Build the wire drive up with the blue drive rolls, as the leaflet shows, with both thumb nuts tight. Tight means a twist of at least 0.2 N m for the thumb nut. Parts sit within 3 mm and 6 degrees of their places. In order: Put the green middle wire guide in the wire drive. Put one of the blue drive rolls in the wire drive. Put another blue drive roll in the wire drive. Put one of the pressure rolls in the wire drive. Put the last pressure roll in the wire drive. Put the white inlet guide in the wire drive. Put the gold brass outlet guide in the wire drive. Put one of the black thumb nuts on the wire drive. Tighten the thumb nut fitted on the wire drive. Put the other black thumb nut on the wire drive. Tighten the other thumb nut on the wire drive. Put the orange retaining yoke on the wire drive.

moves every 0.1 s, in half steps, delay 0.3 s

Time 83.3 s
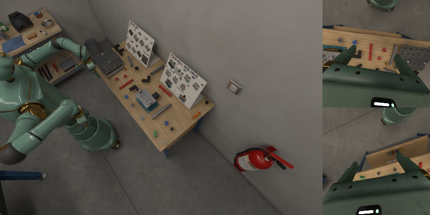C564 R361720338500600500445500584110e328648276 L350722445500600500445500584110e289677484

hold
B501499500
B503496500
R500500500 B506491500
L502500498 B509487500
B512482500
B515478500
B518475500
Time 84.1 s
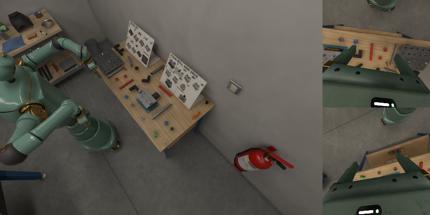C564 R364720337500600500445500584110e330648275 L353722444500600500445500584110e292677483

B521471500
B523468500
B524465500
B526462500
B528460500
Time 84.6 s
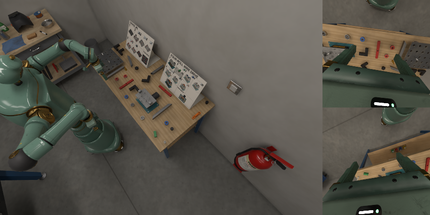C564 R379720331500600500445500584110e344648270 L368721437500600500445500584110e306677477

B529459499
B530458499
B530457500
B530457500
B530457500
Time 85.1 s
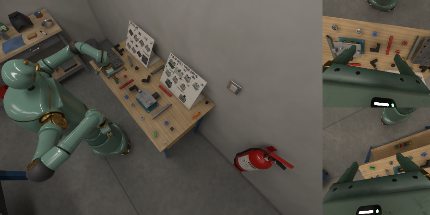C564 R403720321500600500445500584110e367648260 L392722427500600500445500584110e329677467

B529458500
B529459500
B528461500
B526464500
B524466500
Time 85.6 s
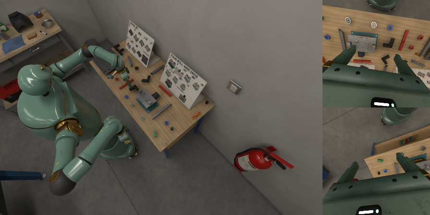C564 R429720310500600500445500584110e393648249 L419722416500600500445500584110e355677456

B522468499
B519472499
B517476500
B515479500
B512483500
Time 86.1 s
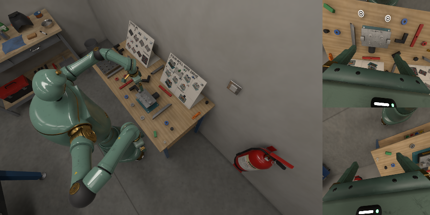C564 R451720301500600500446500584110e416648240 L440722408500600500446500584110e378677447

B508488500
B505492500
hold
hold
hold
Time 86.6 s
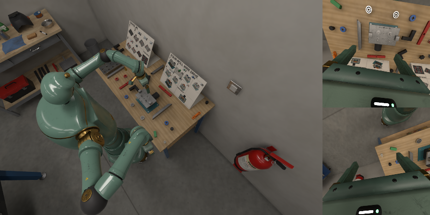C564 R462720297500600500446500584110e427648235 L451722403500600500446500584110e390677443

hold
hold
hold
R500502500500502500500
R502508498502506500500
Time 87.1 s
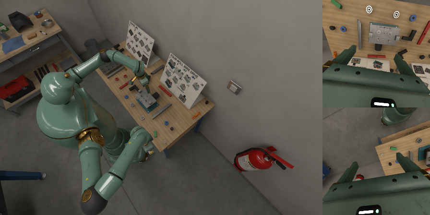C564 R462720297500600500446500584110e428648235 L451722403500600500445500584110e390677442

R508516493506512502500e503530484
R512528493508518503500e506550477
R512542495510524505500e510562477
R512554501511528507500e515572479
R511564509511528507500e521584484
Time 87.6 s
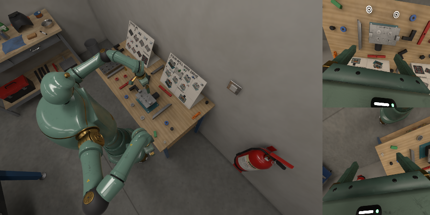C564 R463723296499600503451497587110e428651233 L451722403500600500445500584110e390676442

R508574522509528509500e530594494
R505580538507526512500e541596507
R500586552505520512500
R495584565501516508500
R487580573496512506500e556582550
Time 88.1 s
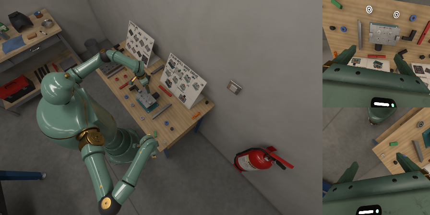C564 R466740299493599514476485596110e434672229 L451722403500600500445500584110e390677442

R487570577494506502500e559562562
R488562579492500497500e561548574
R487554571490498495500e555536574
R490542563489498491500e549522573
R496532550489496489500e541510567
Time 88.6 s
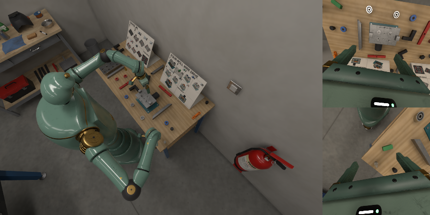C564 R464762317488599513488486598110e448695240 L451722403500600500446500584110e390677442

R497522538489496489500
R500516530491496489500e523498546
R501510520495498490500
R501504510
R498502502500500498500
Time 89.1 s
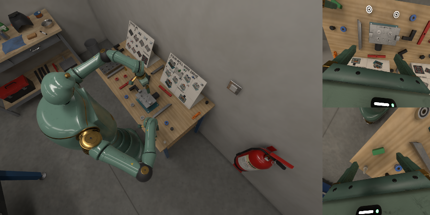C564 R462771332497600502484498599110e461701259 L451722403500600500445500584110e390677442

hold
hold
R498498500500500500460 L498500500500500500460
R498502500500500500460 L490504503500500500460
R500504500500500500472 L480510507500500500460
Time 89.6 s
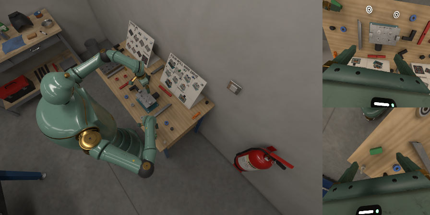C564 R463773334500600500484500599110e463701264 L451722403500600500445500584110e390677442

R500508500 L467518514500502500484
R498512500 L453526519
R498516498500498500500 L440534524
R498518498 L432538527500502500500
R498520500 L428540527
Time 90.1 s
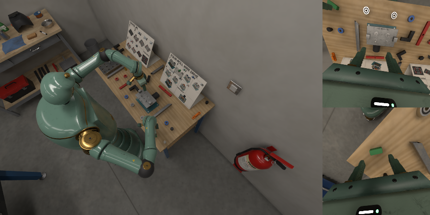C564 R463774334500600500484500599068e463701264 L446725405500600500446500584058e388678446

R498520500 L426542529500502502500e443534548
R498520498e502504504 L424544529500502502500
R500520498 L426544529500502502500
R500518500 L426542527500504502500
R498520500 L424542527
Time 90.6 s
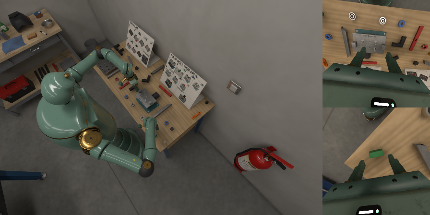C564 R462780334500600500483500598068e462704264 L427736413501600500448500585058e374685459

R500520500 L424544527500502500500
R500520500 L426548527500502500500
R498520500 L434556525
R498520498 L443566522500502502500
R500520498 L457574517e446550500
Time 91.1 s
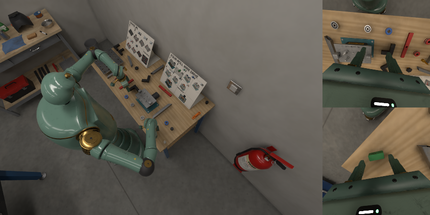C564 R463785334500600500483500599068e462705266 L407748420501600500450500586058e355693469

R500520500 L469578514500502500500
R498518500 L475572512
R500514500 L477560510
R500510500 L482542505
L490526503
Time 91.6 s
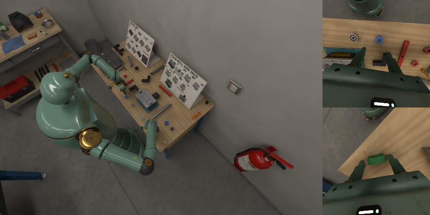C564 R462791334500600500483500599068e462708267 L394767426500600500451500587058e339705471

R500502500 L494512502
R500500500 L498502500
hold
hold
hold
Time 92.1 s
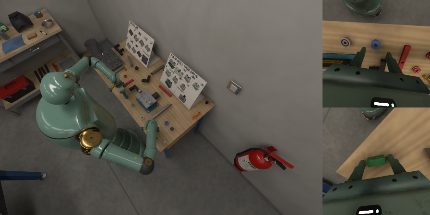C564 R462793334500600500483500598068e462709267 L391776427500600500451500587058e334710470

hold
R500500500500500500460
R500500500500500500460
R498500500500500500460
R498498498500500500490
R500498498500500500490
R500500500500500500490
hold
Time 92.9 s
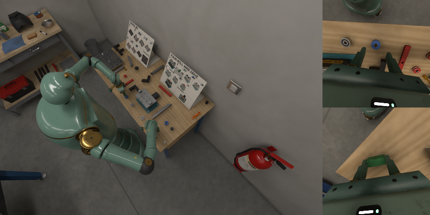C564 R462793334500600500483500599049e462709268 L391776427500600500451500587058e334710470

hold
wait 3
R500488500
R500476500
R500456500
R500440502
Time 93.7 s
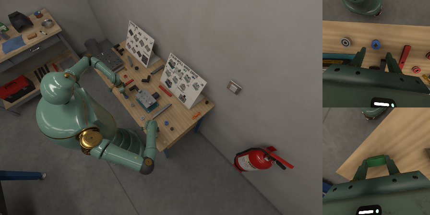C564 R462793334500600500483500598050e462709268 L391776427500600500451500587058e334710470

R497428510500504500500
R494422523500512500500
R487428545498520500500
R482440563498528500500
R481448574500532500500
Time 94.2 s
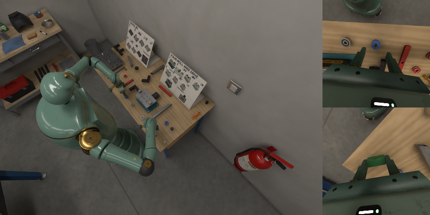C564 R462780335501600501484500599050e463703266 L391776427500600500451500587058e334710470

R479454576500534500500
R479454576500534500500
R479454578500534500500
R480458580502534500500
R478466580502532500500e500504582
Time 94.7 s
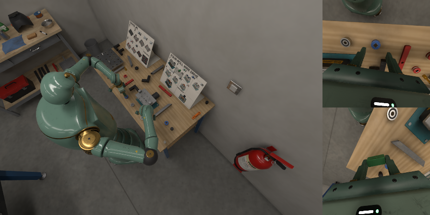C564 R458764351501600499510501600049e468700280 L391776427500600500451500587058e334710470

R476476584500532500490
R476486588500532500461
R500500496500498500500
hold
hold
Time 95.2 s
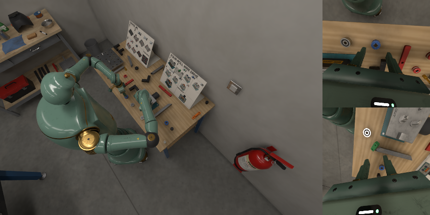C564 R452754373500600499541501591039e469700303 L391776427500600500451500587058e334710470

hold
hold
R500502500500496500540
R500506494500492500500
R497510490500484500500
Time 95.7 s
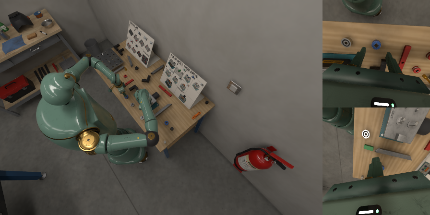C564 R452754373500600499540501592000e469699303 L391775426500600500451500587058e334710470

R495514492500478500500
R495518492500472500500
R495522490500468500500
R495522488500466500500
R493524488500464500500
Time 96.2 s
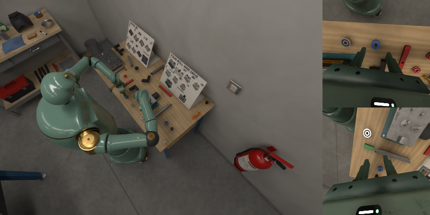C564 R452756372500600499530501595040e469700302 L391776427500600500451500587058e334710470

R493524490500464500500e497512490
R493524490500466500500
R495524490502466500500
R495524488502466500500
R493524488500464500500
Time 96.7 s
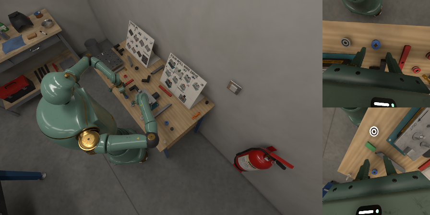C564 R450763369501600499498501600040e469701300 L391776427500600500451500587058e334710470

R493522490500464500500
R493522490500466500500
R493524488500466500500
R493526488500466500500
R495528490500468500500
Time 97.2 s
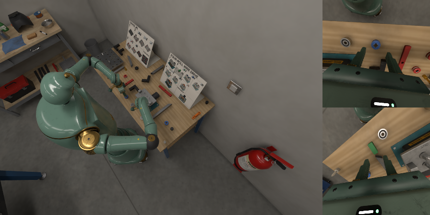C564 R449770366501600500465500594040e469702298 L391776427500600500451500587058e334710470

R498542494500478500500
R498556496500488500500
R498548498
R498530498
R500512500
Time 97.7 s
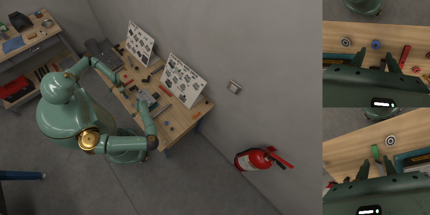C564 R448778364501600500440500580040e468704297 L391776427500600500451500587058e334710470

R500504500
hold
hold
R500502498
R500508498
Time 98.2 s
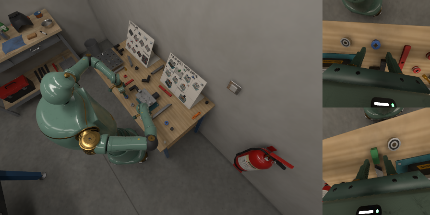C564 R448786364501600500438500578040e467708298 L391776427500600500451500587058e334710470

R500516498
R500522498500502500500
R500526498
R498526498502502500500
R500518498e496518494
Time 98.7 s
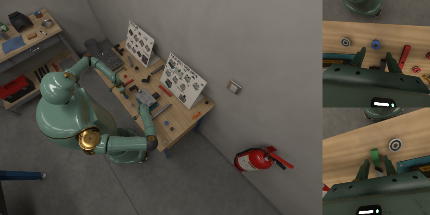C564 R448789363501600500438500579040e466709298 L391776427500600500451500587058e334710470

R500512498
R500506498
hold
hold
R500498500500500500460
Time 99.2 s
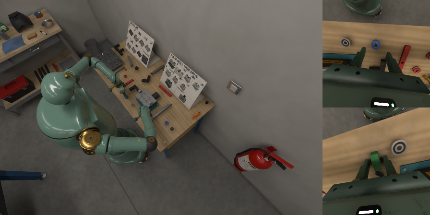C564 R448794363501600501439500580040e465714297 L391776427500600500451500587058e334710470

hold
hold
R498500498
hold
hold
R500500500
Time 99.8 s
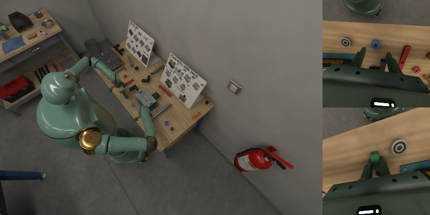C564 R448794363501600501439500580020e465714297 L391776427500600500451500587058e334710470

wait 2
R500492500
R500484500
R500470500
R500458498
R500446500
R498440500
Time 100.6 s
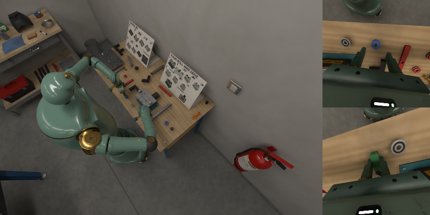C564 R448792363501600501439500579020e466713297 L391776427500600500451500587058e334710470

R498434500
R498434500
R498434504
R499436508
R497440518
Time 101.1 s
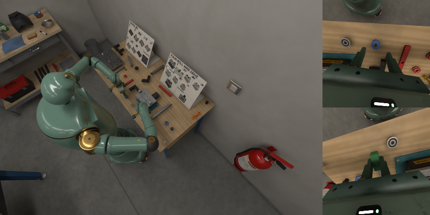C564 R448778363501600501439500580020e468704296 L391776427500600500451500587058e334710470

R494446532e502478530
R493458545
R494470555500498500500
R492482561
R493492565500498500500
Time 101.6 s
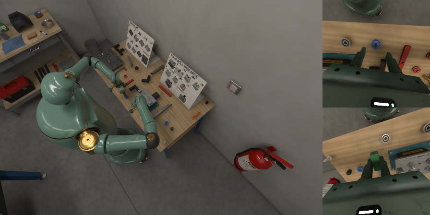C564 R447761367501600501439500580020e470695299 L391776427500600500451500587058e334710470

R493496565
R493496565502498500500
R492496563
R492496563502498500500
R492498563
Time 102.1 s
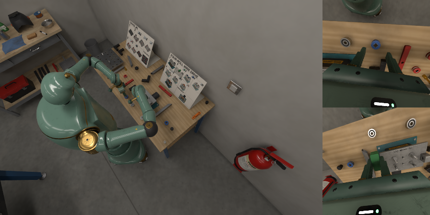C564 R445757383500600500438500579020e467693316 L391776427500600500451500587058e334710470

R492500563e472506556
R492502563502498498500
R494506559
R497518544
R498526526
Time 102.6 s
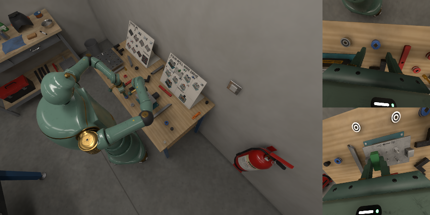C564 R443756401500600500437500578020e461693332 L391776427500600500451500587058e334710470

R499526512
R498520502500498500500
hold
R500502498
hold
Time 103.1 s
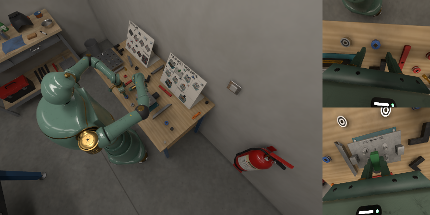C564 R442761411500600500437500577020e454696341 L391776427500600500451500587058e334710470

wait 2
R500500500
R500502500
R498506500
R498508498
R500508498
R500510498
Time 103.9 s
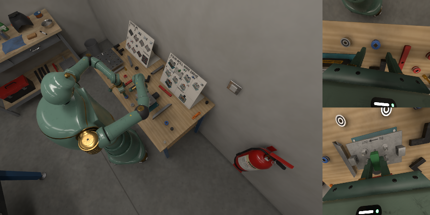C564 R442763411500600500436500577020e454697341 L391776427500600500451500587058e334710470

R500510500
R500510500
R500510498500502500500
R500510498
R500510498
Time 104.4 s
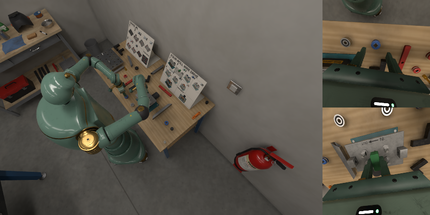C564 R442766411500600500436500577020e454698341 L391776427500600500451500587058e334710470

R498512500
R498512500
R500510500
R500510500
R498510500
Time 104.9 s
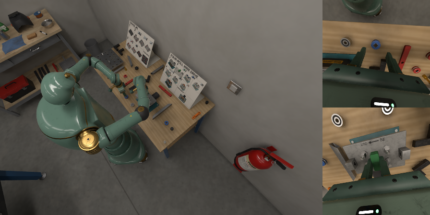C564 R442769411500600500437500577020e453700341 L391776427500600500451500587058e334710470

R498510500
R500510498
R500508498
R500506500
R500506500
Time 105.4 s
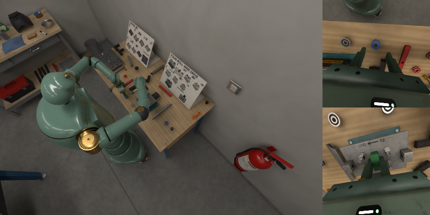C564 R442772411500600500437500577020e453702342 L391776427500600500451500587058e334710470

R500500500500500500500
hold
hold
hold
hold
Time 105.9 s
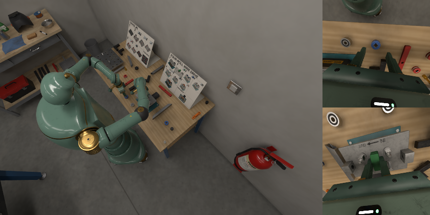C564 R442773411501600500437500577020e452702341 L391776427500600500451500587058e334710470

hold
hold
R500504498
R500506498
R500510498
hold
R500512498
hold
hold
R500504500
R500508498
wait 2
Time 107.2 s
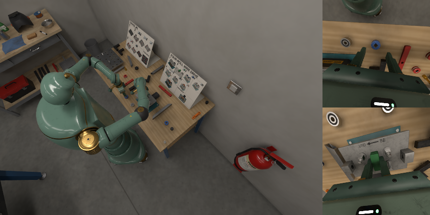C564 R442773411500600501437500577020e452702341 L391776427500600500451500587058e334710470

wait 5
R500506498
R500504498
R500500498
hold
hold
R500498500
hold
hold
hold
R498500498500500500515
R498500498500500500509
hold
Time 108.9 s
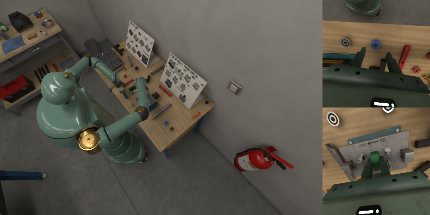C564 R442773411501600500437500577020e453702341 L391776427500600500451500587058e334710470

hold
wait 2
R500488500
R500474500 L500502500
R500456498 L500504498
R502442496500502500500 L500506498
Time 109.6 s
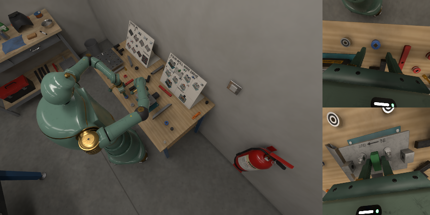C564 R442773411500600500437500577029e453702341 L391776427500600500451500587058e334710470

R509440489500512500500 L500508498
R517448479500522502500 L500510498
R524470472500530502500 L500510500
R528490468500534500500 L500508500
R528498466500534500500 L500508500
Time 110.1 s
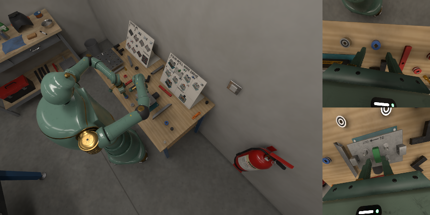C564 R443761410501600501440500580029e456695340 L391777427500600500451500587058e334711470

R528500464498534500500e518512465 L498510498
R528500466498536500500 L498510498
R526500466500536500500 L500510500
R528500466500536500500 L500508500
R528500466500536500500 L500508498
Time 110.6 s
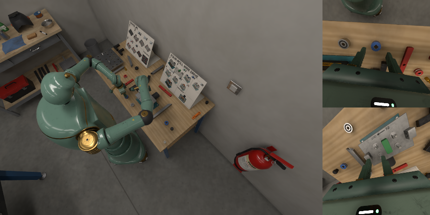C564 R450757402500600501467500594029e461694331 L391780427500600500451500587058e334712469

R528500466500534500500 L500510498
R528500466500534500500 L500510498
R528500466500534500500 L500508498
R528500466500536500500 L500508500
R528500466500536500500 L500510500
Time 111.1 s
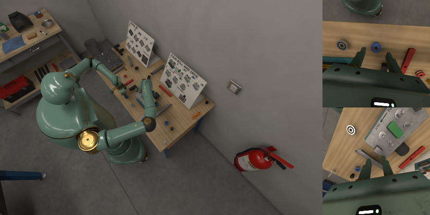C564 R458757393500600501500499600029e465696321 L391783426500600500451500587058e334714469

R528498466498534500500 L500510500
R528498466498534500500 L500510498
R528500468500534500500 L500510498
R528500466500534500500 L500510498
R528500466500536500500 L498510500
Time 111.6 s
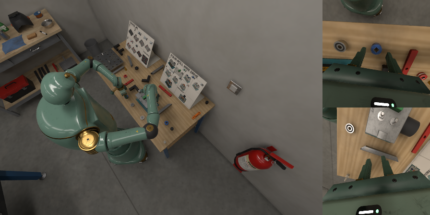C564 R466757384500600500533500594029e468697311 L392785426500600500451500587058e334715468

R528500466500536500500e502512468 L498508500
R528500466500536500500 L498508500
R528498466500534498500 L500510498
R528502466500534500500 L500510498
R528514466500536500500 L500510500
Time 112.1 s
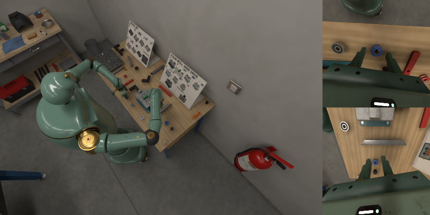C564 R473757375500600500562500578029e469698302 L391788426500600500451500587058e334716467

R526532464500536500500 L498510500
R524558464500532500500 L498510500
R522574466500528500500 L500508500
R518574471500526500500 L500506500
R514562475500522498500 L500506500
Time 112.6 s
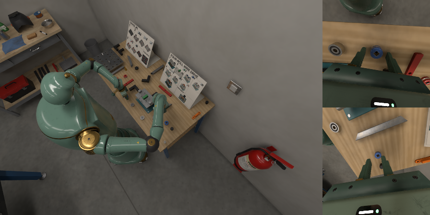C564 R481761365500600500585500553029e469701294 L391791426500600500451500587058e334718467

R509544483500514498500 L500504500
R505528490500508500500 L500502500
R502512496500504500500
R500502498
hold
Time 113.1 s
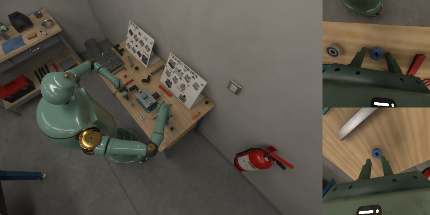C564 R486778358501600500594500533029e466710289 L392793426500600500451500587058e334719466

hold
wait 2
L498502500
L498504500500500502500
L500504500
R500500500
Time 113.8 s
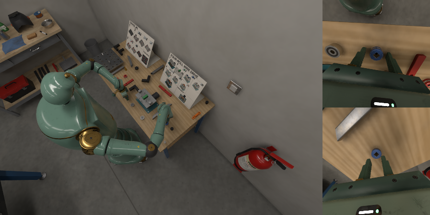C564 R486780358500600500595500531029e466711289 L392793426500600500451500587058e334719466

hold
hold
L498500500500500500460
L498500500500500500460
L500498500500500500460
L500498500500500500490
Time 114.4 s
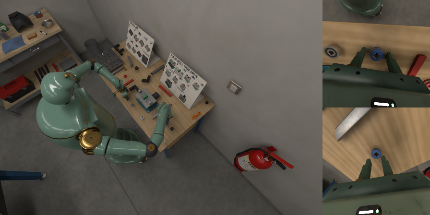C564 R486780358501600500595500531029e466711289 L392794426499600500451500587058e334719466

L500498500500500500490
L498498500500500500490
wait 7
L500498498
hold
hold
hold
R500500500500500500527 L498492500
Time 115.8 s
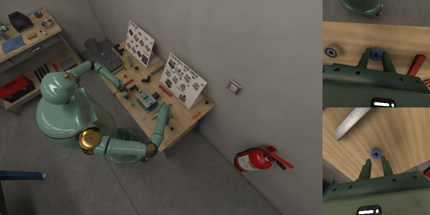C564 R486780358500600500595500531029e466711289 L391794426499600500451500587035e334719466

L498482500
R500504500 L500468500
R500506500 L500454500
R500508500 L500444500
R500510500 L500438500
R500510500 L500434500
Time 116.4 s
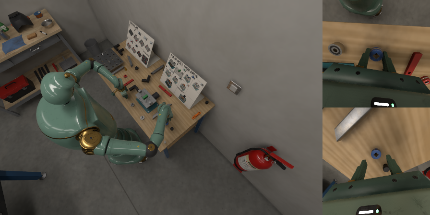C564 R486781358500600500595500531056e466712290 L391789426500600500451500587035e334717467

R500510500 L500432500
R500512500 L504432500500502500500
R500512500 L508434497500504500500
R500510500 L518436495500508500500
R500510500 L527442490500516500500
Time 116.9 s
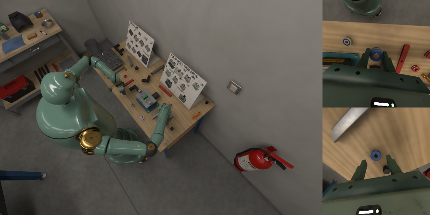C564 R486784358500600500595500531056e465713290 L391772427500600500451500587035e334709470

R500510500 L543460485500524500500
R500512500 L555476482500530500500
R500512500 L561488484500534500500
R500510498 L565494483500534500500
R500510498 L563498482500534498500
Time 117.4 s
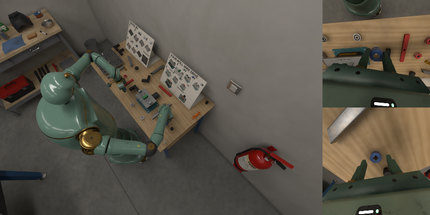C564 R487787358500600500595500531056e465714291 L399758424500600500465500594035e342701471

R500512500 L563496482500534498500
R498512500 L563496482500534498500
R500510500 L565494481500534498500
R500510500 L563498480500534498500
R498510498 L559502482500532498500e546520467
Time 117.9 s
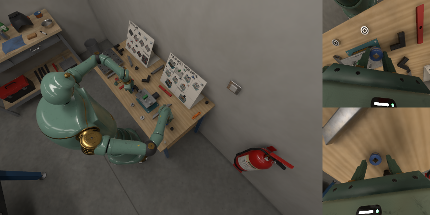C564 R487790358500600500595500531056e464716292 L417757420499600500497500600035e359703466

R498508498 L545516487500526498500
R498506500 L528526492500516498500
R498504500 L514524497502508498500
R498504500 L502518498
L498510500
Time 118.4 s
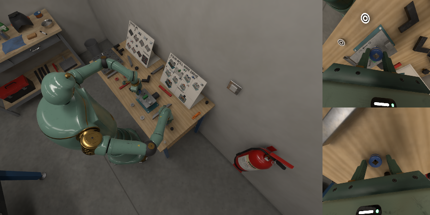C564 R487793358500600500595500531056e464718292 L431759415499600499525501597035e372707457

hold
hold
hold
hold
hold
L500500498
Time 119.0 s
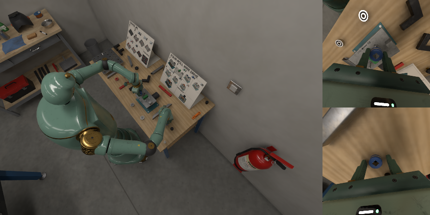C564 R487794358500600500595500531056e463718292 L432762415500600500527500596035e372710455

L500502498
L500504498
L500506500
L500508500
L498510500
L498510498
L500508498
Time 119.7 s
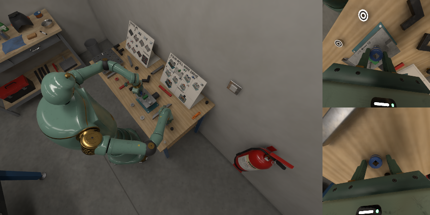C564 R487794358500600500595500531056e463718292 L433764415500600500527500596035e372710455

L500508500
L500510500
L498510500
L498510500
L500510500
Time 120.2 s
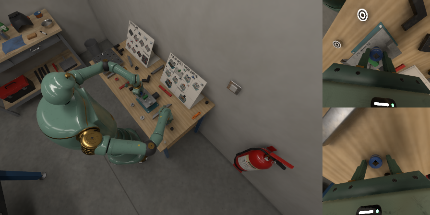C564 R487794358500600500595500531056e463718292 L433767415500600500527500596035e372712454

L500510500
L498510500
L498510500
L498510500
L498508500
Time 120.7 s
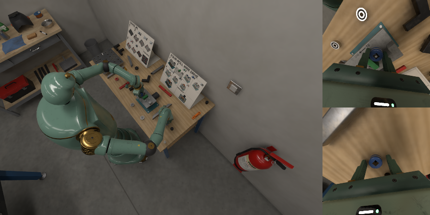C564 R487794358500600500595500531056e463718292 L433770415500600500527500596035e372714454

L498506500
L498504500
L498504500
hold
L500498500
hold
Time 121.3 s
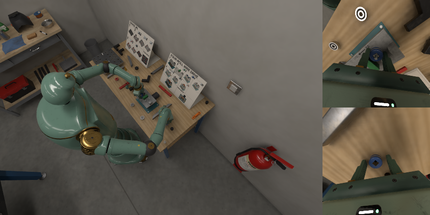C564 R487794358500600500595500531056e463718292 L433772415500600500527500596035e371716453

hold
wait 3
R498500498500500500460 L498500500500500500514
R498500498500500500460 L498500500500500500507
R498500498500500500460
R500500498500500500490
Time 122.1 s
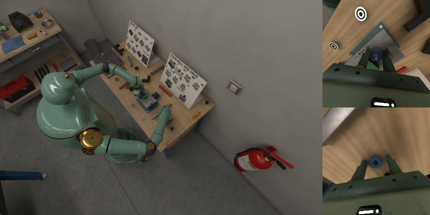C564 R487794358500600500595500531056e463718292 L433772415500600500527500596035e371716453

R500500500500500500490
R500500500500500500490
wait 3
R500492498 L500494498
R498484498 L500490498
R498470500 L498482500
R498456500 L498476500
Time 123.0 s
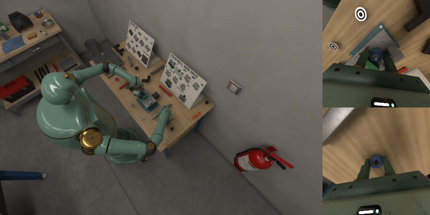C564 R486794358500600500595500531035e463718292 L433772415500600500527500596042e371716453

R500444500 L498470500
R500440500 L498466500
R500436500 L498464500
R500432500 L496464500500498500500
R498434502 L486470503500496500500
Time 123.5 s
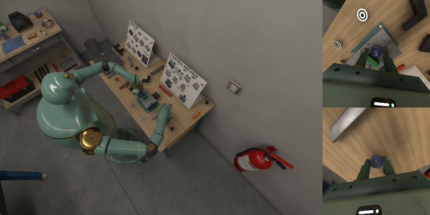C564 R486783358501600500595499532035e465714290 L433766415500600500527500596042e372712455

R496434502 L476474506500494500500
R487438509500502500500 L470482506500490500500
R479444520 L466488506500488502500
R470456532500504500500 L464494507500488502500
R461468541500506500500 L464498507500488500500
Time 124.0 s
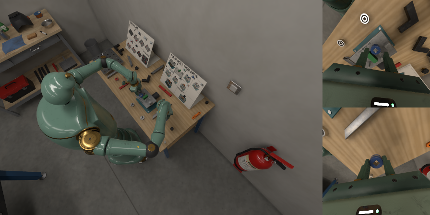C564 R486766358501600500595499531035e468704288 L429758416501600500523500597042e371706458

R457482543498508500500 L464502507498488500500
R455492545500508500500 L462504507498490500500
R453498545500506500500e495514542 L462504507500488500500
R453498545500506500500 L464504507500488502500
R453496545500506500500 L464504507500488502500
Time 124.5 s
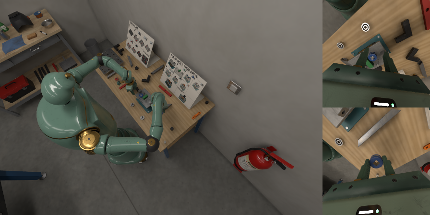C564 R477757368501600499597499526035e469700295 L420757418500600500512500599042e364704463

R455496547502506500500 L464504507500488500500
R455496547502508500500 L464506505500488500500
R455496545500508500500 L464508505500488500500
R455498545500506500500 L466508504500488500500e470508508
R455498545500506500500 L468510502500488502500
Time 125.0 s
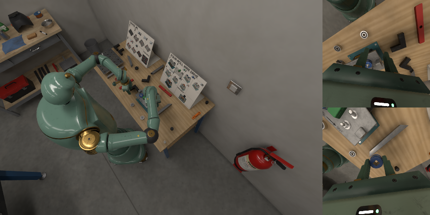C564 R464757381501600500598499520035e468703307 L410758420501600500500500600042e356704467

R455496545500506500500 L468516500500486502500
R455496545502508500500 L472518498500486500500
R455498545502508500500 L475524494500488500500
R459504543500506500500e479496548 L479528491500488500500
R468516534500504500500 L485524491500490500500
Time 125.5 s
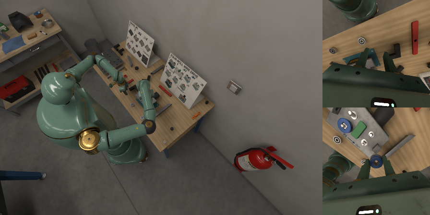C564 R452756394501600499599499513035e464703321 L401762420500600500488500599042e348705469

R479524522 L487520491500492500500
R489524509 L491514493500494500500
R496516500 L494510494500496500500
R500508498
hold
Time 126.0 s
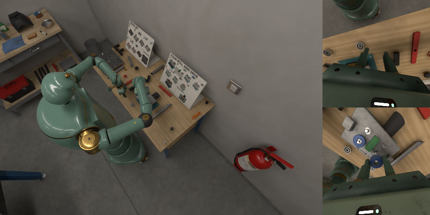C564 R444760403501600499600500509035e459705331 L397768418500600500479500598042e345709469

hold
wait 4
R500498498500502500500
hold
hold
R498498500
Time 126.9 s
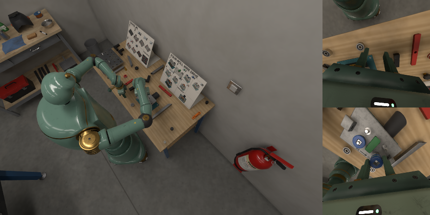C564 R443762403501600500600499509035e458706332 L396769418500600500478500597042e344710468

hold
R500500498
R500502498
R500504496500498500500
R500508496
R500510498500500502500
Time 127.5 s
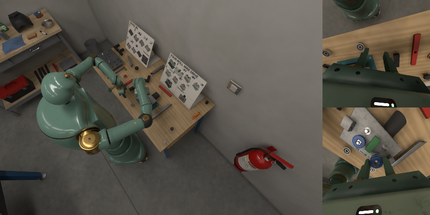C564 R444762402501600500600500508035e458706331 L396769418500600500478500597042e344710468

R500510498
R498510498
R498510498
R498510500
R500510500
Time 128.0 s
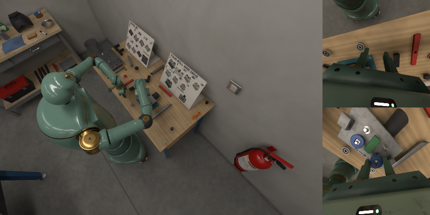C564 R444765402500600500600500509035e458708331 L397769418500600500478500597042e345710468

R500510500
R500508500
R498508500
R498512498
R498514498e500500500
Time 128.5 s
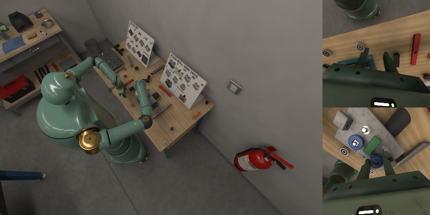C564 R444768402500600500600500509035e457710331 L397769418500600500478500597042e345710468

R498512496
R498508496
R498508496
R498508496
hold
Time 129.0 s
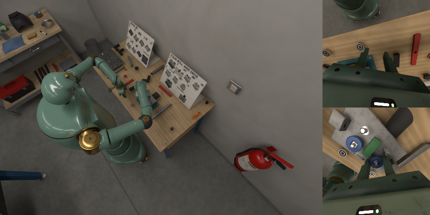C564 R444771402500600500600500509035e457710331 L397769418500600500478500597042e345710468

R498506496
R500498498500500500500
hold
R498498498
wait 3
R498500496498500500514
R498500496498500500507
hold
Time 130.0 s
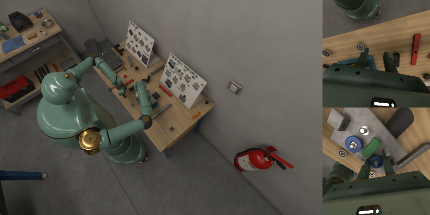C564 R444772402500600500600500509035e457711331 L397769418500600500478500597042e345710468

R500498500
hold
hold
L500500498500500500512
R500490500
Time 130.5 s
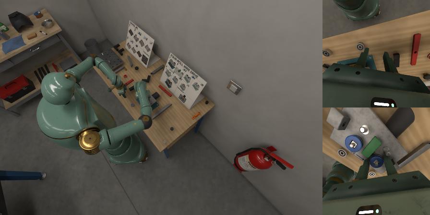C564 R444772402500600499600500509042e457711331 L397769418500600500478500597042e345710468

R500476500 L502502496
R498456498 L505506492
R500442496 L509508487
R501442484500510500500 L511510485
R504450470500520500500 L513512483
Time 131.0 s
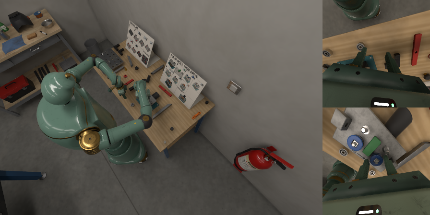C564 R443768402500600499600500509042e457709331 L397770417500600500478500597054e345710468

R505470458500528500500 L513514481
R506492449500532500500 L515514481
R508502445500534500500 L515514483
R508502445500534500500 L513512481
R508502445498534502500 L513512481
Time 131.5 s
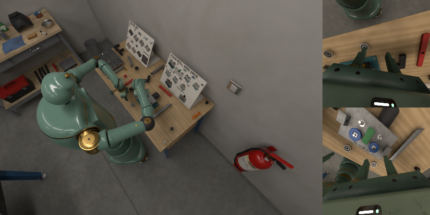C564 R444756395500600500600500493042e462703326 L400773413500600500478500597054e350713466

R506506445498534502500 L513514483
R499510452500534500500 L513514481
R487518459500534500500 L511514483
R474530466498534500500e498516476 L511514483
R464538470498534500500e499512484 L511516485
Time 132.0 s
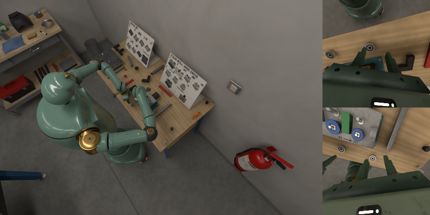C564 R447758380500600500592500461042e466706311 L404777408500600500478500597054e355716462

R460542473500534500500 L509518487
R462544475500532500500e495520488 L505520490
R473550482500522500500 L503520492
R483556489500512500500e492520495 L502518498
R492546495 L500512500
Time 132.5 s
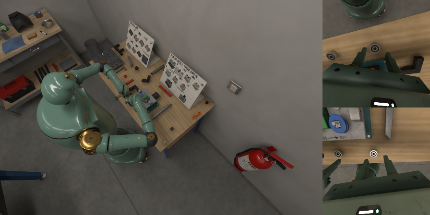C564 R439767372500600500575500434042e465712304 L407782404500600500478500597054e359720459

R496528498e498504502 L498506500
R498514500500500500500 L498504500
hold
hold
hold
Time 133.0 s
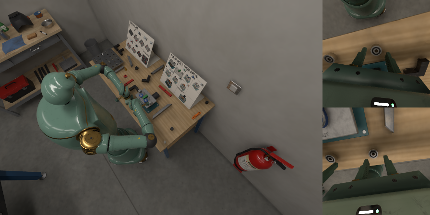C564 R436778370500600500569500428042e464716303 L407786404500600500478500597054e359722457

L500502500
L500508500
L500518500500498500500
L500524500
L500524500
L500522500
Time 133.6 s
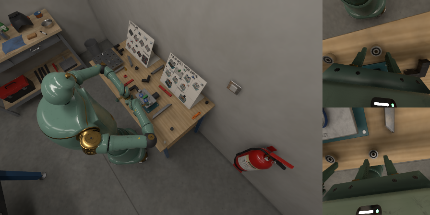C564 R436779370500600500569500428042e464716303 L408787404500600500477500597054e359723457

L500518500
L500512500
hold
hold
hold
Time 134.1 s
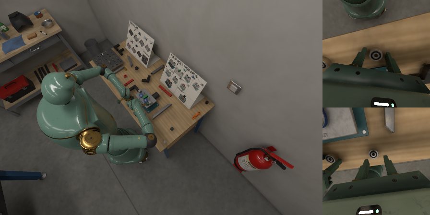C564 R436779370500600500569500428042e464716303 L408793404500600500477500597054e358726455

L498500500500500500460
L498500500500500500460
L500500498500500500460
L500498498500500500490
L500498500500500500490
L500500500500500500490
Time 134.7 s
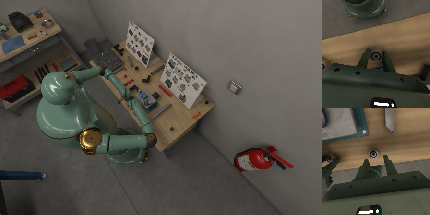C564 R436779370500600500569500428042e464716303 L408794404500600500477500597035e358727455

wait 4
R500500500500500500512 L498492500
L498482500
R498502500 L500466500
R498504502 L500454500
R500506502 L500444500
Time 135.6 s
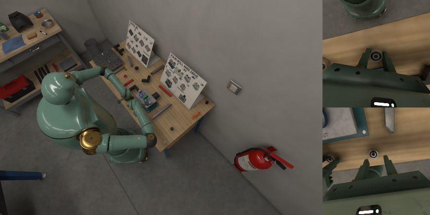C564 R436779370500600500569500428050e464716303 L408793404500600500477500597035e358726455

R500506502 L500436500
R498506502 L500430500
R498506502 L500430500
R498504502 L500432500e515460511
R498504502 L500432500500502502500
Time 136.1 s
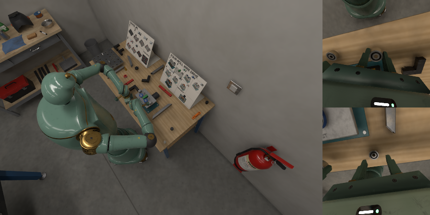C564 R436780370500600500569500428054e464716304 L408780404500600500477500597035e360719459

R498506502 L504432502500508502500
R498506502 L508436505500516500500
R498506502 L515460507500526500500
R498508502500502500500 L519482509502532500500
R498508502 L519494509500534500500
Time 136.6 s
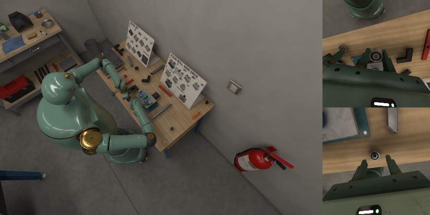C564 R435782371500600500569500428054e463718305 L408762405500600500479500598035e364707462

R498506502 L519498511500536500500e500514494
R498504500 L519500511500536500500
R498506500 L519498511500534498500
R498506500 L519498509502534498500
R498506502 L521498511502534500500
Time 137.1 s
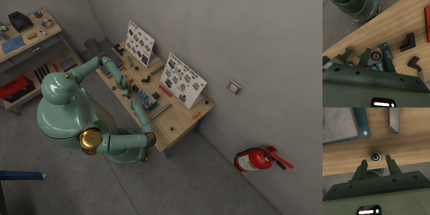C564 R435784372500600500568500427054e462719305 L413756407499600500509500600035e365705462

R498506502 L521498511500534500500
R498506500 L519496511500536500500
R500506500 L519496509500536500500
R500508500e502496504 L521498509500534498500
R498508500 L519498511500534498500
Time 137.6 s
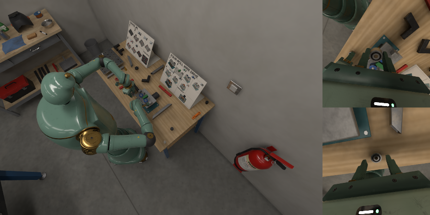C564 R435786372500600500568500427054e462720306 L418756410500600500541500591035e367707460

R498506500e504492504 L519498511500536500500e505516492
R500506500 L519496509500536500500
R500506500 L519498509502534500500
R498506498 L521498511502534498500
R500506498 L521498511500536498500
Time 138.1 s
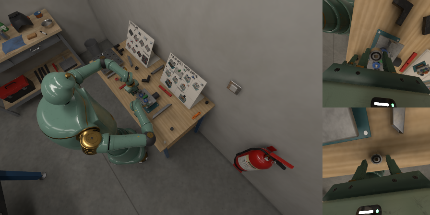C564 R434788372500600500568500427054e462719306 L424756413500600500569500572035e368710458

R500506500 L519498511500536500500
R500506500 L519498511500534500500
R500506500 L519496509500534498500
R498506500 L519496509500534498500
R498506500 L519496511502534500500e509512487
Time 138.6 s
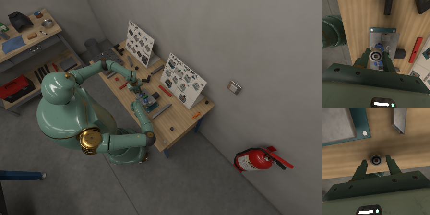C564 R435790372500600500568500427054e462720306 L429756416500600500589500545035e370712456

R498506498 L519498511502536500500
R498506498 L519498509500536500500
R500506500 L519498511500534500500
R500506500 L519498511500534498500
R500506500 L519502509500532498500
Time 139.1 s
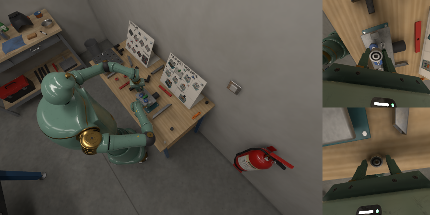C564 R434792372500600500568500427054e461721307 L435755419500600500599500514035e373714453

R500506500 L515514507500526500500
R498504500 L508528503500518500500
R498502500 L504526502
R500502500 L500518500
L498508500
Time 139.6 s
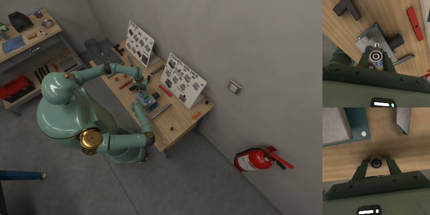C564 R435793372500600500568500427054e461722307 L440757422500600500599500483035e375717450

hold
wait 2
L500500498
L500502498
L500504500
L500506500
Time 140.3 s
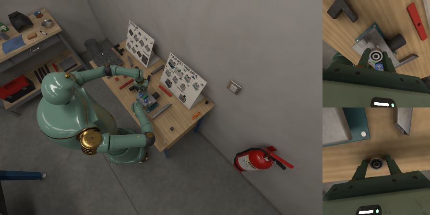C564 R435794372500600500568500427054e460722307 L440761422500600500598500480035e374720448

L498508500502500500500
L498510500
L500510498
L500510498
L500510500
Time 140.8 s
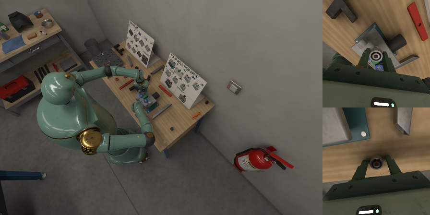C564 R435794372500600500568500427054e460722307 L440763422500600500598500480035e374721448

L498510500
L498510500
L500510500
L500508500e497512492
L500508500
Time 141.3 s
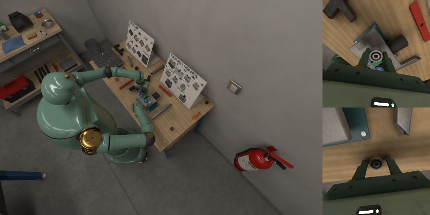C564 R435794372500600500568500427054e460722307 L440766422500600500598500480035e374723447

L498510500
L498510500
L500510500
L500510500
L498510500
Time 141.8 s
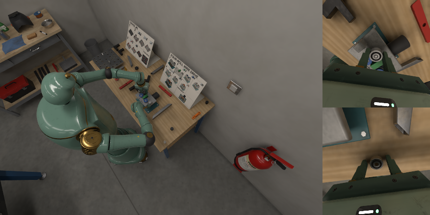C564 R435794372500600500568500427054e460722307 L440769422500600500598500480035e373725445

L498510500
L498508500
L500498500
hold
hold
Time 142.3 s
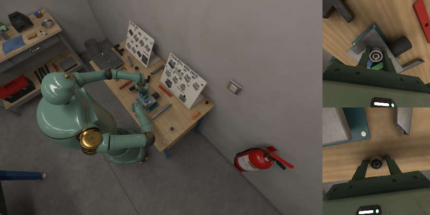C564 R434794372500600500568500427054e460722307 L440772422500600500598500480035e373727445

hold
hold
hold
R498500498 L498500500500500500514
R496500496 L498500500500500500505
hold
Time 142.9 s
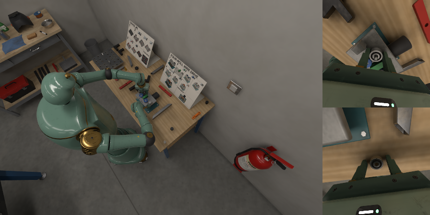C564 R435794372500600500568500427054e460722307 L440772422500600500598500480035e373727445

hold
hold
hold
hold
hold
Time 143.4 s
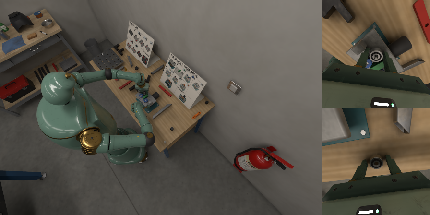C564 R434794372500600500568500427054e460722306 L440772422500600500598500480040e373727445

R500500500500500500460
R500500500500500500460
R498498500500500500461
hold
hold
hold
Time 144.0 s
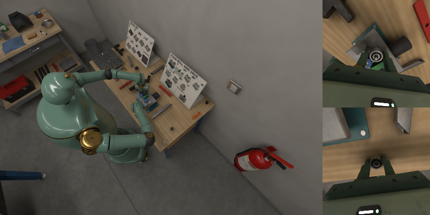C564 R434794372500600500568500427034e460722306 L440772422500600500598500480040e373727445

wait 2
R500492500 L500490500
R500484500 L498480500
R500474498 L498464500
R500462498 L498452502
R498452500 L493444509504498500500
R498446500 L485444521508494501500
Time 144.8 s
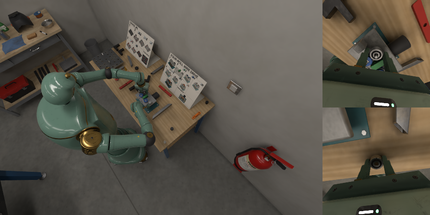C564 R434792372500600500568500427034e461721306 L440769422500600500598500480040e373725445

R498444500 L473466544512486503500
R500442500 L464490561518482505500
R500442502 L459506567522480504500
R498444500 L459510569522480504500e470492524
R498444500 L457508569522478504500
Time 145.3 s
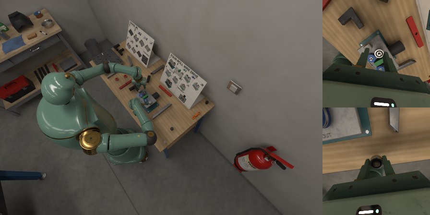C564 R434778372500600500568500427034e464714307 L436757429499600508599502487040e372716452

R500442502 L457508567522478504500
R505446508500506500500 L457508567522480504500
R509450517500510500500 L457510567522480504500
R514466529500516500500 L457510567522480504500e473496516
R519484539500524500500 L457508567523480506500
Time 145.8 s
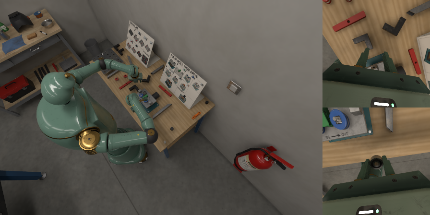C564 R434763372500600500568500427034e467706308 L425760448492596528599506508040e364713460

R519492543500526500500 L457508567522478504500
R521494543500526500500 L459508565522478504500
R521494543500524500500 L456508563522480504500
R521496543502524500500 L457506565522480504500
R521496543502526498500 L457506565522480504500e478504506
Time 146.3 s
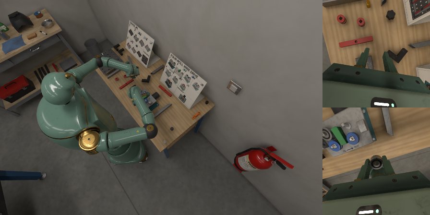C564 R439757382499600499553500415034e467702314 L413762466481588544596507529040e356711465

R521496543500526498500 L457506565522480504500
R521496543500524500500 L456512563522480504500
R521498543502524500500 L458516563523482506500
R521498541502526498500 L462528555521484509500
R521496541500526498500 L463542549519486509500
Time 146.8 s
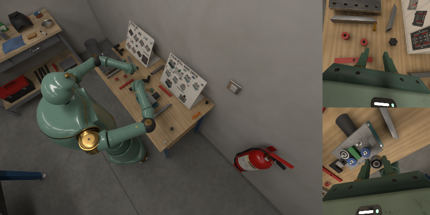C564 R445756394499600499531499405034e464702323 L401765484467576556588503548040e350710467

R521498541500524500500 L467550542519490511500
R519504537502522500500 L473550538517492511500
R514516527502516500500 L478544532515494509500
R507526516502510500500 L480538525513494507500
R502526504 L485528517508496505500
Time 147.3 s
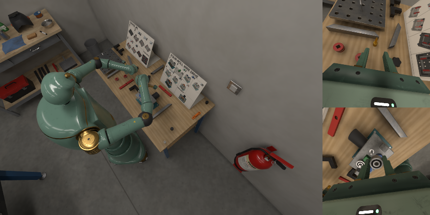C564 R451756405499600499508499400034e459701332 L391775498453561564580500559040e349715465

R498518500 L491518511504498504500
hold
hold
hold
hold
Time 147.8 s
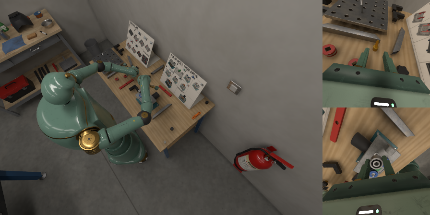C564 R452762408499600500501500400034e456705335 L387783504447553566578500563040e352721461

R500500498 L500500500
hold
R500502500
R498504500
R498508498
R498510498500500498500
R500510498
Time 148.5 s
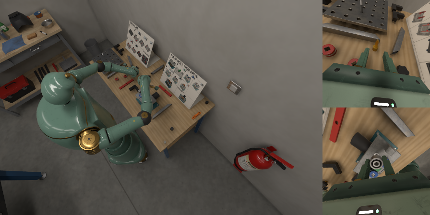C564 R453762408499600500501500400034e456705335 L387783504447553566578500563040e353721461

R498510500
R498510500
R500510498
R500510498
R500510498
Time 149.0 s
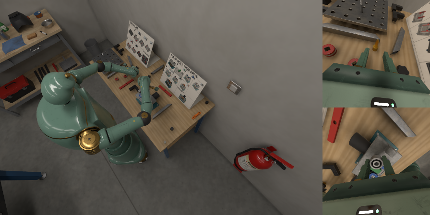C564 R452765408500600500501500400034e456706335 L387783504447553566578500563040e353721461

R500510498
R500510498
R500510498
R500510498e500498504
R500508498
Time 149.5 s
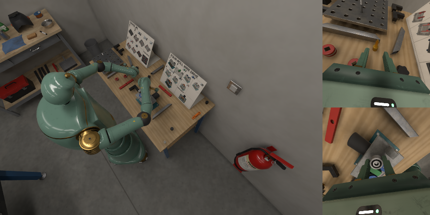C564 R452768408500600500501500400034e455708335 L387783504447553566578500563040e353721461

R500508500
R500508500
R500506498
R500504498
hold
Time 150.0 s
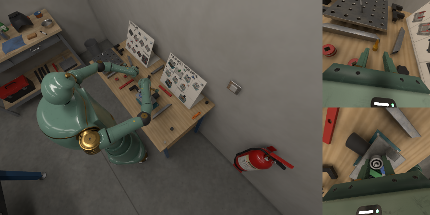C564 R452771408500600500501500400034e455709335 L387783504447553566578500563040e353721461

R500504500
hold
R500498500
hold
hold
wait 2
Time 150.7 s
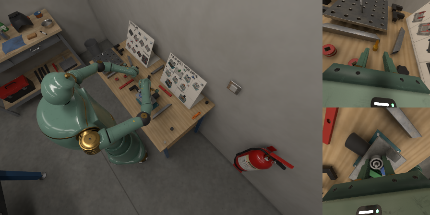C564 R452772408500600500501500400034e454709336 L387783504447553566578500563040e353721461

hold
R500500498500500500515
R500500498500500500506
hold
hold
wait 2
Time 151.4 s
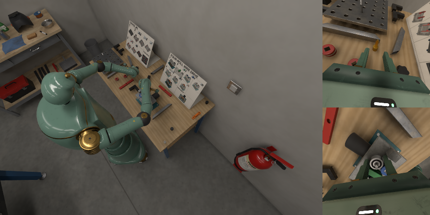C564 R452772408500600500501500400040e454709336 L387783504447553566578500563040e352721461

R500488500 L498500500
R500476498
R498460498 L496502502
R498446496 L496502504
R503438486498506496500 L494504504
R510444469495512490500 L494504504
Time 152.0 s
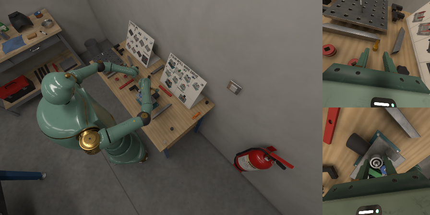C564 R453770408500600500501500400040e455708335 L387783504447553566578500563040e352721461

R519470451493518484500 L494504504
R524496438491522483500 L494504504
R525510432491524481500e520484465 L494506504
R525510430488526479500 L494506506
R523510430488526479500e518472473 L494506504
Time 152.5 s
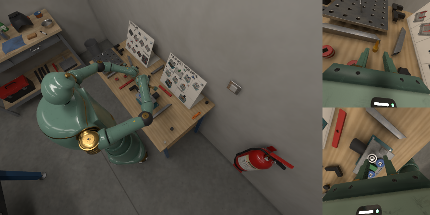C564 R455757402507600497493498400040e460699331 L386784506447553566578500563040e352721461

R523510430491526481500 L494506504
R523510430491526481500e514476473 L494504506
R523508430488526479500e509470479 L494502506
R521508430488526479500e507472483 L492506505
R523508430490524479500e507472483 L494506504
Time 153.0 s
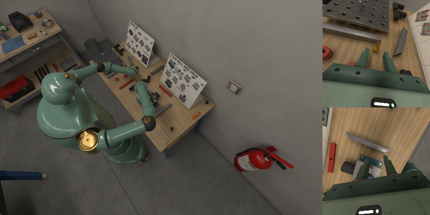C564 R461759383523596485469493405040e466694322 L384786507447553566578500563040e351722461

R523510430491524481500 L496506504
R521508430491526481500e505480488 L496504506
R521506430488526479500 L494506506
R519506432488526479500 L492504507
R519512432488524479500e501496492 L492504505
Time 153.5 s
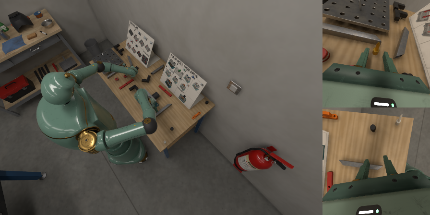C564 R468762364536588470446494416040e468688316 L383788509447553566578500563040e351722461

R519520432487524481500 L494504504
R518534437483524483500 L494506506
R514548441481522485500 L494506506
R514552445479520483500 L494506506
R512550447479520485500 L494504506
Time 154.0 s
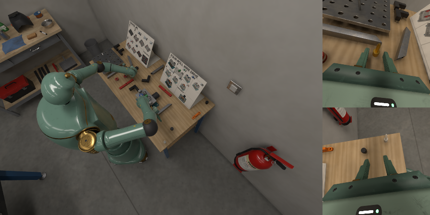C564 R474765345543576452427499432040e469686313 L381789511447553566578500563040e351722461

R509546453481518487500 L494504504
R507538459485516489500 L496504502
R506528472489510493500 L496502502
R505518482494506494500
L498500500
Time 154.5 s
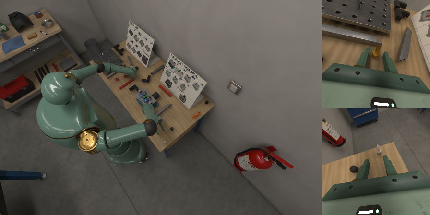C564 R477779330541559431415498448040e467697317 L380791512447553566578500563040e351723461

hold
hold
hold
R500502496 L500498500500500500460
R502504494
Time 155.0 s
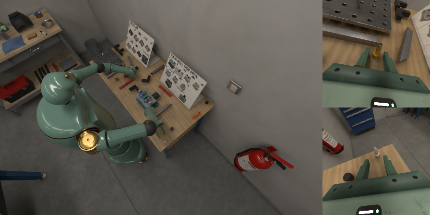C564 R478783326539553425412499453040e465702318 L380792513447553566578500563040e351723460

R505510488
R507514481
R508516477
R510518477
R510520475
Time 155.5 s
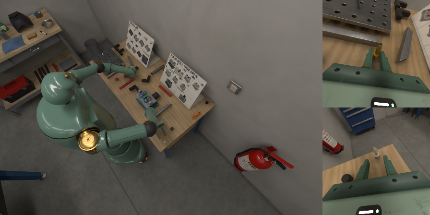C564 R479785324539554425412499453040e465702317 L380792513447553566578500563019e351723460

R512518475
R510516477
R509514481
R505510488
R503506492
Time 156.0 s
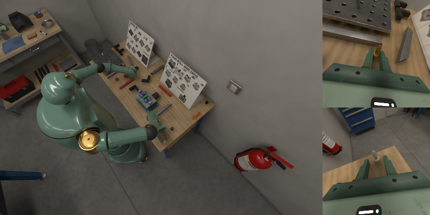C564 R482790318539554425412499453040e466705313 L380792513447553566578500563019e351723460

hold
hold
hold
R500500500498500500460
hold
R500500500500500500500
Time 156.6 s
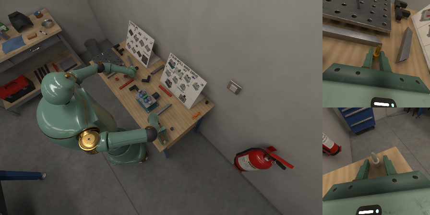C564 R484792315539554425412499453040e466707310 L380792513447553566578500563019e351723460

R498498498
hold
hold
R500500500
hold
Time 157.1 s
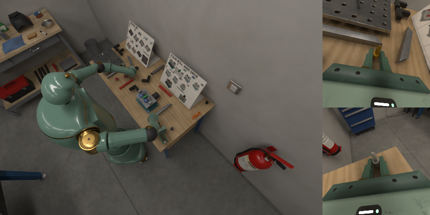C564 R484792315539553425412499453019e466707311 L380792513447553566578500563019e351723460

hold
R500490500
R500478500
R500462498
R498448498
R498434500
R498428504500500502500
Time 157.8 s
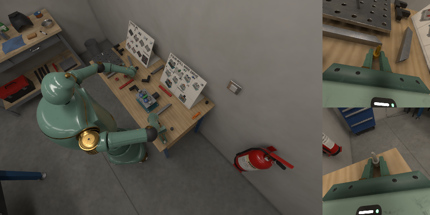C564 R484790315539553425412499453019e466705310 L380792513447553566578500563019e351723460

R493428515506500504500
R486432527511500507500
R477444546517498513500
R472458560523498516500
R471470566527498518500
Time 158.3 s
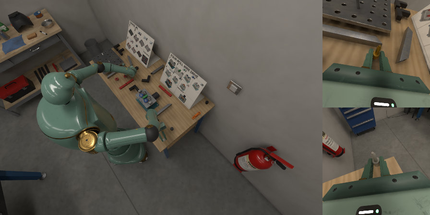C564 R483773317539556427412499452019e470691307 L380792513447553566578500563019e351723460

R471476570527498518500
R469478572529498518500
R467478575529496520500
R465478575529496520500
R465478575529496520500
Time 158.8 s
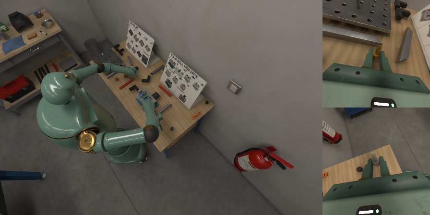C564 R476762333531575442413497450019e470683304 L380792513447553566578500563019e351723460

R465476575531498520500
R467476577531498520500
R465476577529496520500
R463476577529496520500
R463480575527498518500
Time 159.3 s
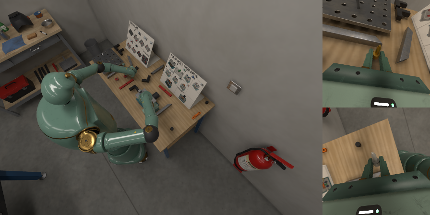C564 R467755353517592466416496446019e470684304 L380792513447553566578500563019e351723460

R461484577525498516500
R459490577525498514500
R457494575523498514500
R457496575521498513500
R457498575519498513500
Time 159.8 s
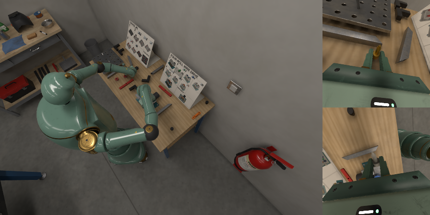C564 R457749374501600491418496443019e469689309 L380792513447553566578500563019e351723460

R457500575519498513500
R455500575519498513500
R455500575519498511500
R455502575519498511500
R455502575519498511500
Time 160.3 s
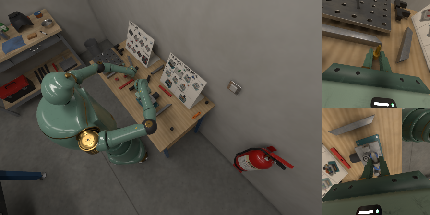C564 R446748395489599509420497440019e466696319 L380792513447553566578500563019e351723460

R457500575519500511500
R459500573519500511500
R457500573519498513500
R457504575519498513500
R457510573519498511500
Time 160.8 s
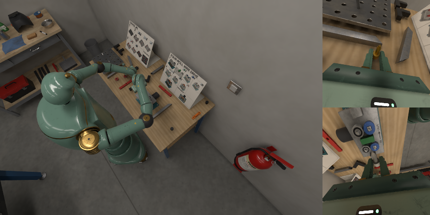C564 R434748415479595524421498438019e459702331 L380792513447553566578500563019e351723460

R460526565517500509500
R468546552515500507500
R480564533510500505500
R491572515
R496570502
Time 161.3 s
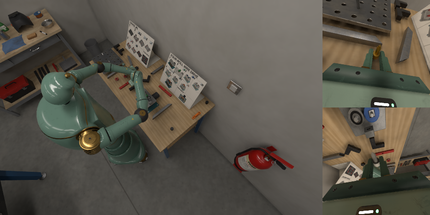C564 R423750435468587538423500436019e450709342 L380792513447553566578500563019e351723460

R498560498
R500544498
R500528498
hold
hold
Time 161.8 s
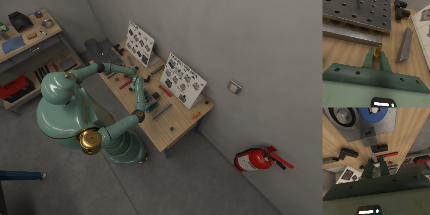C564 R420767439466584542423501436019e443719344 L380792513447553566578500563019e351723460

R500500500
hold
hold
hold
R500498498
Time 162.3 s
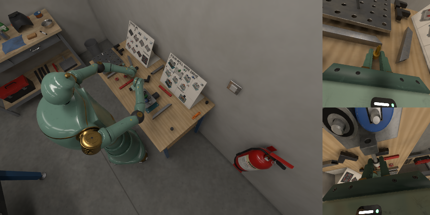C564 R420771439466584542423501436019e442720344 L380792513447553566578500563019e351723460

R502500496
R504500496
R504502494
R503500492
R503500492
R505500492
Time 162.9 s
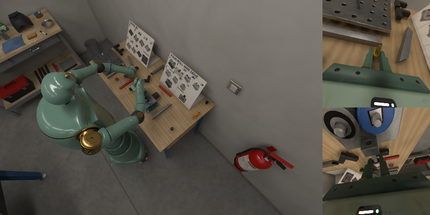C564 R421771439466584542423501436019e442721343 L380792513447553566578500563019e351723460

R505500492
R505498492
R505498492
R505498492
R505498490
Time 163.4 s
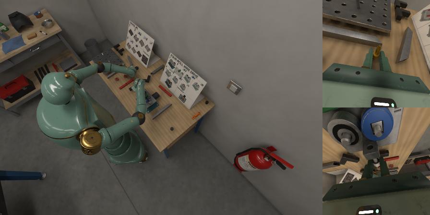C564 R422772437466584542423501436019e443721341 L380792513447553566578500563019e351723460

R507498489
R507498491
R504498494
R504498494
hold
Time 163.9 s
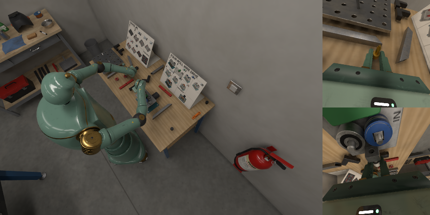C564 R424772434466584542423501436019e445722339 L380792513447553566578500563019e351723460

R502498494
hold
hold
hold
R500498498498500500515
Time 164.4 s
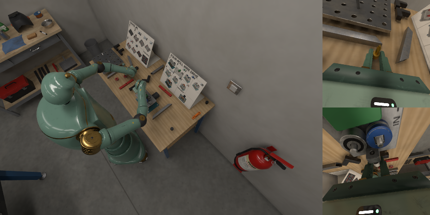C564 R424772434466584542423501436019e446722338 L380792513447553566578500563019e351723460

R500498498498500500509
R500498498500500500500
hold
hold
hold
R500500500498500498500
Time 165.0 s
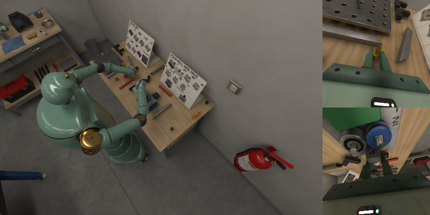C564 R425771433466585541423500436028e446722338 L380792513447553566578500563019e351723460

R500500500494500494500
R498500500489500491500
R494500502485500487500
R494502504481500485500
R496502504479500483500
R496502502476500480500
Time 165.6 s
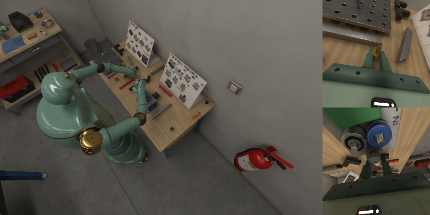C564 R425772433469587538423500436028e445719341 L380792513447553566578500563019e351723460

R496500502476500480500
R496500502477500482500
R496500502479500481500
R496498502481500483500
R498496500485500487500
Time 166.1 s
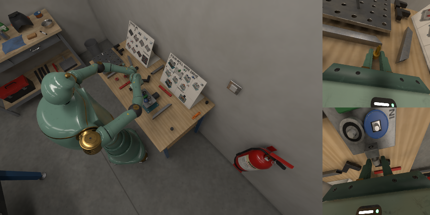C564 R424773435484597519423500436028e438710352 L380792513447553566578500563019e351723460

R498498498493500492500e477498514
R500498498498500496500
hold
hold
hold
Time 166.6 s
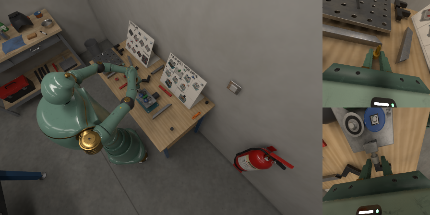C564 R423772435497600504423500436028e427705361 L380792513447553566578500563019e351723460

R500500496506500504500
R504500494513500509500
R505500492515500513500
R506498494513500511500
R502498498509500507500
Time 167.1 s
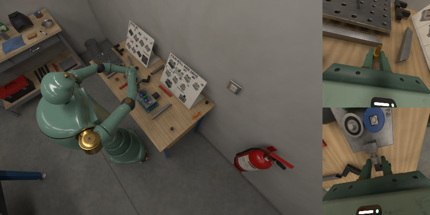C564 R423773434496600507423501436028e429706360 L380792513447553566578500563019e351723460

hold
hold
hold
R498498500
R496498502
hold
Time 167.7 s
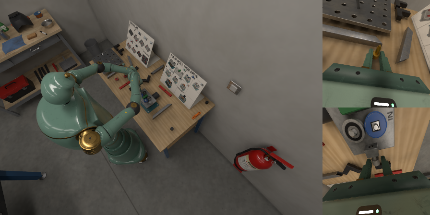C564 R424772434489598514423501436028e436710354 L380792513447553566578500563019e351723460

hold
hold
R500500500500500500472
hold
hold
hold
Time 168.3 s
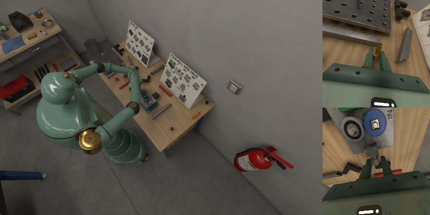C564 R424772434489598514423500436028e436709355 L380792513447553566578500563019e351723460

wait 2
R500498498
hold
R502500496
R502500494
R504498494
R504498494
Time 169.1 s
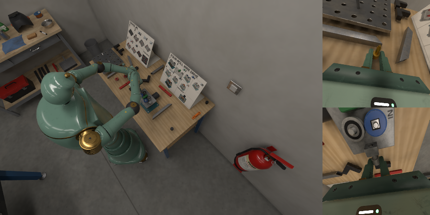C564 R424772434489598514423500436019e436709355 L380792513447553566578500563019e351723460

R503498492
R505498490
R505498490
R507500487
R507500487
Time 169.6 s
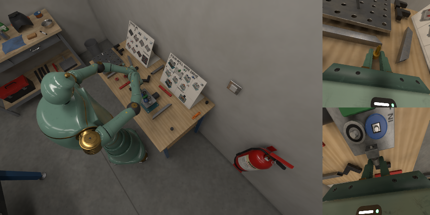C564 R425772433489598515423501436019e437710353 L380792513447553566578500563019e351723460

R507500487
R507500487
R507500487
R507500487
hold
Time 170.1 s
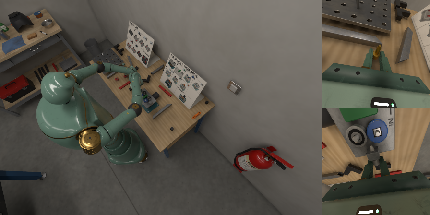C564 R426772432488598515423501436019e439710352 L380792513447553566578500563019e351723460

R500500498498500500500
hold
hold
hold
hold
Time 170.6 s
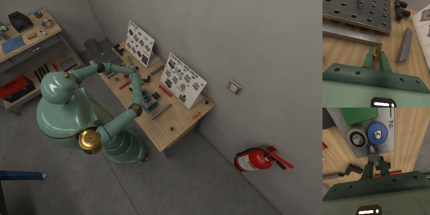C564 R426772431488598515423500436019e440710351 L380792513447553566578500563019e351723460

hold
R502500494498500498500
R503500492
R505500490
R505500490
R507500487
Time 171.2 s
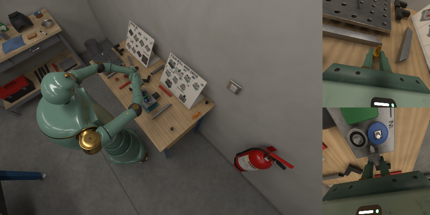C564 R426772431488598515423501436019e440710351 L380792513447553566578500563019e351723460

hold
hold
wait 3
R504500494498500500500
R505500490498502498500
R503500490
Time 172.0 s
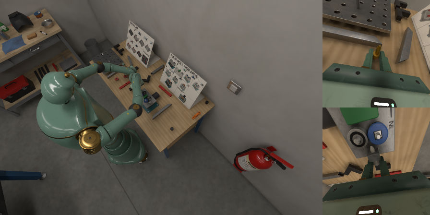C564 R426772431488598516423501436019e440710351 L380792513447553566578500563019e351723460

R503500492
hold
hold
hold
hold
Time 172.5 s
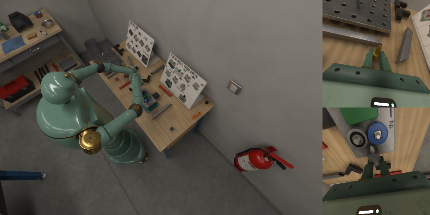C564 R426772431488598516423501436019e440710351 L380792513447553566578500563019e351723460

hold
R502500494
R500500496
R498500498
R496500500
R494500502498500500500
R494500504
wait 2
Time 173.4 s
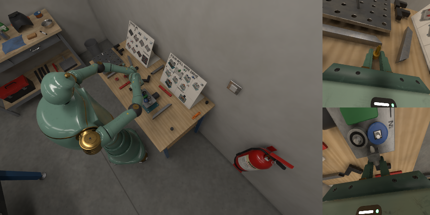C564 R426772431489598515423501437019e440710351 L380792513447553566578500563019e351723460

hold
hold
hold
R498500500500500500500
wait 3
R500500500
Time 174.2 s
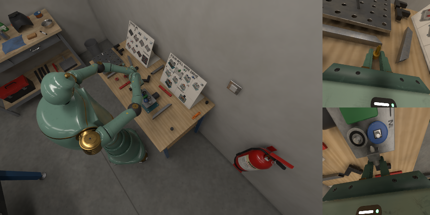C564 R426772432489598514423500437019e439710352 L380792513447553566578500563019e351723460

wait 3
R500500500500500500527
hold
hold
R498498498
hold
hold
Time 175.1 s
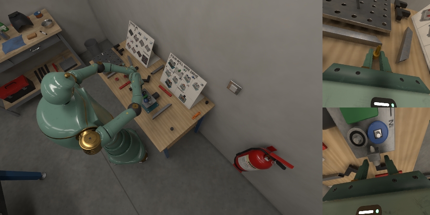C564 R426772432488598514423500437046e439710352 L380792513447553566578500563019e351723460

R500498500 L500496500
R498492502 L500490498
R494484502 L500480498
R494472500 L500464496
R496462498 L502448496
R500450498 L504434496
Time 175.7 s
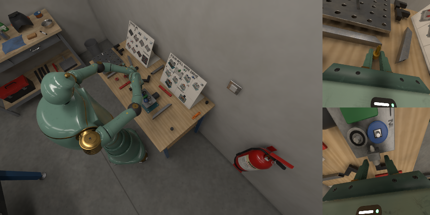C564 R426772432488598514423500437046e439709352 L380791513447553566578500563019e350722461

R504446496500498500500 L503428492
R511446489500496498500 L507426483496500498500
R516452477500492498500 L514430475492500495500
R526466464498488498500 L523442460487498489500
R535478457498484498500 L532452448481498485500
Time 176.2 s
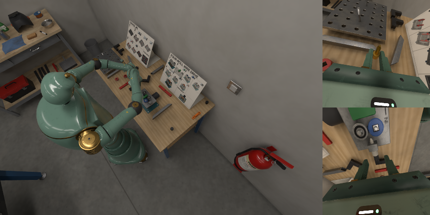C564 R426761432489598514423500436046e442703352 L381777512447553566578499562019e345717465

R537488453498484498500 L540466437475498482500
R537496453498484496500 L541474433473498480500
R539498453498482496500 L541478431472498478500
R539498453498482496500 L541476429472500478500
R539498451498482498500 L543476427470500478500
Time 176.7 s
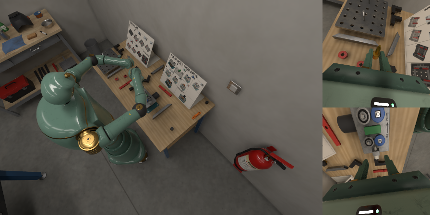C564 R433752423489599512431502428046e451698344 L388762500455568557578499563019e342709469

R539500453498484498500 L545476427470498478500
R539500453498484496500 L545476429470498478500
R537500453498482496500 L543476429472500478500
R537500451498482496500 L545474427472500476500
R537498451498484496500 L545474425470500478500
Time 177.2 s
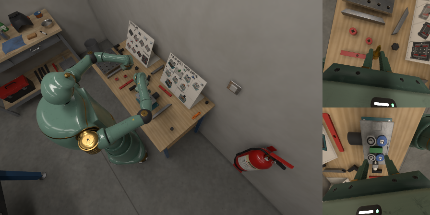C564 R444752410491599509443503418046e460696333 L399756481471588537578500563019e344704470

R539498453498484496500 L545478425473500480500
R539498453498484498500 L547480426475500480500
R539500451496484498500 L547486426479500481500
R539500451496482496500 L545490429481500485500
R539498451498482496500 L545494429483500487500
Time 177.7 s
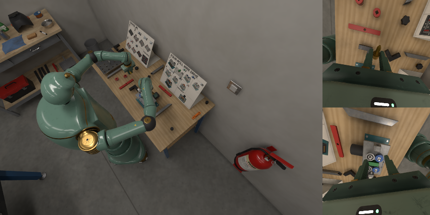C564 R454752397493600507458503409046e465693322 L411750462489599513578500563019e346703470

R539498451498484496500 L547498430485500487500e535524481
R541500451498484496500 L547500430485500487500
R539498453498484496500 L545500431485500489500
R539498453498482496500 L547496430487500489500
R539500453498482498500 L547496430487498489500
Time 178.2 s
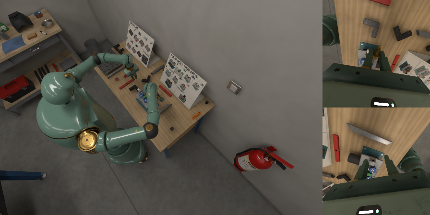C564 R465752384495600503473502404046e469691310 L424748443503600496578500563019e354707466

R539502453498484498500 L547498430487500489500
R537504453500484496500 L547498430487500489500e534526466
R537508453500484496500 L545498431485500487500
R537514455498484498500 L545496431487500487500
R535518455498484498500 L545498431487500489500
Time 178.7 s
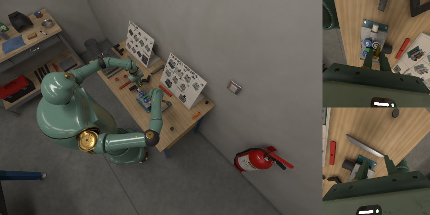C564 R476753371497600501489501401046e471688299 L437748424513598484577501563019e365711460

R535520455500484498500 L547498432487500489500
R533524456500484500500 L545498433487500487500
R531528458500484500500 L543498431487500487500
R529532460500484500500 L543502431487498489500
R529534460500486500500 L543508435487500489500e525530450
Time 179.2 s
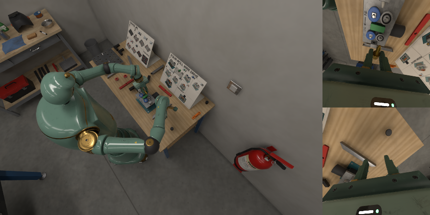C564 R486757359499600501505501400046e471688289 L450747406522593471577501563019e374717450

R527536462500486498500 L538526443489500489500
R524540466500488498500 L531546456491500491500
R518546477500492500500 L518562473494500494500
R511550485500494500500 L507570489
R506546494 L500568500
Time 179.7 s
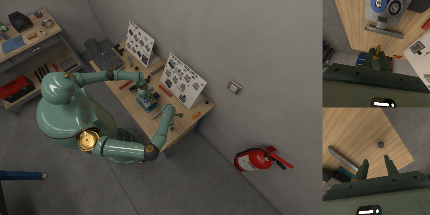C564 R495766348499600500519501402046e470692282 L461750388531587461577501563019e381724437

R502540498 L498558502
R498530500 L498542502
R498518500 L498526500
L498512500
hold
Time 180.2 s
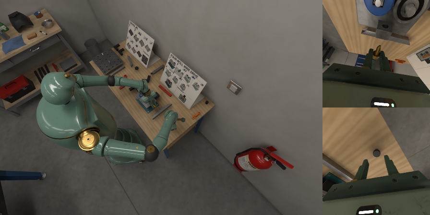C564 R498779344499600500524500403046e469698283 L464767384533585458577501563019e379732431

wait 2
R500500500
hold
L498500500
hold
L496500502
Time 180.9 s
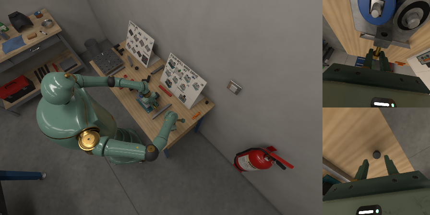C564 R498781344499600500524501403046e469699283 L464771384533585458577501563019e378734430

L494502502
L494502504
L492500507
L493500509500498498500
L493500509
L493498509500500500500
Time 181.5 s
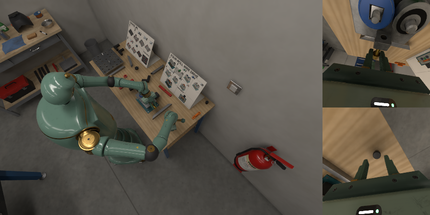C564 R498781345499600500524501403046e469699283 L463771385533585458577501563019e377734431

L493498509
L493498509
L491498509
L493498509
L494498506
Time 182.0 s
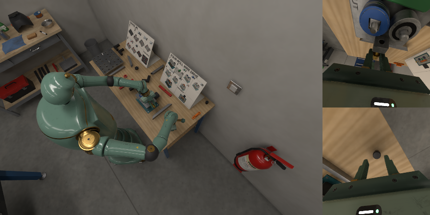C564 R498781345499600500524501403046e469699283 L461771387534585459577500564019e375735433

L494498504
hold
L496498502
hold
hold
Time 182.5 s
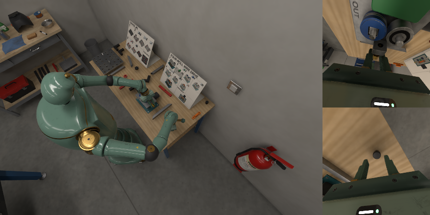C564 R498781345499600500524501403046e469699283 L460771389534585459577500564019e373735434

L498498500500500500514
L498498500500500500509
hold
hold
hold
hold
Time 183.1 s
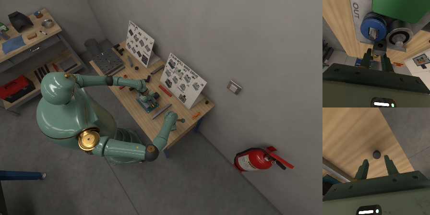C564 R497781345499600500524501403046e469699283 L460771389534585459577500564028e373735435

L500500500504500504500
L500502498508500505500
L500502496513500509500
L500502496517500515500
L502500498521500519500
L504500498524500520500
L502500498523500518500
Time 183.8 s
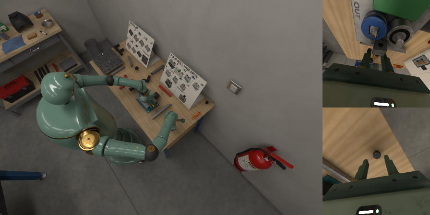C564 R497781345499600500524501403046e469699283 L460772389530588464577500564028e376733434

L502498496521500517500
L500498498517500511500
L500500498511500507500
hold
hold
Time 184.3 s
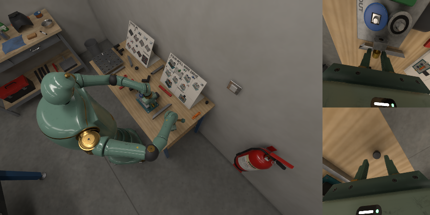C564 R498781345499600500524501403046e469699283 L460772388514597482577500564028e387725427

L498498500
hold
hold
L500500500
L502500498
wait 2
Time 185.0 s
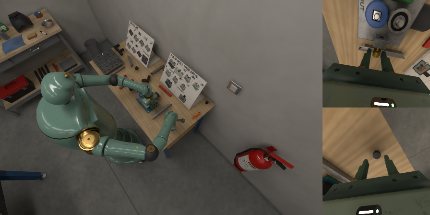C564 R498781345499600500524501403046e469699283 L461772388511599487577500564028e389723425

hold
L500498500500500500472
hold
hold
hold
hold
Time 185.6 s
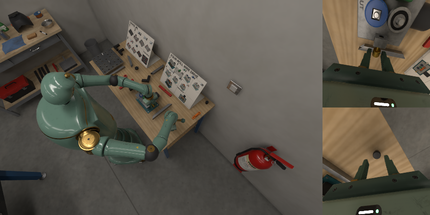C564 R498781345499600500524501403046e469699283 L461772388511599487577500564019e389723425

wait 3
L498498500498500498500
L496498500496500496500
L496498502
L494498504
L492500507
L492500507
L493500509
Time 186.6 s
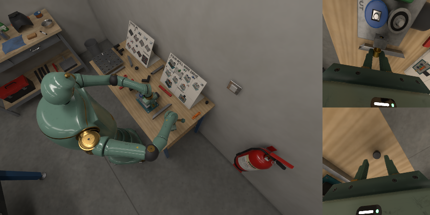C564 R498781345499600500524501403046e469699283 L461772388513598485577500564019e388724426

L493500509
R498498500 L493500509
L493500509
L491500511
L491500511
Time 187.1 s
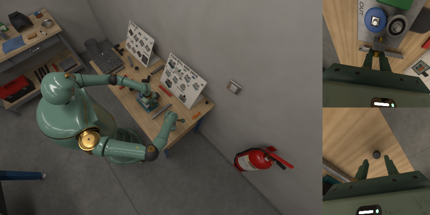C564 R498781344499600500524501403046e469699283 L459772390513598485577500563019e387724428

L493500509
L493500509
L491502511
hold
L491502511
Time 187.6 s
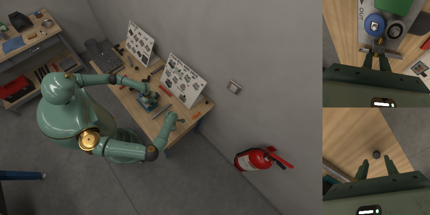C564 R498781344499600500524501403046e469699283 L458772391513598484577500563019e385725430

hold
hold
L493502509
L494502506
L496502504
L498502502
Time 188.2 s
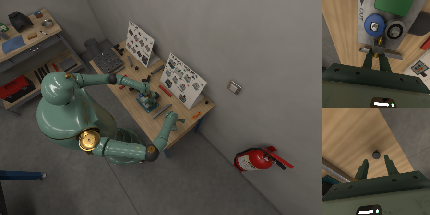C564 R498781344499600500524501403046e469699283 L458771391514598484577500563019e385725431

L500502500
L502502498
L502502498500500500500
hold
hold
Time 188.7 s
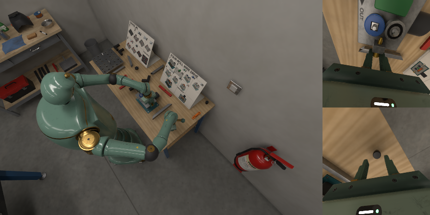C564 R497781345499600500524501403046e469699283 L458772391513598485577500564019e386724430

hold
hold
L502500496
L504500496
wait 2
L500500498
hold
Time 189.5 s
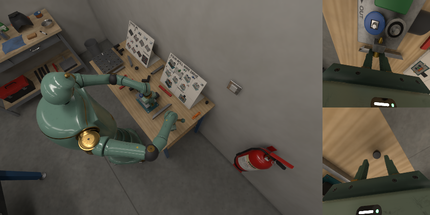C564 R497781345499600500524501403046e469699283 L459772391513598485577500564019e387724429

hold
L498500502
L494500506
L491500511
L489500511
L489500513
L487500515
hold
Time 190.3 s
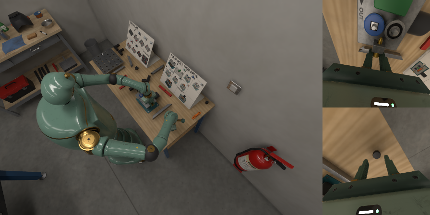C564 R497781344499600500524501403046e469699283 L458771391513598484577500564019e386724430

L487502515
L487502517
L485502517
hold
hold
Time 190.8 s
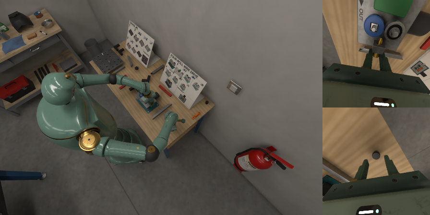C564 R498781344499600501524501403046e469699283 L458771391514598483577500563019e385725431

L485502519
hold
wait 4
L491500509502500502500
L489500513
L491502513502500504500
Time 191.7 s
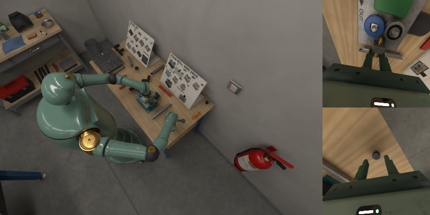C564 R498781344499600501524501403046e469699283 L458771391514598483577500563019e384725431

L493502511504500504500
L494502506
L498502504
L500502500
L502502498
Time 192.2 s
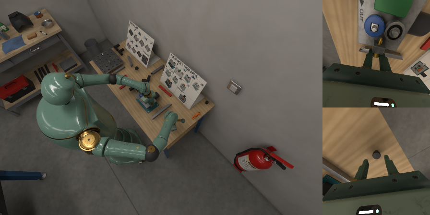C564 R498781344499600500524501403046e469699283 L458771391514598483577500563019e385725431

hold
hold
hold
hold
hold
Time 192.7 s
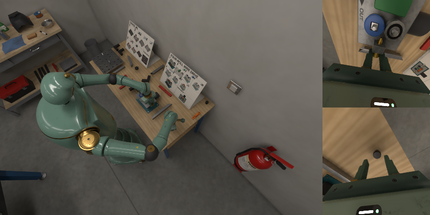C564 R497781345499600500524501403046e469699283 L458772391513598485577500564019e386724430

hold
L500500498
L502500496
L504500494
L505500492
L507500489
L507500489
L507500491
L507500491
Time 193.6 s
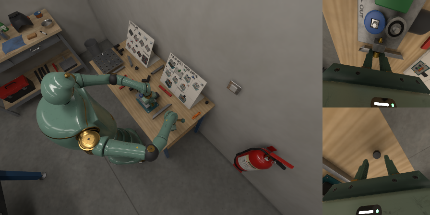C564 R497781345499600500524501403046e469699283 L459772390513598485577500563019e387724428

L507500491
L505500492
L505498492
L507498489
L507498489
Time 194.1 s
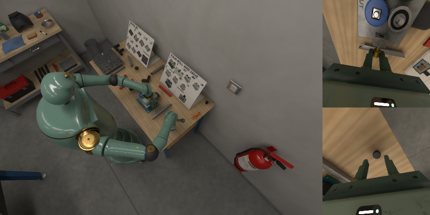C564 R497781345499600500524501403046e469699283 L461772388512598485577500564019e389723426

L505498492
L505498492
L506498494
L504498496
hold
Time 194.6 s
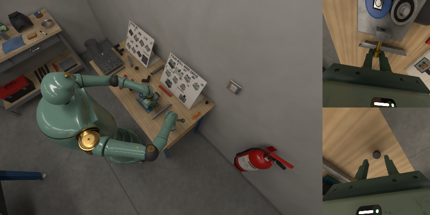C564 R497781344499600500524501403046e469699283 L463772385513598485577500563019e390722423

hold
hold
hold
L496498500
L494500502
L494500506
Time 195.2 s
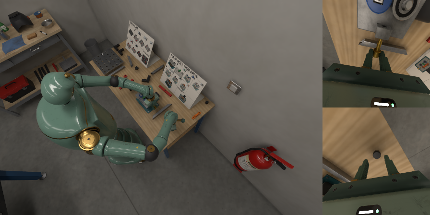C564 R497781345499600500524501403046e469699283 L464771384513598485577500563019e391722422

L495500508
L493498509
L490498507
L491500509
L491500509
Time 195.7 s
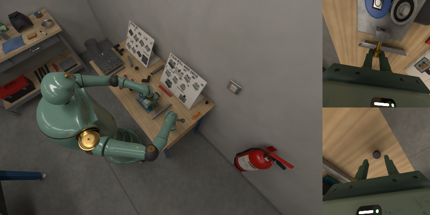C564 R497781345499600500524501403046e469699283 L463772386513598485577500564019e390722423

L493498509
L493498509
L491498509
L491500509
L493500509
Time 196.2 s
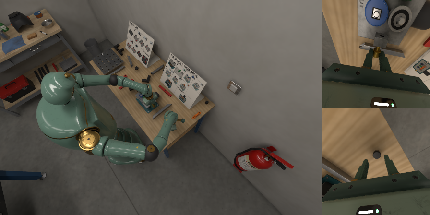C564 R497781345499600500524501403046e469699283 L461771388513598485577500564019e389723426

L493498509
L493498509
L493498509
L492498507
L494498504
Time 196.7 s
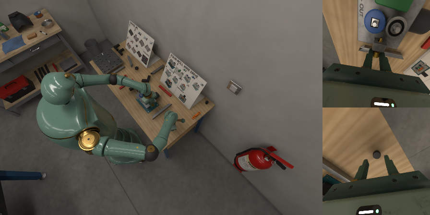C564 R497781345499600500524501403046e469699283 L459771390513598485577500563019e387724429

hold
hold
L496500502
L494500504
L494500506
L493500509
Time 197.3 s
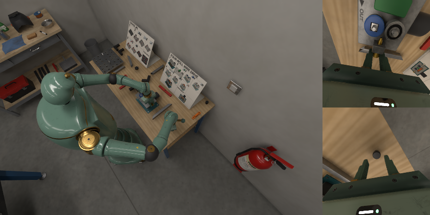C564 R498781344499600500524501403046e469699283 L458771391513598484577500563019e385724430

L491500511
hold
hold
L491500511
hold
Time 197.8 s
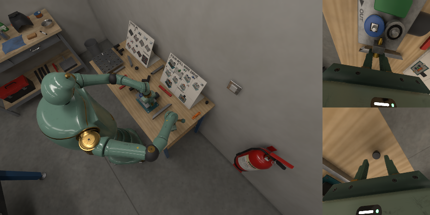C564 R498781344499600500524501403046e469699283 L458771391514598483577500563019e385725431

hold
L489500513
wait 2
L494498504502500502500
L494500506
L494500504
L496500504504500504500
L498500500
L500500498
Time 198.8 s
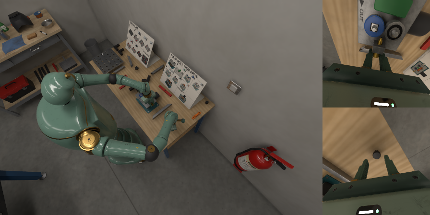C564 R498781345499600500524501403046e469699283 L458771391514598483577500563019e385725431

L504500496
L506498494
hold
hold
hold
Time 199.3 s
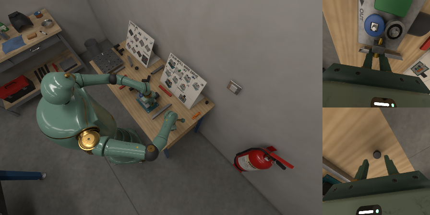C564 R497781345499600500524500403046e469699283 L458772391512598485577500563019e386724429

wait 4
L496498502
hold
L496498504
L494500504
L494500504
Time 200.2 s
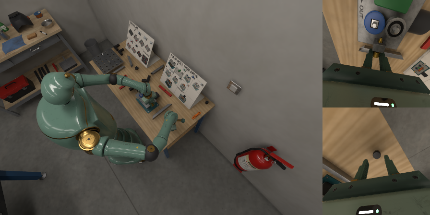C564 R497781345499600500524501403046e469699283 L459771391512598485577500563019e386724429

L494498504
hold
L498498500500500500500
hold
hold
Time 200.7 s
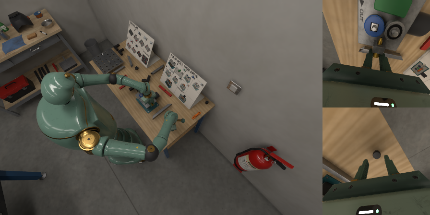C564 R498781344499600500524501403046e469699283 L458771391513598485577500563019e386724430

hold
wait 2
L498498500500500500521
hold
hold
L500500500
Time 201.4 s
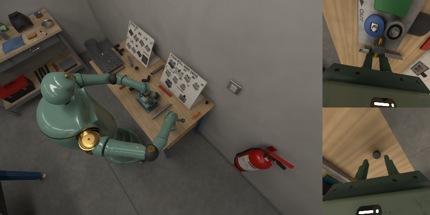C564 R498781345499600500524501403046e469699283 L458771391513598484577500563019e386724430

hold
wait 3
L500490500
L498480500
L498466502
L498452502
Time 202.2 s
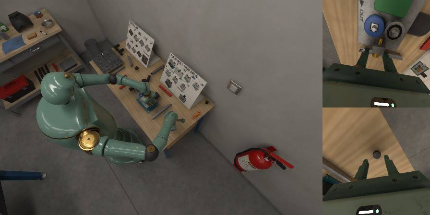C564 R497781345499600500524501403046e469699283 L458771391513598484577500563040e386724430

L498438500500498500500
L494430502500496502500
L481434513500490502500
L466446526500484502500
L451462538500476504500
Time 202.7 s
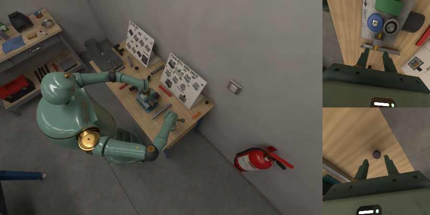C564 R497781345499600500524501403046e469699283 L458761392513598485577500564040e387719433

L441480544500472506500
L439488546500470506500
L439490546500470506500
L439490546501470508500e453486547
L439488546501470508500
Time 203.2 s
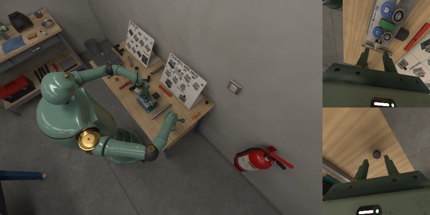C564 R497781345499600500524501403046e469699283 L448748399514598487565501576040e382712445

L441490546500470506500
L439490546500468506500
L439490546500468506500
L439488546500470506500
L437488547500470506500e440482532
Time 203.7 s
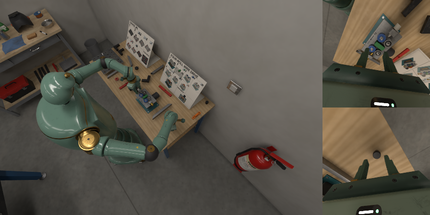C564 R497781345499600500524501403046e469699283 L432745412512599492541503591040e369707459

L437488549500470506500
L437490549500470506500
L439488546500470506500
L439488546500468506500
L439488546500468506500
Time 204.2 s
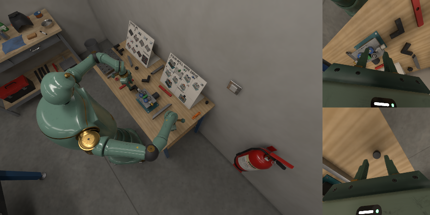C564 R497781345499600500524501403046e469699283 L415742425510599495513503599040e352701468

L439488548500470506500
L437488547500470506500
L437488545500468506500
L439488544500468506500
L439490544500470506500
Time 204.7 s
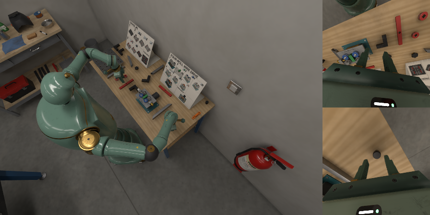C564 R497781345499600500524501403046e469699283 L399739437507600498484503599040e333695474

L441490544500472506500
L447490538500474506500
L454492533500478504500
L468494522500484504500
L479496514500490502500
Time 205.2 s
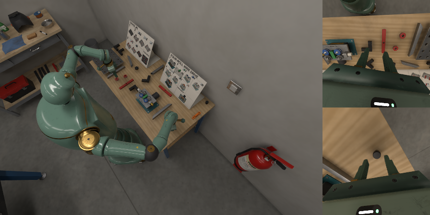C564 R497781345499600500524501403046e469699283 L383736449502600499456502590040e313689473

L490498507
hold
hold
hold
hold
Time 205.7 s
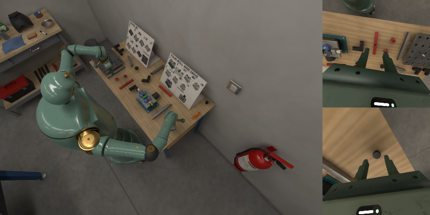C564 R497781345499600500524501403046e469699283 L375734455500600500445501583040e304687471

L500500500
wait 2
R500506500
R500514500
R500524498
R500530498
R500534498
R502534498500502498500
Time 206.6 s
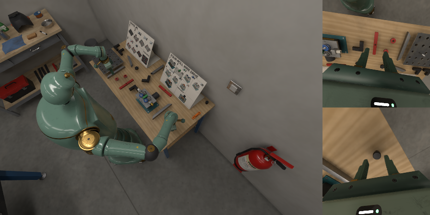C564 R498783345499600500524501403046e468700284 L375735455500600500445500584040e305687471

R502528498
R500516500
R500506498
hold
R500500500
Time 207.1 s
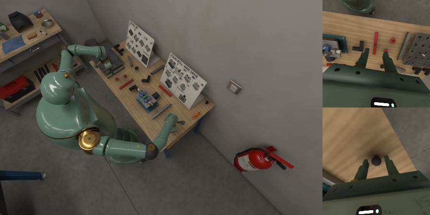C564 R498791344500600500523500403046e468705286 L375735455500600500445500584040e305687471

hold
R500498500500500500460
R500498498500500500460
R500498498500500500472
R498500500
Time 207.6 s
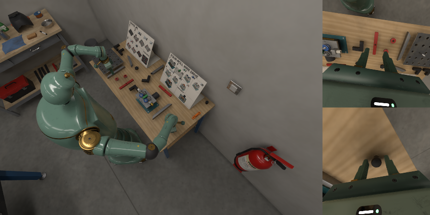C564 R498792344500600500523500403043e467705286 L375735455500600500445500584040e305687471

hold
hold
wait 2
R500490500
R500480498500498500500
R500464498498494500500
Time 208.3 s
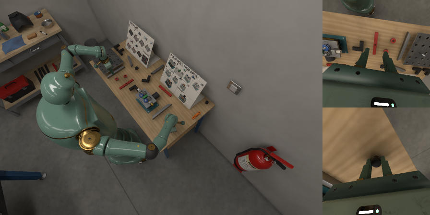C564 R498792344500600500523500403026e467705286 L375735455500600500445500584040e305687471

R498452500498492500500
R494440506500486500500
R489436511500482502500
R477442522500476502500
R468450532498468500500
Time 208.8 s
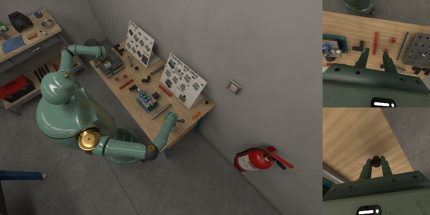C564 R498784344500600500528499404026e468701284 L375735455500600500445500584040e305687471

R463460539498466500500 L500500500
R461466541500466502500
R463468543500466502500
R463468543500466500500
R461470543500466500500
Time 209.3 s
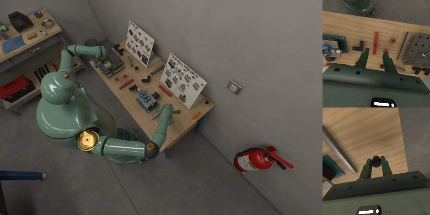C564 R490770352500600499552499415026e470693285 L375735455500600500445500584040e305687471

R461470543500466500500
R461468541500466500500
R463468541500466500500
R461470541500466502500
R463470543500466502500
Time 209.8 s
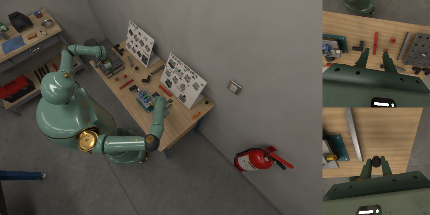C564 R480761364500600499577499436026e471689294 L375735455500600500445500584040e305687471

R463472543500466500500
R461474543502466500500
R459482543502468500500
R459486543500468500500
R459492545500466500500
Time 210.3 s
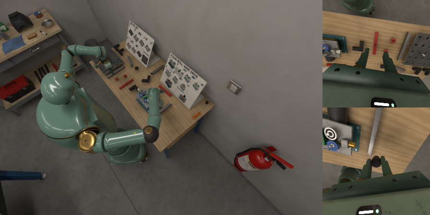C564 R470754376500600499593499465026e470683304 L375735455500600500445500584040e305687471

R457496547500466500500
R457498547500466500500
R457498545502466500500
R457498545502466502500
R457498545500466502500
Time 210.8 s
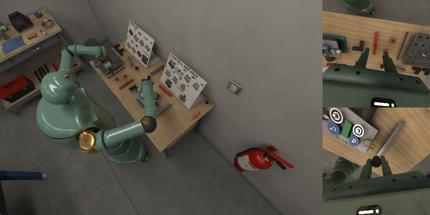C564 R458751388501600499600499496026e468681316 L375735455500600500445500584040e305687471

R457498547500466500500
R455500547502466500500
R455500547502466500500
R457498545500466500500
R459498545500468500500
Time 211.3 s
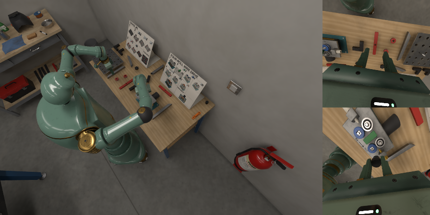C564 R446751401500600499596500528026e462680330 L375735455500600500445500584040e305687471

R461502543502468500500
R468512534502472500500
R478520524502478500500
R489522513500486500500
R496518504500492500500
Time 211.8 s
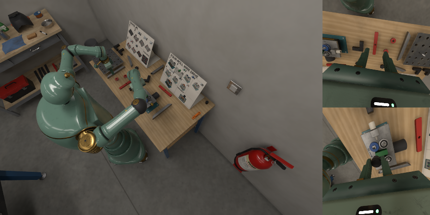C564 R435751413500600500583500556026e454681343 L375735455500600500445500584040e305687471

R500510500
hold
hold
hold
L506504498498500498460
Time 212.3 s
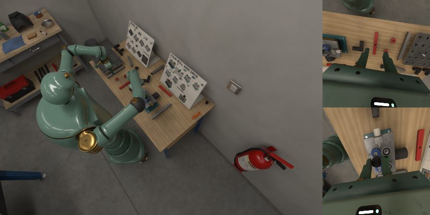C564 R433756415500600500577500564026e450684347 L375735455500600500445500584040e305687471

L512508495494498496500
L521516490489498493500
L533524488483498487500
L541532485479498483500
L545534485477496482500
L549536482475496480500
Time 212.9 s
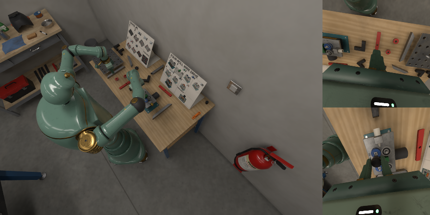C564 R433756415500600500577500564026e450684347 L378737454503600495444506583000e306688471

L551536480473496480500
L551536482475496480500
L551536482474496478500
L551534482472496478500
L551534482472496478500
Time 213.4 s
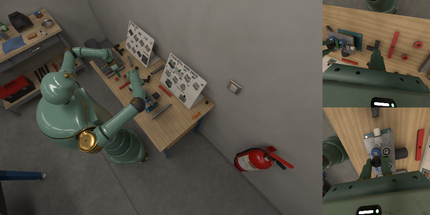C564 R433756415500600500577500564026e451684347 L391746450519594473445533577000e308692472

L551534482475496480500
L551534482475496480500
L549532484475496480500
L549534484475496480500
L549536479477496482500
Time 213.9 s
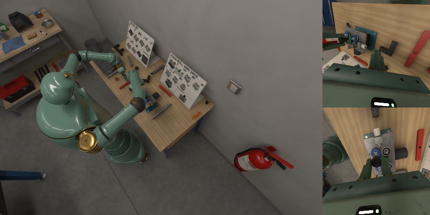C564 R433756415500600500577500564026e451684347 L404756445537580452451560563000e313701471

L550536472481496483500
L542534467487498489500
L532530468
L520520475
L511512485
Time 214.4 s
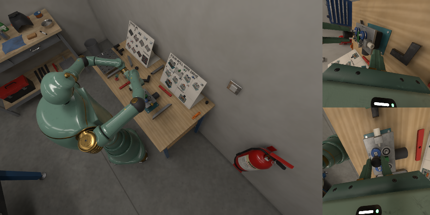C564 R433756415500600500577500564026e451684347 L418766440550560438462580546000e321713469

L505506492
hold
hold
L498498500
hold
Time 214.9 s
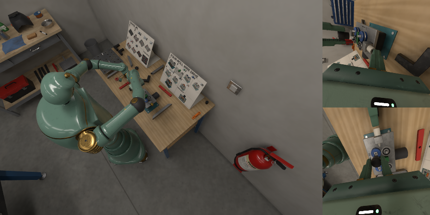C564 R433756415500600500577500564026e450684347 L423771434551558436463582544000e326719466

hold
hold
hold
L498498500
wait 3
L502500498
L504500496
L504498494
L502498494
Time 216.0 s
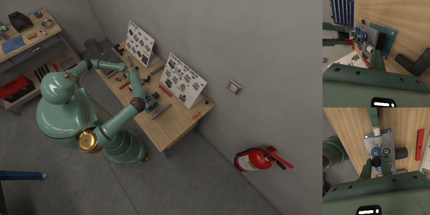C564 R433756415500600500577500564026e450684347 L423771435551558436463582544000e326718467

L502500496
L502500496
hold
L502498496
hold
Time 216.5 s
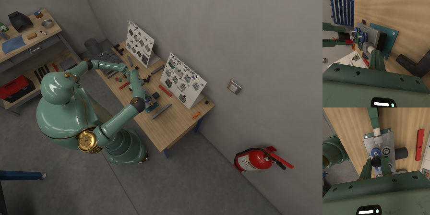C564 R433756415500600500577500564026e450684347 L424771434551558436463582544000e326719466

L502500496
hold
L502500494
hold
L504502494
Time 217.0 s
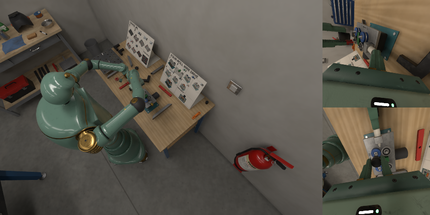C564 R433756415500600500577500564026e450684347 L424771433551558436463582544000e327719466

hold
L503502492
R500500498
L505502492
hold
L500500498
hold
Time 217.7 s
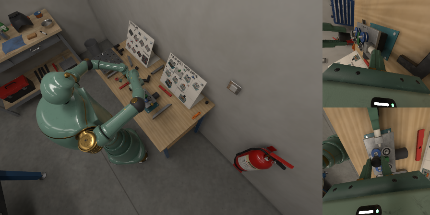C564 R433756416500600500577500564026e450684347 L424771433551558437463582544000e327719466

hold
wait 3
L496498502500500500540
L489492511500500500540
L478482526502500500540
L470470530502500502513
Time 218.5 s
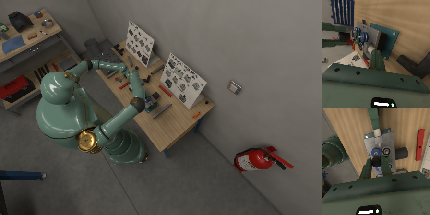C564 R433756415500600500577500564026e451684347 L424771433551558436463582544000e327719466

L456466531511502507500
L450462526519502513500
L447460520523502518500
L449460512525504520500
L450462508525504520500
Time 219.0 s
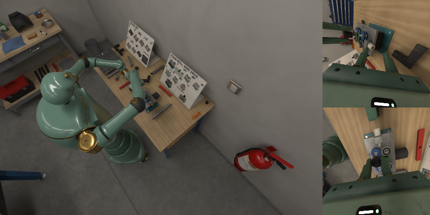C564 R433756415500600500577500564026e451684347 L417766439550561438461579548044e320713469

L453462509525504518500
L451462510525504520500
L451460510525504520500
L450460508527504520500
L450460508527504520500
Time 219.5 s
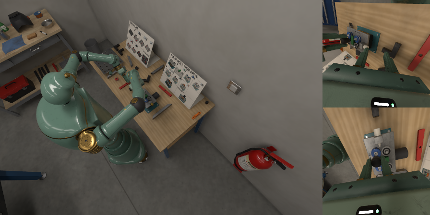C564 R433756415500600500577500564026e451684347 L404755443536581454451559565044e312700471

L451458510525504520500
L449458512525504520500
L451458512525504520500
L453460509525504520500
L457464509523504518500
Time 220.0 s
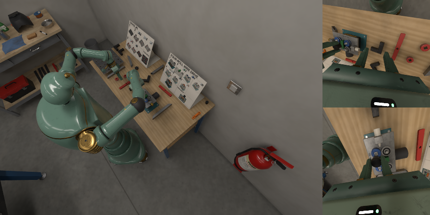C564 R433756415500600500577500564026e451684347 L390744446519595475445531577044e308692472

L465470509519504515500
L474478506513502511500
L484486503509500507500
L492492501
hold
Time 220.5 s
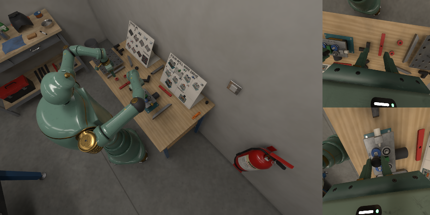C564 R433756415500600500577500564026e451684347 L378735449504600496445505583044e307687472

hold
hold
R500502500
R500506500
R498510498
R498510498
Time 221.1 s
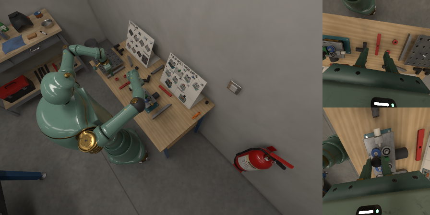C564 R433756415500600500577500564026e451684347 L376733449500600500445500583044e308687472

R500510500
R500510500
R500510500
R498512500
R498510500
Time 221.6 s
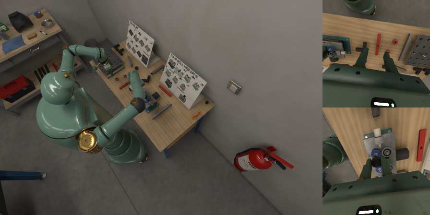C564 R433759415500600500577500564026e450685347 L376733449500600500445500583044e308687472

R500508498
R500506498
R500504498
R500502500
hold
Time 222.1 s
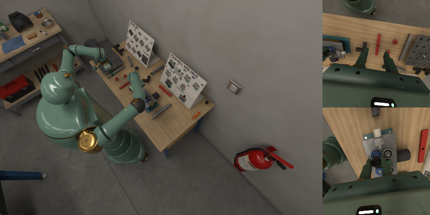C564 R433762415500600500577500564026e450687348 L376733449500600500445500583044e308687472

R498502498
hold
R500502498
hold
R500502500
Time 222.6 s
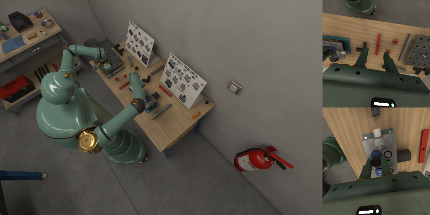C564 R433763415500600500577500564026e450688348 L376733449500600500445500583044e308687472

hold
hold
R498502500
hold
R500502498
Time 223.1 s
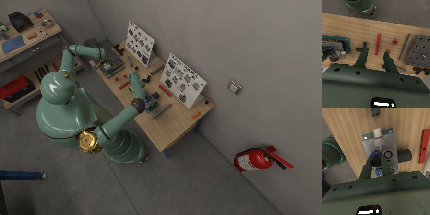C564 R433763415500600500577500564026e450688348 L376733449500600500445500583044e308687472

hold
hold
R500502500
hold
hold
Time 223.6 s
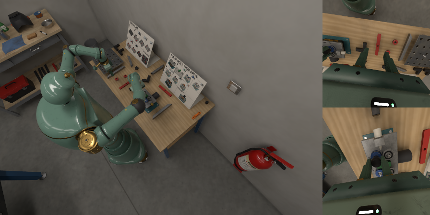C564 R433764415500600500577500564026e450688348 L376733449500600500445500583044e308687472

R500500500
hold
R500502500
hold
hold
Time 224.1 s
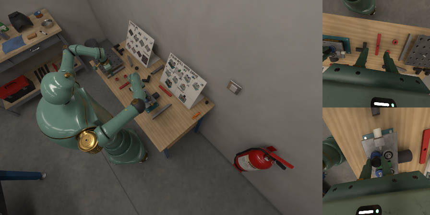C564 R433764415500600500577500564026e450689348 L376733449500600500445500583044e308687472

R500500500500500500504
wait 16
R500500500500508500500
R500500500500520500500
R500500500500528500500
R500500500500530500500
R500500500500530500500
R500500500500530500500
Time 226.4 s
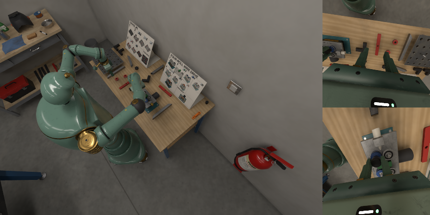C564 R433765415500600500581500558026e450689348 L376733449500600500445500583044e308687472

R500500500500530500500
R500500500500530500500
R500500500500530500500
R500500500500532500500
R500500500500532500500
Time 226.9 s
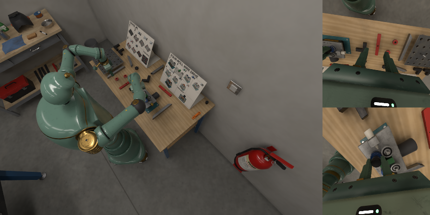C564 R433765415500600500594500533026e450690347 L376733449500600500445500583044e308687472

R500500500500530500500
R500500500500530500500
R500500500500530500500
R500500500500530500500
R500500500500530500500
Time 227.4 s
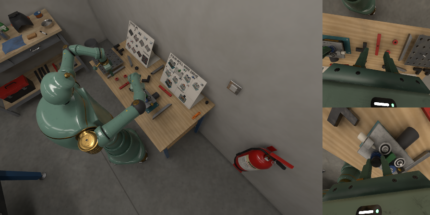C564 R433765416500600500600500504026e450691347 L376733449500600500445500583044e308687472

R500500500500530500500
R500500500500530500500
R500500500500524500500
hold
hold
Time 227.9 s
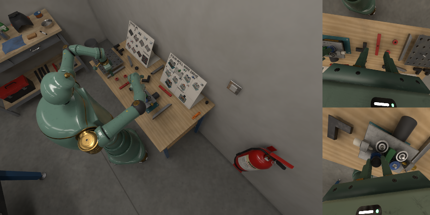C564 R433765416500600500597500476026e450692347 L376733449500600500445500583044e308687472

hold
R500500500500516500500
R500502500500544500500
R500502500500564500500
R500500500500570500500
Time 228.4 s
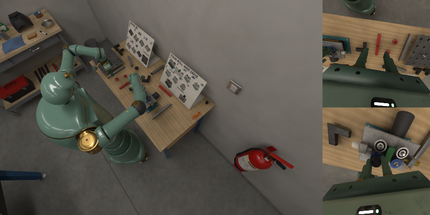C564 R433765416500600500594500465026e450692347 L376733449500600500445500583044e308687472

R500500500500570500500
R500500498500572500500
R500500498500570500500
R500500500500570500500
R500500500500570500500
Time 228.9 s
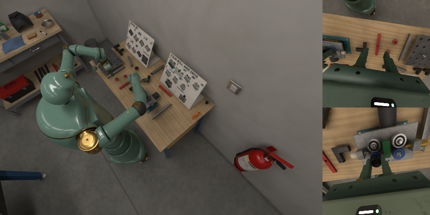C564 R433765416500600500562500422026e450695346 L376733449500600500445500583044e308687472

R500500500500570500500
R500500500500570500500
R500500500500570500500
R500500500500570500500
R500500500500570500500
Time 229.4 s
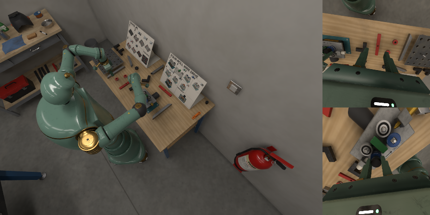C564 R434765415500600500500500400026e450698346 L376733449500600500445500583044e308687472

R500500500500570500500
R500500500500570500500
R500500500500570500500
R498500500500570500500
R498500500500570500500
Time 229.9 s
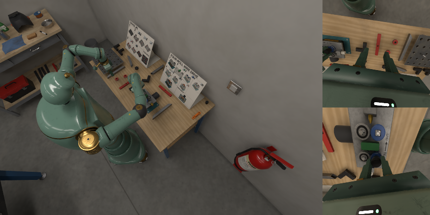C564 R434765415500600500438500421026e450701345 L376733449500600500445500583044e308687472

R498500500500570500500
R500500500500570500500
R500500500500554500500
R500500500500526500500
hold
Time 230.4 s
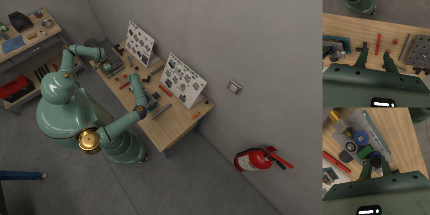C564 R434765415500600500403500476026e449705345 L376733449500600500445500583044e308687472

hold
R500500500500500500515
hold
hold
hold
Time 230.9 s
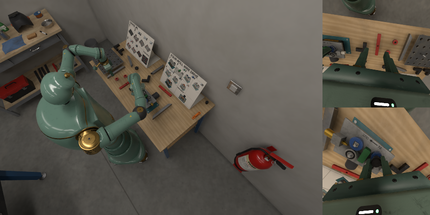C564 R433765415500600500400500501026e449706344 L376733449500600500445500583044e308687472

hold
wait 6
R500498498500486500500
R500498498500462500500
R500500500500444500500
R498500500500438500500
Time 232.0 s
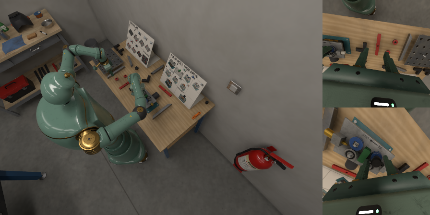C564 R434765415500600500400500501041e449706344 L376733449500600500445500583044e308687472

R498498500500438500500
R500498498500440500500
R500500498500440500500
R500498500500440500500
R500498500500438500500
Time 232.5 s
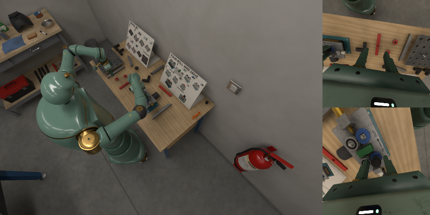C564 R434765415500600500411500454041e449703345 L376733449500600500445500583044e308687472

R498500500500438500500
R500500500500440500500
R500498500500440500500
R500498500500440500500
R500498498500438500500
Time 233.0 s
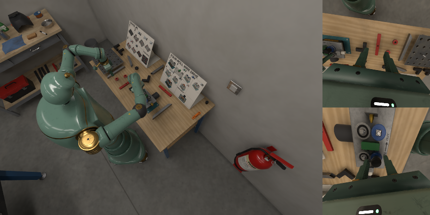C564 R433765415500600500451500413041e450700345 L376733449500600500445500583044e308687472

R500498498500438500500
R500500498500440500500
R500500500500440500500
R500500500500440500500
R498498500500440500500
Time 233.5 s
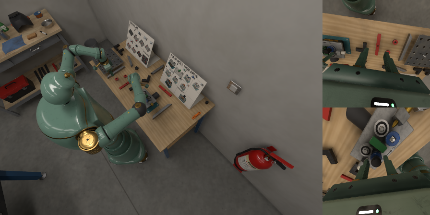C564 R434765415500600500507500400041e450696346 L376733449500600500445500583044e308687472

R500498500500440500500
R500498498500438500500
R500498500500438500500
R500500498500440502500
R500500500500440500500
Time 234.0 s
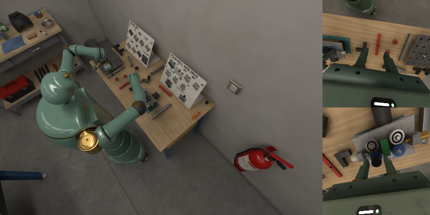C564 R433765416500600500560499420041e450693347 L376733449500600500445500583044e308687472

R500498500500440500500
R500498498500440500500
R500500498500438500500
R500500500500452500500
R498498500500478500500
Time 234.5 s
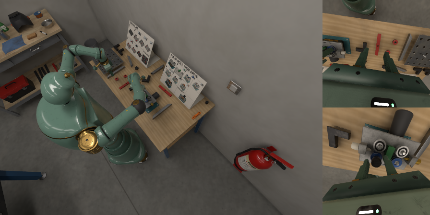C564 R433765416500600500594500466041e450691347 L376733449500600500445500583044e308687472

hold
hold
hold
hold
R500500498
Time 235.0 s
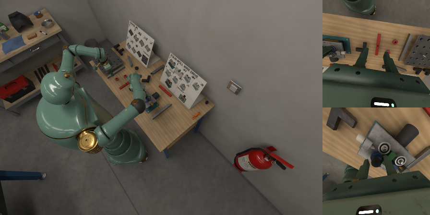C564 R433765416500600500600500499041e450689348 L376733449500600500445500583044e308687472

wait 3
R500500500500500500494
hold
R500498500500500500494
hold
R498498498500500500494
R498500498
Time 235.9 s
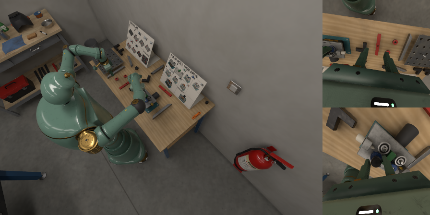C564 R433765415500600500600500499035e450689348 L376733449500600500445500583044e308687472

R500500498500500500494
hold
hold
hold
hold
R500500500
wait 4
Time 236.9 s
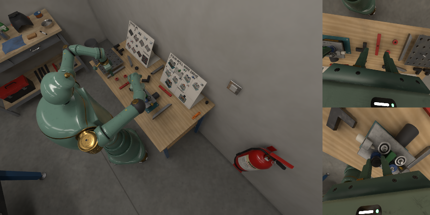C564 R433765415500600500600500499026e450689348 L376733449500600500445500583044e308687472

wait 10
R500498500500516500500
R500500500500544500500
R500500500500566500500
R500498498500572500500
R500498498500572500500
R500498498500572500500
R500498498500572500500
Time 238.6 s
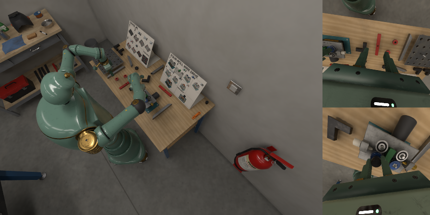C564 R433765416500600499595500470026e450690348 L376733449500600500445500583044e308687472

R500498498500572500500
R500498498500572500500
R500498500500572500500
R500498500500572500500
R500498498500572500500
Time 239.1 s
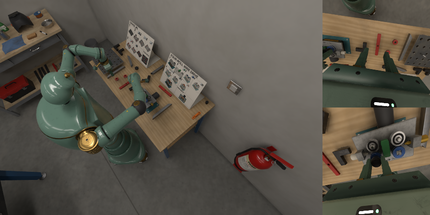C564 R433765416500600500555500417026e450693347 L376733449500600500445500583044e308687472

R500498498500572500500
R500498498500572500500
R500498498500572500500
R500498500500572500500
R500498500500572498500
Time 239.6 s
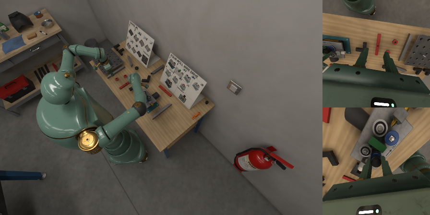C564 R434765415499600500490500401026e450696346 L376733449500600500445500583044e308687472

R500498498500570498500
R500498498500556500500
R500498500500528500500
hold
hold
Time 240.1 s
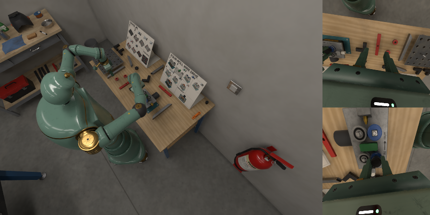C564 R434765415500600500430500429026e450699346 L376733449500600500445500583044e308687472

hold
R500498498500500500515e502488500
hold
hold
R498500500
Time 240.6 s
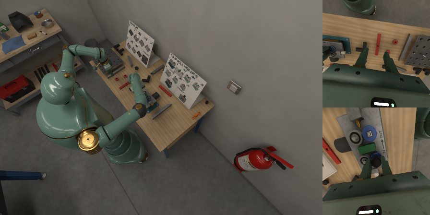C564 R434765415500600500421500438027e450699346 L376733449500600500445500583044e308687472

hold
hold
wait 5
R500500498500500500494
hold
R500498500500500500494
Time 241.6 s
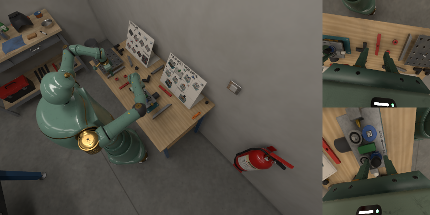C564 R434765415500600500421500438041e450698346 L376733449500600500445500583044e308686472

hold
R500498500502500500494
hold
R500500498500498500494
hold
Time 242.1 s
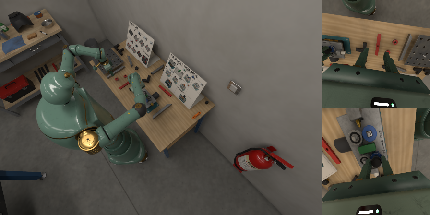C564 R434765415500600500421500438029e450698346 L376733449500600500445500583044e308686472

R500500498500500500500
hold
hold
hold
R500500500
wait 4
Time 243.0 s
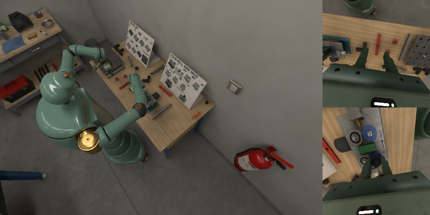C564 R434765415500600500422500438026e450698346 L376733449500600500445500583044e308686472

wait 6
R500500500500508500500
R500500500500520500500
R500500500500528500500
R500500500500530500500
R500500500500530500500
R500500500500530500500
R500500500500530500500
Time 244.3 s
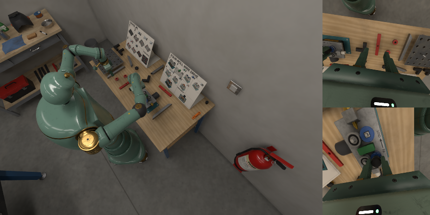C564 R434765415500600500414500448026e450699346 L376733449500600500445500583044e308686472

R500500500500532500500
R500500500500532500500
R500500500500530500500
R500500500500530500500
R500500500500530500500
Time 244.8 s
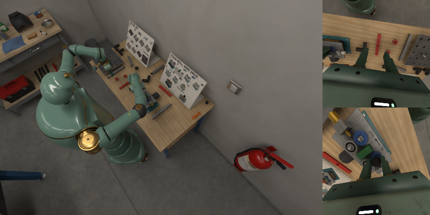C564 R434765415500600500403500475026e450700345 L376733449500600500445500583044e308686472

R500498500500524500500
hold
hold
hold
R500500500500500500515
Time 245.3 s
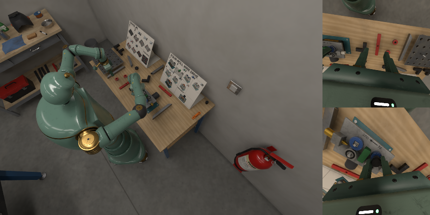C564 R433765415500600500400500502026e449702345 L376733449500600500445500583044e308686472

hold
hold
R498498498
hold
hold
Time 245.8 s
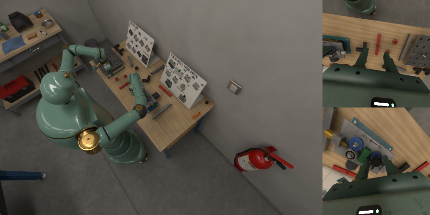C564 R434765415500600500400500503041e449702345 L376733449500600500445500583044e308686472

hold
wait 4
R500500500500486500500
R500500500500462500500
R500498498500444500500
R500498498500438500500
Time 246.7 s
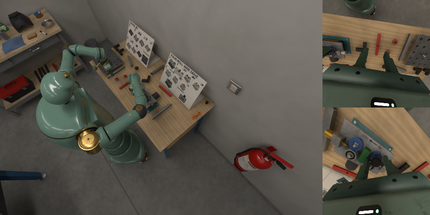C564 R433765415500600500400500502041e449702345 L376733449500600500445500583044e308686472

R500500500500438500500
R500500500500440500500
R498498500500440500500
R498498498500438500500
R500498500500438500500
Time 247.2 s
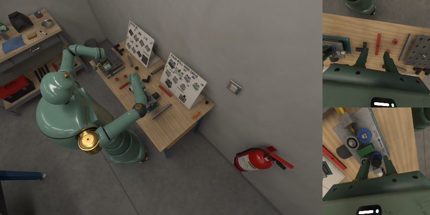C564 R434765415500600500413500451041e450699345 L376733449500600500445500583044e308686472

R500500498500440500500
R500500500500440500500
R500498500500438500500
R500498498500440500500
R500500498500440500500
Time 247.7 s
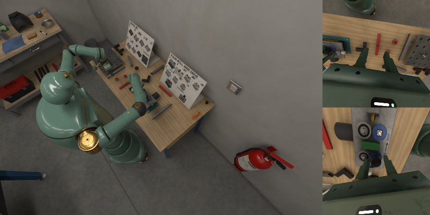C564 R433765415500600500454500411041e450696346 L376733449500600500445500583044e308686472

R500500498500438500500
R500498500500438500500
R500498500500440500500
R500500500500440500500
R500498500500438500500
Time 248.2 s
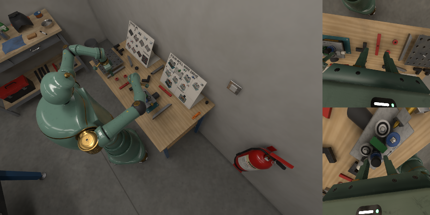C564 R434765415500600500511500401041e450693347 L376733449500600500445500583044e308686472

R500498498500438500500
R498500498500440500500
R500500500500440500500
R500498500500438500500
R500498498500438500500
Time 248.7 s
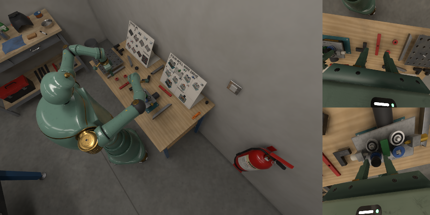C564 R433765415500600499564499423041e450690347 L376733449500600500445500583044e308686472

R500498498500440500500
R498500500500440500500
R498500500500438500500
R500498500500452500500
R500498500
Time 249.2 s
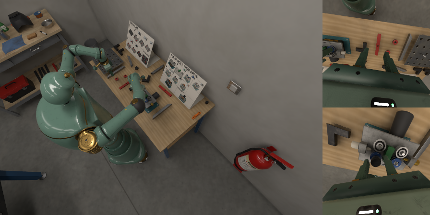C564 R433765415500600500595499470041e450688348 L376733449500600500445500583044e308686472

R500500500500496500500
hold
hold
R500498498
hold
hold
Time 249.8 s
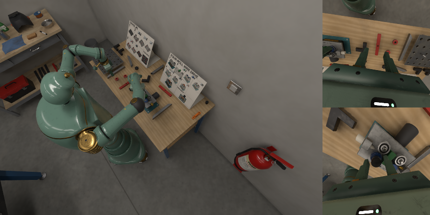C564 R433765416501600500600499497041e449687348 L376733449500600500445500583044e308686472

hold
R500500500500500500494
hold
R500500498500500500494
hold
R500498500500500500494
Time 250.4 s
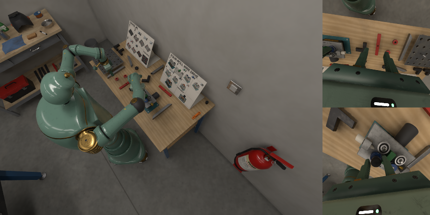C564 R433765415501600500600499497035e449687348 L376733449500600500445500583044e308686472

R498498500
R500498500500500500494
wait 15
R500498498
hold
hold
hold
R500498498500518500500
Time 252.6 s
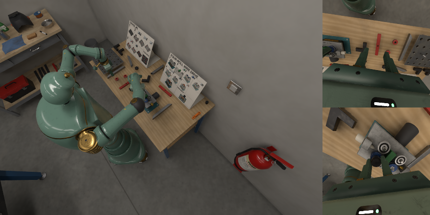C564 R433765415500600499600500497026e449687348 L376733449500600500445500583044e308686472

R500498500500550500500
R498498500500572500500
R498498500500578500500
R500498500500578500500
R500498500502578500500
R500498500502580500500
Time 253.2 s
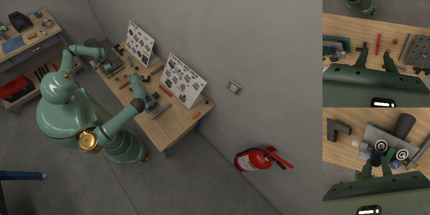C564 R433765415500600499594499466026e449688348 L376733449500600500445500583044e308686472

R500498500500580500500
R500498500500580500500
R500498500500578500500
R500498498500578500500
R500498498500580500500
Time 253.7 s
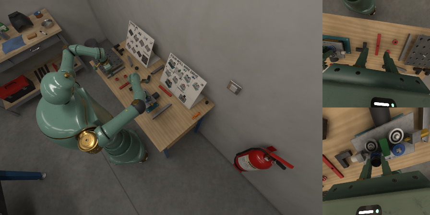C564 R433765415500600500545500411026e450690347 L376733449500600500445500583044e308686472

R500498498500578500500
R500498498500578500500
R500498498500578500500
R500498498500580500500
R500498498500580500500
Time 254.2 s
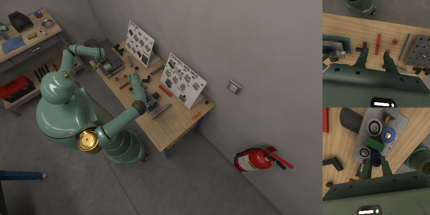C564 R433765415500600500473500404026e450693347 L376733449500600500445500583044e308686472

R500498498500578500500
R500498498500578500500
R500498498500578500500
R500498500500580500500
R500498500500562500500
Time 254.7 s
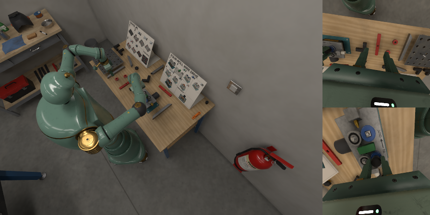C564 R434765415500600500415500448026e450697346 L376733449500600500445500583044e308686472

R500498498500530500500
hold
hold
hold
R500498498500500500515
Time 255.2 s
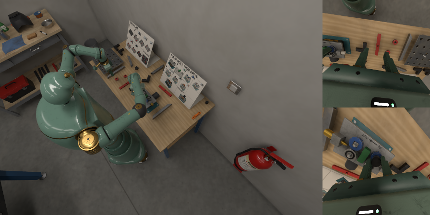C564 R433765415500600500400500503026e450700346 L376733449500600500445500583044e308686472

hold
hold
hold
hold
hold
hold
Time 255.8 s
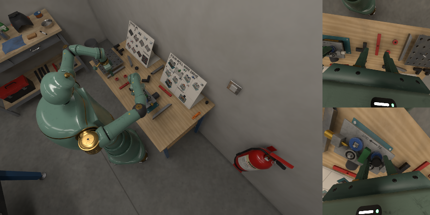C564 R434765415500600500400500504041e450700345 L376733449500600500445500583044e308686472

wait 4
R500500500500486500500
R498500500500462500500
R498500500500444500500
R500498498500438500500
R500498498500438500500
R500498500500440500500
R500500498500440500500
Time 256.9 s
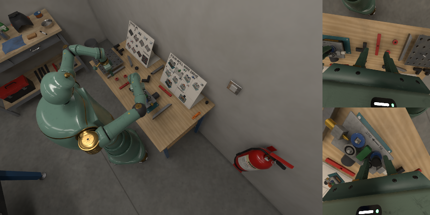C564 R433765415500600500402500479041e450698346 L376733449500600500445500583044e308686472

R500500498500440500500
R502498498500438500500
R500498500500438500500
R500500500500440500500
R500500500500440500500
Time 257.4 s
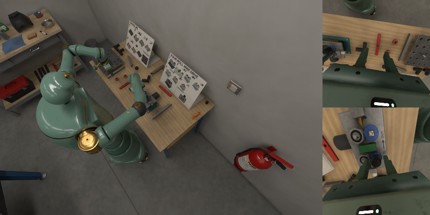C564 R434765415500600500430500428041e450695346 L376733449500600500445500583044e308686472

R500498500500440500500
R498498498500438500500
R498500498500438500500
R500498500500440500500
R500498500500440500500
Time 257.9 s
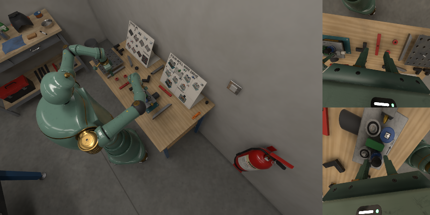C564 R434765415500600500481500402041e450692347 L376733449500600500445500583044e308686472

R500500498500438500500
R500500498500438500500
R500498500500440500500
R500498500500440500500
R500498500500440500500
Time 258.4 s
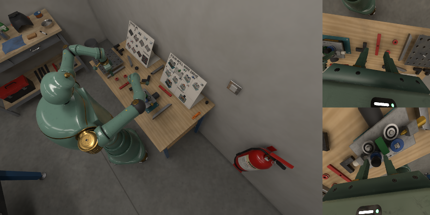C564 R433765415500600499538499408041e450690348 L376733449500600500445500583044e308686472

R498500500500438500500
R498500500500438500500
R498498498500438500500
R500498498500440500500
R502500498500440500500
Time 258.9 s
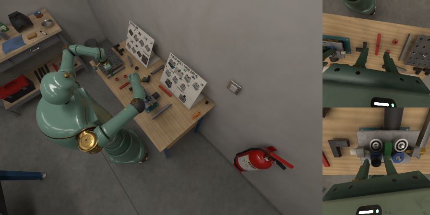C564 R433765416501600500583499444041e449688348 L376733449500600500445500583044e308686472

R500500500500454500500
R498498500500478500500
R500498500
hold
hold
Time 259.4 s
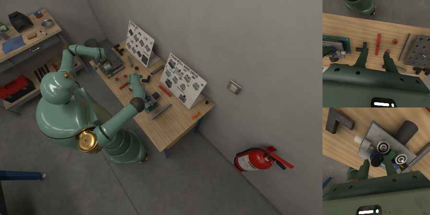C564 R433765415501600500600499494041e449686348 L376733449500600500445500583044e308686472

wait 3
R500500500500500500494
hold
R498500498500500500494
hold
R500498500500500500494
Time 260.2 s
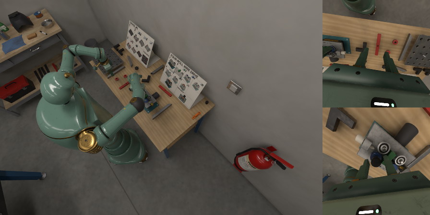C564 R433765415501600500600499497035e449686349 L376733449500600500445500583044e308686472

hold
R500498500500500500494
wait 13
R498498498
hold
hold
hold
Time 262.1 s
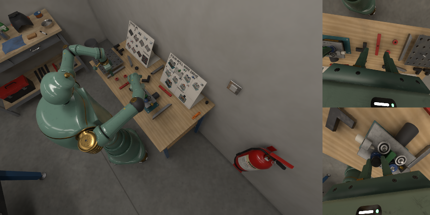C564 R433765415501600500600499496026e449686349 L376733449500600500445500583044e308686472

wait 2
R498498498500518500500
R500498500500550500500
R500498500500572500500
R500498500500578500500
R500498500502578500500
R500498500502578500500
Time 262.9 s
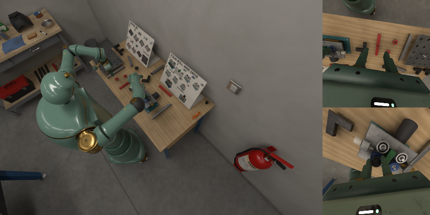C564 R433765415501600499598499479026e449686349 L376733449500600500445500583044e308686472

R500498500500580500500
R500498500500580500500
R500498498500580500500
R500498498500578500500
R500498498500578500500
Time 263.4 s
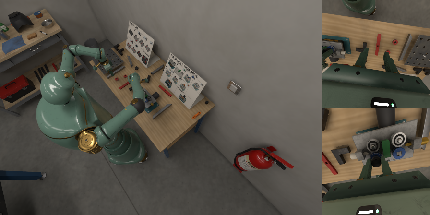C564 R433765415500600499558499419026e449689348 L376733449500600500445500583044e308686472

R500498498500578500500
R500498498500580500500
R500498498500580500500
R500498498500578500500
R500498498500578500500
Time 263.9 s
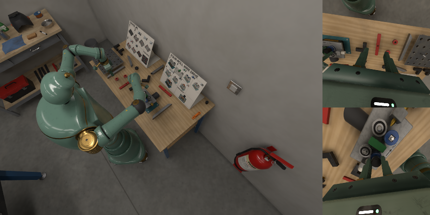C564 R434765415500600499487499401026e450691347 L376733449500600500445500583044e308686472

R500498498500578500500
R500498498500578500500
R500498500500580500500
R500498500500580500500
R500498498500578500500
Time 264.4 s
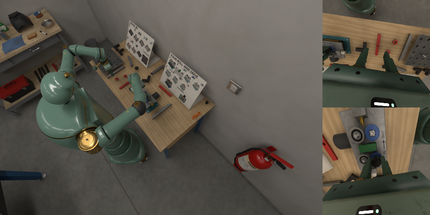C564 R434765415500600500423499436026e450694347 L376733449500600500445500583044e308686472

R500498498500560500500
R500498498500530500500
hold
hold
R500498498500500500515
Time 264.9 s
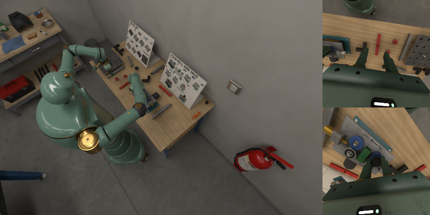C564 R433765415500600500400500500026e450698346 L376733449500600500445500583044e308686472

hold
hold
R498500500
hold
hold
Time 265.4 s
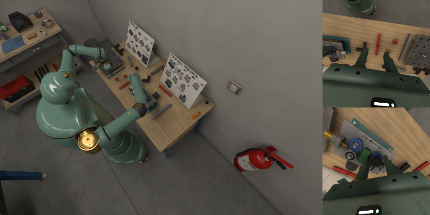C564 R434765415499600500400499504041e450698346 L376733449500600500445500583044e308686472

hold
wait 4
R500498500500486500500
R500498500500462500500
R500500498500444500500
R500500498500438500500
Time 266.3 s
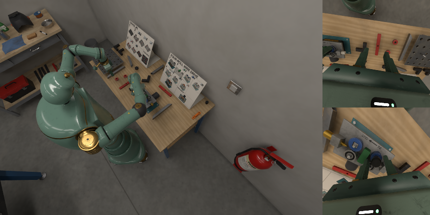C564 R433765415499600500400499503041e450698346 L376733449500600500445500583044e308686472

R500500500500438500500
R500498500500440500500
R500498498500440500500
R500498498500440500500
R500500498500440500500
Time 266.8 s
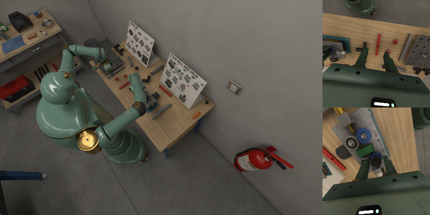C564 R434765415500600500413499451041e450695346 L376733449500600500445500583044e308686472

R500500500500440500500
R498498500500438500500
R500498498500438500500
R500500498500438500500
R500500500500440500500
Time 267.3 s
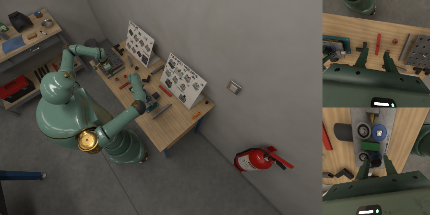C564 R434765415500600499453499412041e450693347 L376733449500600500445500583044e308686472

R498498500500440500500
R498498500500440500500
R500500500500438500500
R500500500500438500500
R500498500500440500500
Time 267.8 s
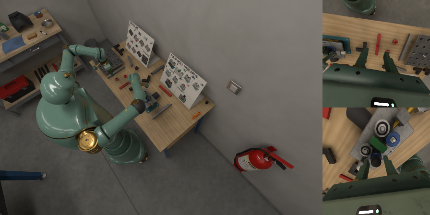C564 R433765415500600499509499400041e449690348 L376733449500600500445500583044e308686472

R500498498500440500500
R500500498500438500500
R500500498500438500500
R500498500500440500500
R500498500500440500500
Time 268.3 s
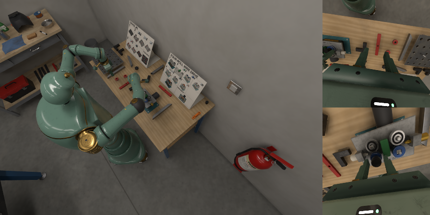C564 R433765415501600499563499422041e449688348 L376733449500600500445500583044e308686472

R500498500500440500500
R500500498500438500500
R500500500500438500500
R500498500500454500500
R498498498500478500500
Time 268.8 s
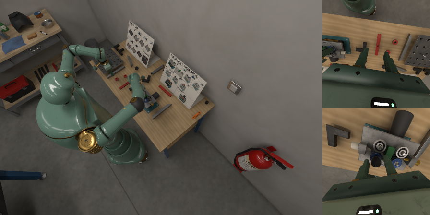C564 R433765415501600500595499469041e449686349 L376733449500600500445500583044e308686472

hold
hold
hold
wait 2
R500500500
hold
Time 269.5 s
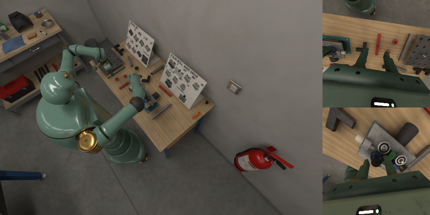C564 R433765415501600500600499496041e449685349 L376733449500600500445500583044e308686472

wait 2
R500498500500500500494
hold
R500498498500500500494
hold
R500500500500500500494
R500500500
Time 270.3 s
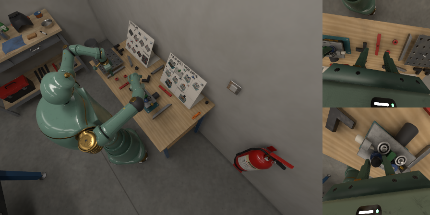C564 R433765415501600500600499496029e449685349 L376733449500600500445500583044e308686472

R500500500500500500494
hold
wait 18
R500498500500516500500
R500500500500548500500
R500500498500572500500
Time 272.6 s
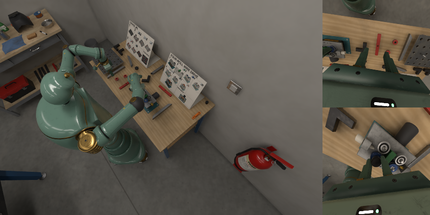C564 R433765415501600500600499496026e449685349 L376733449500600500445500583044e308686472

R500500498500580500500
R500500500500580500500
R500500500500578500500
R500498500500578500500
R500498500500580500500
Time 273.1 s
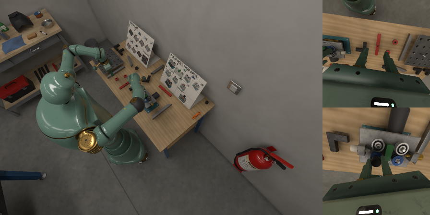C564 R433765415501600499583499445026e449686349 L376733449500600500445500583044e308686472

R500498498500578500500
R500498498500578498500
R500498498500580498500
R500498500500580500500
R500498500500578500500
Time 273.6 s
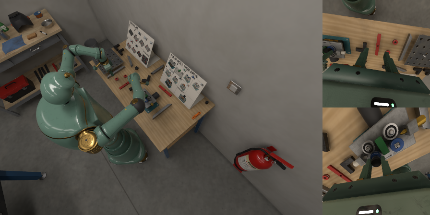C564 R433765415500600499524499403026e449689348 L376733449500600500445500583044e308686472

R500498498500578500500
R500498498500580500500
R500498498500580500500
R500498500500580500500
R500498500500578500500
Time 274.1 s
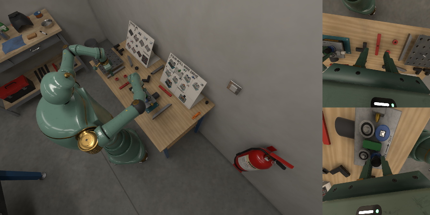C564 R434765415500600499452499412026e450691348 L376733449500600500445500583044e308686472

R500498500500578500500
R500498498500578500500
R500498498500580500500
R500498498500558500500
R500498498500526500500
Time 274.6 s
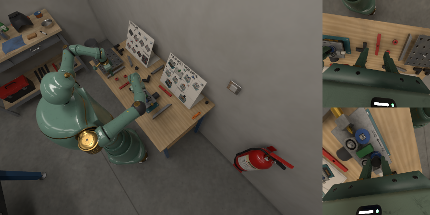C564 R434765415499600499405499469026e450694347 L376733449500600500445500583044e308686472

hold
hold
R500498498500500500515
hold
hold
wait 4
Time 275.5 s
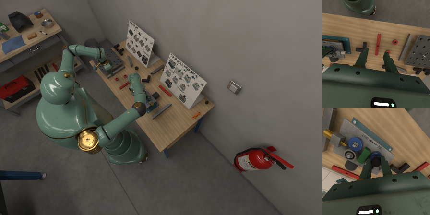C564 R433765415499600500400499503026e450696346 L376733449500600500445500583044e308686472

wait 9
R500500500
hold
hold
hold
R498500498500486500500
R498500498500462500500
R500498500500444500500
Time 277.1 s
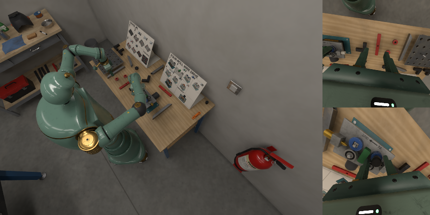C564 R434765415499600500400499503041e450696346 L376733449500600500445500583044e308686472

R500498500500438500500
R500498498500438500500
R500500498500440500500
R500498500500440500500
R500498500500440500500
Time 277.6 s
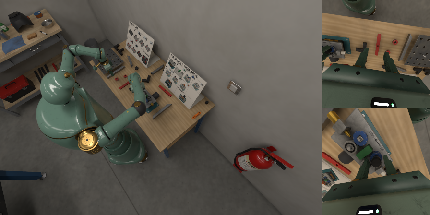C564 R434765415500600499406499466041e450694347 L376733449500600500445500583044e308686472

R500500498500438500500
R498500498500438500500
R498498500500438500500
R500498500500440500500
R500498500500440500500
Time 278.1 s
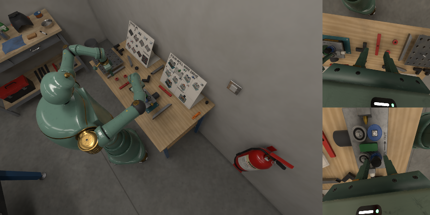C564 R434765415500600499439499420041e450692347 L376733449500600500445500583044e308686472

R500500500500438500500
R500500500500438500500
R500498500500440500500
R500498498500440500500
R500500498500440500500
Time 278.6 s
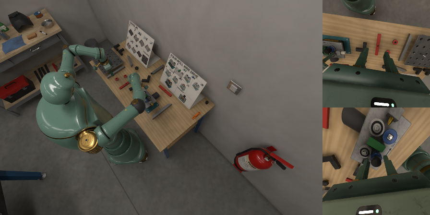C564 R433765415500600499494499400041e449690348 L376733449500600500445500583044e308686472

R500500498500438500500
R500498500500438500500
R500498500500440500500
R500500500500440500500
R498500500500440500500
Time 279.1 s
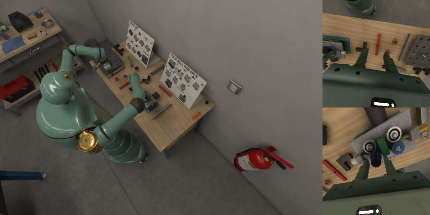C564 R433765415501600499549499413041e449687348 L376733449500600500445500583044e308686472

R498498500500438500500
R500498498500438500500
R500500498500440500500
R500500500500440500500
R500498500500452500500
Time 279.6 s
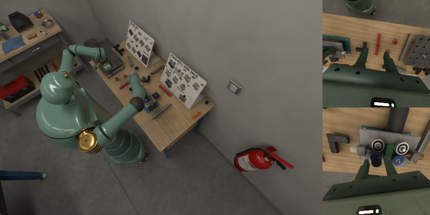C564 R433765416501600500589499455041e449686349 L376733449500600500445500583044e308686472

R500498500500478500500
hold
R500500498
hold
hold
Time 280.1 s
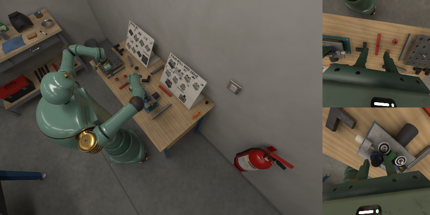C564 R433765416501600500600499497041e449684349 L376733449500600500445500583044e308686472

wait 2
R500498498500500500494
hold
R500498500500500500494
R500500500
R500500500500500500494
hold
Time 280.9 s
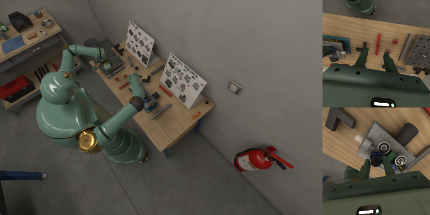C564 R433765415501600500600499497035e449684349 L376733449500600500445500583044e308686472

R500500500500500500494
hold
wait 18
R500500498500518500500
R500500498500548500500
R500500498500572500500
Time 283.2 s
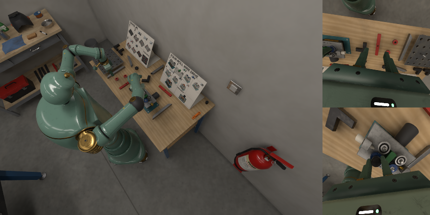C564 R433765415501600500600499497026e449684349 L376733449500600500445500583044e308686472

R500500500500578500500
R500498500500578500500
R500498500502578500500
R500498500502580500500
R500498500500580500500
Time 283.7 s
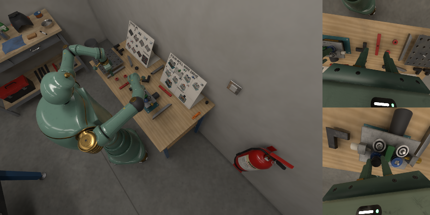C564 R433765415501600499588499452026e449686349 L376733449500600500445500583044e308686472

R500500498500578500500
R500500498500578500500
R500500498500578500500
R500498500500578500500
R500498500500580500500
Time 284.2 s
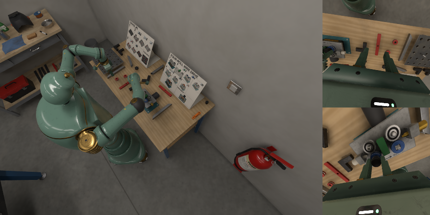C564 R433765415501600499532499405026e449688348 L376733449500600500445500583044e308686472

R500498500500580500500
R500498500500580500500
R500498500500578500500
R500498500500578500500
R500498498500578500500
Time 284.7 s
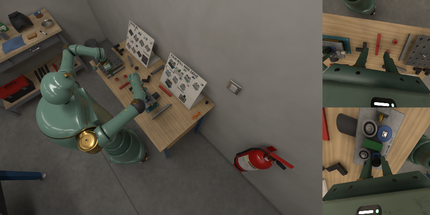C564 R434765415500600499459499409026e449690348 L376733449500600500445500583044e308686472

R500498498500580500500
R500500498500580500500
R500500500500580500500
R500500500500562500500
R500500498500532500504
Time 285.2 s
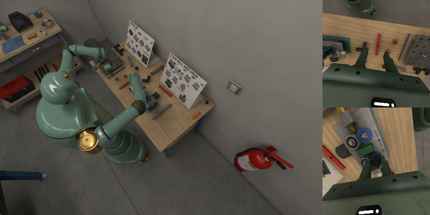C564 R434765415500600499408499460026e450693347 L376733449500600500445500583044e308686472

hold
hold
R500500500500500500504
hold
hold
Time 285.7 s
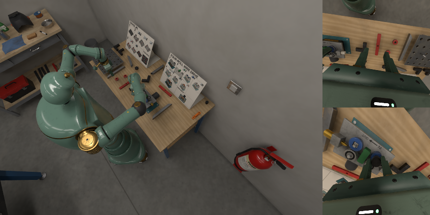C564 R433765415500600500400500503027e450695346 L376733449500600500445500583044e308686472

R500500500500500500515
hold
hold
hold
hold
hold
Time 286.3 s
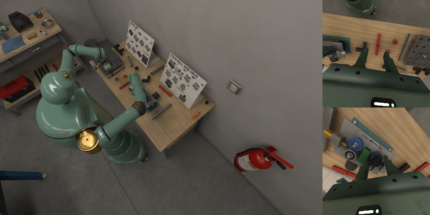C564 R433765415500600500400500503042e450695347 L376733449500600500445500583044e308686472

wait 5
R500498498500486500500
R500498498500462500500
R500500498500444500500
R498500498500440500500
R500498500500438500500
R500498500500438500500
R500500500500440500500
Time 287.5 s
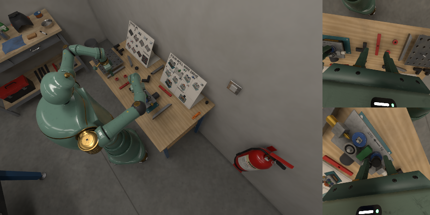C564 R434766415500600499404499472042e450694347 L376733449500600500445500583044e308686472

R498498500500440500500
R500498500500438500500
R500500498500438500500
R498500498500440500500
R498498500500440500500
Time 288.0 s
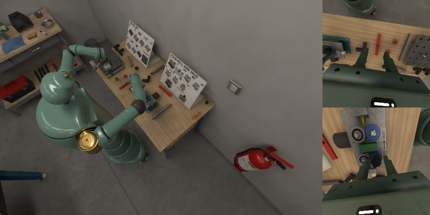C564 R434765415500600499435499424042e450691347 L376733449500600500445500583044e308686472

R500498500500440500500
R500498500500438500500
R500500500500438500500
R500500498500440500500
R500498498500440500500
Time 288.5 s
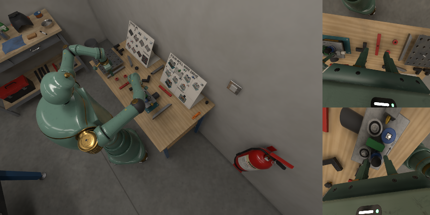C564 R434765415500600499487499401042e449689348 L376733449500600500445500583044e308686472

R500498500500440500500
R500500500500438500500
R500500498500438500500
R500498498500440500500
R500498500500440500500
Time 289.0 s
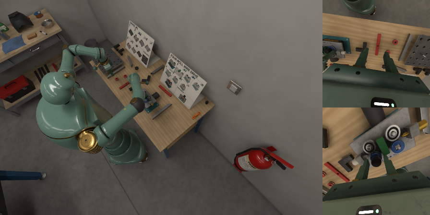C564 R433765416501600499544499410042e449687349 L376733449500600500445500583044e308686472

R500500500500438500500
R500500500500438500500
R498498498500440500500
R500498498500440500500
R500498500500440500500
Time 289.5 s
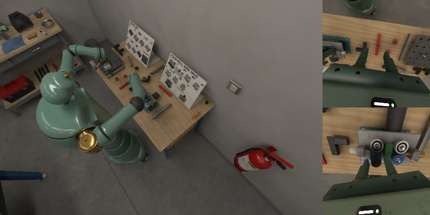C564 R433765415501600500586499449042e449685349 L376733449500600500445500583044e308686472

R500500500500452500500
hold
R498500498500494500500
hold
R500498500
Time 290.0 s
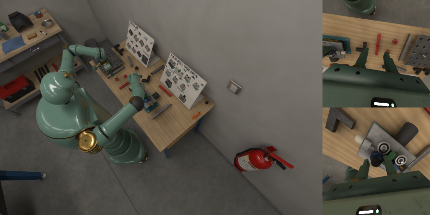C564 R433765415501600500600499497042e448684349 L376733449500600500445500583044e308686472

hold
hold
hold
R500500500500500500494
hold
R500500498500500500494
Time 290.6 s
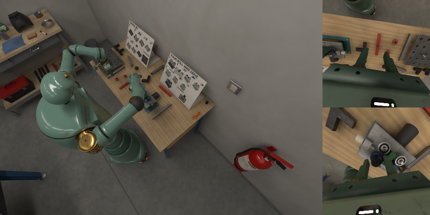C564 R433765415501600500600499498042e448684349 L376733449500600500445500583044e308686472

hold
R500498500500500500494
hold
R500498500500500500494
hold
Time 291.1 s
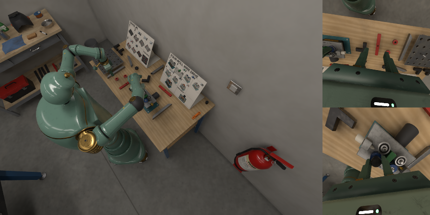C564 R433765415501600500600499498029e448684349 L376733449500600500445500583044e308686472

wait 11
R500498498
hold
hold
hold
hold
hold
hold
R500498498500518500500
R500498498500550500500
R498498500500574500500
R500498500502568500500
R500500500502546498500
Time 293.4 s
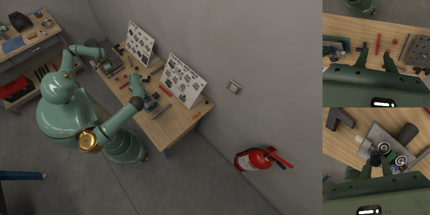C564 R433765415501600500600499493027e449684349 L376733449500600500445500583044e308686472

R500500500500532498500
R500500500500528500500
R500500500500528500500
R500500498500528500500
R498500498500526500500
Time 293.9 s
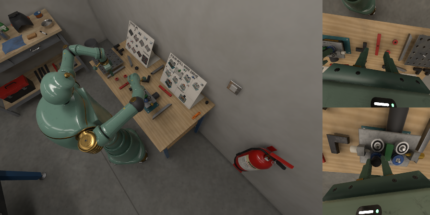C564 R433765415501600500584499446027e449685349 L376733449500600500445500583044e308686472

R498500498500526500500
R500500500500528500500
R500500500500490500500
hold
hold
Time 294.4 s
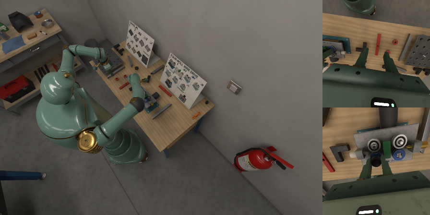C564 R433765415501600500568499427027e449686349 L376733449500600500445500583044e308686472

hold
R500498498500498500504
R500500500500500500515
hold
hold
hold
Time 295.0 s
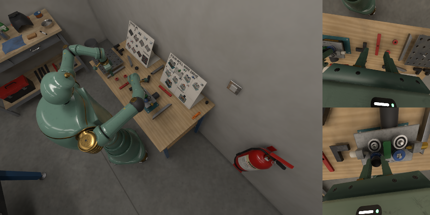C564 R433765415501600500571499430026e449686349 L376733449500600500445500583044e308686472

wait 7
R500498498500486500500
R500498498500462500500
R498498500500444500500
R498500500500438500500
R500500500500440500500
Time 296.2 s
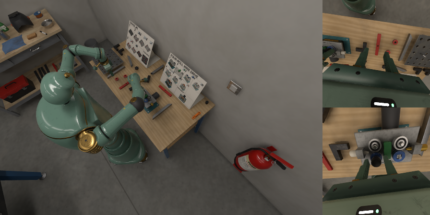C564 R433765415501600500576499435041e449686349 L376733449500600500445500583044e308686472

R500498498500440500500
R500498498500452500500
R500500500500476500500
hold
hold
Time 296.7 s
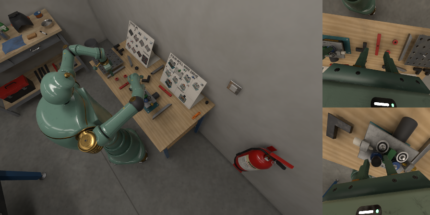C564 R433765415501600500599499486041e449684349 L376733449500600500445500583044e308686472

hold
hold
hold
hold
R498498500500500500460
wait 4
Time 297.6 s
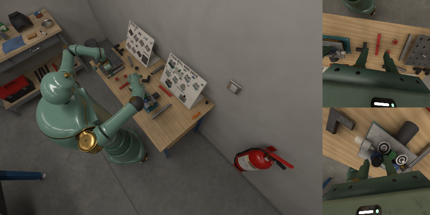C564 R433765416501600500600499492028e448684349 L376733449500600500445500583044e308686472

hold
hold
hold
R500500498
hold
hold
hold
hold
hold
hold
hold
hold
R500498500
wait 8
R500498500500506500500
R500498500500514500500
R500498498500520500500
R500498498500520500500
R500498498500514500500
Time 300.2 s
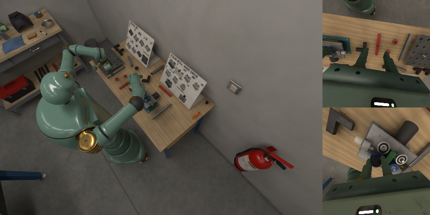C564 R433765416501600500599499489026e448684349 L376733449500600500445500583044e308686472

R500498500500510500500
R500498500500510500500
R500500500500510500500
R500500500500510500500
R500500500500498500500
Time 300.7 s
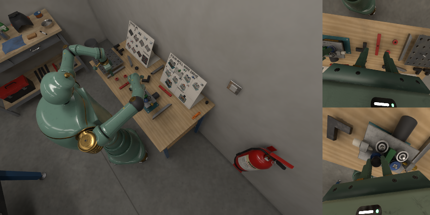C564 R433765416500600500597500477026e449684349 L376733449500600500445500583044e308686472

hold
hold
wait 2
R500500498500498500515
hold
hold
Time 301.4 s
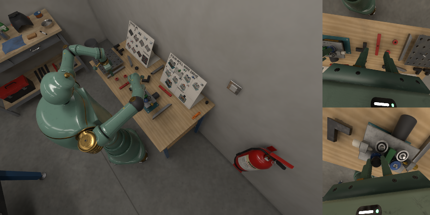C564 R433765416500600500597500475026e448685349 L376733449500600500445500583044e308686472

hold
hold
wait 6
R498488500
R498476500
R500456498
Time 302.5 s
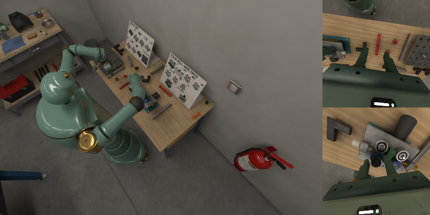C564 R433765416500600500597500476041e449685349 L376733449500600500445500583044e308686472

R502438498
R504424494500498500500
R503420484500496500500
R509432457500494500500
R515452431498490500500
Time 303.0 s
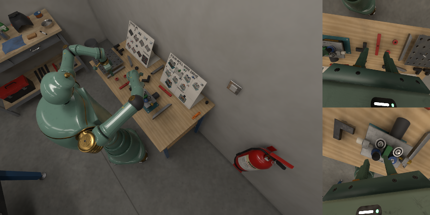C564 R433755415500600500597500476041e449679348 L376733449500600500445500583044e308686472

R520472416498486500500
R520486410498486500500
R519492406498486502500
R521492406498486502500
R521494406498486500500
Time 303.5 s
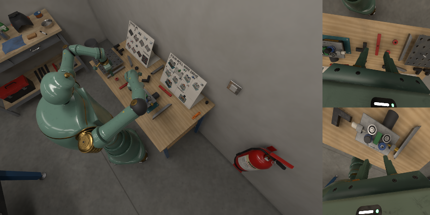C564 R437741400501600500599499485041e457666335 L376733449500600500445500583044e308686472

R521494406498486500500
R519494406498486500500
R521494406498486500500
R521494406498486500500
R522492408498486500500
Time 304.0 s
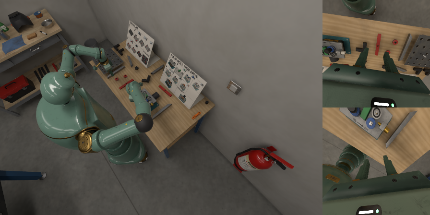C564 R443739375501600501600499498041e466662312 L376733449500600500445500583044e308686472

R522492408498484500500
R522494408498486500500
R521494406498486500500
R521494406498486500500
R522494408498486500500
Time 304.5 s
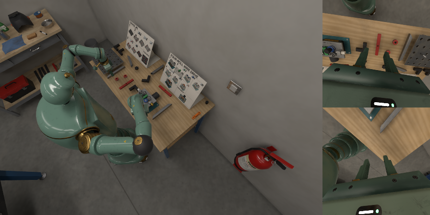C564 R448736350501600501599499512041e467660285 L376733449500600500445500583044e308686472

R522494408498486500500
R522494408498486500500e453544401
R522496408496486500500e449562405
R522496408496484500500
R522494410498486500500
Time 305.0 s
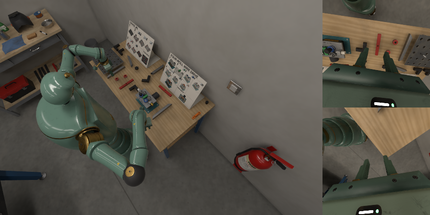C564 R454735325501600501597499525041e458665256 L376733449500600500445500583044e308686472

R518492420498488500500
R515494431496490500500
R513496451496492500500
R510498469
R505500484
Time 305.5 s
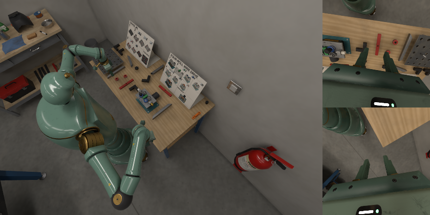C564 R460733303500600501593499537041e442682233 L376732449501600500445500583044e308687472

hold
hold
hold
B500499500
B500495500
B500490500
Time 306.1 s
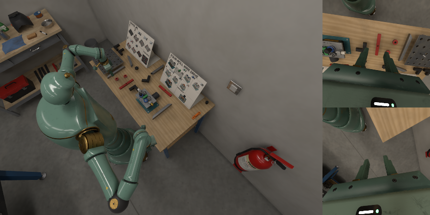C564 R461732297500600500592500539041e436688230 L376733449500600500445500583044e308687472

B500485500
B500479500
B500474500
B500470500
B500465500
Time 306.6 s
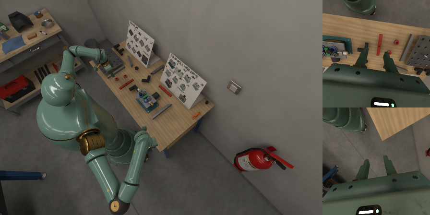C564 R463732294500600499592500539041e439687226 L378733446500600500445500583044e310687469

B499461500
B499457500
B500454500
B500451500
B500449500
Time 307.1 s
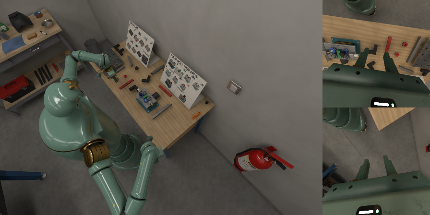C564 R473732279500600499592500539041e448687211 L388733431500600500445500583044e319687454

B500447500
B499446500
B499445500
B500445500
B500445500
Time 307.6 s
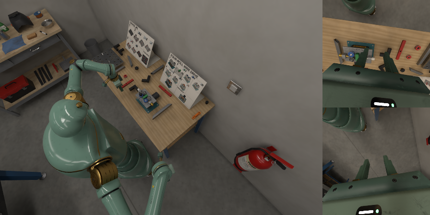C564 R487732256500600499592500539041e463687189 L402733408500600500445500583044e334687431

B500446500
B499448500
R498498500 B499450500
B500451500
B500454500
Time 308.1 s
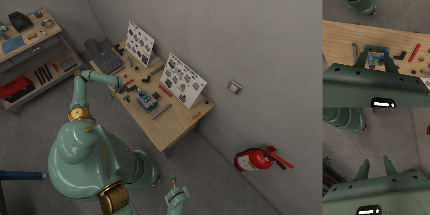C564 R503732230500600500592500539041e478687163 L418733383500600500445500583044e350687406

B500458500
B500462500
B499466500
B499471500
B500475500
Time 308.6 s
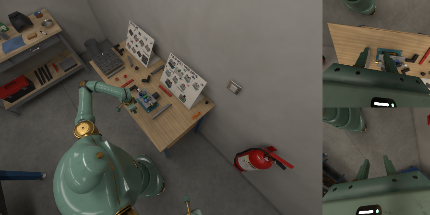C564 R517732209500600500592500539041e492687142 L432733361500600500445500583044e363687384

B500480500
B500486500
B500492500
B500496500
B503495501
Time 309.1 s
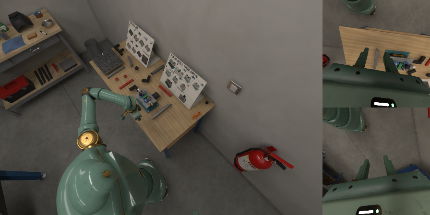C564 R525732196500600500592500539041e500687129 L440733348500600500445500583044e371687371

B508489502
B513481504
B517473507
B521467509
B526461510
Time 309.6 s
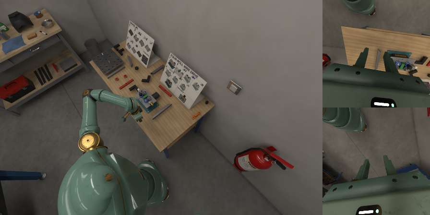C564 R528732194501600499592500540041e504687126 L442733346501600500445500583044e375687368

B529457510
B531454511
B532452512
B532451512
B530453511
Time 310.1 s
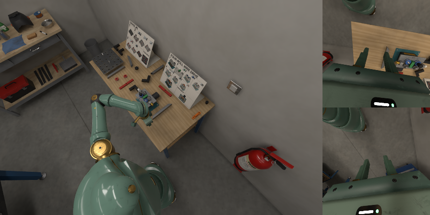C564 R550732188500600499590500543041e528687120 L460733337501600500442500581044e391687357

B529456511
B527460510
B523465508
B518472507
B514479505
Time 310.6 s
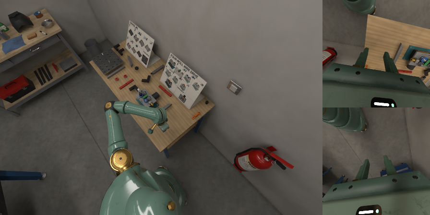C564 R581732181500600500589500547041e561687113 L484733327500600500438500579044e414687344

B509487503
hold
B502499501
B505499503
B509498505
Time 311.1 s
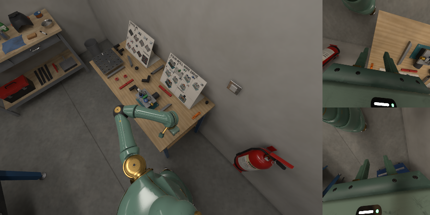C564 R597732179500600500587500549041e579687110 L497733322500600500437500577044e426687338

B513497506
B516496507
B519496508
B522495510
B525494512
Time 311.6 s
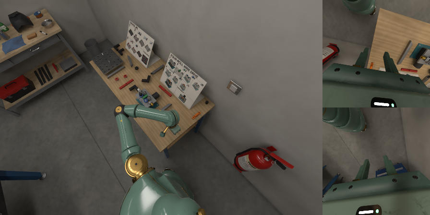C564 R601732182500600500587500550041e584687112 L499733323500600500436500576044e428687338

B527493513
B529493513
B531493514
B533492515
B534492515
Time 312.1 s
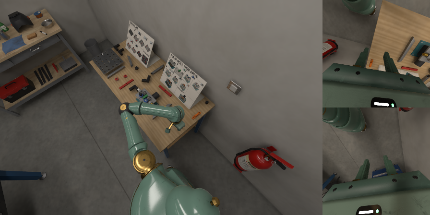C564 R614732192500600500585500553041e600687122 L506733330500600500433500574044e435687341

B534492515
B533492515
B533492515
B532493515
B531493515
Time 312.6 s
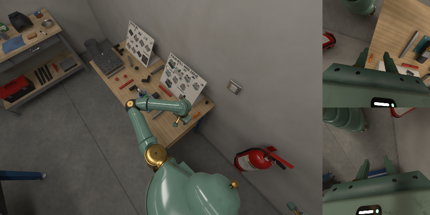C564 R631732208500600500582500558041e621687137 L516733339500600500429500570044e444687347

B530493514
B528493512
B525494511
B522495510
B519495509
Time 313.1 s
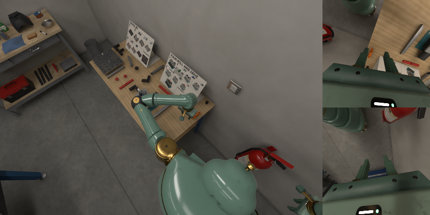C564 R647732224500600500578500562041e641687152 L525733348500600500425500566044e452687352

B516496508
B513497506
B510497504
B506498503
hold
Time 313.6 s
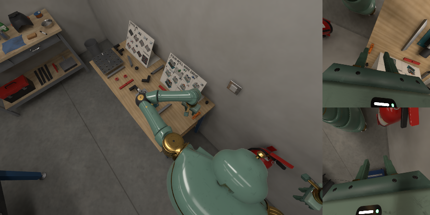C564 R657732235500600500576500565041e653687163 L530733355500600500422500563044e458687356

hold
hold
hold
hold
hold
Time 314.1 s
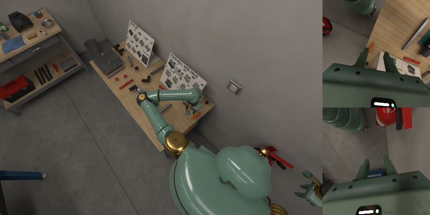C564 R659732238500600500575500566041e657687166 L531733356500600500422500562044e459687357

hold
L504504504502498500500
L515510509502496498500
L525516518504492498500
L532522526508488497500
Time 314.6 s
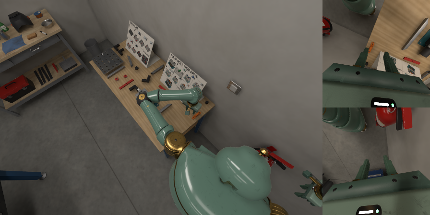C564 R659732237500600500575500566041e656687166 L531733356500600500422500562044e459687357

L540530531510486495500
L549534535510484495500
L551536538512482495500
L553536538512482495500
L553536540512482493500
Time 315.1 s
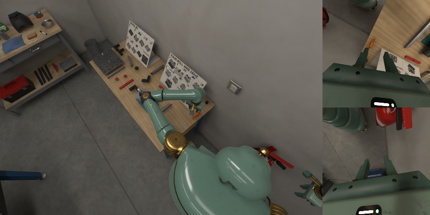C564 R659732237500600500575500566041e656687166 L539738362502600505417499555044e465690360

L551536542512482493500
L551536542512482493500
L551536540512482493500
L551536540514482495500
L551538542514482495500
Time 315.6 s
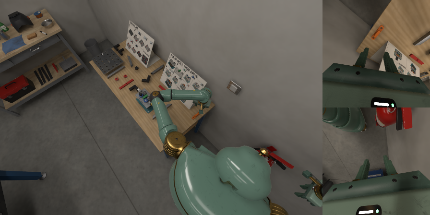C564 R659732238500600500575500566041e656687166 L553748373504599515409498540044e478696365

L551538542512482493500
L547540541512482493500
L543546541510484495500
L535550540510486495500
L525554536508490497500
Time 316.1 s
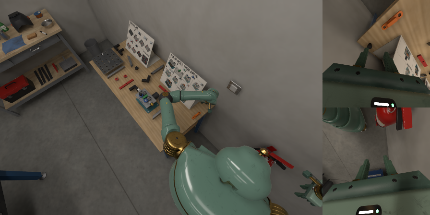C564 R659732238500600500575500566041e656687166 L567759384505596526403499524044e492703366

L515556535506492498500
L508554530504494498500
L506546524
L503534518502498498500
L501522510
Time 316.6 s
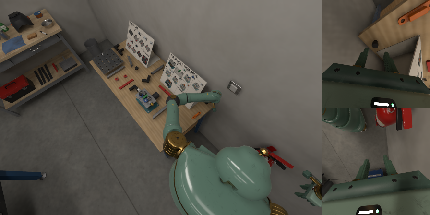C564 R659732238500600500575500566041e656687166 L575773395504594533401500512044e502711364

L500508506
L500500502
hold
hold
L500502500
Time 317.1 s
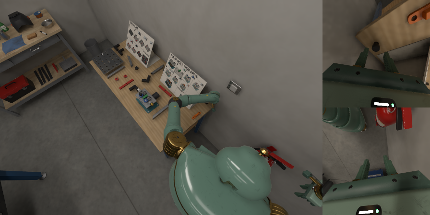C564 R659732238500600500575500566041e656687166 L576781399504594534401500510044e505715363

L500504502
L500506502
L500508502
L500510502
L500510504
L500510504
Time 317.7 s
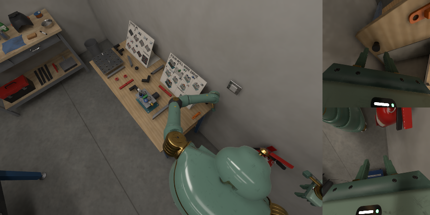C564 R659732238500600500575500566041e656687166 L576782399504594534401501510044e505715362

L500510502500498500500
L500510502
L500510504
L500508504
L500508504
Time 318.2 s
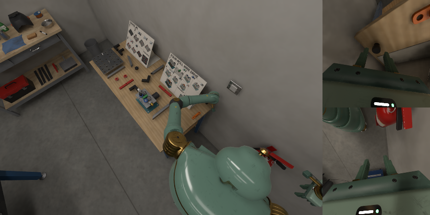C564 R659732238500600500575500566041e656687166 L577785400504594534400501510044e507717362

L500510504
L500510502
L500510502
L500510504
L500510504
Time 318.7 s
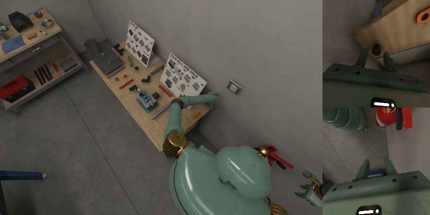C564 R659732238500600500575500566041e656687166 L577788401504594534400500509044e508718361

L500510504
L498508502
L500508502
hold
L500502500
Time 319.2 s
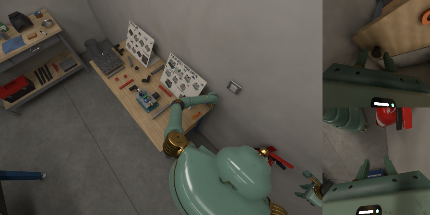C564 R659732238500600500575500566041e656687166 L577791402504594534400500509044e509719360

hold
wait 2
L500498500500500502460
L500498500500500502460
L500500500500500500460
L498500498500500498490
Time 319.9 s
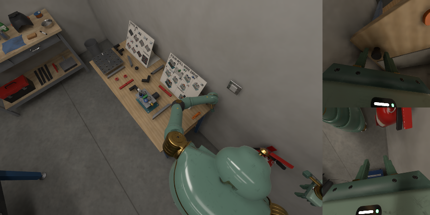C564 R659732238500600500575500566041e656687166 L577792403504594534400500509044e510720360

L498500498500500500490
L500500500500500500490
hold
hold
hold
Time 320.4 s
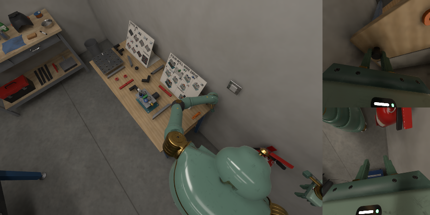C564 R659732238500600500575500566041e656687166 L577792403503594534400500509026e510720360

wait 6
L498492498
L498482494
L499468488
L499454482
L492444476
L486440471
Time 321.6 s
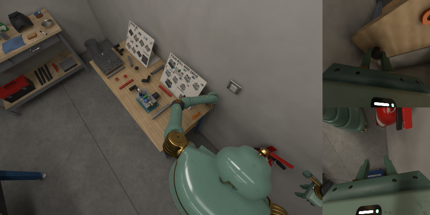C564 R659732238500600500575500566041e656687166 L577790402503594534400500510026e509719361

L478442468e465470515
L469446462
L463448461
L459452459
L455456461
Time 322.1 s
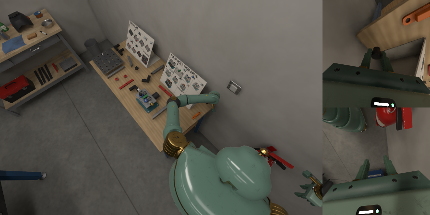C564 R659732238500600500575500566041e656688166 L574776395504594534400501510026e501713364

L449460463
L444464470500498502500
L438468474
L434472479498498500500
L431476483498496500500
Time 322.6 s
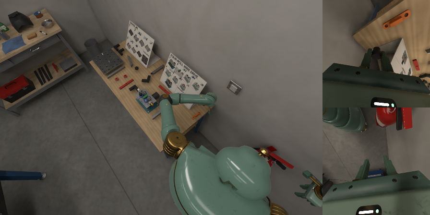C564 R659732238500600500575500566041e656688166 L563764385504594534400501510026e488706365

L427480487
L425484489500496502500
L427486491
L427486493498496500500
L425486495
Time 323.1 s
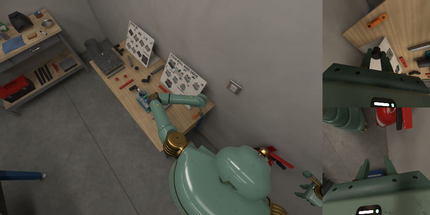C564 R659732238500600500575500566041e656688166 L545756379503594534400501507026e471699361

L426488497500496500500
L428488501
L426490505
L426492509500498500500
L429494513500496500500
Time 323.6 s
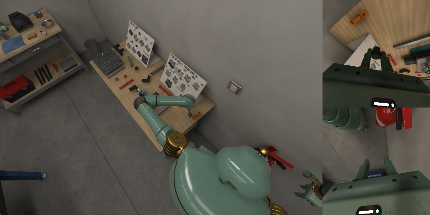C564 R659732238500600500575500566041e656688166 L525753378502594534400501504026e452691351

L427496517
L427498521500496502500
L429500523
L430502525500498500500
L430502525500498500500e477484460
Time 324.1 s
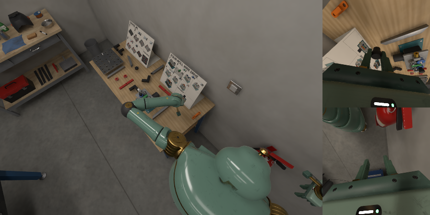C564 R659732237500600500575500566041e656688166 L505751381501594534400501502026e439680338

L430500525500496500500
L430500525
L430502525500498500500
L432500525500498500500
L429500523500496500500
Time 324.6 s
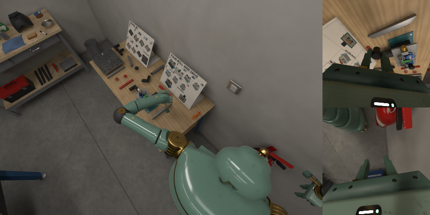C564 R659732237500600500575500566041e656687166 L486751387500594534400500499026e432674327

L429500523e493500480
L430500525
L430502527500498502500
L432502527500496502500
L434506525
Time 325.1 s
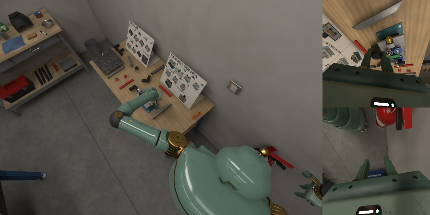C564 R659732237500600500575500566041e656688166 L467752394500594534400501497026e430671320

L437510520502498500500
L451520516502498500500
L467528510
L484526505e501516508
L496518502
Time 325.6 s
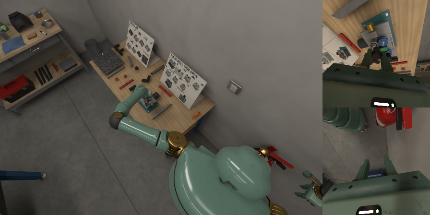C564 R659732238500600500575500566041e656688166 L448753401499594534400500495026e429672319

L500510500
hold
hold
hold
L500500498
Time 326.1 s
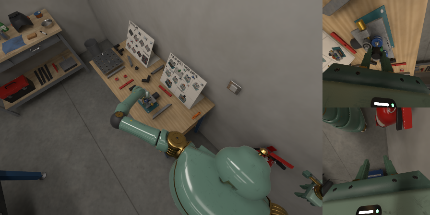C564 R659732238500600500575500566041e656688166 L444759403498594535400500495026e430675321

L500502498
L500504498
L502506498
L502506498
L502504498
L502504498
L500504498
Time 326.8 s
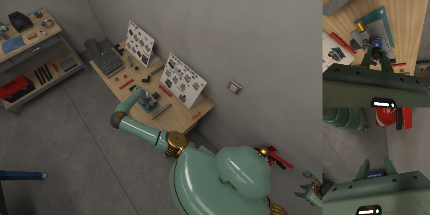C564 R659732238500600500575500566041e656688166 L444760402498594535400500495026e430675321

L500504500
L500504500
L500504500
hold
L500502498
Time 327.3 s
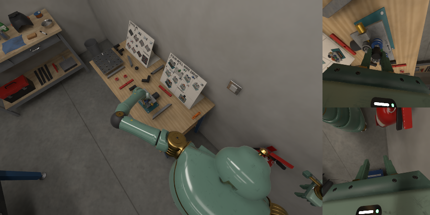C564 R659732237500600500575500566041e656688166 L444762402498594535400500495026e430675322

L500502498
L500504500
hold
L500500500
hold
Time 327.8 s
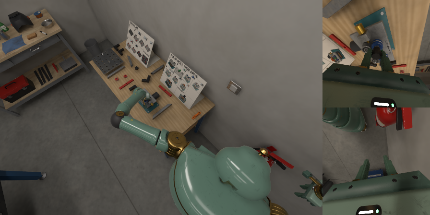C564 R659732237500600500575500566041e656688166 L444763402498594535400500495026e430675322

hold
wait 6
L498500502
hold
hold
L500502500
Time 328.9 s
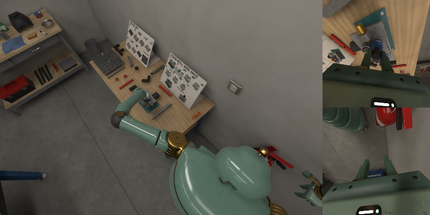C564 R659732237500600500575500566041e656688166 L444763402498594535400500495026e430675322

hold
L500504500
hold
L500500500
hold
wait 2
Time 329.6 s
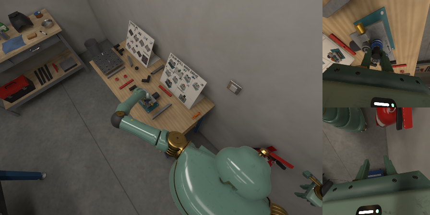C564 R659732237500600500575500566041e656688166 L444763402498594535400500495026e430675322

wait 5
L498498502
hold
L500500502
hold
L500502500
L500502500
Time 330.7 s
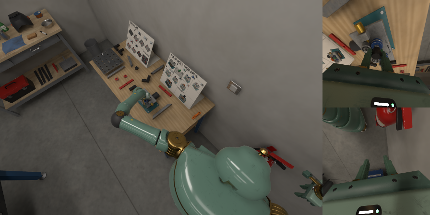C564 R659732238500600500575500566041e656688166 L444763403498594535400500495026e430675322

L500502500
hold
L500502500
hold
L500502498
hold
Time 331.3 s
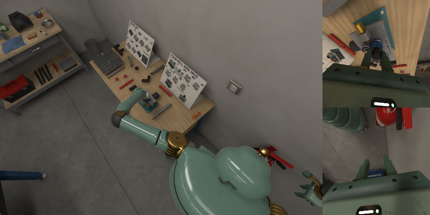C564 R659732238500600500575500566041e656688166 L444763403498594535400500495026e430675323

L500502498
hold
L500502500
L500502500
L500502498
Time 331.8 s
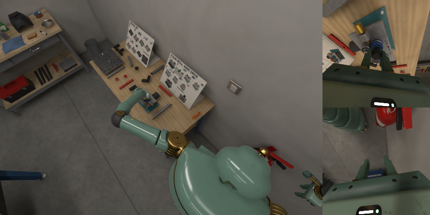C564 R659732238500600500575500566041e656688166 L444764403498594535400500495026e430675323

hold
L500498500
L500498498
hold
hold
hold
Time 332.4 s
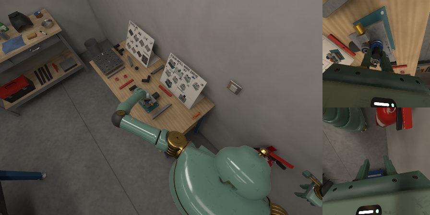C564 R659732238500600500575500566041e656688166 L444764403498594535400500495026e431676323

hold
L500498498500500500514
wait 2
L500500500
hold
L500500500496500500500
L500500498494500498500
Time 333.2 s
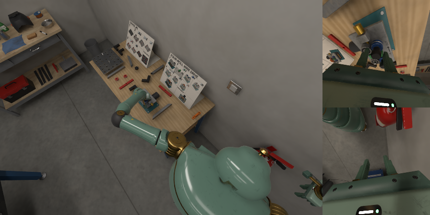C564 R659732237500600500575500566041e657688166 L444764403498594535400500495040e431676323

L500500498490500499500
L500500498486500499500
L500500498480500499500
L500500498478500500500
L500498498478500500500
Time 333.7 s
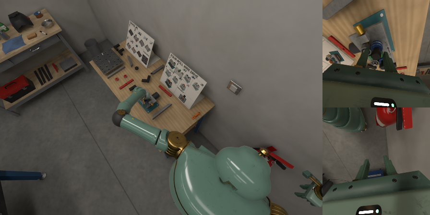C564 R659732237500600500575500566041e656688166 L444764402499596529400501494040e431676325

L500498498476500500500
L500498498478500500500
L500500498482500499500
L500500498488500501500
L500498498492500501500
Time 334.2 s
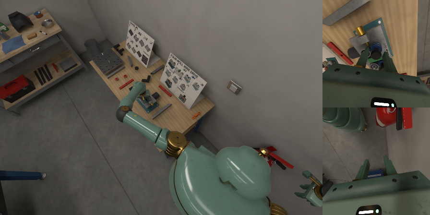C564 R659732237500600500575500566041e656688166 L444764402500600508400500494040e435679331

hold
hold
hold
L500502502500500500494
hold
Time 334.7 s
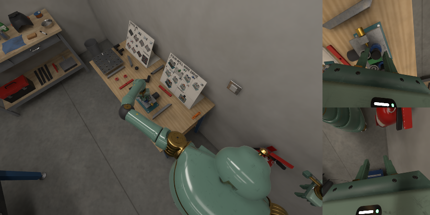C564 R659732238500600500575500566041e656688166 L444764402500600500400500494040e437681335

hold
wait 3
L500500500500500500494
hold
L500500500500500500494
hold
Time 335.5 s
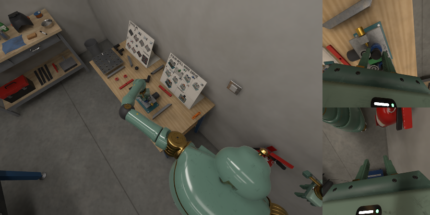C564 R659732237500600500575500566041e656688166 L444764402500600500400500494034e437681336

hold
hold
L498498500500500500494
hold
hold
hold
hold
L500498498
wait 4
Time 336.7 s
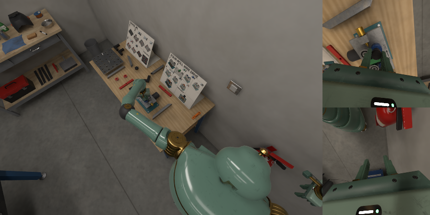C564 R659732238500600500575500566041e656688166 L444764402500600500400500494026e437681336

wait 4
L500498500500506500500
L500498500500518500500
L500498498500528500500
L500498498500530500500
L500498498500530500500
L500498500500532500500
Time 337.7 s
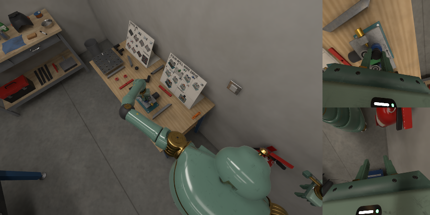C564 R659732238500600500575500566041e657688166 L444764402500600500400500503026e437681336

L500498500500532500500
L500498500500530500500
L498498500500530500500
L498498500500530500500
L498498500500530500500
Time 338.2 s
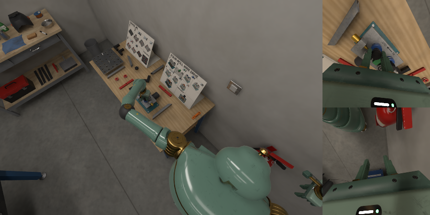C564 R659732238500600500575500566041e657688166 L444764402500600500405500532026e437681336

L500498498500530500500
L500498498500530500500
L500498498500530500500
L500498498500530500500
L500498498500530500500
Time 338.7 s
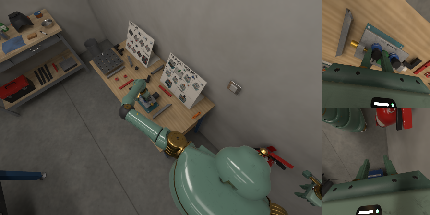C564 R659732238500600500575500566041e656688166 L444764402500600500418500558026e437681336

L500498498500530500500
L500498498500532500500
L500498500500524500500
hold
L500498500500502500500
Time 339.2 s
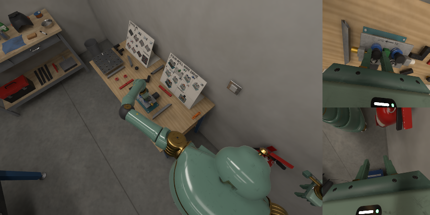C564 R659732238500600500575500566041e656688166 L444764402500600500438500579026e437681335

hold
hold
L500498498500518500500
L500498498500550500500
L500500498498572500500
L500500498500580500500
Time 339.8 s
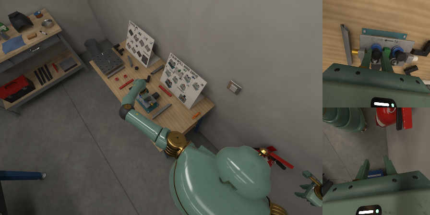C564 R659732238500600500575500566041e657688166 L444764402500600500445500583026e437681336

L500498498500580500500
L500498498500580500500
L500498500500580500500
L500498500500580500500
L500498500500580500500
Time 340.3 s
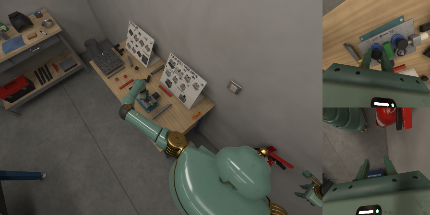C564 R659732238500600500575500566041e656688166 L444765402500600500504500600026e437682335

L498498500500578500500
L498498500500580500500
L500498500500580500500
L500498500500580500500
L500498500500580500500
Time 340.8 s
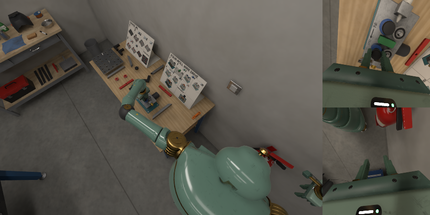C564 R659732238500600500575500566041e657688166 L444765402500600500571500570026e437682335

L500498500500580500500
L500498500500562500500
L500498500500530500500
hold
hold
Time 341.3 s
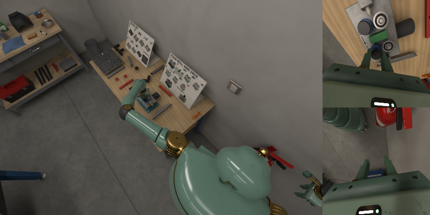C564 R659732238500600500575500566041e656688166 L444765402500600500600500502026e437682335

L500500500500500500515
hold
hold
hold
hold
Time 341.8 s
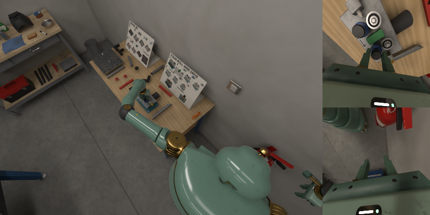C564 R659732238500600500575500566041e656688166 L444765402500600500599500488041e437682335

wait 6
L500498500500486500500
L500498500500462500500
L500500498500444500500
L500500500500438500500
L500498500500440500500
L500498500500440500500
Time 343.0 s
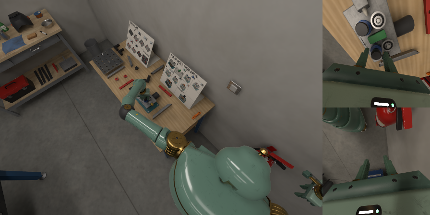C564 R659732238500600500575500566041e656688166 L444765402500600500600500507041e437682335

L500498500500438500500
L500500500500438500500
L500500500500440500500
L500500500500440500500
L500500500500440500500
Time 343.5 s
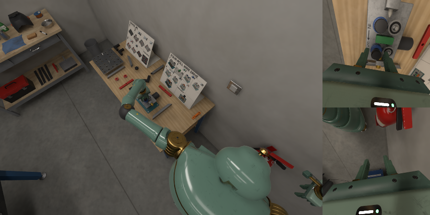C564 R659732238500600500575500566041e656688166 L443764402500600500579500561041e437681336

L500500500500438500500
L500498500500438500500
L500498500500440500500
L500500498500440502500
L500500498500438500500
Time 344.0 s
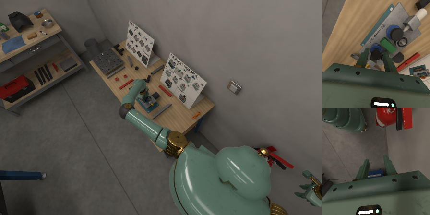C564 R659732238500600500575500566041e656688166 L444765402500600500533500595041e437680336

L500500500500438500500
L500498500500440500500
L500498500500440500500
L498500498500440500500
L498500498500438500500
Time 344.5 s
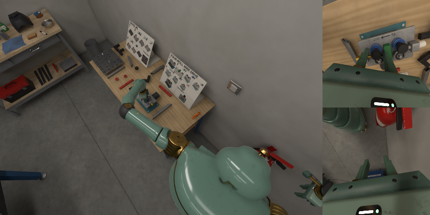C564 R659732237500600500575500566041e656688166 L444765402500600500475500597041e438680336

L500498500500438500500
L502498500500440500500
L502500500500440500500
L500500500500440500500
L500500500500438500500
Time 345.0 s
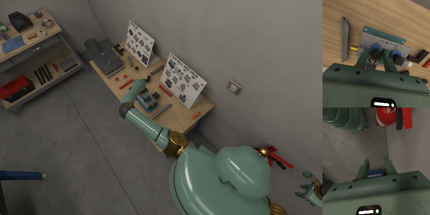C564 R659732238500600500575500566041e656688166 L444764402499600500426500567041e438679336

L500500500500438500500
L500500500500454500500
L500498500500478500500
hold
hold
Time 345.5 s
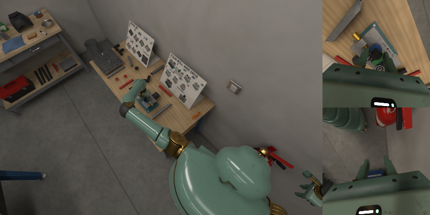C564 R659732238500600500575500566041e656688166 L444765402499600500401499517041e438678337

hold
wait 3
L500500498500500500494
hold
L500500500500500500494
hold
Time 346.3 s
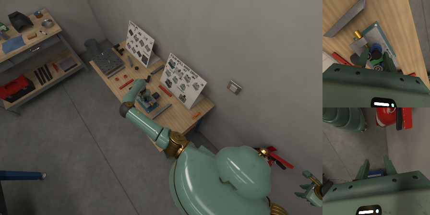C564 R659732238500600500575500566041e656688166 L444764402499600500401499512037e439678337

L500500500500500500494
hold
L500500500500500500494
hold
hold
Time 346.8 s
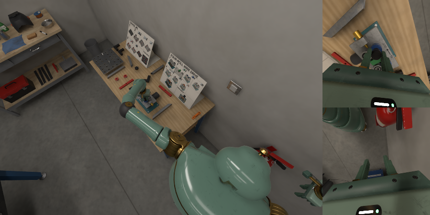C564 R659732237500600500575500566041e656688166 L444765402499600500401499512026e439678337

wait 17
L500500500500518500500
L500500500500550500500
L500500500500572500500
L500500498500578500500
L500500498500578500500
L500500500500578500500
L500500500500580500500
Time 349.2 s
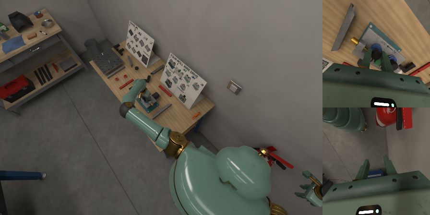C564 R659732237500600500575500566041e656688166 L444765402499600500413499549026e438678337

L500500500498580500500
L500500498498578500500
L500500498500580500500
L500500498500580500500
L500500500500580500500
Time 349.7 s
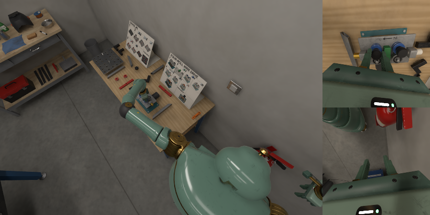C564 R659732237500600500575500566041e656688166 L444765402499600500469500595026e438679337

L500498500500578498500
L500498500500578500500
L498498500500578500500
L498498500500580500500
L498498500500580500500
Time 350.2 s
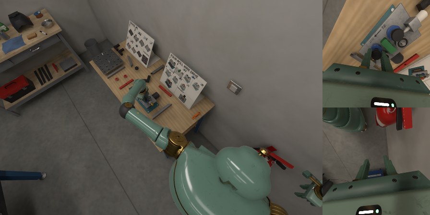C564 R659732238500600500575500566041e656688166 L444765402500600500542500591026e438679337

L500498500500580500500
L500498500500578500500
L500498500500578500500
L500498500500578500500
L500498500500562500500
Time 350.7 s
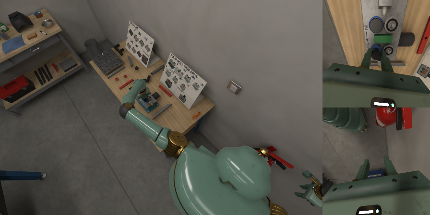C564 R659732238500600500575500566041e656688166 L444765402500600500593500537026e438680336

L500498500500530500500
hold
hold
L500500500500500500515
hold
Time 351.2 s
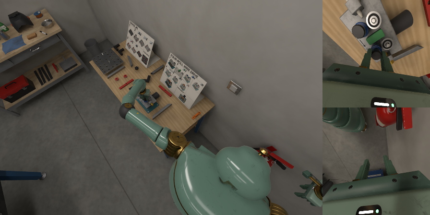C564 R659732238500600500575500566041e656688166 L444765402500600500599500488026e438680336

hold
hold
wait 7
L500498500500486500500
L500498500500462500500
L500500498500444500500
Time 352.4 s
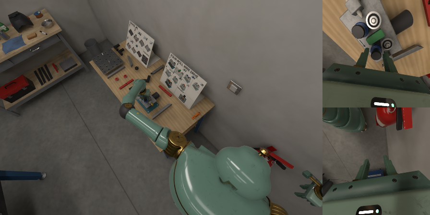C564 R659732238500600500575500566041e656688166 L444765402500600500599500488041e438680336

L500500498500438500500
L500498500500438500500
L500498500500440500500
L500500500500440500500
L500500500500438500500
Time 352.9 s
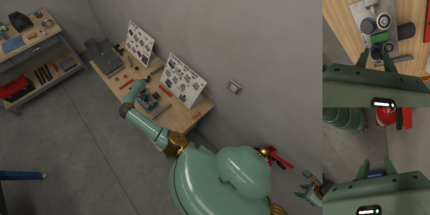C564 R659732238500600500575500566041e656688166 L444765402500600500597500525041e438679336

L500500500500440500500
L500498500500440500500
L500498498500440500500
L500500498500438500500
L500500500500438500500
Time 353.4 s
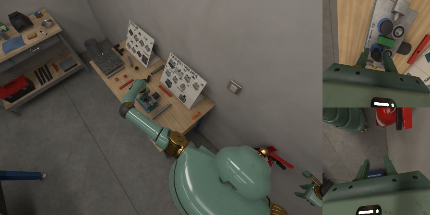C564 R659732238500600500575500566041e656688166 L444765402500600500568500574041e438679337

L500500500500440500500
L500500500500440500500
L500500500500438500500
L500498500500438500500
L500498500498440500500
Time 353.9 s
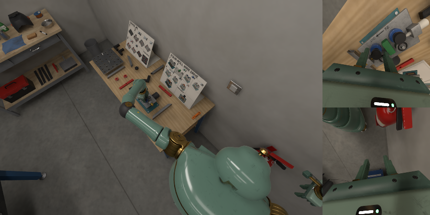C564 R659732238500600500575500566041e656688166 L444765402500600500516500599041e438678337

L500500500498440500500
L500500500500440500500
L500500498500440500500
L500498498500438500500
L500498500500438500500
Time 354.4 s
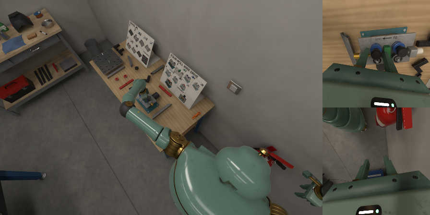C564 R659732237500600500575500566041e656688166 L444765402500600499459500591041e439677338

L498500500500438500500
L500500500500440500500
L500498500500440500500
L500500498500440500500
L500500500500452500500
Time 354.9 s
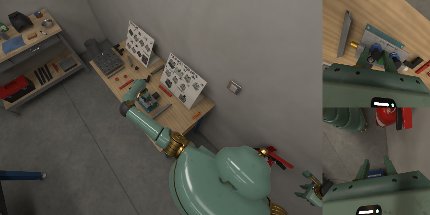C564 R659732238500600500575500566041e656688166 L444765402500600500415500553041e439676338

L500498500500478500500
hold
L500500500500500500500
hold
hold
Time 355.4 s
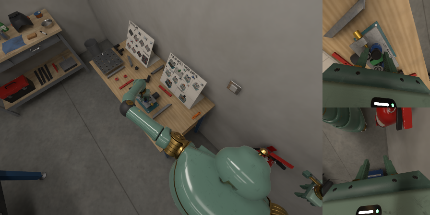C564 R659732238500600500575500566041e656688166 L444765402500600500401500512041e440676338

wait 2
L500498500500500500494
hold
L500500500500500500494
L500500498
L500500498500500500494
hold
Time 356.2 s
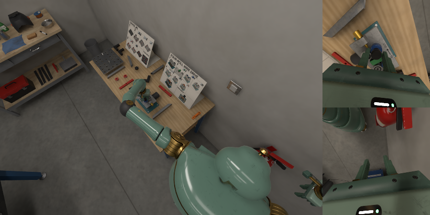C564 R659732238500600500575500566041e656688166 L444765402500600500401500512035e440676338

L500498500500500500494
hold
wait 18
L500500500500518500500
L500500500500550500500
L500500500500572500500
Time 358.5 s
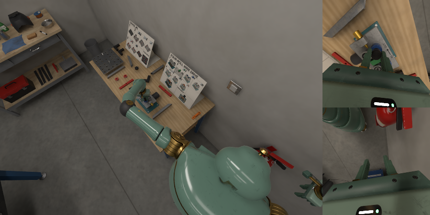C564 R659732238500600500575500566041e656688166 L444765402500600499401500512026e440676338

L500500500500578500500
L500500500500578500500
L500500500500578500500
L500500500500578500500
L500500500500580500500
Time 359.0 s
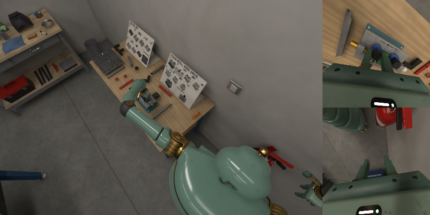C564 R659732237500600500575500566041e656688166 L444765402500600499421500561026e439676338

L500500500500580500500
L500500500500578500500
L500500500500578500500
L500500500500580500500
L500500500500580500500
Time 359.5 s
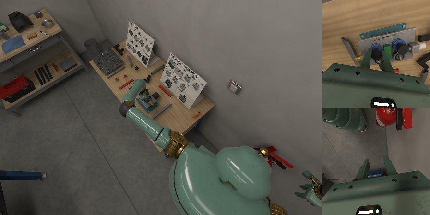C564 R659732237500600500575500566041e656688166 L444765402500600500484500599026e439677338

L500500500500580500500
L500500500500578500500
L500500500500578500500
L500500500500580500500
L500500500500580500500
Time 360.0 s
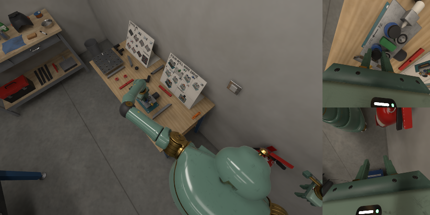C564 R659732237500600500575500566041e656688166 L444765402499600500556500583026e439678337

L500500500500580498500
L500500500500578498500
L500500500500578500500
L500500500500560500500
L500500500500528500500
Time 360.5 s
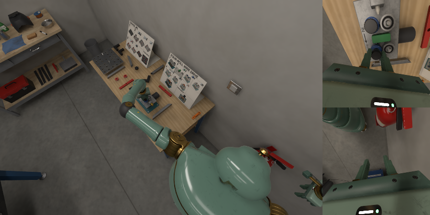C564 R659732237500600500575500566041e656688166 L444765402500600500597500523026e439678337

L500500500500508500500
hold
hold
L500500500500500500515
hold
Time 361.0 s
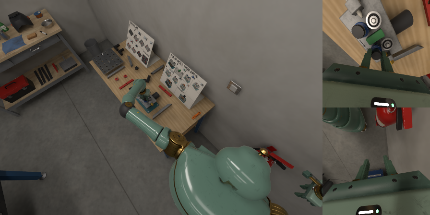C564 R659732237500600500575500566041e656688166 L444765402500600500599500488026e438678337

hold
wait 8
L500498500500486500500
L500498500500462500500
L500500500500444500500
L500500498500438500500
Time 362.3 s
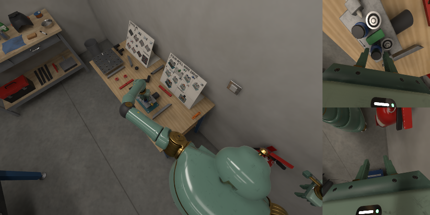C564 R659732238500600500575500566041e656688166 L444765402500600500599500488041e438678337

L500500498500438500500
L500498500500440500500
L500500500500440500500
L500500498500438500500
L500498500500438500500
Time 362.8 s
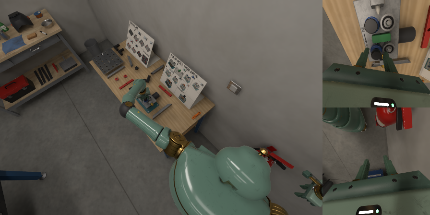C564 R659732238500600500575500566041e656688166 L444765402500600500593500536041e439678337

L500498500500440500500
L500500500500440500500
L500500500500440500500
L500500500500440500500
L498500498500438500500
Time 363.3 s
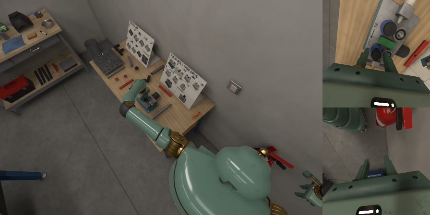C564 R659732237500600500575500566041e656688166 L444765402500600500559500581041e439677338

L500498498500438500500
L500498500500440500500
L500500500500440500500
L500500500500438500500
L500500500498438500500
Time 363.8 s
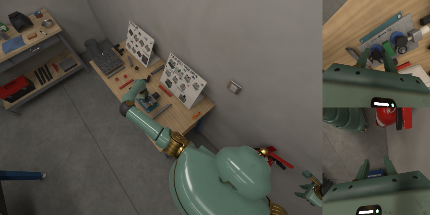C564 R659732238500600500575500566041e656688166 L444765401500600500504500600041e439676338

L500498500498440500500
L500500500500440500500
L500498500502438500500
L500498498500440500500
L500500500500440500500
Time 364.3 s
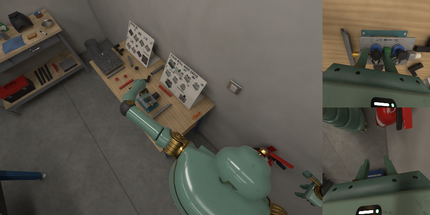C564 R659732238500600500575500566041e656688166 L444765401500600499449501586041e440676339

L500500500500438500500
L500500500500438500500
L500498498500440500500
L500498500500454500500
L500500500500478500500
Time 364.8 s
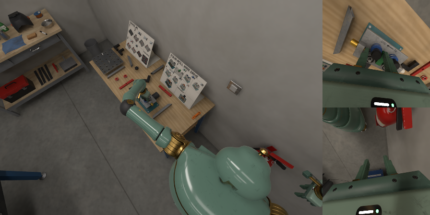C564 R659732238500600500575500566041e656688166 L444765402500600500410500544041e440675339

hold
L498500498500500500500
hold
L500498500
hold
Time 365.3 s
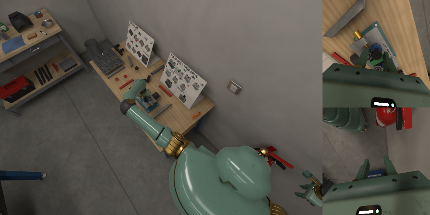C564 R659732238500600500575500566041e656688166 L444765402500600500401500512041e441674339

hold
hold
L500500498500500500494
hold
L500498500500500500494
hold
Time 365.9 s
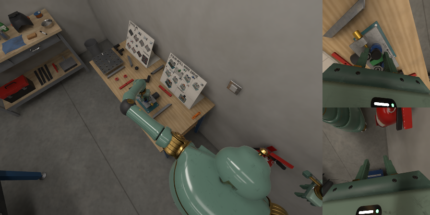C564 R659732238500600500575500566041e656688166 L444765402500600500401500512040e441674339

L500500500500500500494
hold
L500500500500500500494
hold
hold
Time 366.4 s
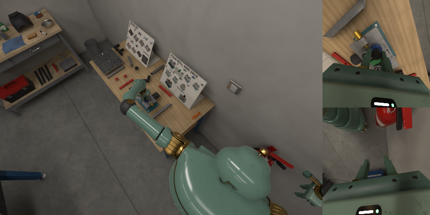C564 R659732237500600500575500566041e656688166 L444765402500600500401500512026e441674339

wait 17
L500500500500518500500
L500500500500550500500
L500500500500572500500
L500500500500578500500
L500500500500578500500
L500500500500578500500
L500500500500580500500
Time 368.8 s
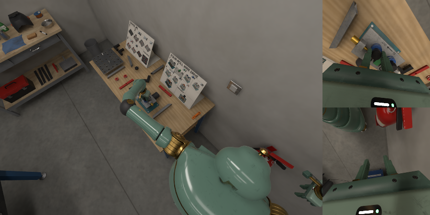C564 R659732237500600500575500566041e656688166 L444765402500600500410500543026e440674339

L500500500500580500500
L500500500500578500500
L500500500500578500500
L500500500500578500500
L500500500500580500500
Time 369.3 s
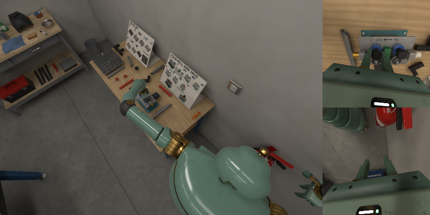C564 R659732237500600500575500566041e656688166 L444765402500600500463500593026e440675338

L500500500500580500500
L500500500500578500500
L500500500500578500500
L500500500500578500500
L500500500500578500500
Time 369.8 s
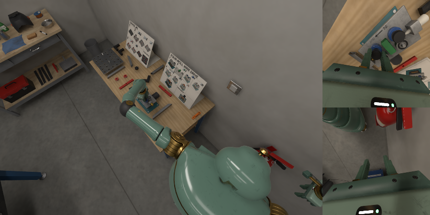C564 R659732237500600500575500566041e656688166 L444765402500600500536500593026e439676338

L500500500500578500500
L500500500500580500500
L500500500500580500500
L500500500500578500500
L500500500500560500500
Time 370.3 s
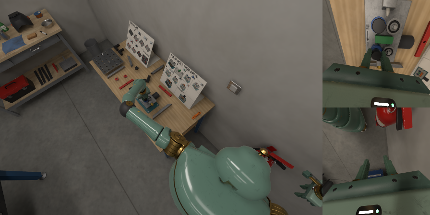C564 R659732237500600500575500566041e656688166 L444765402500600500590500544026e439677338

L500500500500530500500
hold
hold
L500500500500500500515
hold
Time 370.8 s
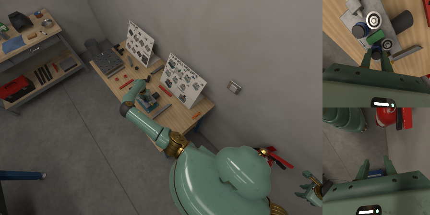C564 R659732237500600500575500566041e656688166 L444765402500600500599500488026e439678338

hold
hold
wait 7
L500498500500486500500
L500498500500462500500
L500500498500444500500
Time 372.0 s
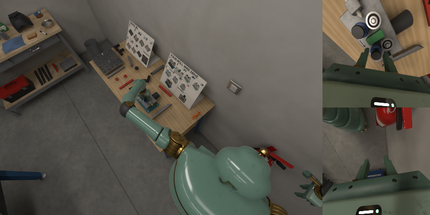C564 R659732238500600500575500566041e656688166 L444765402500600500599500488041e439678338

L500500498500438500500
L500500500500440500500
L500498500500440500500
L500498500500438500500
L498500500500438500500
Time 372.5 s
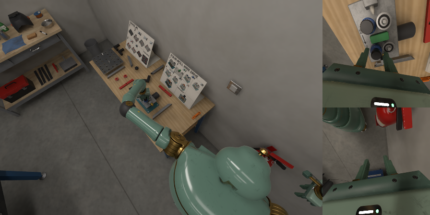C564 R659732238500600500575500566041e656688166 L444765402500600500597500524041e439677338

L498500500500440500500
L500500500500440500500
L500500500500438500500
L500498498500440500500
L500498498500440500500
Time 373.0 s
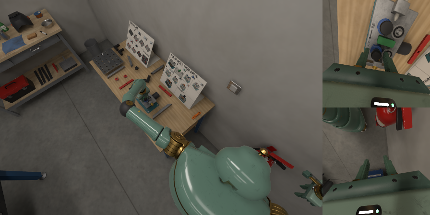C564 R659732238500600500575500566041e656688166 L443765402500600500568500573041e439676338

L502500500500438500500
L500500500500438500500
L500498500500440500500
L500498500498440500500
L500500498498438500500
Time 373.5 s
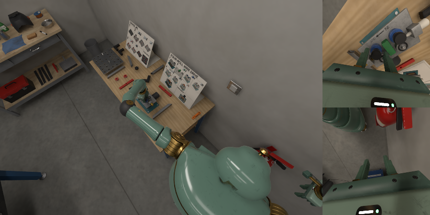C564 R659732237500600500575500566041e656688166 L444765402500600500516500599041e440675338

L500500498500438502500
L500498500500440502500
L500498500500440500500
L500500500500438500500
L498500500500438500500
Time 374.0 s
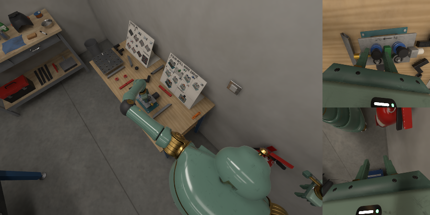C564 R659732238500600500575500566041e656688166 L444765401499600500459500591041e440675339

L500500500500440500500
L500498498500440500500
L500498498500438500500
L500500500500438500500
L500500500502454500500
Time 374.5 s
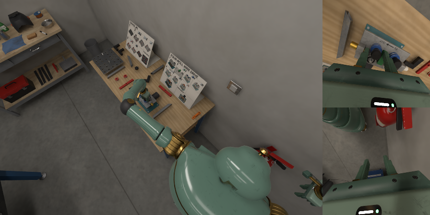C564 R659732238500600500575500566041e656688166 L444765402499600499416500554041e441674340

L500500498500478500500
hold
L500500500
hold
hold
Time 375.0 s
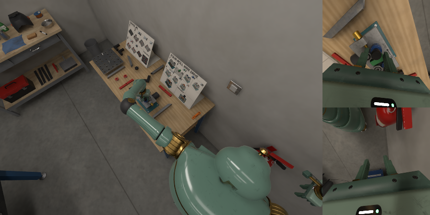C564 R659732238500600500575500566041e656688166 L444765402500600499401500512041e441673340

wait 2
L500500500500500500494
hold
L500498500500500500494
hold
L500498500500500500494
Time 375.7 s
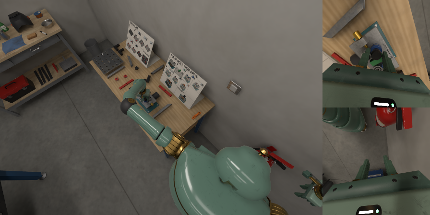C564 R659732238500600500575500566041e656688166 L444765402500600499401500512035e441673340

hold
L500500498500500500494
hold
hold
hold
hold
L500500500
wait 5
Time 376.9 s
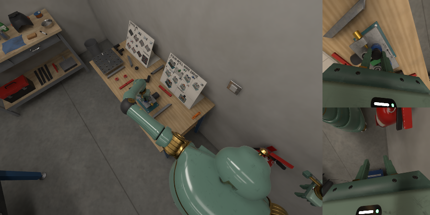C564 R659732237500600500575500566041e656688166 L444765402500600499401500512026e442673340

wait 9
L498500500500518500500
L500500500500550500500
L500500500500572500500
L500500500500578500500
L500500500500578500500
L500500500500580500500
L500500500500580500500
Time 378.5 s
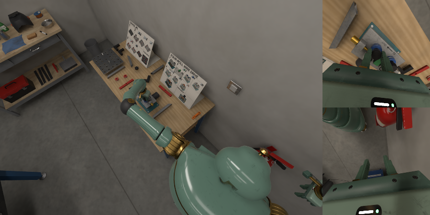C564 R659732237500600500575500566041e656688166 L444765402500600499410500543026e441674340

L500500500500578498500
L500500500500580498500
L500500500500578500500
L500500500500578500500
L500500500500580500500
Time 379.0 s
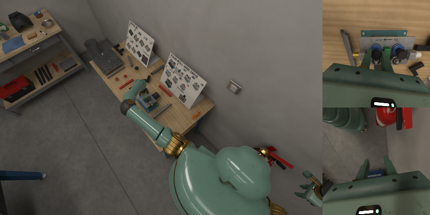C564 R659732237500600500575500566041e656688166 L444765402499600500463500593026e440675339

L500500500500580500500
L500500500500580500500
L500500498500578500500
L500500500500578500500
L500500500500578500500
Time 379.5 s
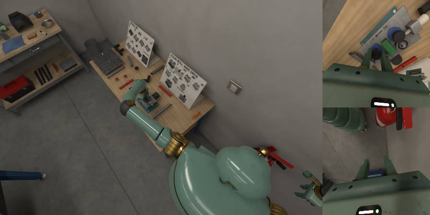C564 R659732237500600500575500566041e656688166 L444765402499600500536500593026e440675339

L500500500500580500500
L500500500500580500500
L500500498500578500500
L500500498500578500500
L500500500500562500500
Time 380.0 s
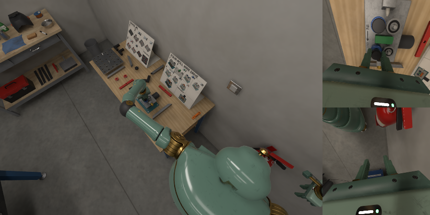C564 R659732237500600500575500566041e656688166 L444765402500600500590500544026e439676338

L500500500500530500500
hold
hold
L500500500500500500515
hold
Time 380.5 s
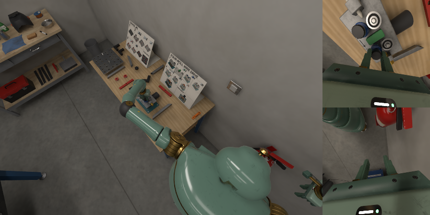C564 R659732237500600500575500566041e656688166 L444765402500600501599500488026e439677338

hold
hold
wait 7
L500498500500486500500
L500498500500462500500
L498500498500444500500
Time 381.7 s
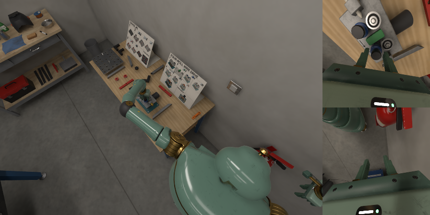C564 R659732238500600500575500566041e656688166 L444765402500600501599500487041e439677338

L498500498500438500500
L500500500500438500500
L502500500500440500500
L500498500500440500500
L498498500500440500500
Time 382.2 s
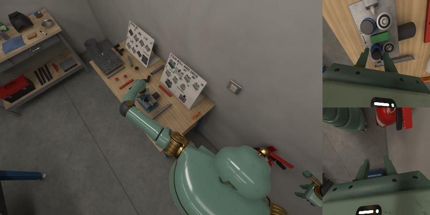C564 R659732238500600500575500566041e656688166 L443765402500600500597500524041e439676338

L500500500500438500500
L500500500500438500500
L500500500500440500500
L500498500500440502500
L500498498500438502500
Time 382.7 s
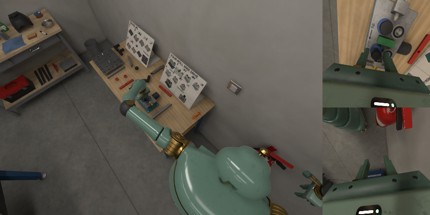C564 R659732237500600500575500566041e656688166 L443765402500600500568500573041e440676338

L500498498500438500500
L500500500500440498500
L500500500500440500500
L500500500500438500500
L500498500500438500500
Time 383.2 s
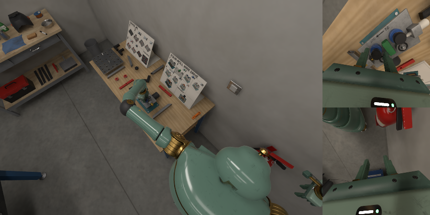C564 R659732238500600500575500566041e656688166 L444765402499600500516500599041e440675339

L498498498500440500500
L498500498500440500500
L500500500500438500500
L500500500500438500500
L500498500500440500500
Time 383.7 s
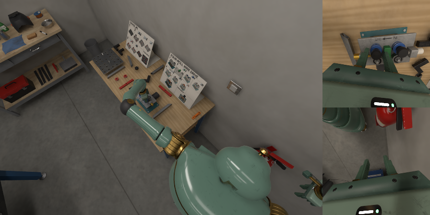C564 R659732238500600500575500566041e656688166 L444765401499600500460500592041e441674339

L500498500500440500500
L500500500500440500500
L500500500500438500500
L502498500500438500500
L502500498500454500500
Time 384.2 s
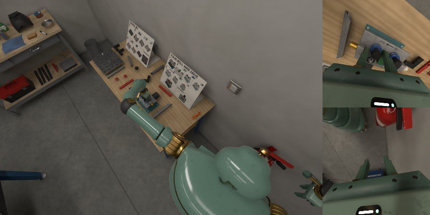C564 R659732238500600500575500566041e656688166 L444765402500600499416500555041e441673340

L500500498500478500500
hold
hold
hold
hold
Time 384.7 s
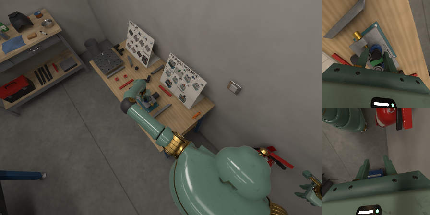C564 R659732238500600500575500566041e656688166 L444765402500600499401500512041e442672341

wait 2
L500500500500500500494
hold
L500500500500500500494
hold
L500498500500500500494
hold
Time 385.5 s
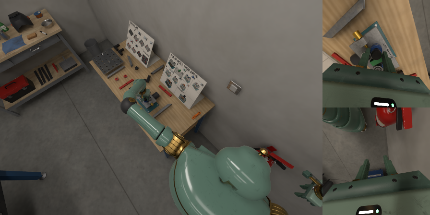C564 R659732238500600500575500566041e656688166 L444765402500600499401500512035e442672341

L500498498500500500494
hold
hold
hold
hold
hold
L500498500
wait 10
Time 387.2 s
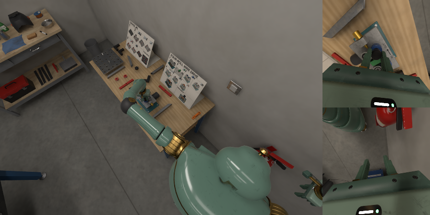C564 R659732238500600500575500566041e656688166 L444765402500600499401500512026e442673341

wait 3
L500498500500518500500
L500498500500550500500
L500498500500572500500
L500498498500578500500
L500498498500578500500
L500498498500580500500
L500498498500580500500
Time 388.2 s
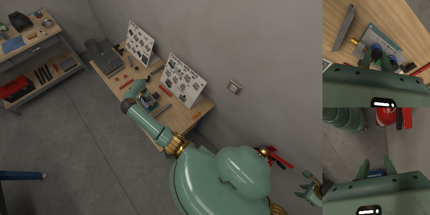C564 R659732238500600500575500566041e656688166 L444765402500600499413500550026e442673340

L500498500500578500500
L500498500500578500500
L500498498500578500500
L500498498500578500500
L500498498500580500500
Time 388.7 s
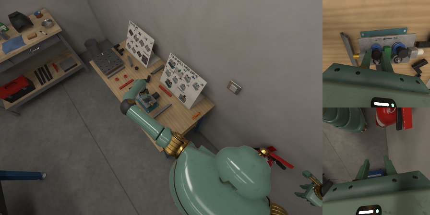C564 R659732238500600500575500566041e656688166 L444765402499600500470500595026e441674339

L500498498500580500500
L500498500500578500500
L500498500500578500500
L500498498500578500500
L500498498500580500500
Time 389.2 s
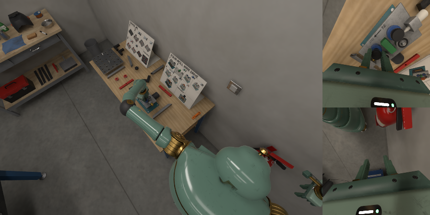C564 R659732238500600500575500566041e656688166 L444765402499600500543500590026e440675339

L500498498500580500500
L500498498500578500500
L500498500500578500500
L500498500500580500500
L500498500500562500500
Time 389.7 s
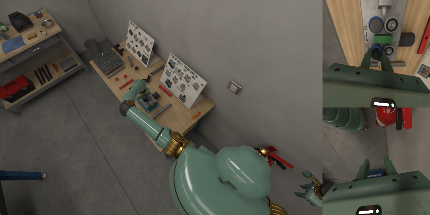C564 R659732238500600500575500566041e656688166 L444765402500600501593500537026e439676338

L500498498500530500500
hold
hold
L500498498500500500515
hold
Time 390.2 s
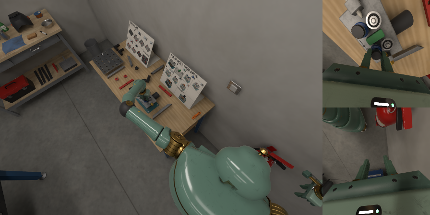C564 R659732238500600500575500566041e656688166 L444765402500600501599500488026e439676338

hold
L500500500
hold
hold
hold
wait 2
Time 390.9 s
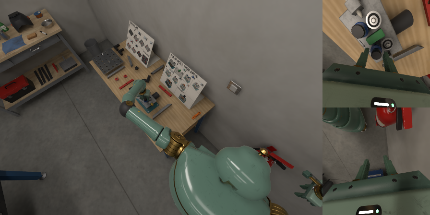C564 R659732238500600500575500566041e656688166 L444765402500600501599500488041e439676338

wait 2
L500498500500486500500
L500498500500462500500
L500500500500444500500
L500500500500438500500
L500500500500438500500
L498500500500440500500
L498498500500440500500
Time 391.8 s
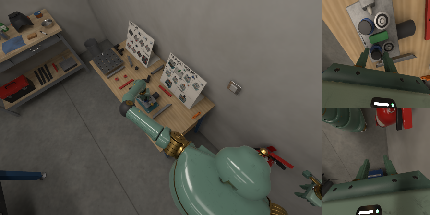C564 R659732238500600500575500566041e656688166 L444765402500600501598500519041e439676338

L500498500500440500500
L500500498500438500500
L500500500500438500500
L500498500500440500500
L500498500500440502500
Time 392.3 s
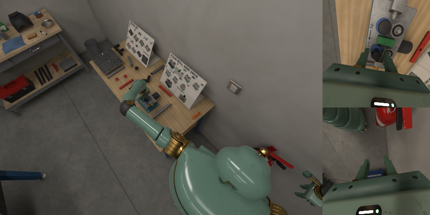C564 R659732238500600500575500566041e656688166 L443765402499600501572500569041e440675338

L500500500500438502500
L500500500500440500500
L500500498500440500500
L500498500500438500500
L500498500500438500500
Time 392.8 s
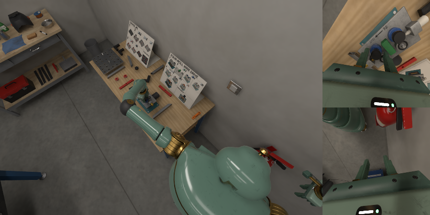C564 R659732237500600500575500566041e656688166 L444765402498600500522500598041e440675339

L500500500500440500500
L500500500500440500500
L500500498500440500500
L500498498500438500500
L500498500500438500500
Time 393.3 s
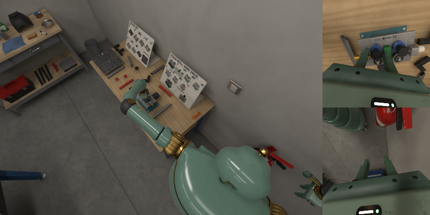C564 R659732238500600500575500566041e656688166 L444765402499600499465500594041e441674340

L500500500500440500500
L500500498500440500500
L500498500500438500500
L500498500500438500500
L500500500500440500500
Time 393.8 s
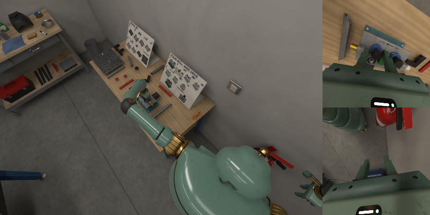C564 R659732238500600500575500566041e656688166 L444765401499600499419500559041e442673340

L500500500500454500500
L500500498500478500500
hold
hold
hold
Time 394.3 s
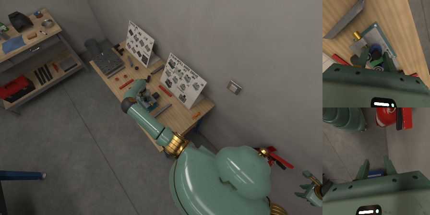C564 R659732238500600500575500566041e656688166 L444765402499600498401500513041e442673341

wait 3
L500500500500500500494
hold
L500498500500500500494
hold
L500500500500500500494
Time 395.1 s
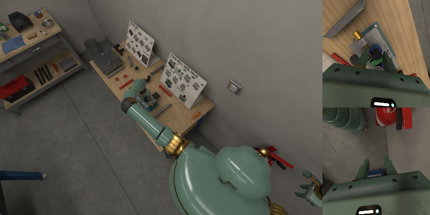C564 R659732237500600500575500566041e656688166 L444765402500600498401500512035e442672341

hold
L500500500500500500494
hold
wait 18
L500500500500518500500
L500500500500550500500
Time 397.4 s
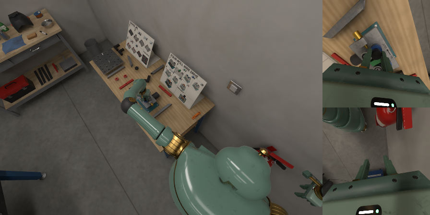C564 R659732237500600500575500566041e656688166 L444765402500600498401500512026e442672341

L500500498500572500500
L500500498500568500500
L500500500500548500500
L500500500500534500504
L500500500500528500500
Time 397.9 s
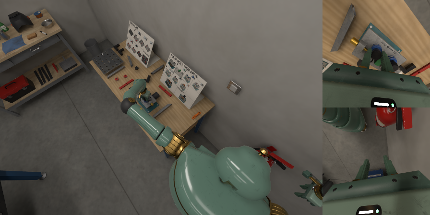C564 R659732238500600500575500566041e656688166 L444765401499600499412500548027e442673341

L500500500500526500500
L500500500500526500500
L500500500500526500504
L500500500500528500500
L500500498500528500500
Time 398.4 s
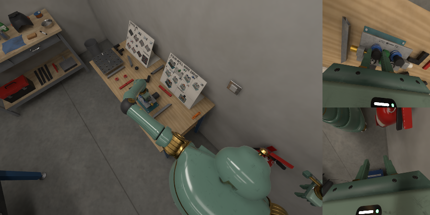C564 R659732237500600500575500566041e656688166 L444765401499600499430500572026e442673340

L500500500500490500500
hold
hold
hold
hold
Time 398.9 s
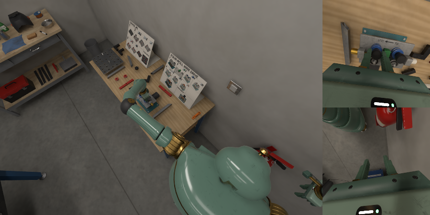C564 R659732237500600500575500566041e656688166 L444765402499600499437500578026e441674340

L500500500500500500515
hold
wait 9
L500498500500486500500
L500498498500462500500
L500500498500444500500
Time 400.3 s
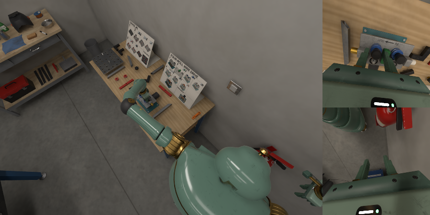C564 R659732238500600500575500566041e656688166 L444765402499600499437500577041e441674340

L500500500500438500500
L500500500500438500500
L500500500500440500500
L500498498500454500500
L500498498500478500500
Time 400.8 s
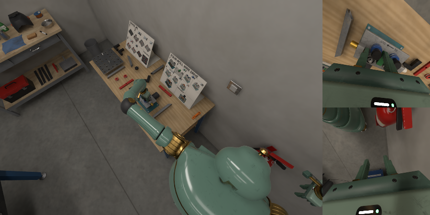C564 R659732237500600500575500566041e656688166 L444765402499600499413500549041e442673341

hold
L502500500500500500500
hold
hold
hold
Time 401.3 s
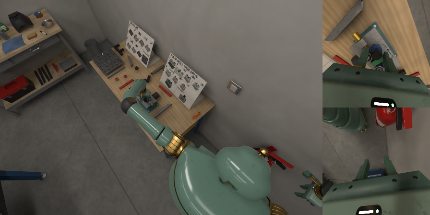C564 R659732237500600500575500566041e656688166 L444765401499600498402500518041e442672341

hold
L500500500500500500460
hold
hold
hold
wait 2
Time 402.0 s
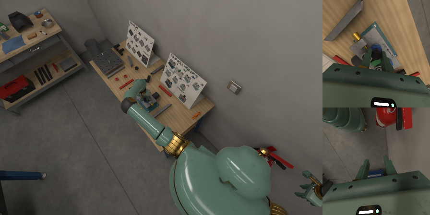C564 R659732238500600500575500566041e656688166 L444765402499600498402500518026e442673341

hold
L500498500
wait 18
L500498500500504500500
L500498500500514500500
L500498500500522500500
L500498498500520500500
L500498498500514500500
L500498498500510500500
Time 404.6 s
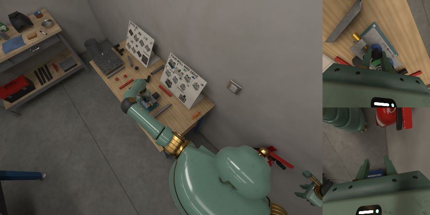C564 R659732238500600500575500566041e656688166 L444765402499600498403500524026e442673341

L500498500500510500500
L500498500500510500500
L500498500500510500500
L500500500500498500500
hold
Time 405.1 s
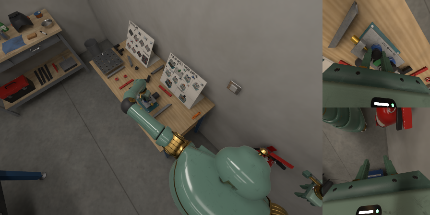C564 R659732238500600500575500566041e656688166 L444765402499600498406500534026e442673341

hold
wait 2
L500500498500498500515
hold
hold
L500498500
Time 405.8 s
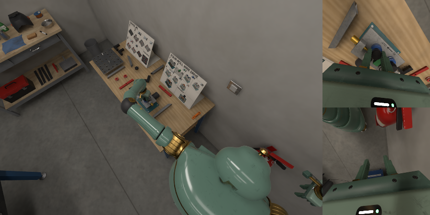C564 R659732237500600500575500566041e656688166 L444765402499600498406500535026e442673341

hold
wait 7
Le494510494
Le489516491
Le489518491
hold
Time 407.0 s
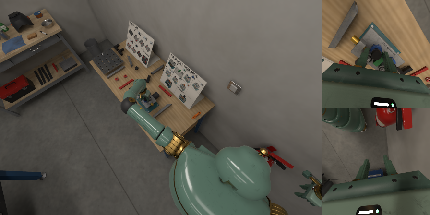C564 R659732238500600500575500566041e656688166 L444765402499600498406500534041e442673341

Le493514492
Le491518491
hold
Le494514494
hold
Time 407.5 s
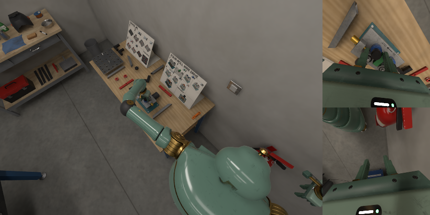C564 R659732238500600500575500566041e656688166 L444765401499600498406500534041e440677339

Le494516494
hold
hold
hold
L500498500
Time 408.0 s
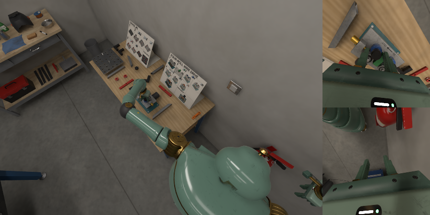C564 R659732237500600500575500566041e657688166 L444765401499600498406500534041e438681337

L500490500
L500478500
L498460500502500500500e489496485
L502446500
L520442493502502498500
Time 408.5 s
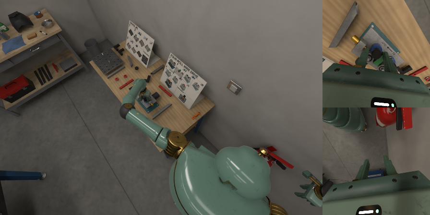C564 R659732238500600500575500566041e657688166 L444764402499600498406500534041e438681336

L539446483500506498500
L560464476500510500500
L574486471500510500500
L580500468500510500500
L580506468500512498500
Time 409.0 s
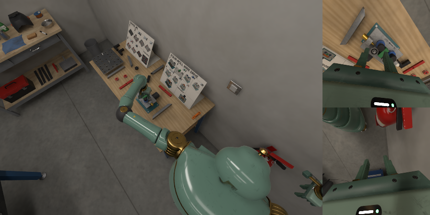C564 R659732237500600500575500566041e657688166 L450750399500600500407500537041e435678331

L580508468498512498500
L580506468498512500500e507510514
L578506468500512500500
L578504468500512498500
L580506468498512498500
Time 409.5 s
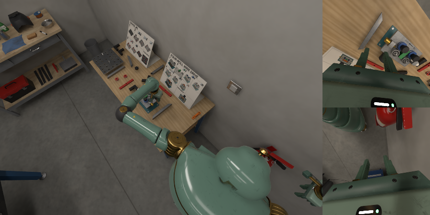C564 R659732237500600500575500566041e657688166 L472751391500600500411500546041e435677331

L580506466498512500500
L580506468500510500500
L580506468500510498500
L580506468500512498500
L578506468500512500500
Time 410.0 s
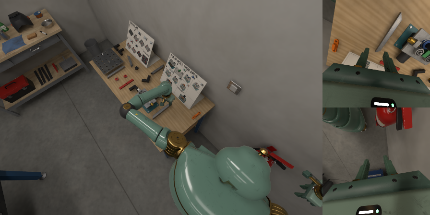C564 R659732238500600500575500566041e657688166 L493752382499600500417499556041e438680337

L580508470500512500500
L582512472500512500500
L581518478500512498500
L579522484500512498500e559530542
L580528490500512500500
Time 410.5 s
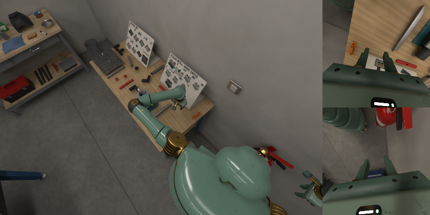C564 R659732238500600500575500566041e657688166 L515754374500600500424499564041e447687347

L578534498500512500500
L574542501500512500500
L571546505500512498500
L565552507500510498500
L557556506500508498500
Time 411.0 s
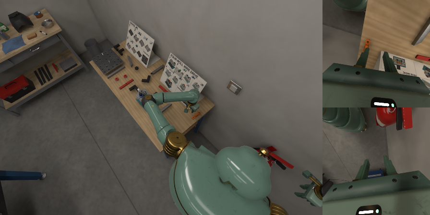C564 R659732237500600499575500566041e656688166 L537762371499600500431500573041e464697359

L536558503
L514556501502502500500
L500542500
L498526500
L498512500500500498500
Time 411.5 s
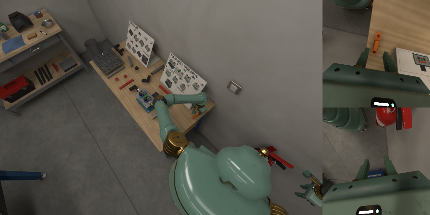C564 R659732238500600500575500566041e656688166 L551777373500600499437500577041e480707363

hold
hold
hold
L500504500500500500489
L500512500
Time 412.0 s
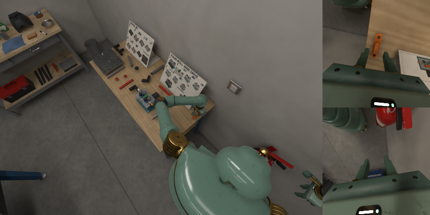C564 R659732238500600500575500566041e656688166 L551782373500600500437500578041e481710362

L500522500
L498528498
L498530498
L500528500
L500522500
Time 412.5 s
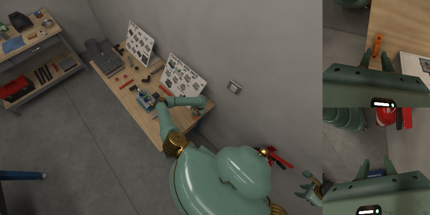C564 R659732238500600500575500566041e656688166 L551786373500600500437500578030e482712362

L500514500
L498508498
hold
hold
hold
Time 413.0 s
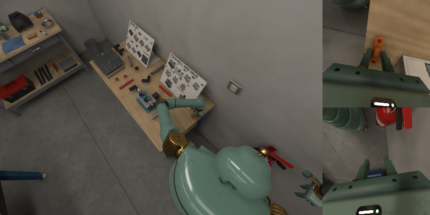C564 R659732238500600500575500566041e656688166 L551792373500600500437500578030e483715361

L500498500500500500470
hold
hold
hold
hold
hold
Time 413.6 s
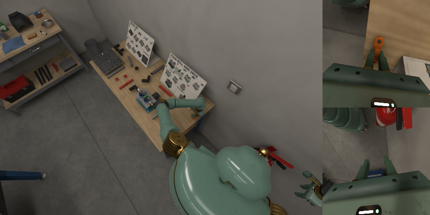C564 R659732238500600500575500566041e656688166 L551792372500600500437500578013e483715360

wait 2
L500492500
L500480500
L498464500
L498452500
L496440500
L490432499500496500500
L476434498500488500500
L462440497498482500500
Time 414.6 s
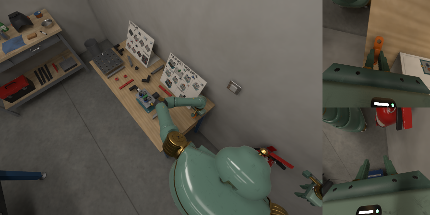C564 R659732238500600500575500566041e656688166 L551785373500600500437500578013e481712361

L450448496498476500500
L442454496500472502500
L438456496500470502500
L438456496498470500500
L438460498498470500500
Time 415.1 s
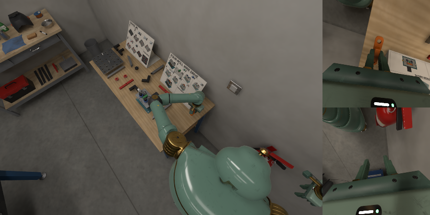C564 R659732238500600500575500566041e656688166 L543768372501600500428500569013e472702361

L436464503500468500500
L433470511500468502500
L433476515498470502500
L433482523500472500500
L432488529500472500500
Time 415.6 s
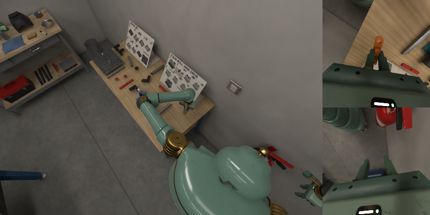C564 R659732238500600500575500566041e656688166 L526757372501600501411500546013e456692354

L432494533500474500500
L436496535500474500500
L436496537500474502500
L434498537500474502500
L434498537500474500500
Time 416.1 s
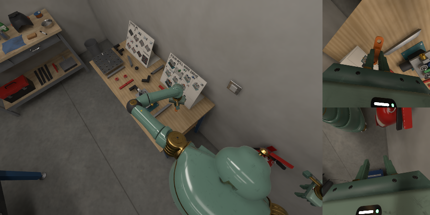C564 R659732237500600500575500566041e656688166 L508753378500600500402500521013e445685345

L436498537502476500500
L434498537502476500500e487498485
L436498537500474500500
L436498537500474500500
L436498537500474502500
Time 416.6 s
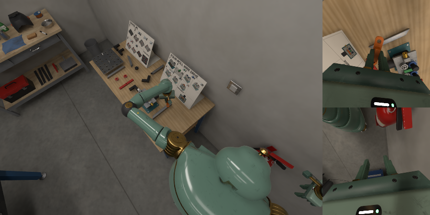C564 R659732238500600500575500566041e656688166 L490752389500600500400500496013e440681339

L436496535502476502500
L436496535502476502500
L436498535500474500500
L436498537500474500500
L437498539502474502500
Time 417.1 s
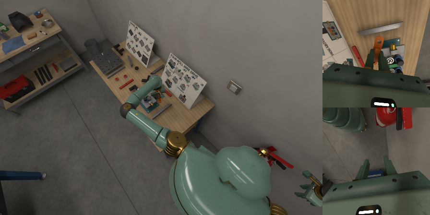C564 R659732238500600500575500566041e656688166 L473752399500600500404500472013e438681337

L436500537502474502500
L436506535500476502500
L442514532500476500500
L460526525502482500500
L479536514502488502500
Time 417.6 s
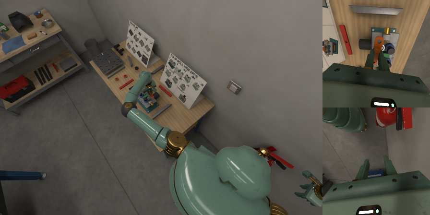C564 R659732238500600500575500566041e656688166 L455752409500600500414500450013e440682339

L494532504502494502500
L498522500500496502500
L500510500500498500500
hold
L500500500
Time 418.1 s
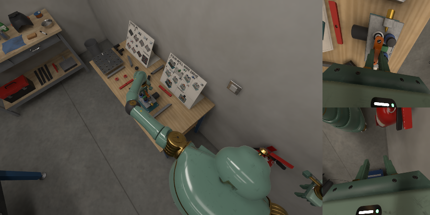C564 R659732238500600500575500566041e656688166 L446759414500600500422500437013e444685344

hold
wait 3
L502502498
L502504498
L502504500
L502504500
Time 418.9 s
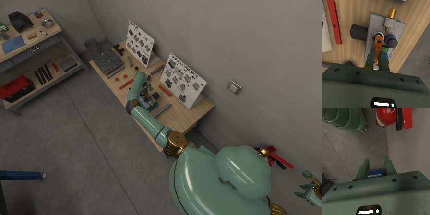C564 R659732238500600500575500566041e657688166 L446761414500600500423500437013e444686344

L500504500
L500504500
L500504498
L500504498
hold
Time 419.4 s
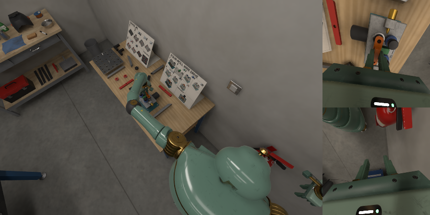C564 R659732238500600500575500566041e657688166 L447762414500600500423500437013e445686345

L500502500
L500504500
hold
L500502500
L500502500
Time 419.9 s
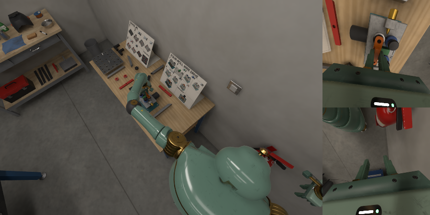C564 R659732238500600500575500566041e656688166 L447763414500600500423500437013e445687345

L500502498
L500502498
L500504500
hold
L500504500
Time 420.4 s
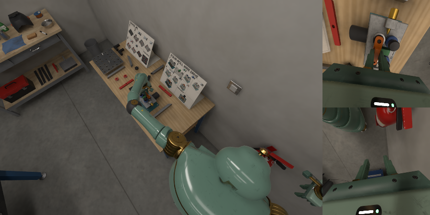C564 R659732238500600500575500566041e656688166 L447764414500600500423500437013e445687345

hold
L500502500
L500502500
L500502500
L500504500
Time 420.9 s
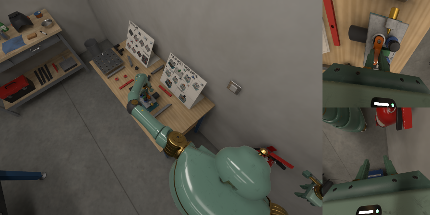C564 R659732238500600500575500566041e656688166 L446765414500600500423500437013e445687345

hold
L502506500
L500500500
hold
hold
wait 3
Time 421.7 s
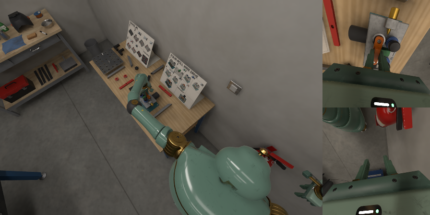C564 R659732238500600500575500566041e657688166 L446765414500600500423500437013e445687345

hold
L502502500
hold
L502504500
hold
L500506500
hold
hold
L500508500
hold
L502510500
L502512500
hold
L500514500
hold
L498502502
L500502500
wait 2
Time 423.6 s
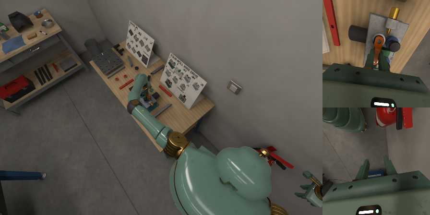C564 R659732237500600500575500566041e656688166 L446765414500600500423500437013e445687346

hold
hold
hold
L500500500
hold
hold
L500498500
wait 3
L502496500
hold
hold
L502494500
hold
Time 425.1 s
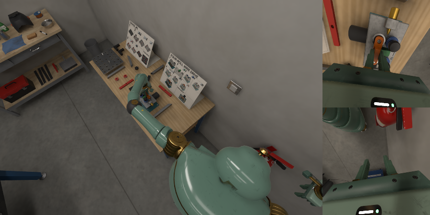C564 R659732238500600500575500566041e657688166 L446765414500600500423500437013e445687345

L500498500
hold
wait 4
L502498500500500500517
hold
hold
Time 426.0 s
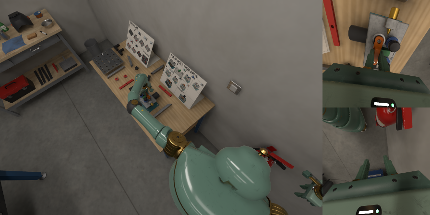C564 R659732237500600500575500566041e656688166 L446765414500600500423500437013e445687345

hold
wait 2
L500490500
L500476500
L498458498
L500442496
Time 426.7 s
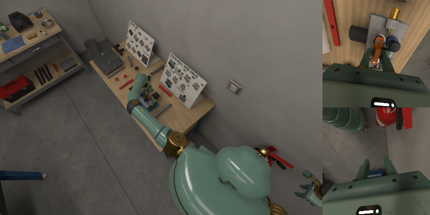C564 R659732238500600500575500566041e656688166 L447765414500600500423500437030e445687345

L513434489500502500500
L529434480500504500500
L548452467500508500500
L565474455498510500500
L575490451498512498500
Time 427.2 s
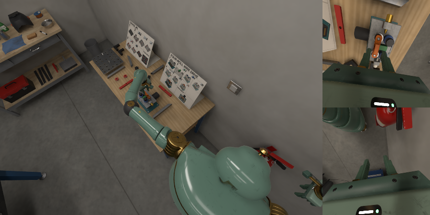C564 R659732238500600500575500566041e657688166 L449751413500600501422500438030e442683342

L577496450498512498500
L577498448498510498500
L578500446498512498500
L578500446500512500500e498502496
L577500448500512500500
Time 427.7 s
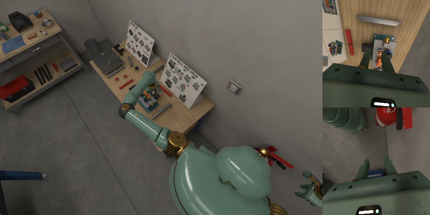C564 R659732238500600499575500566041e657688166 L467745401499600501416500445030e437678336

L577500448498512498500
L576502446498512498500
L578502446498512498500
L580500446498512498500
L579498448498512498500
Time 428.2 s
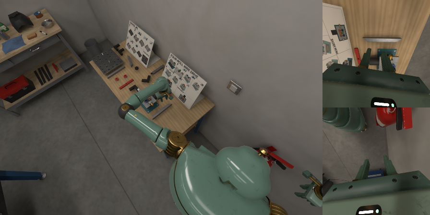C564 R659732238500600500575500566041e657688166 L487745387499600501411500455030e437678335

L577498450498512500500
L577498452500512500500
L577498452500510498500
L575498451498510498500
L573498451498512500500e549528545
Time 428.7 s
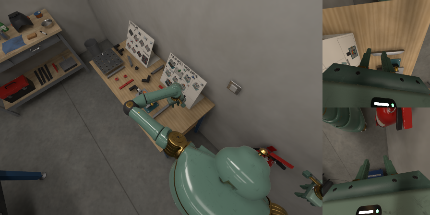C564 R659732237500600500575500566041e657688166 L509745373499600500406500465030e442682342

L565500455500510500500
L555498462500508500500
L538500471498506500500
L525500484500504498500
L511500491
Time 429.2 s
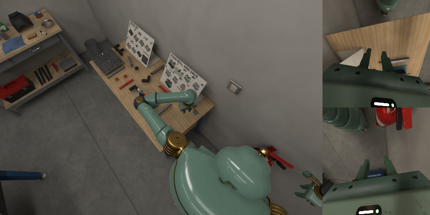C564 R659732238500600500575500566041e657688166 L528745360500600500403500474030e454690353

hold
hold
hold
hold
hold
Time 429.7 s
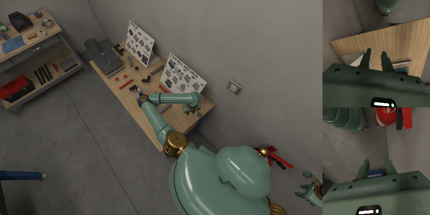C564 R659732237500600500575500566041e657688166 L532745357500600500403500477030e460693357

hold
hold
hold
hold
hold
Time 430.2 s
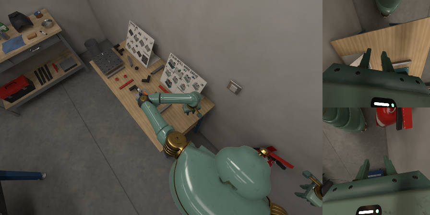C564 R659732237500600500575500566041e657688166 L532745357500600500403500477030e460693357

hold
hold
hold
hold
hold
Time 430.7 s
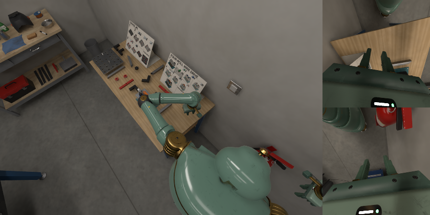C564 R659732237500600500575500566041e657688166 L532745357500600500403500477030e460693357

done
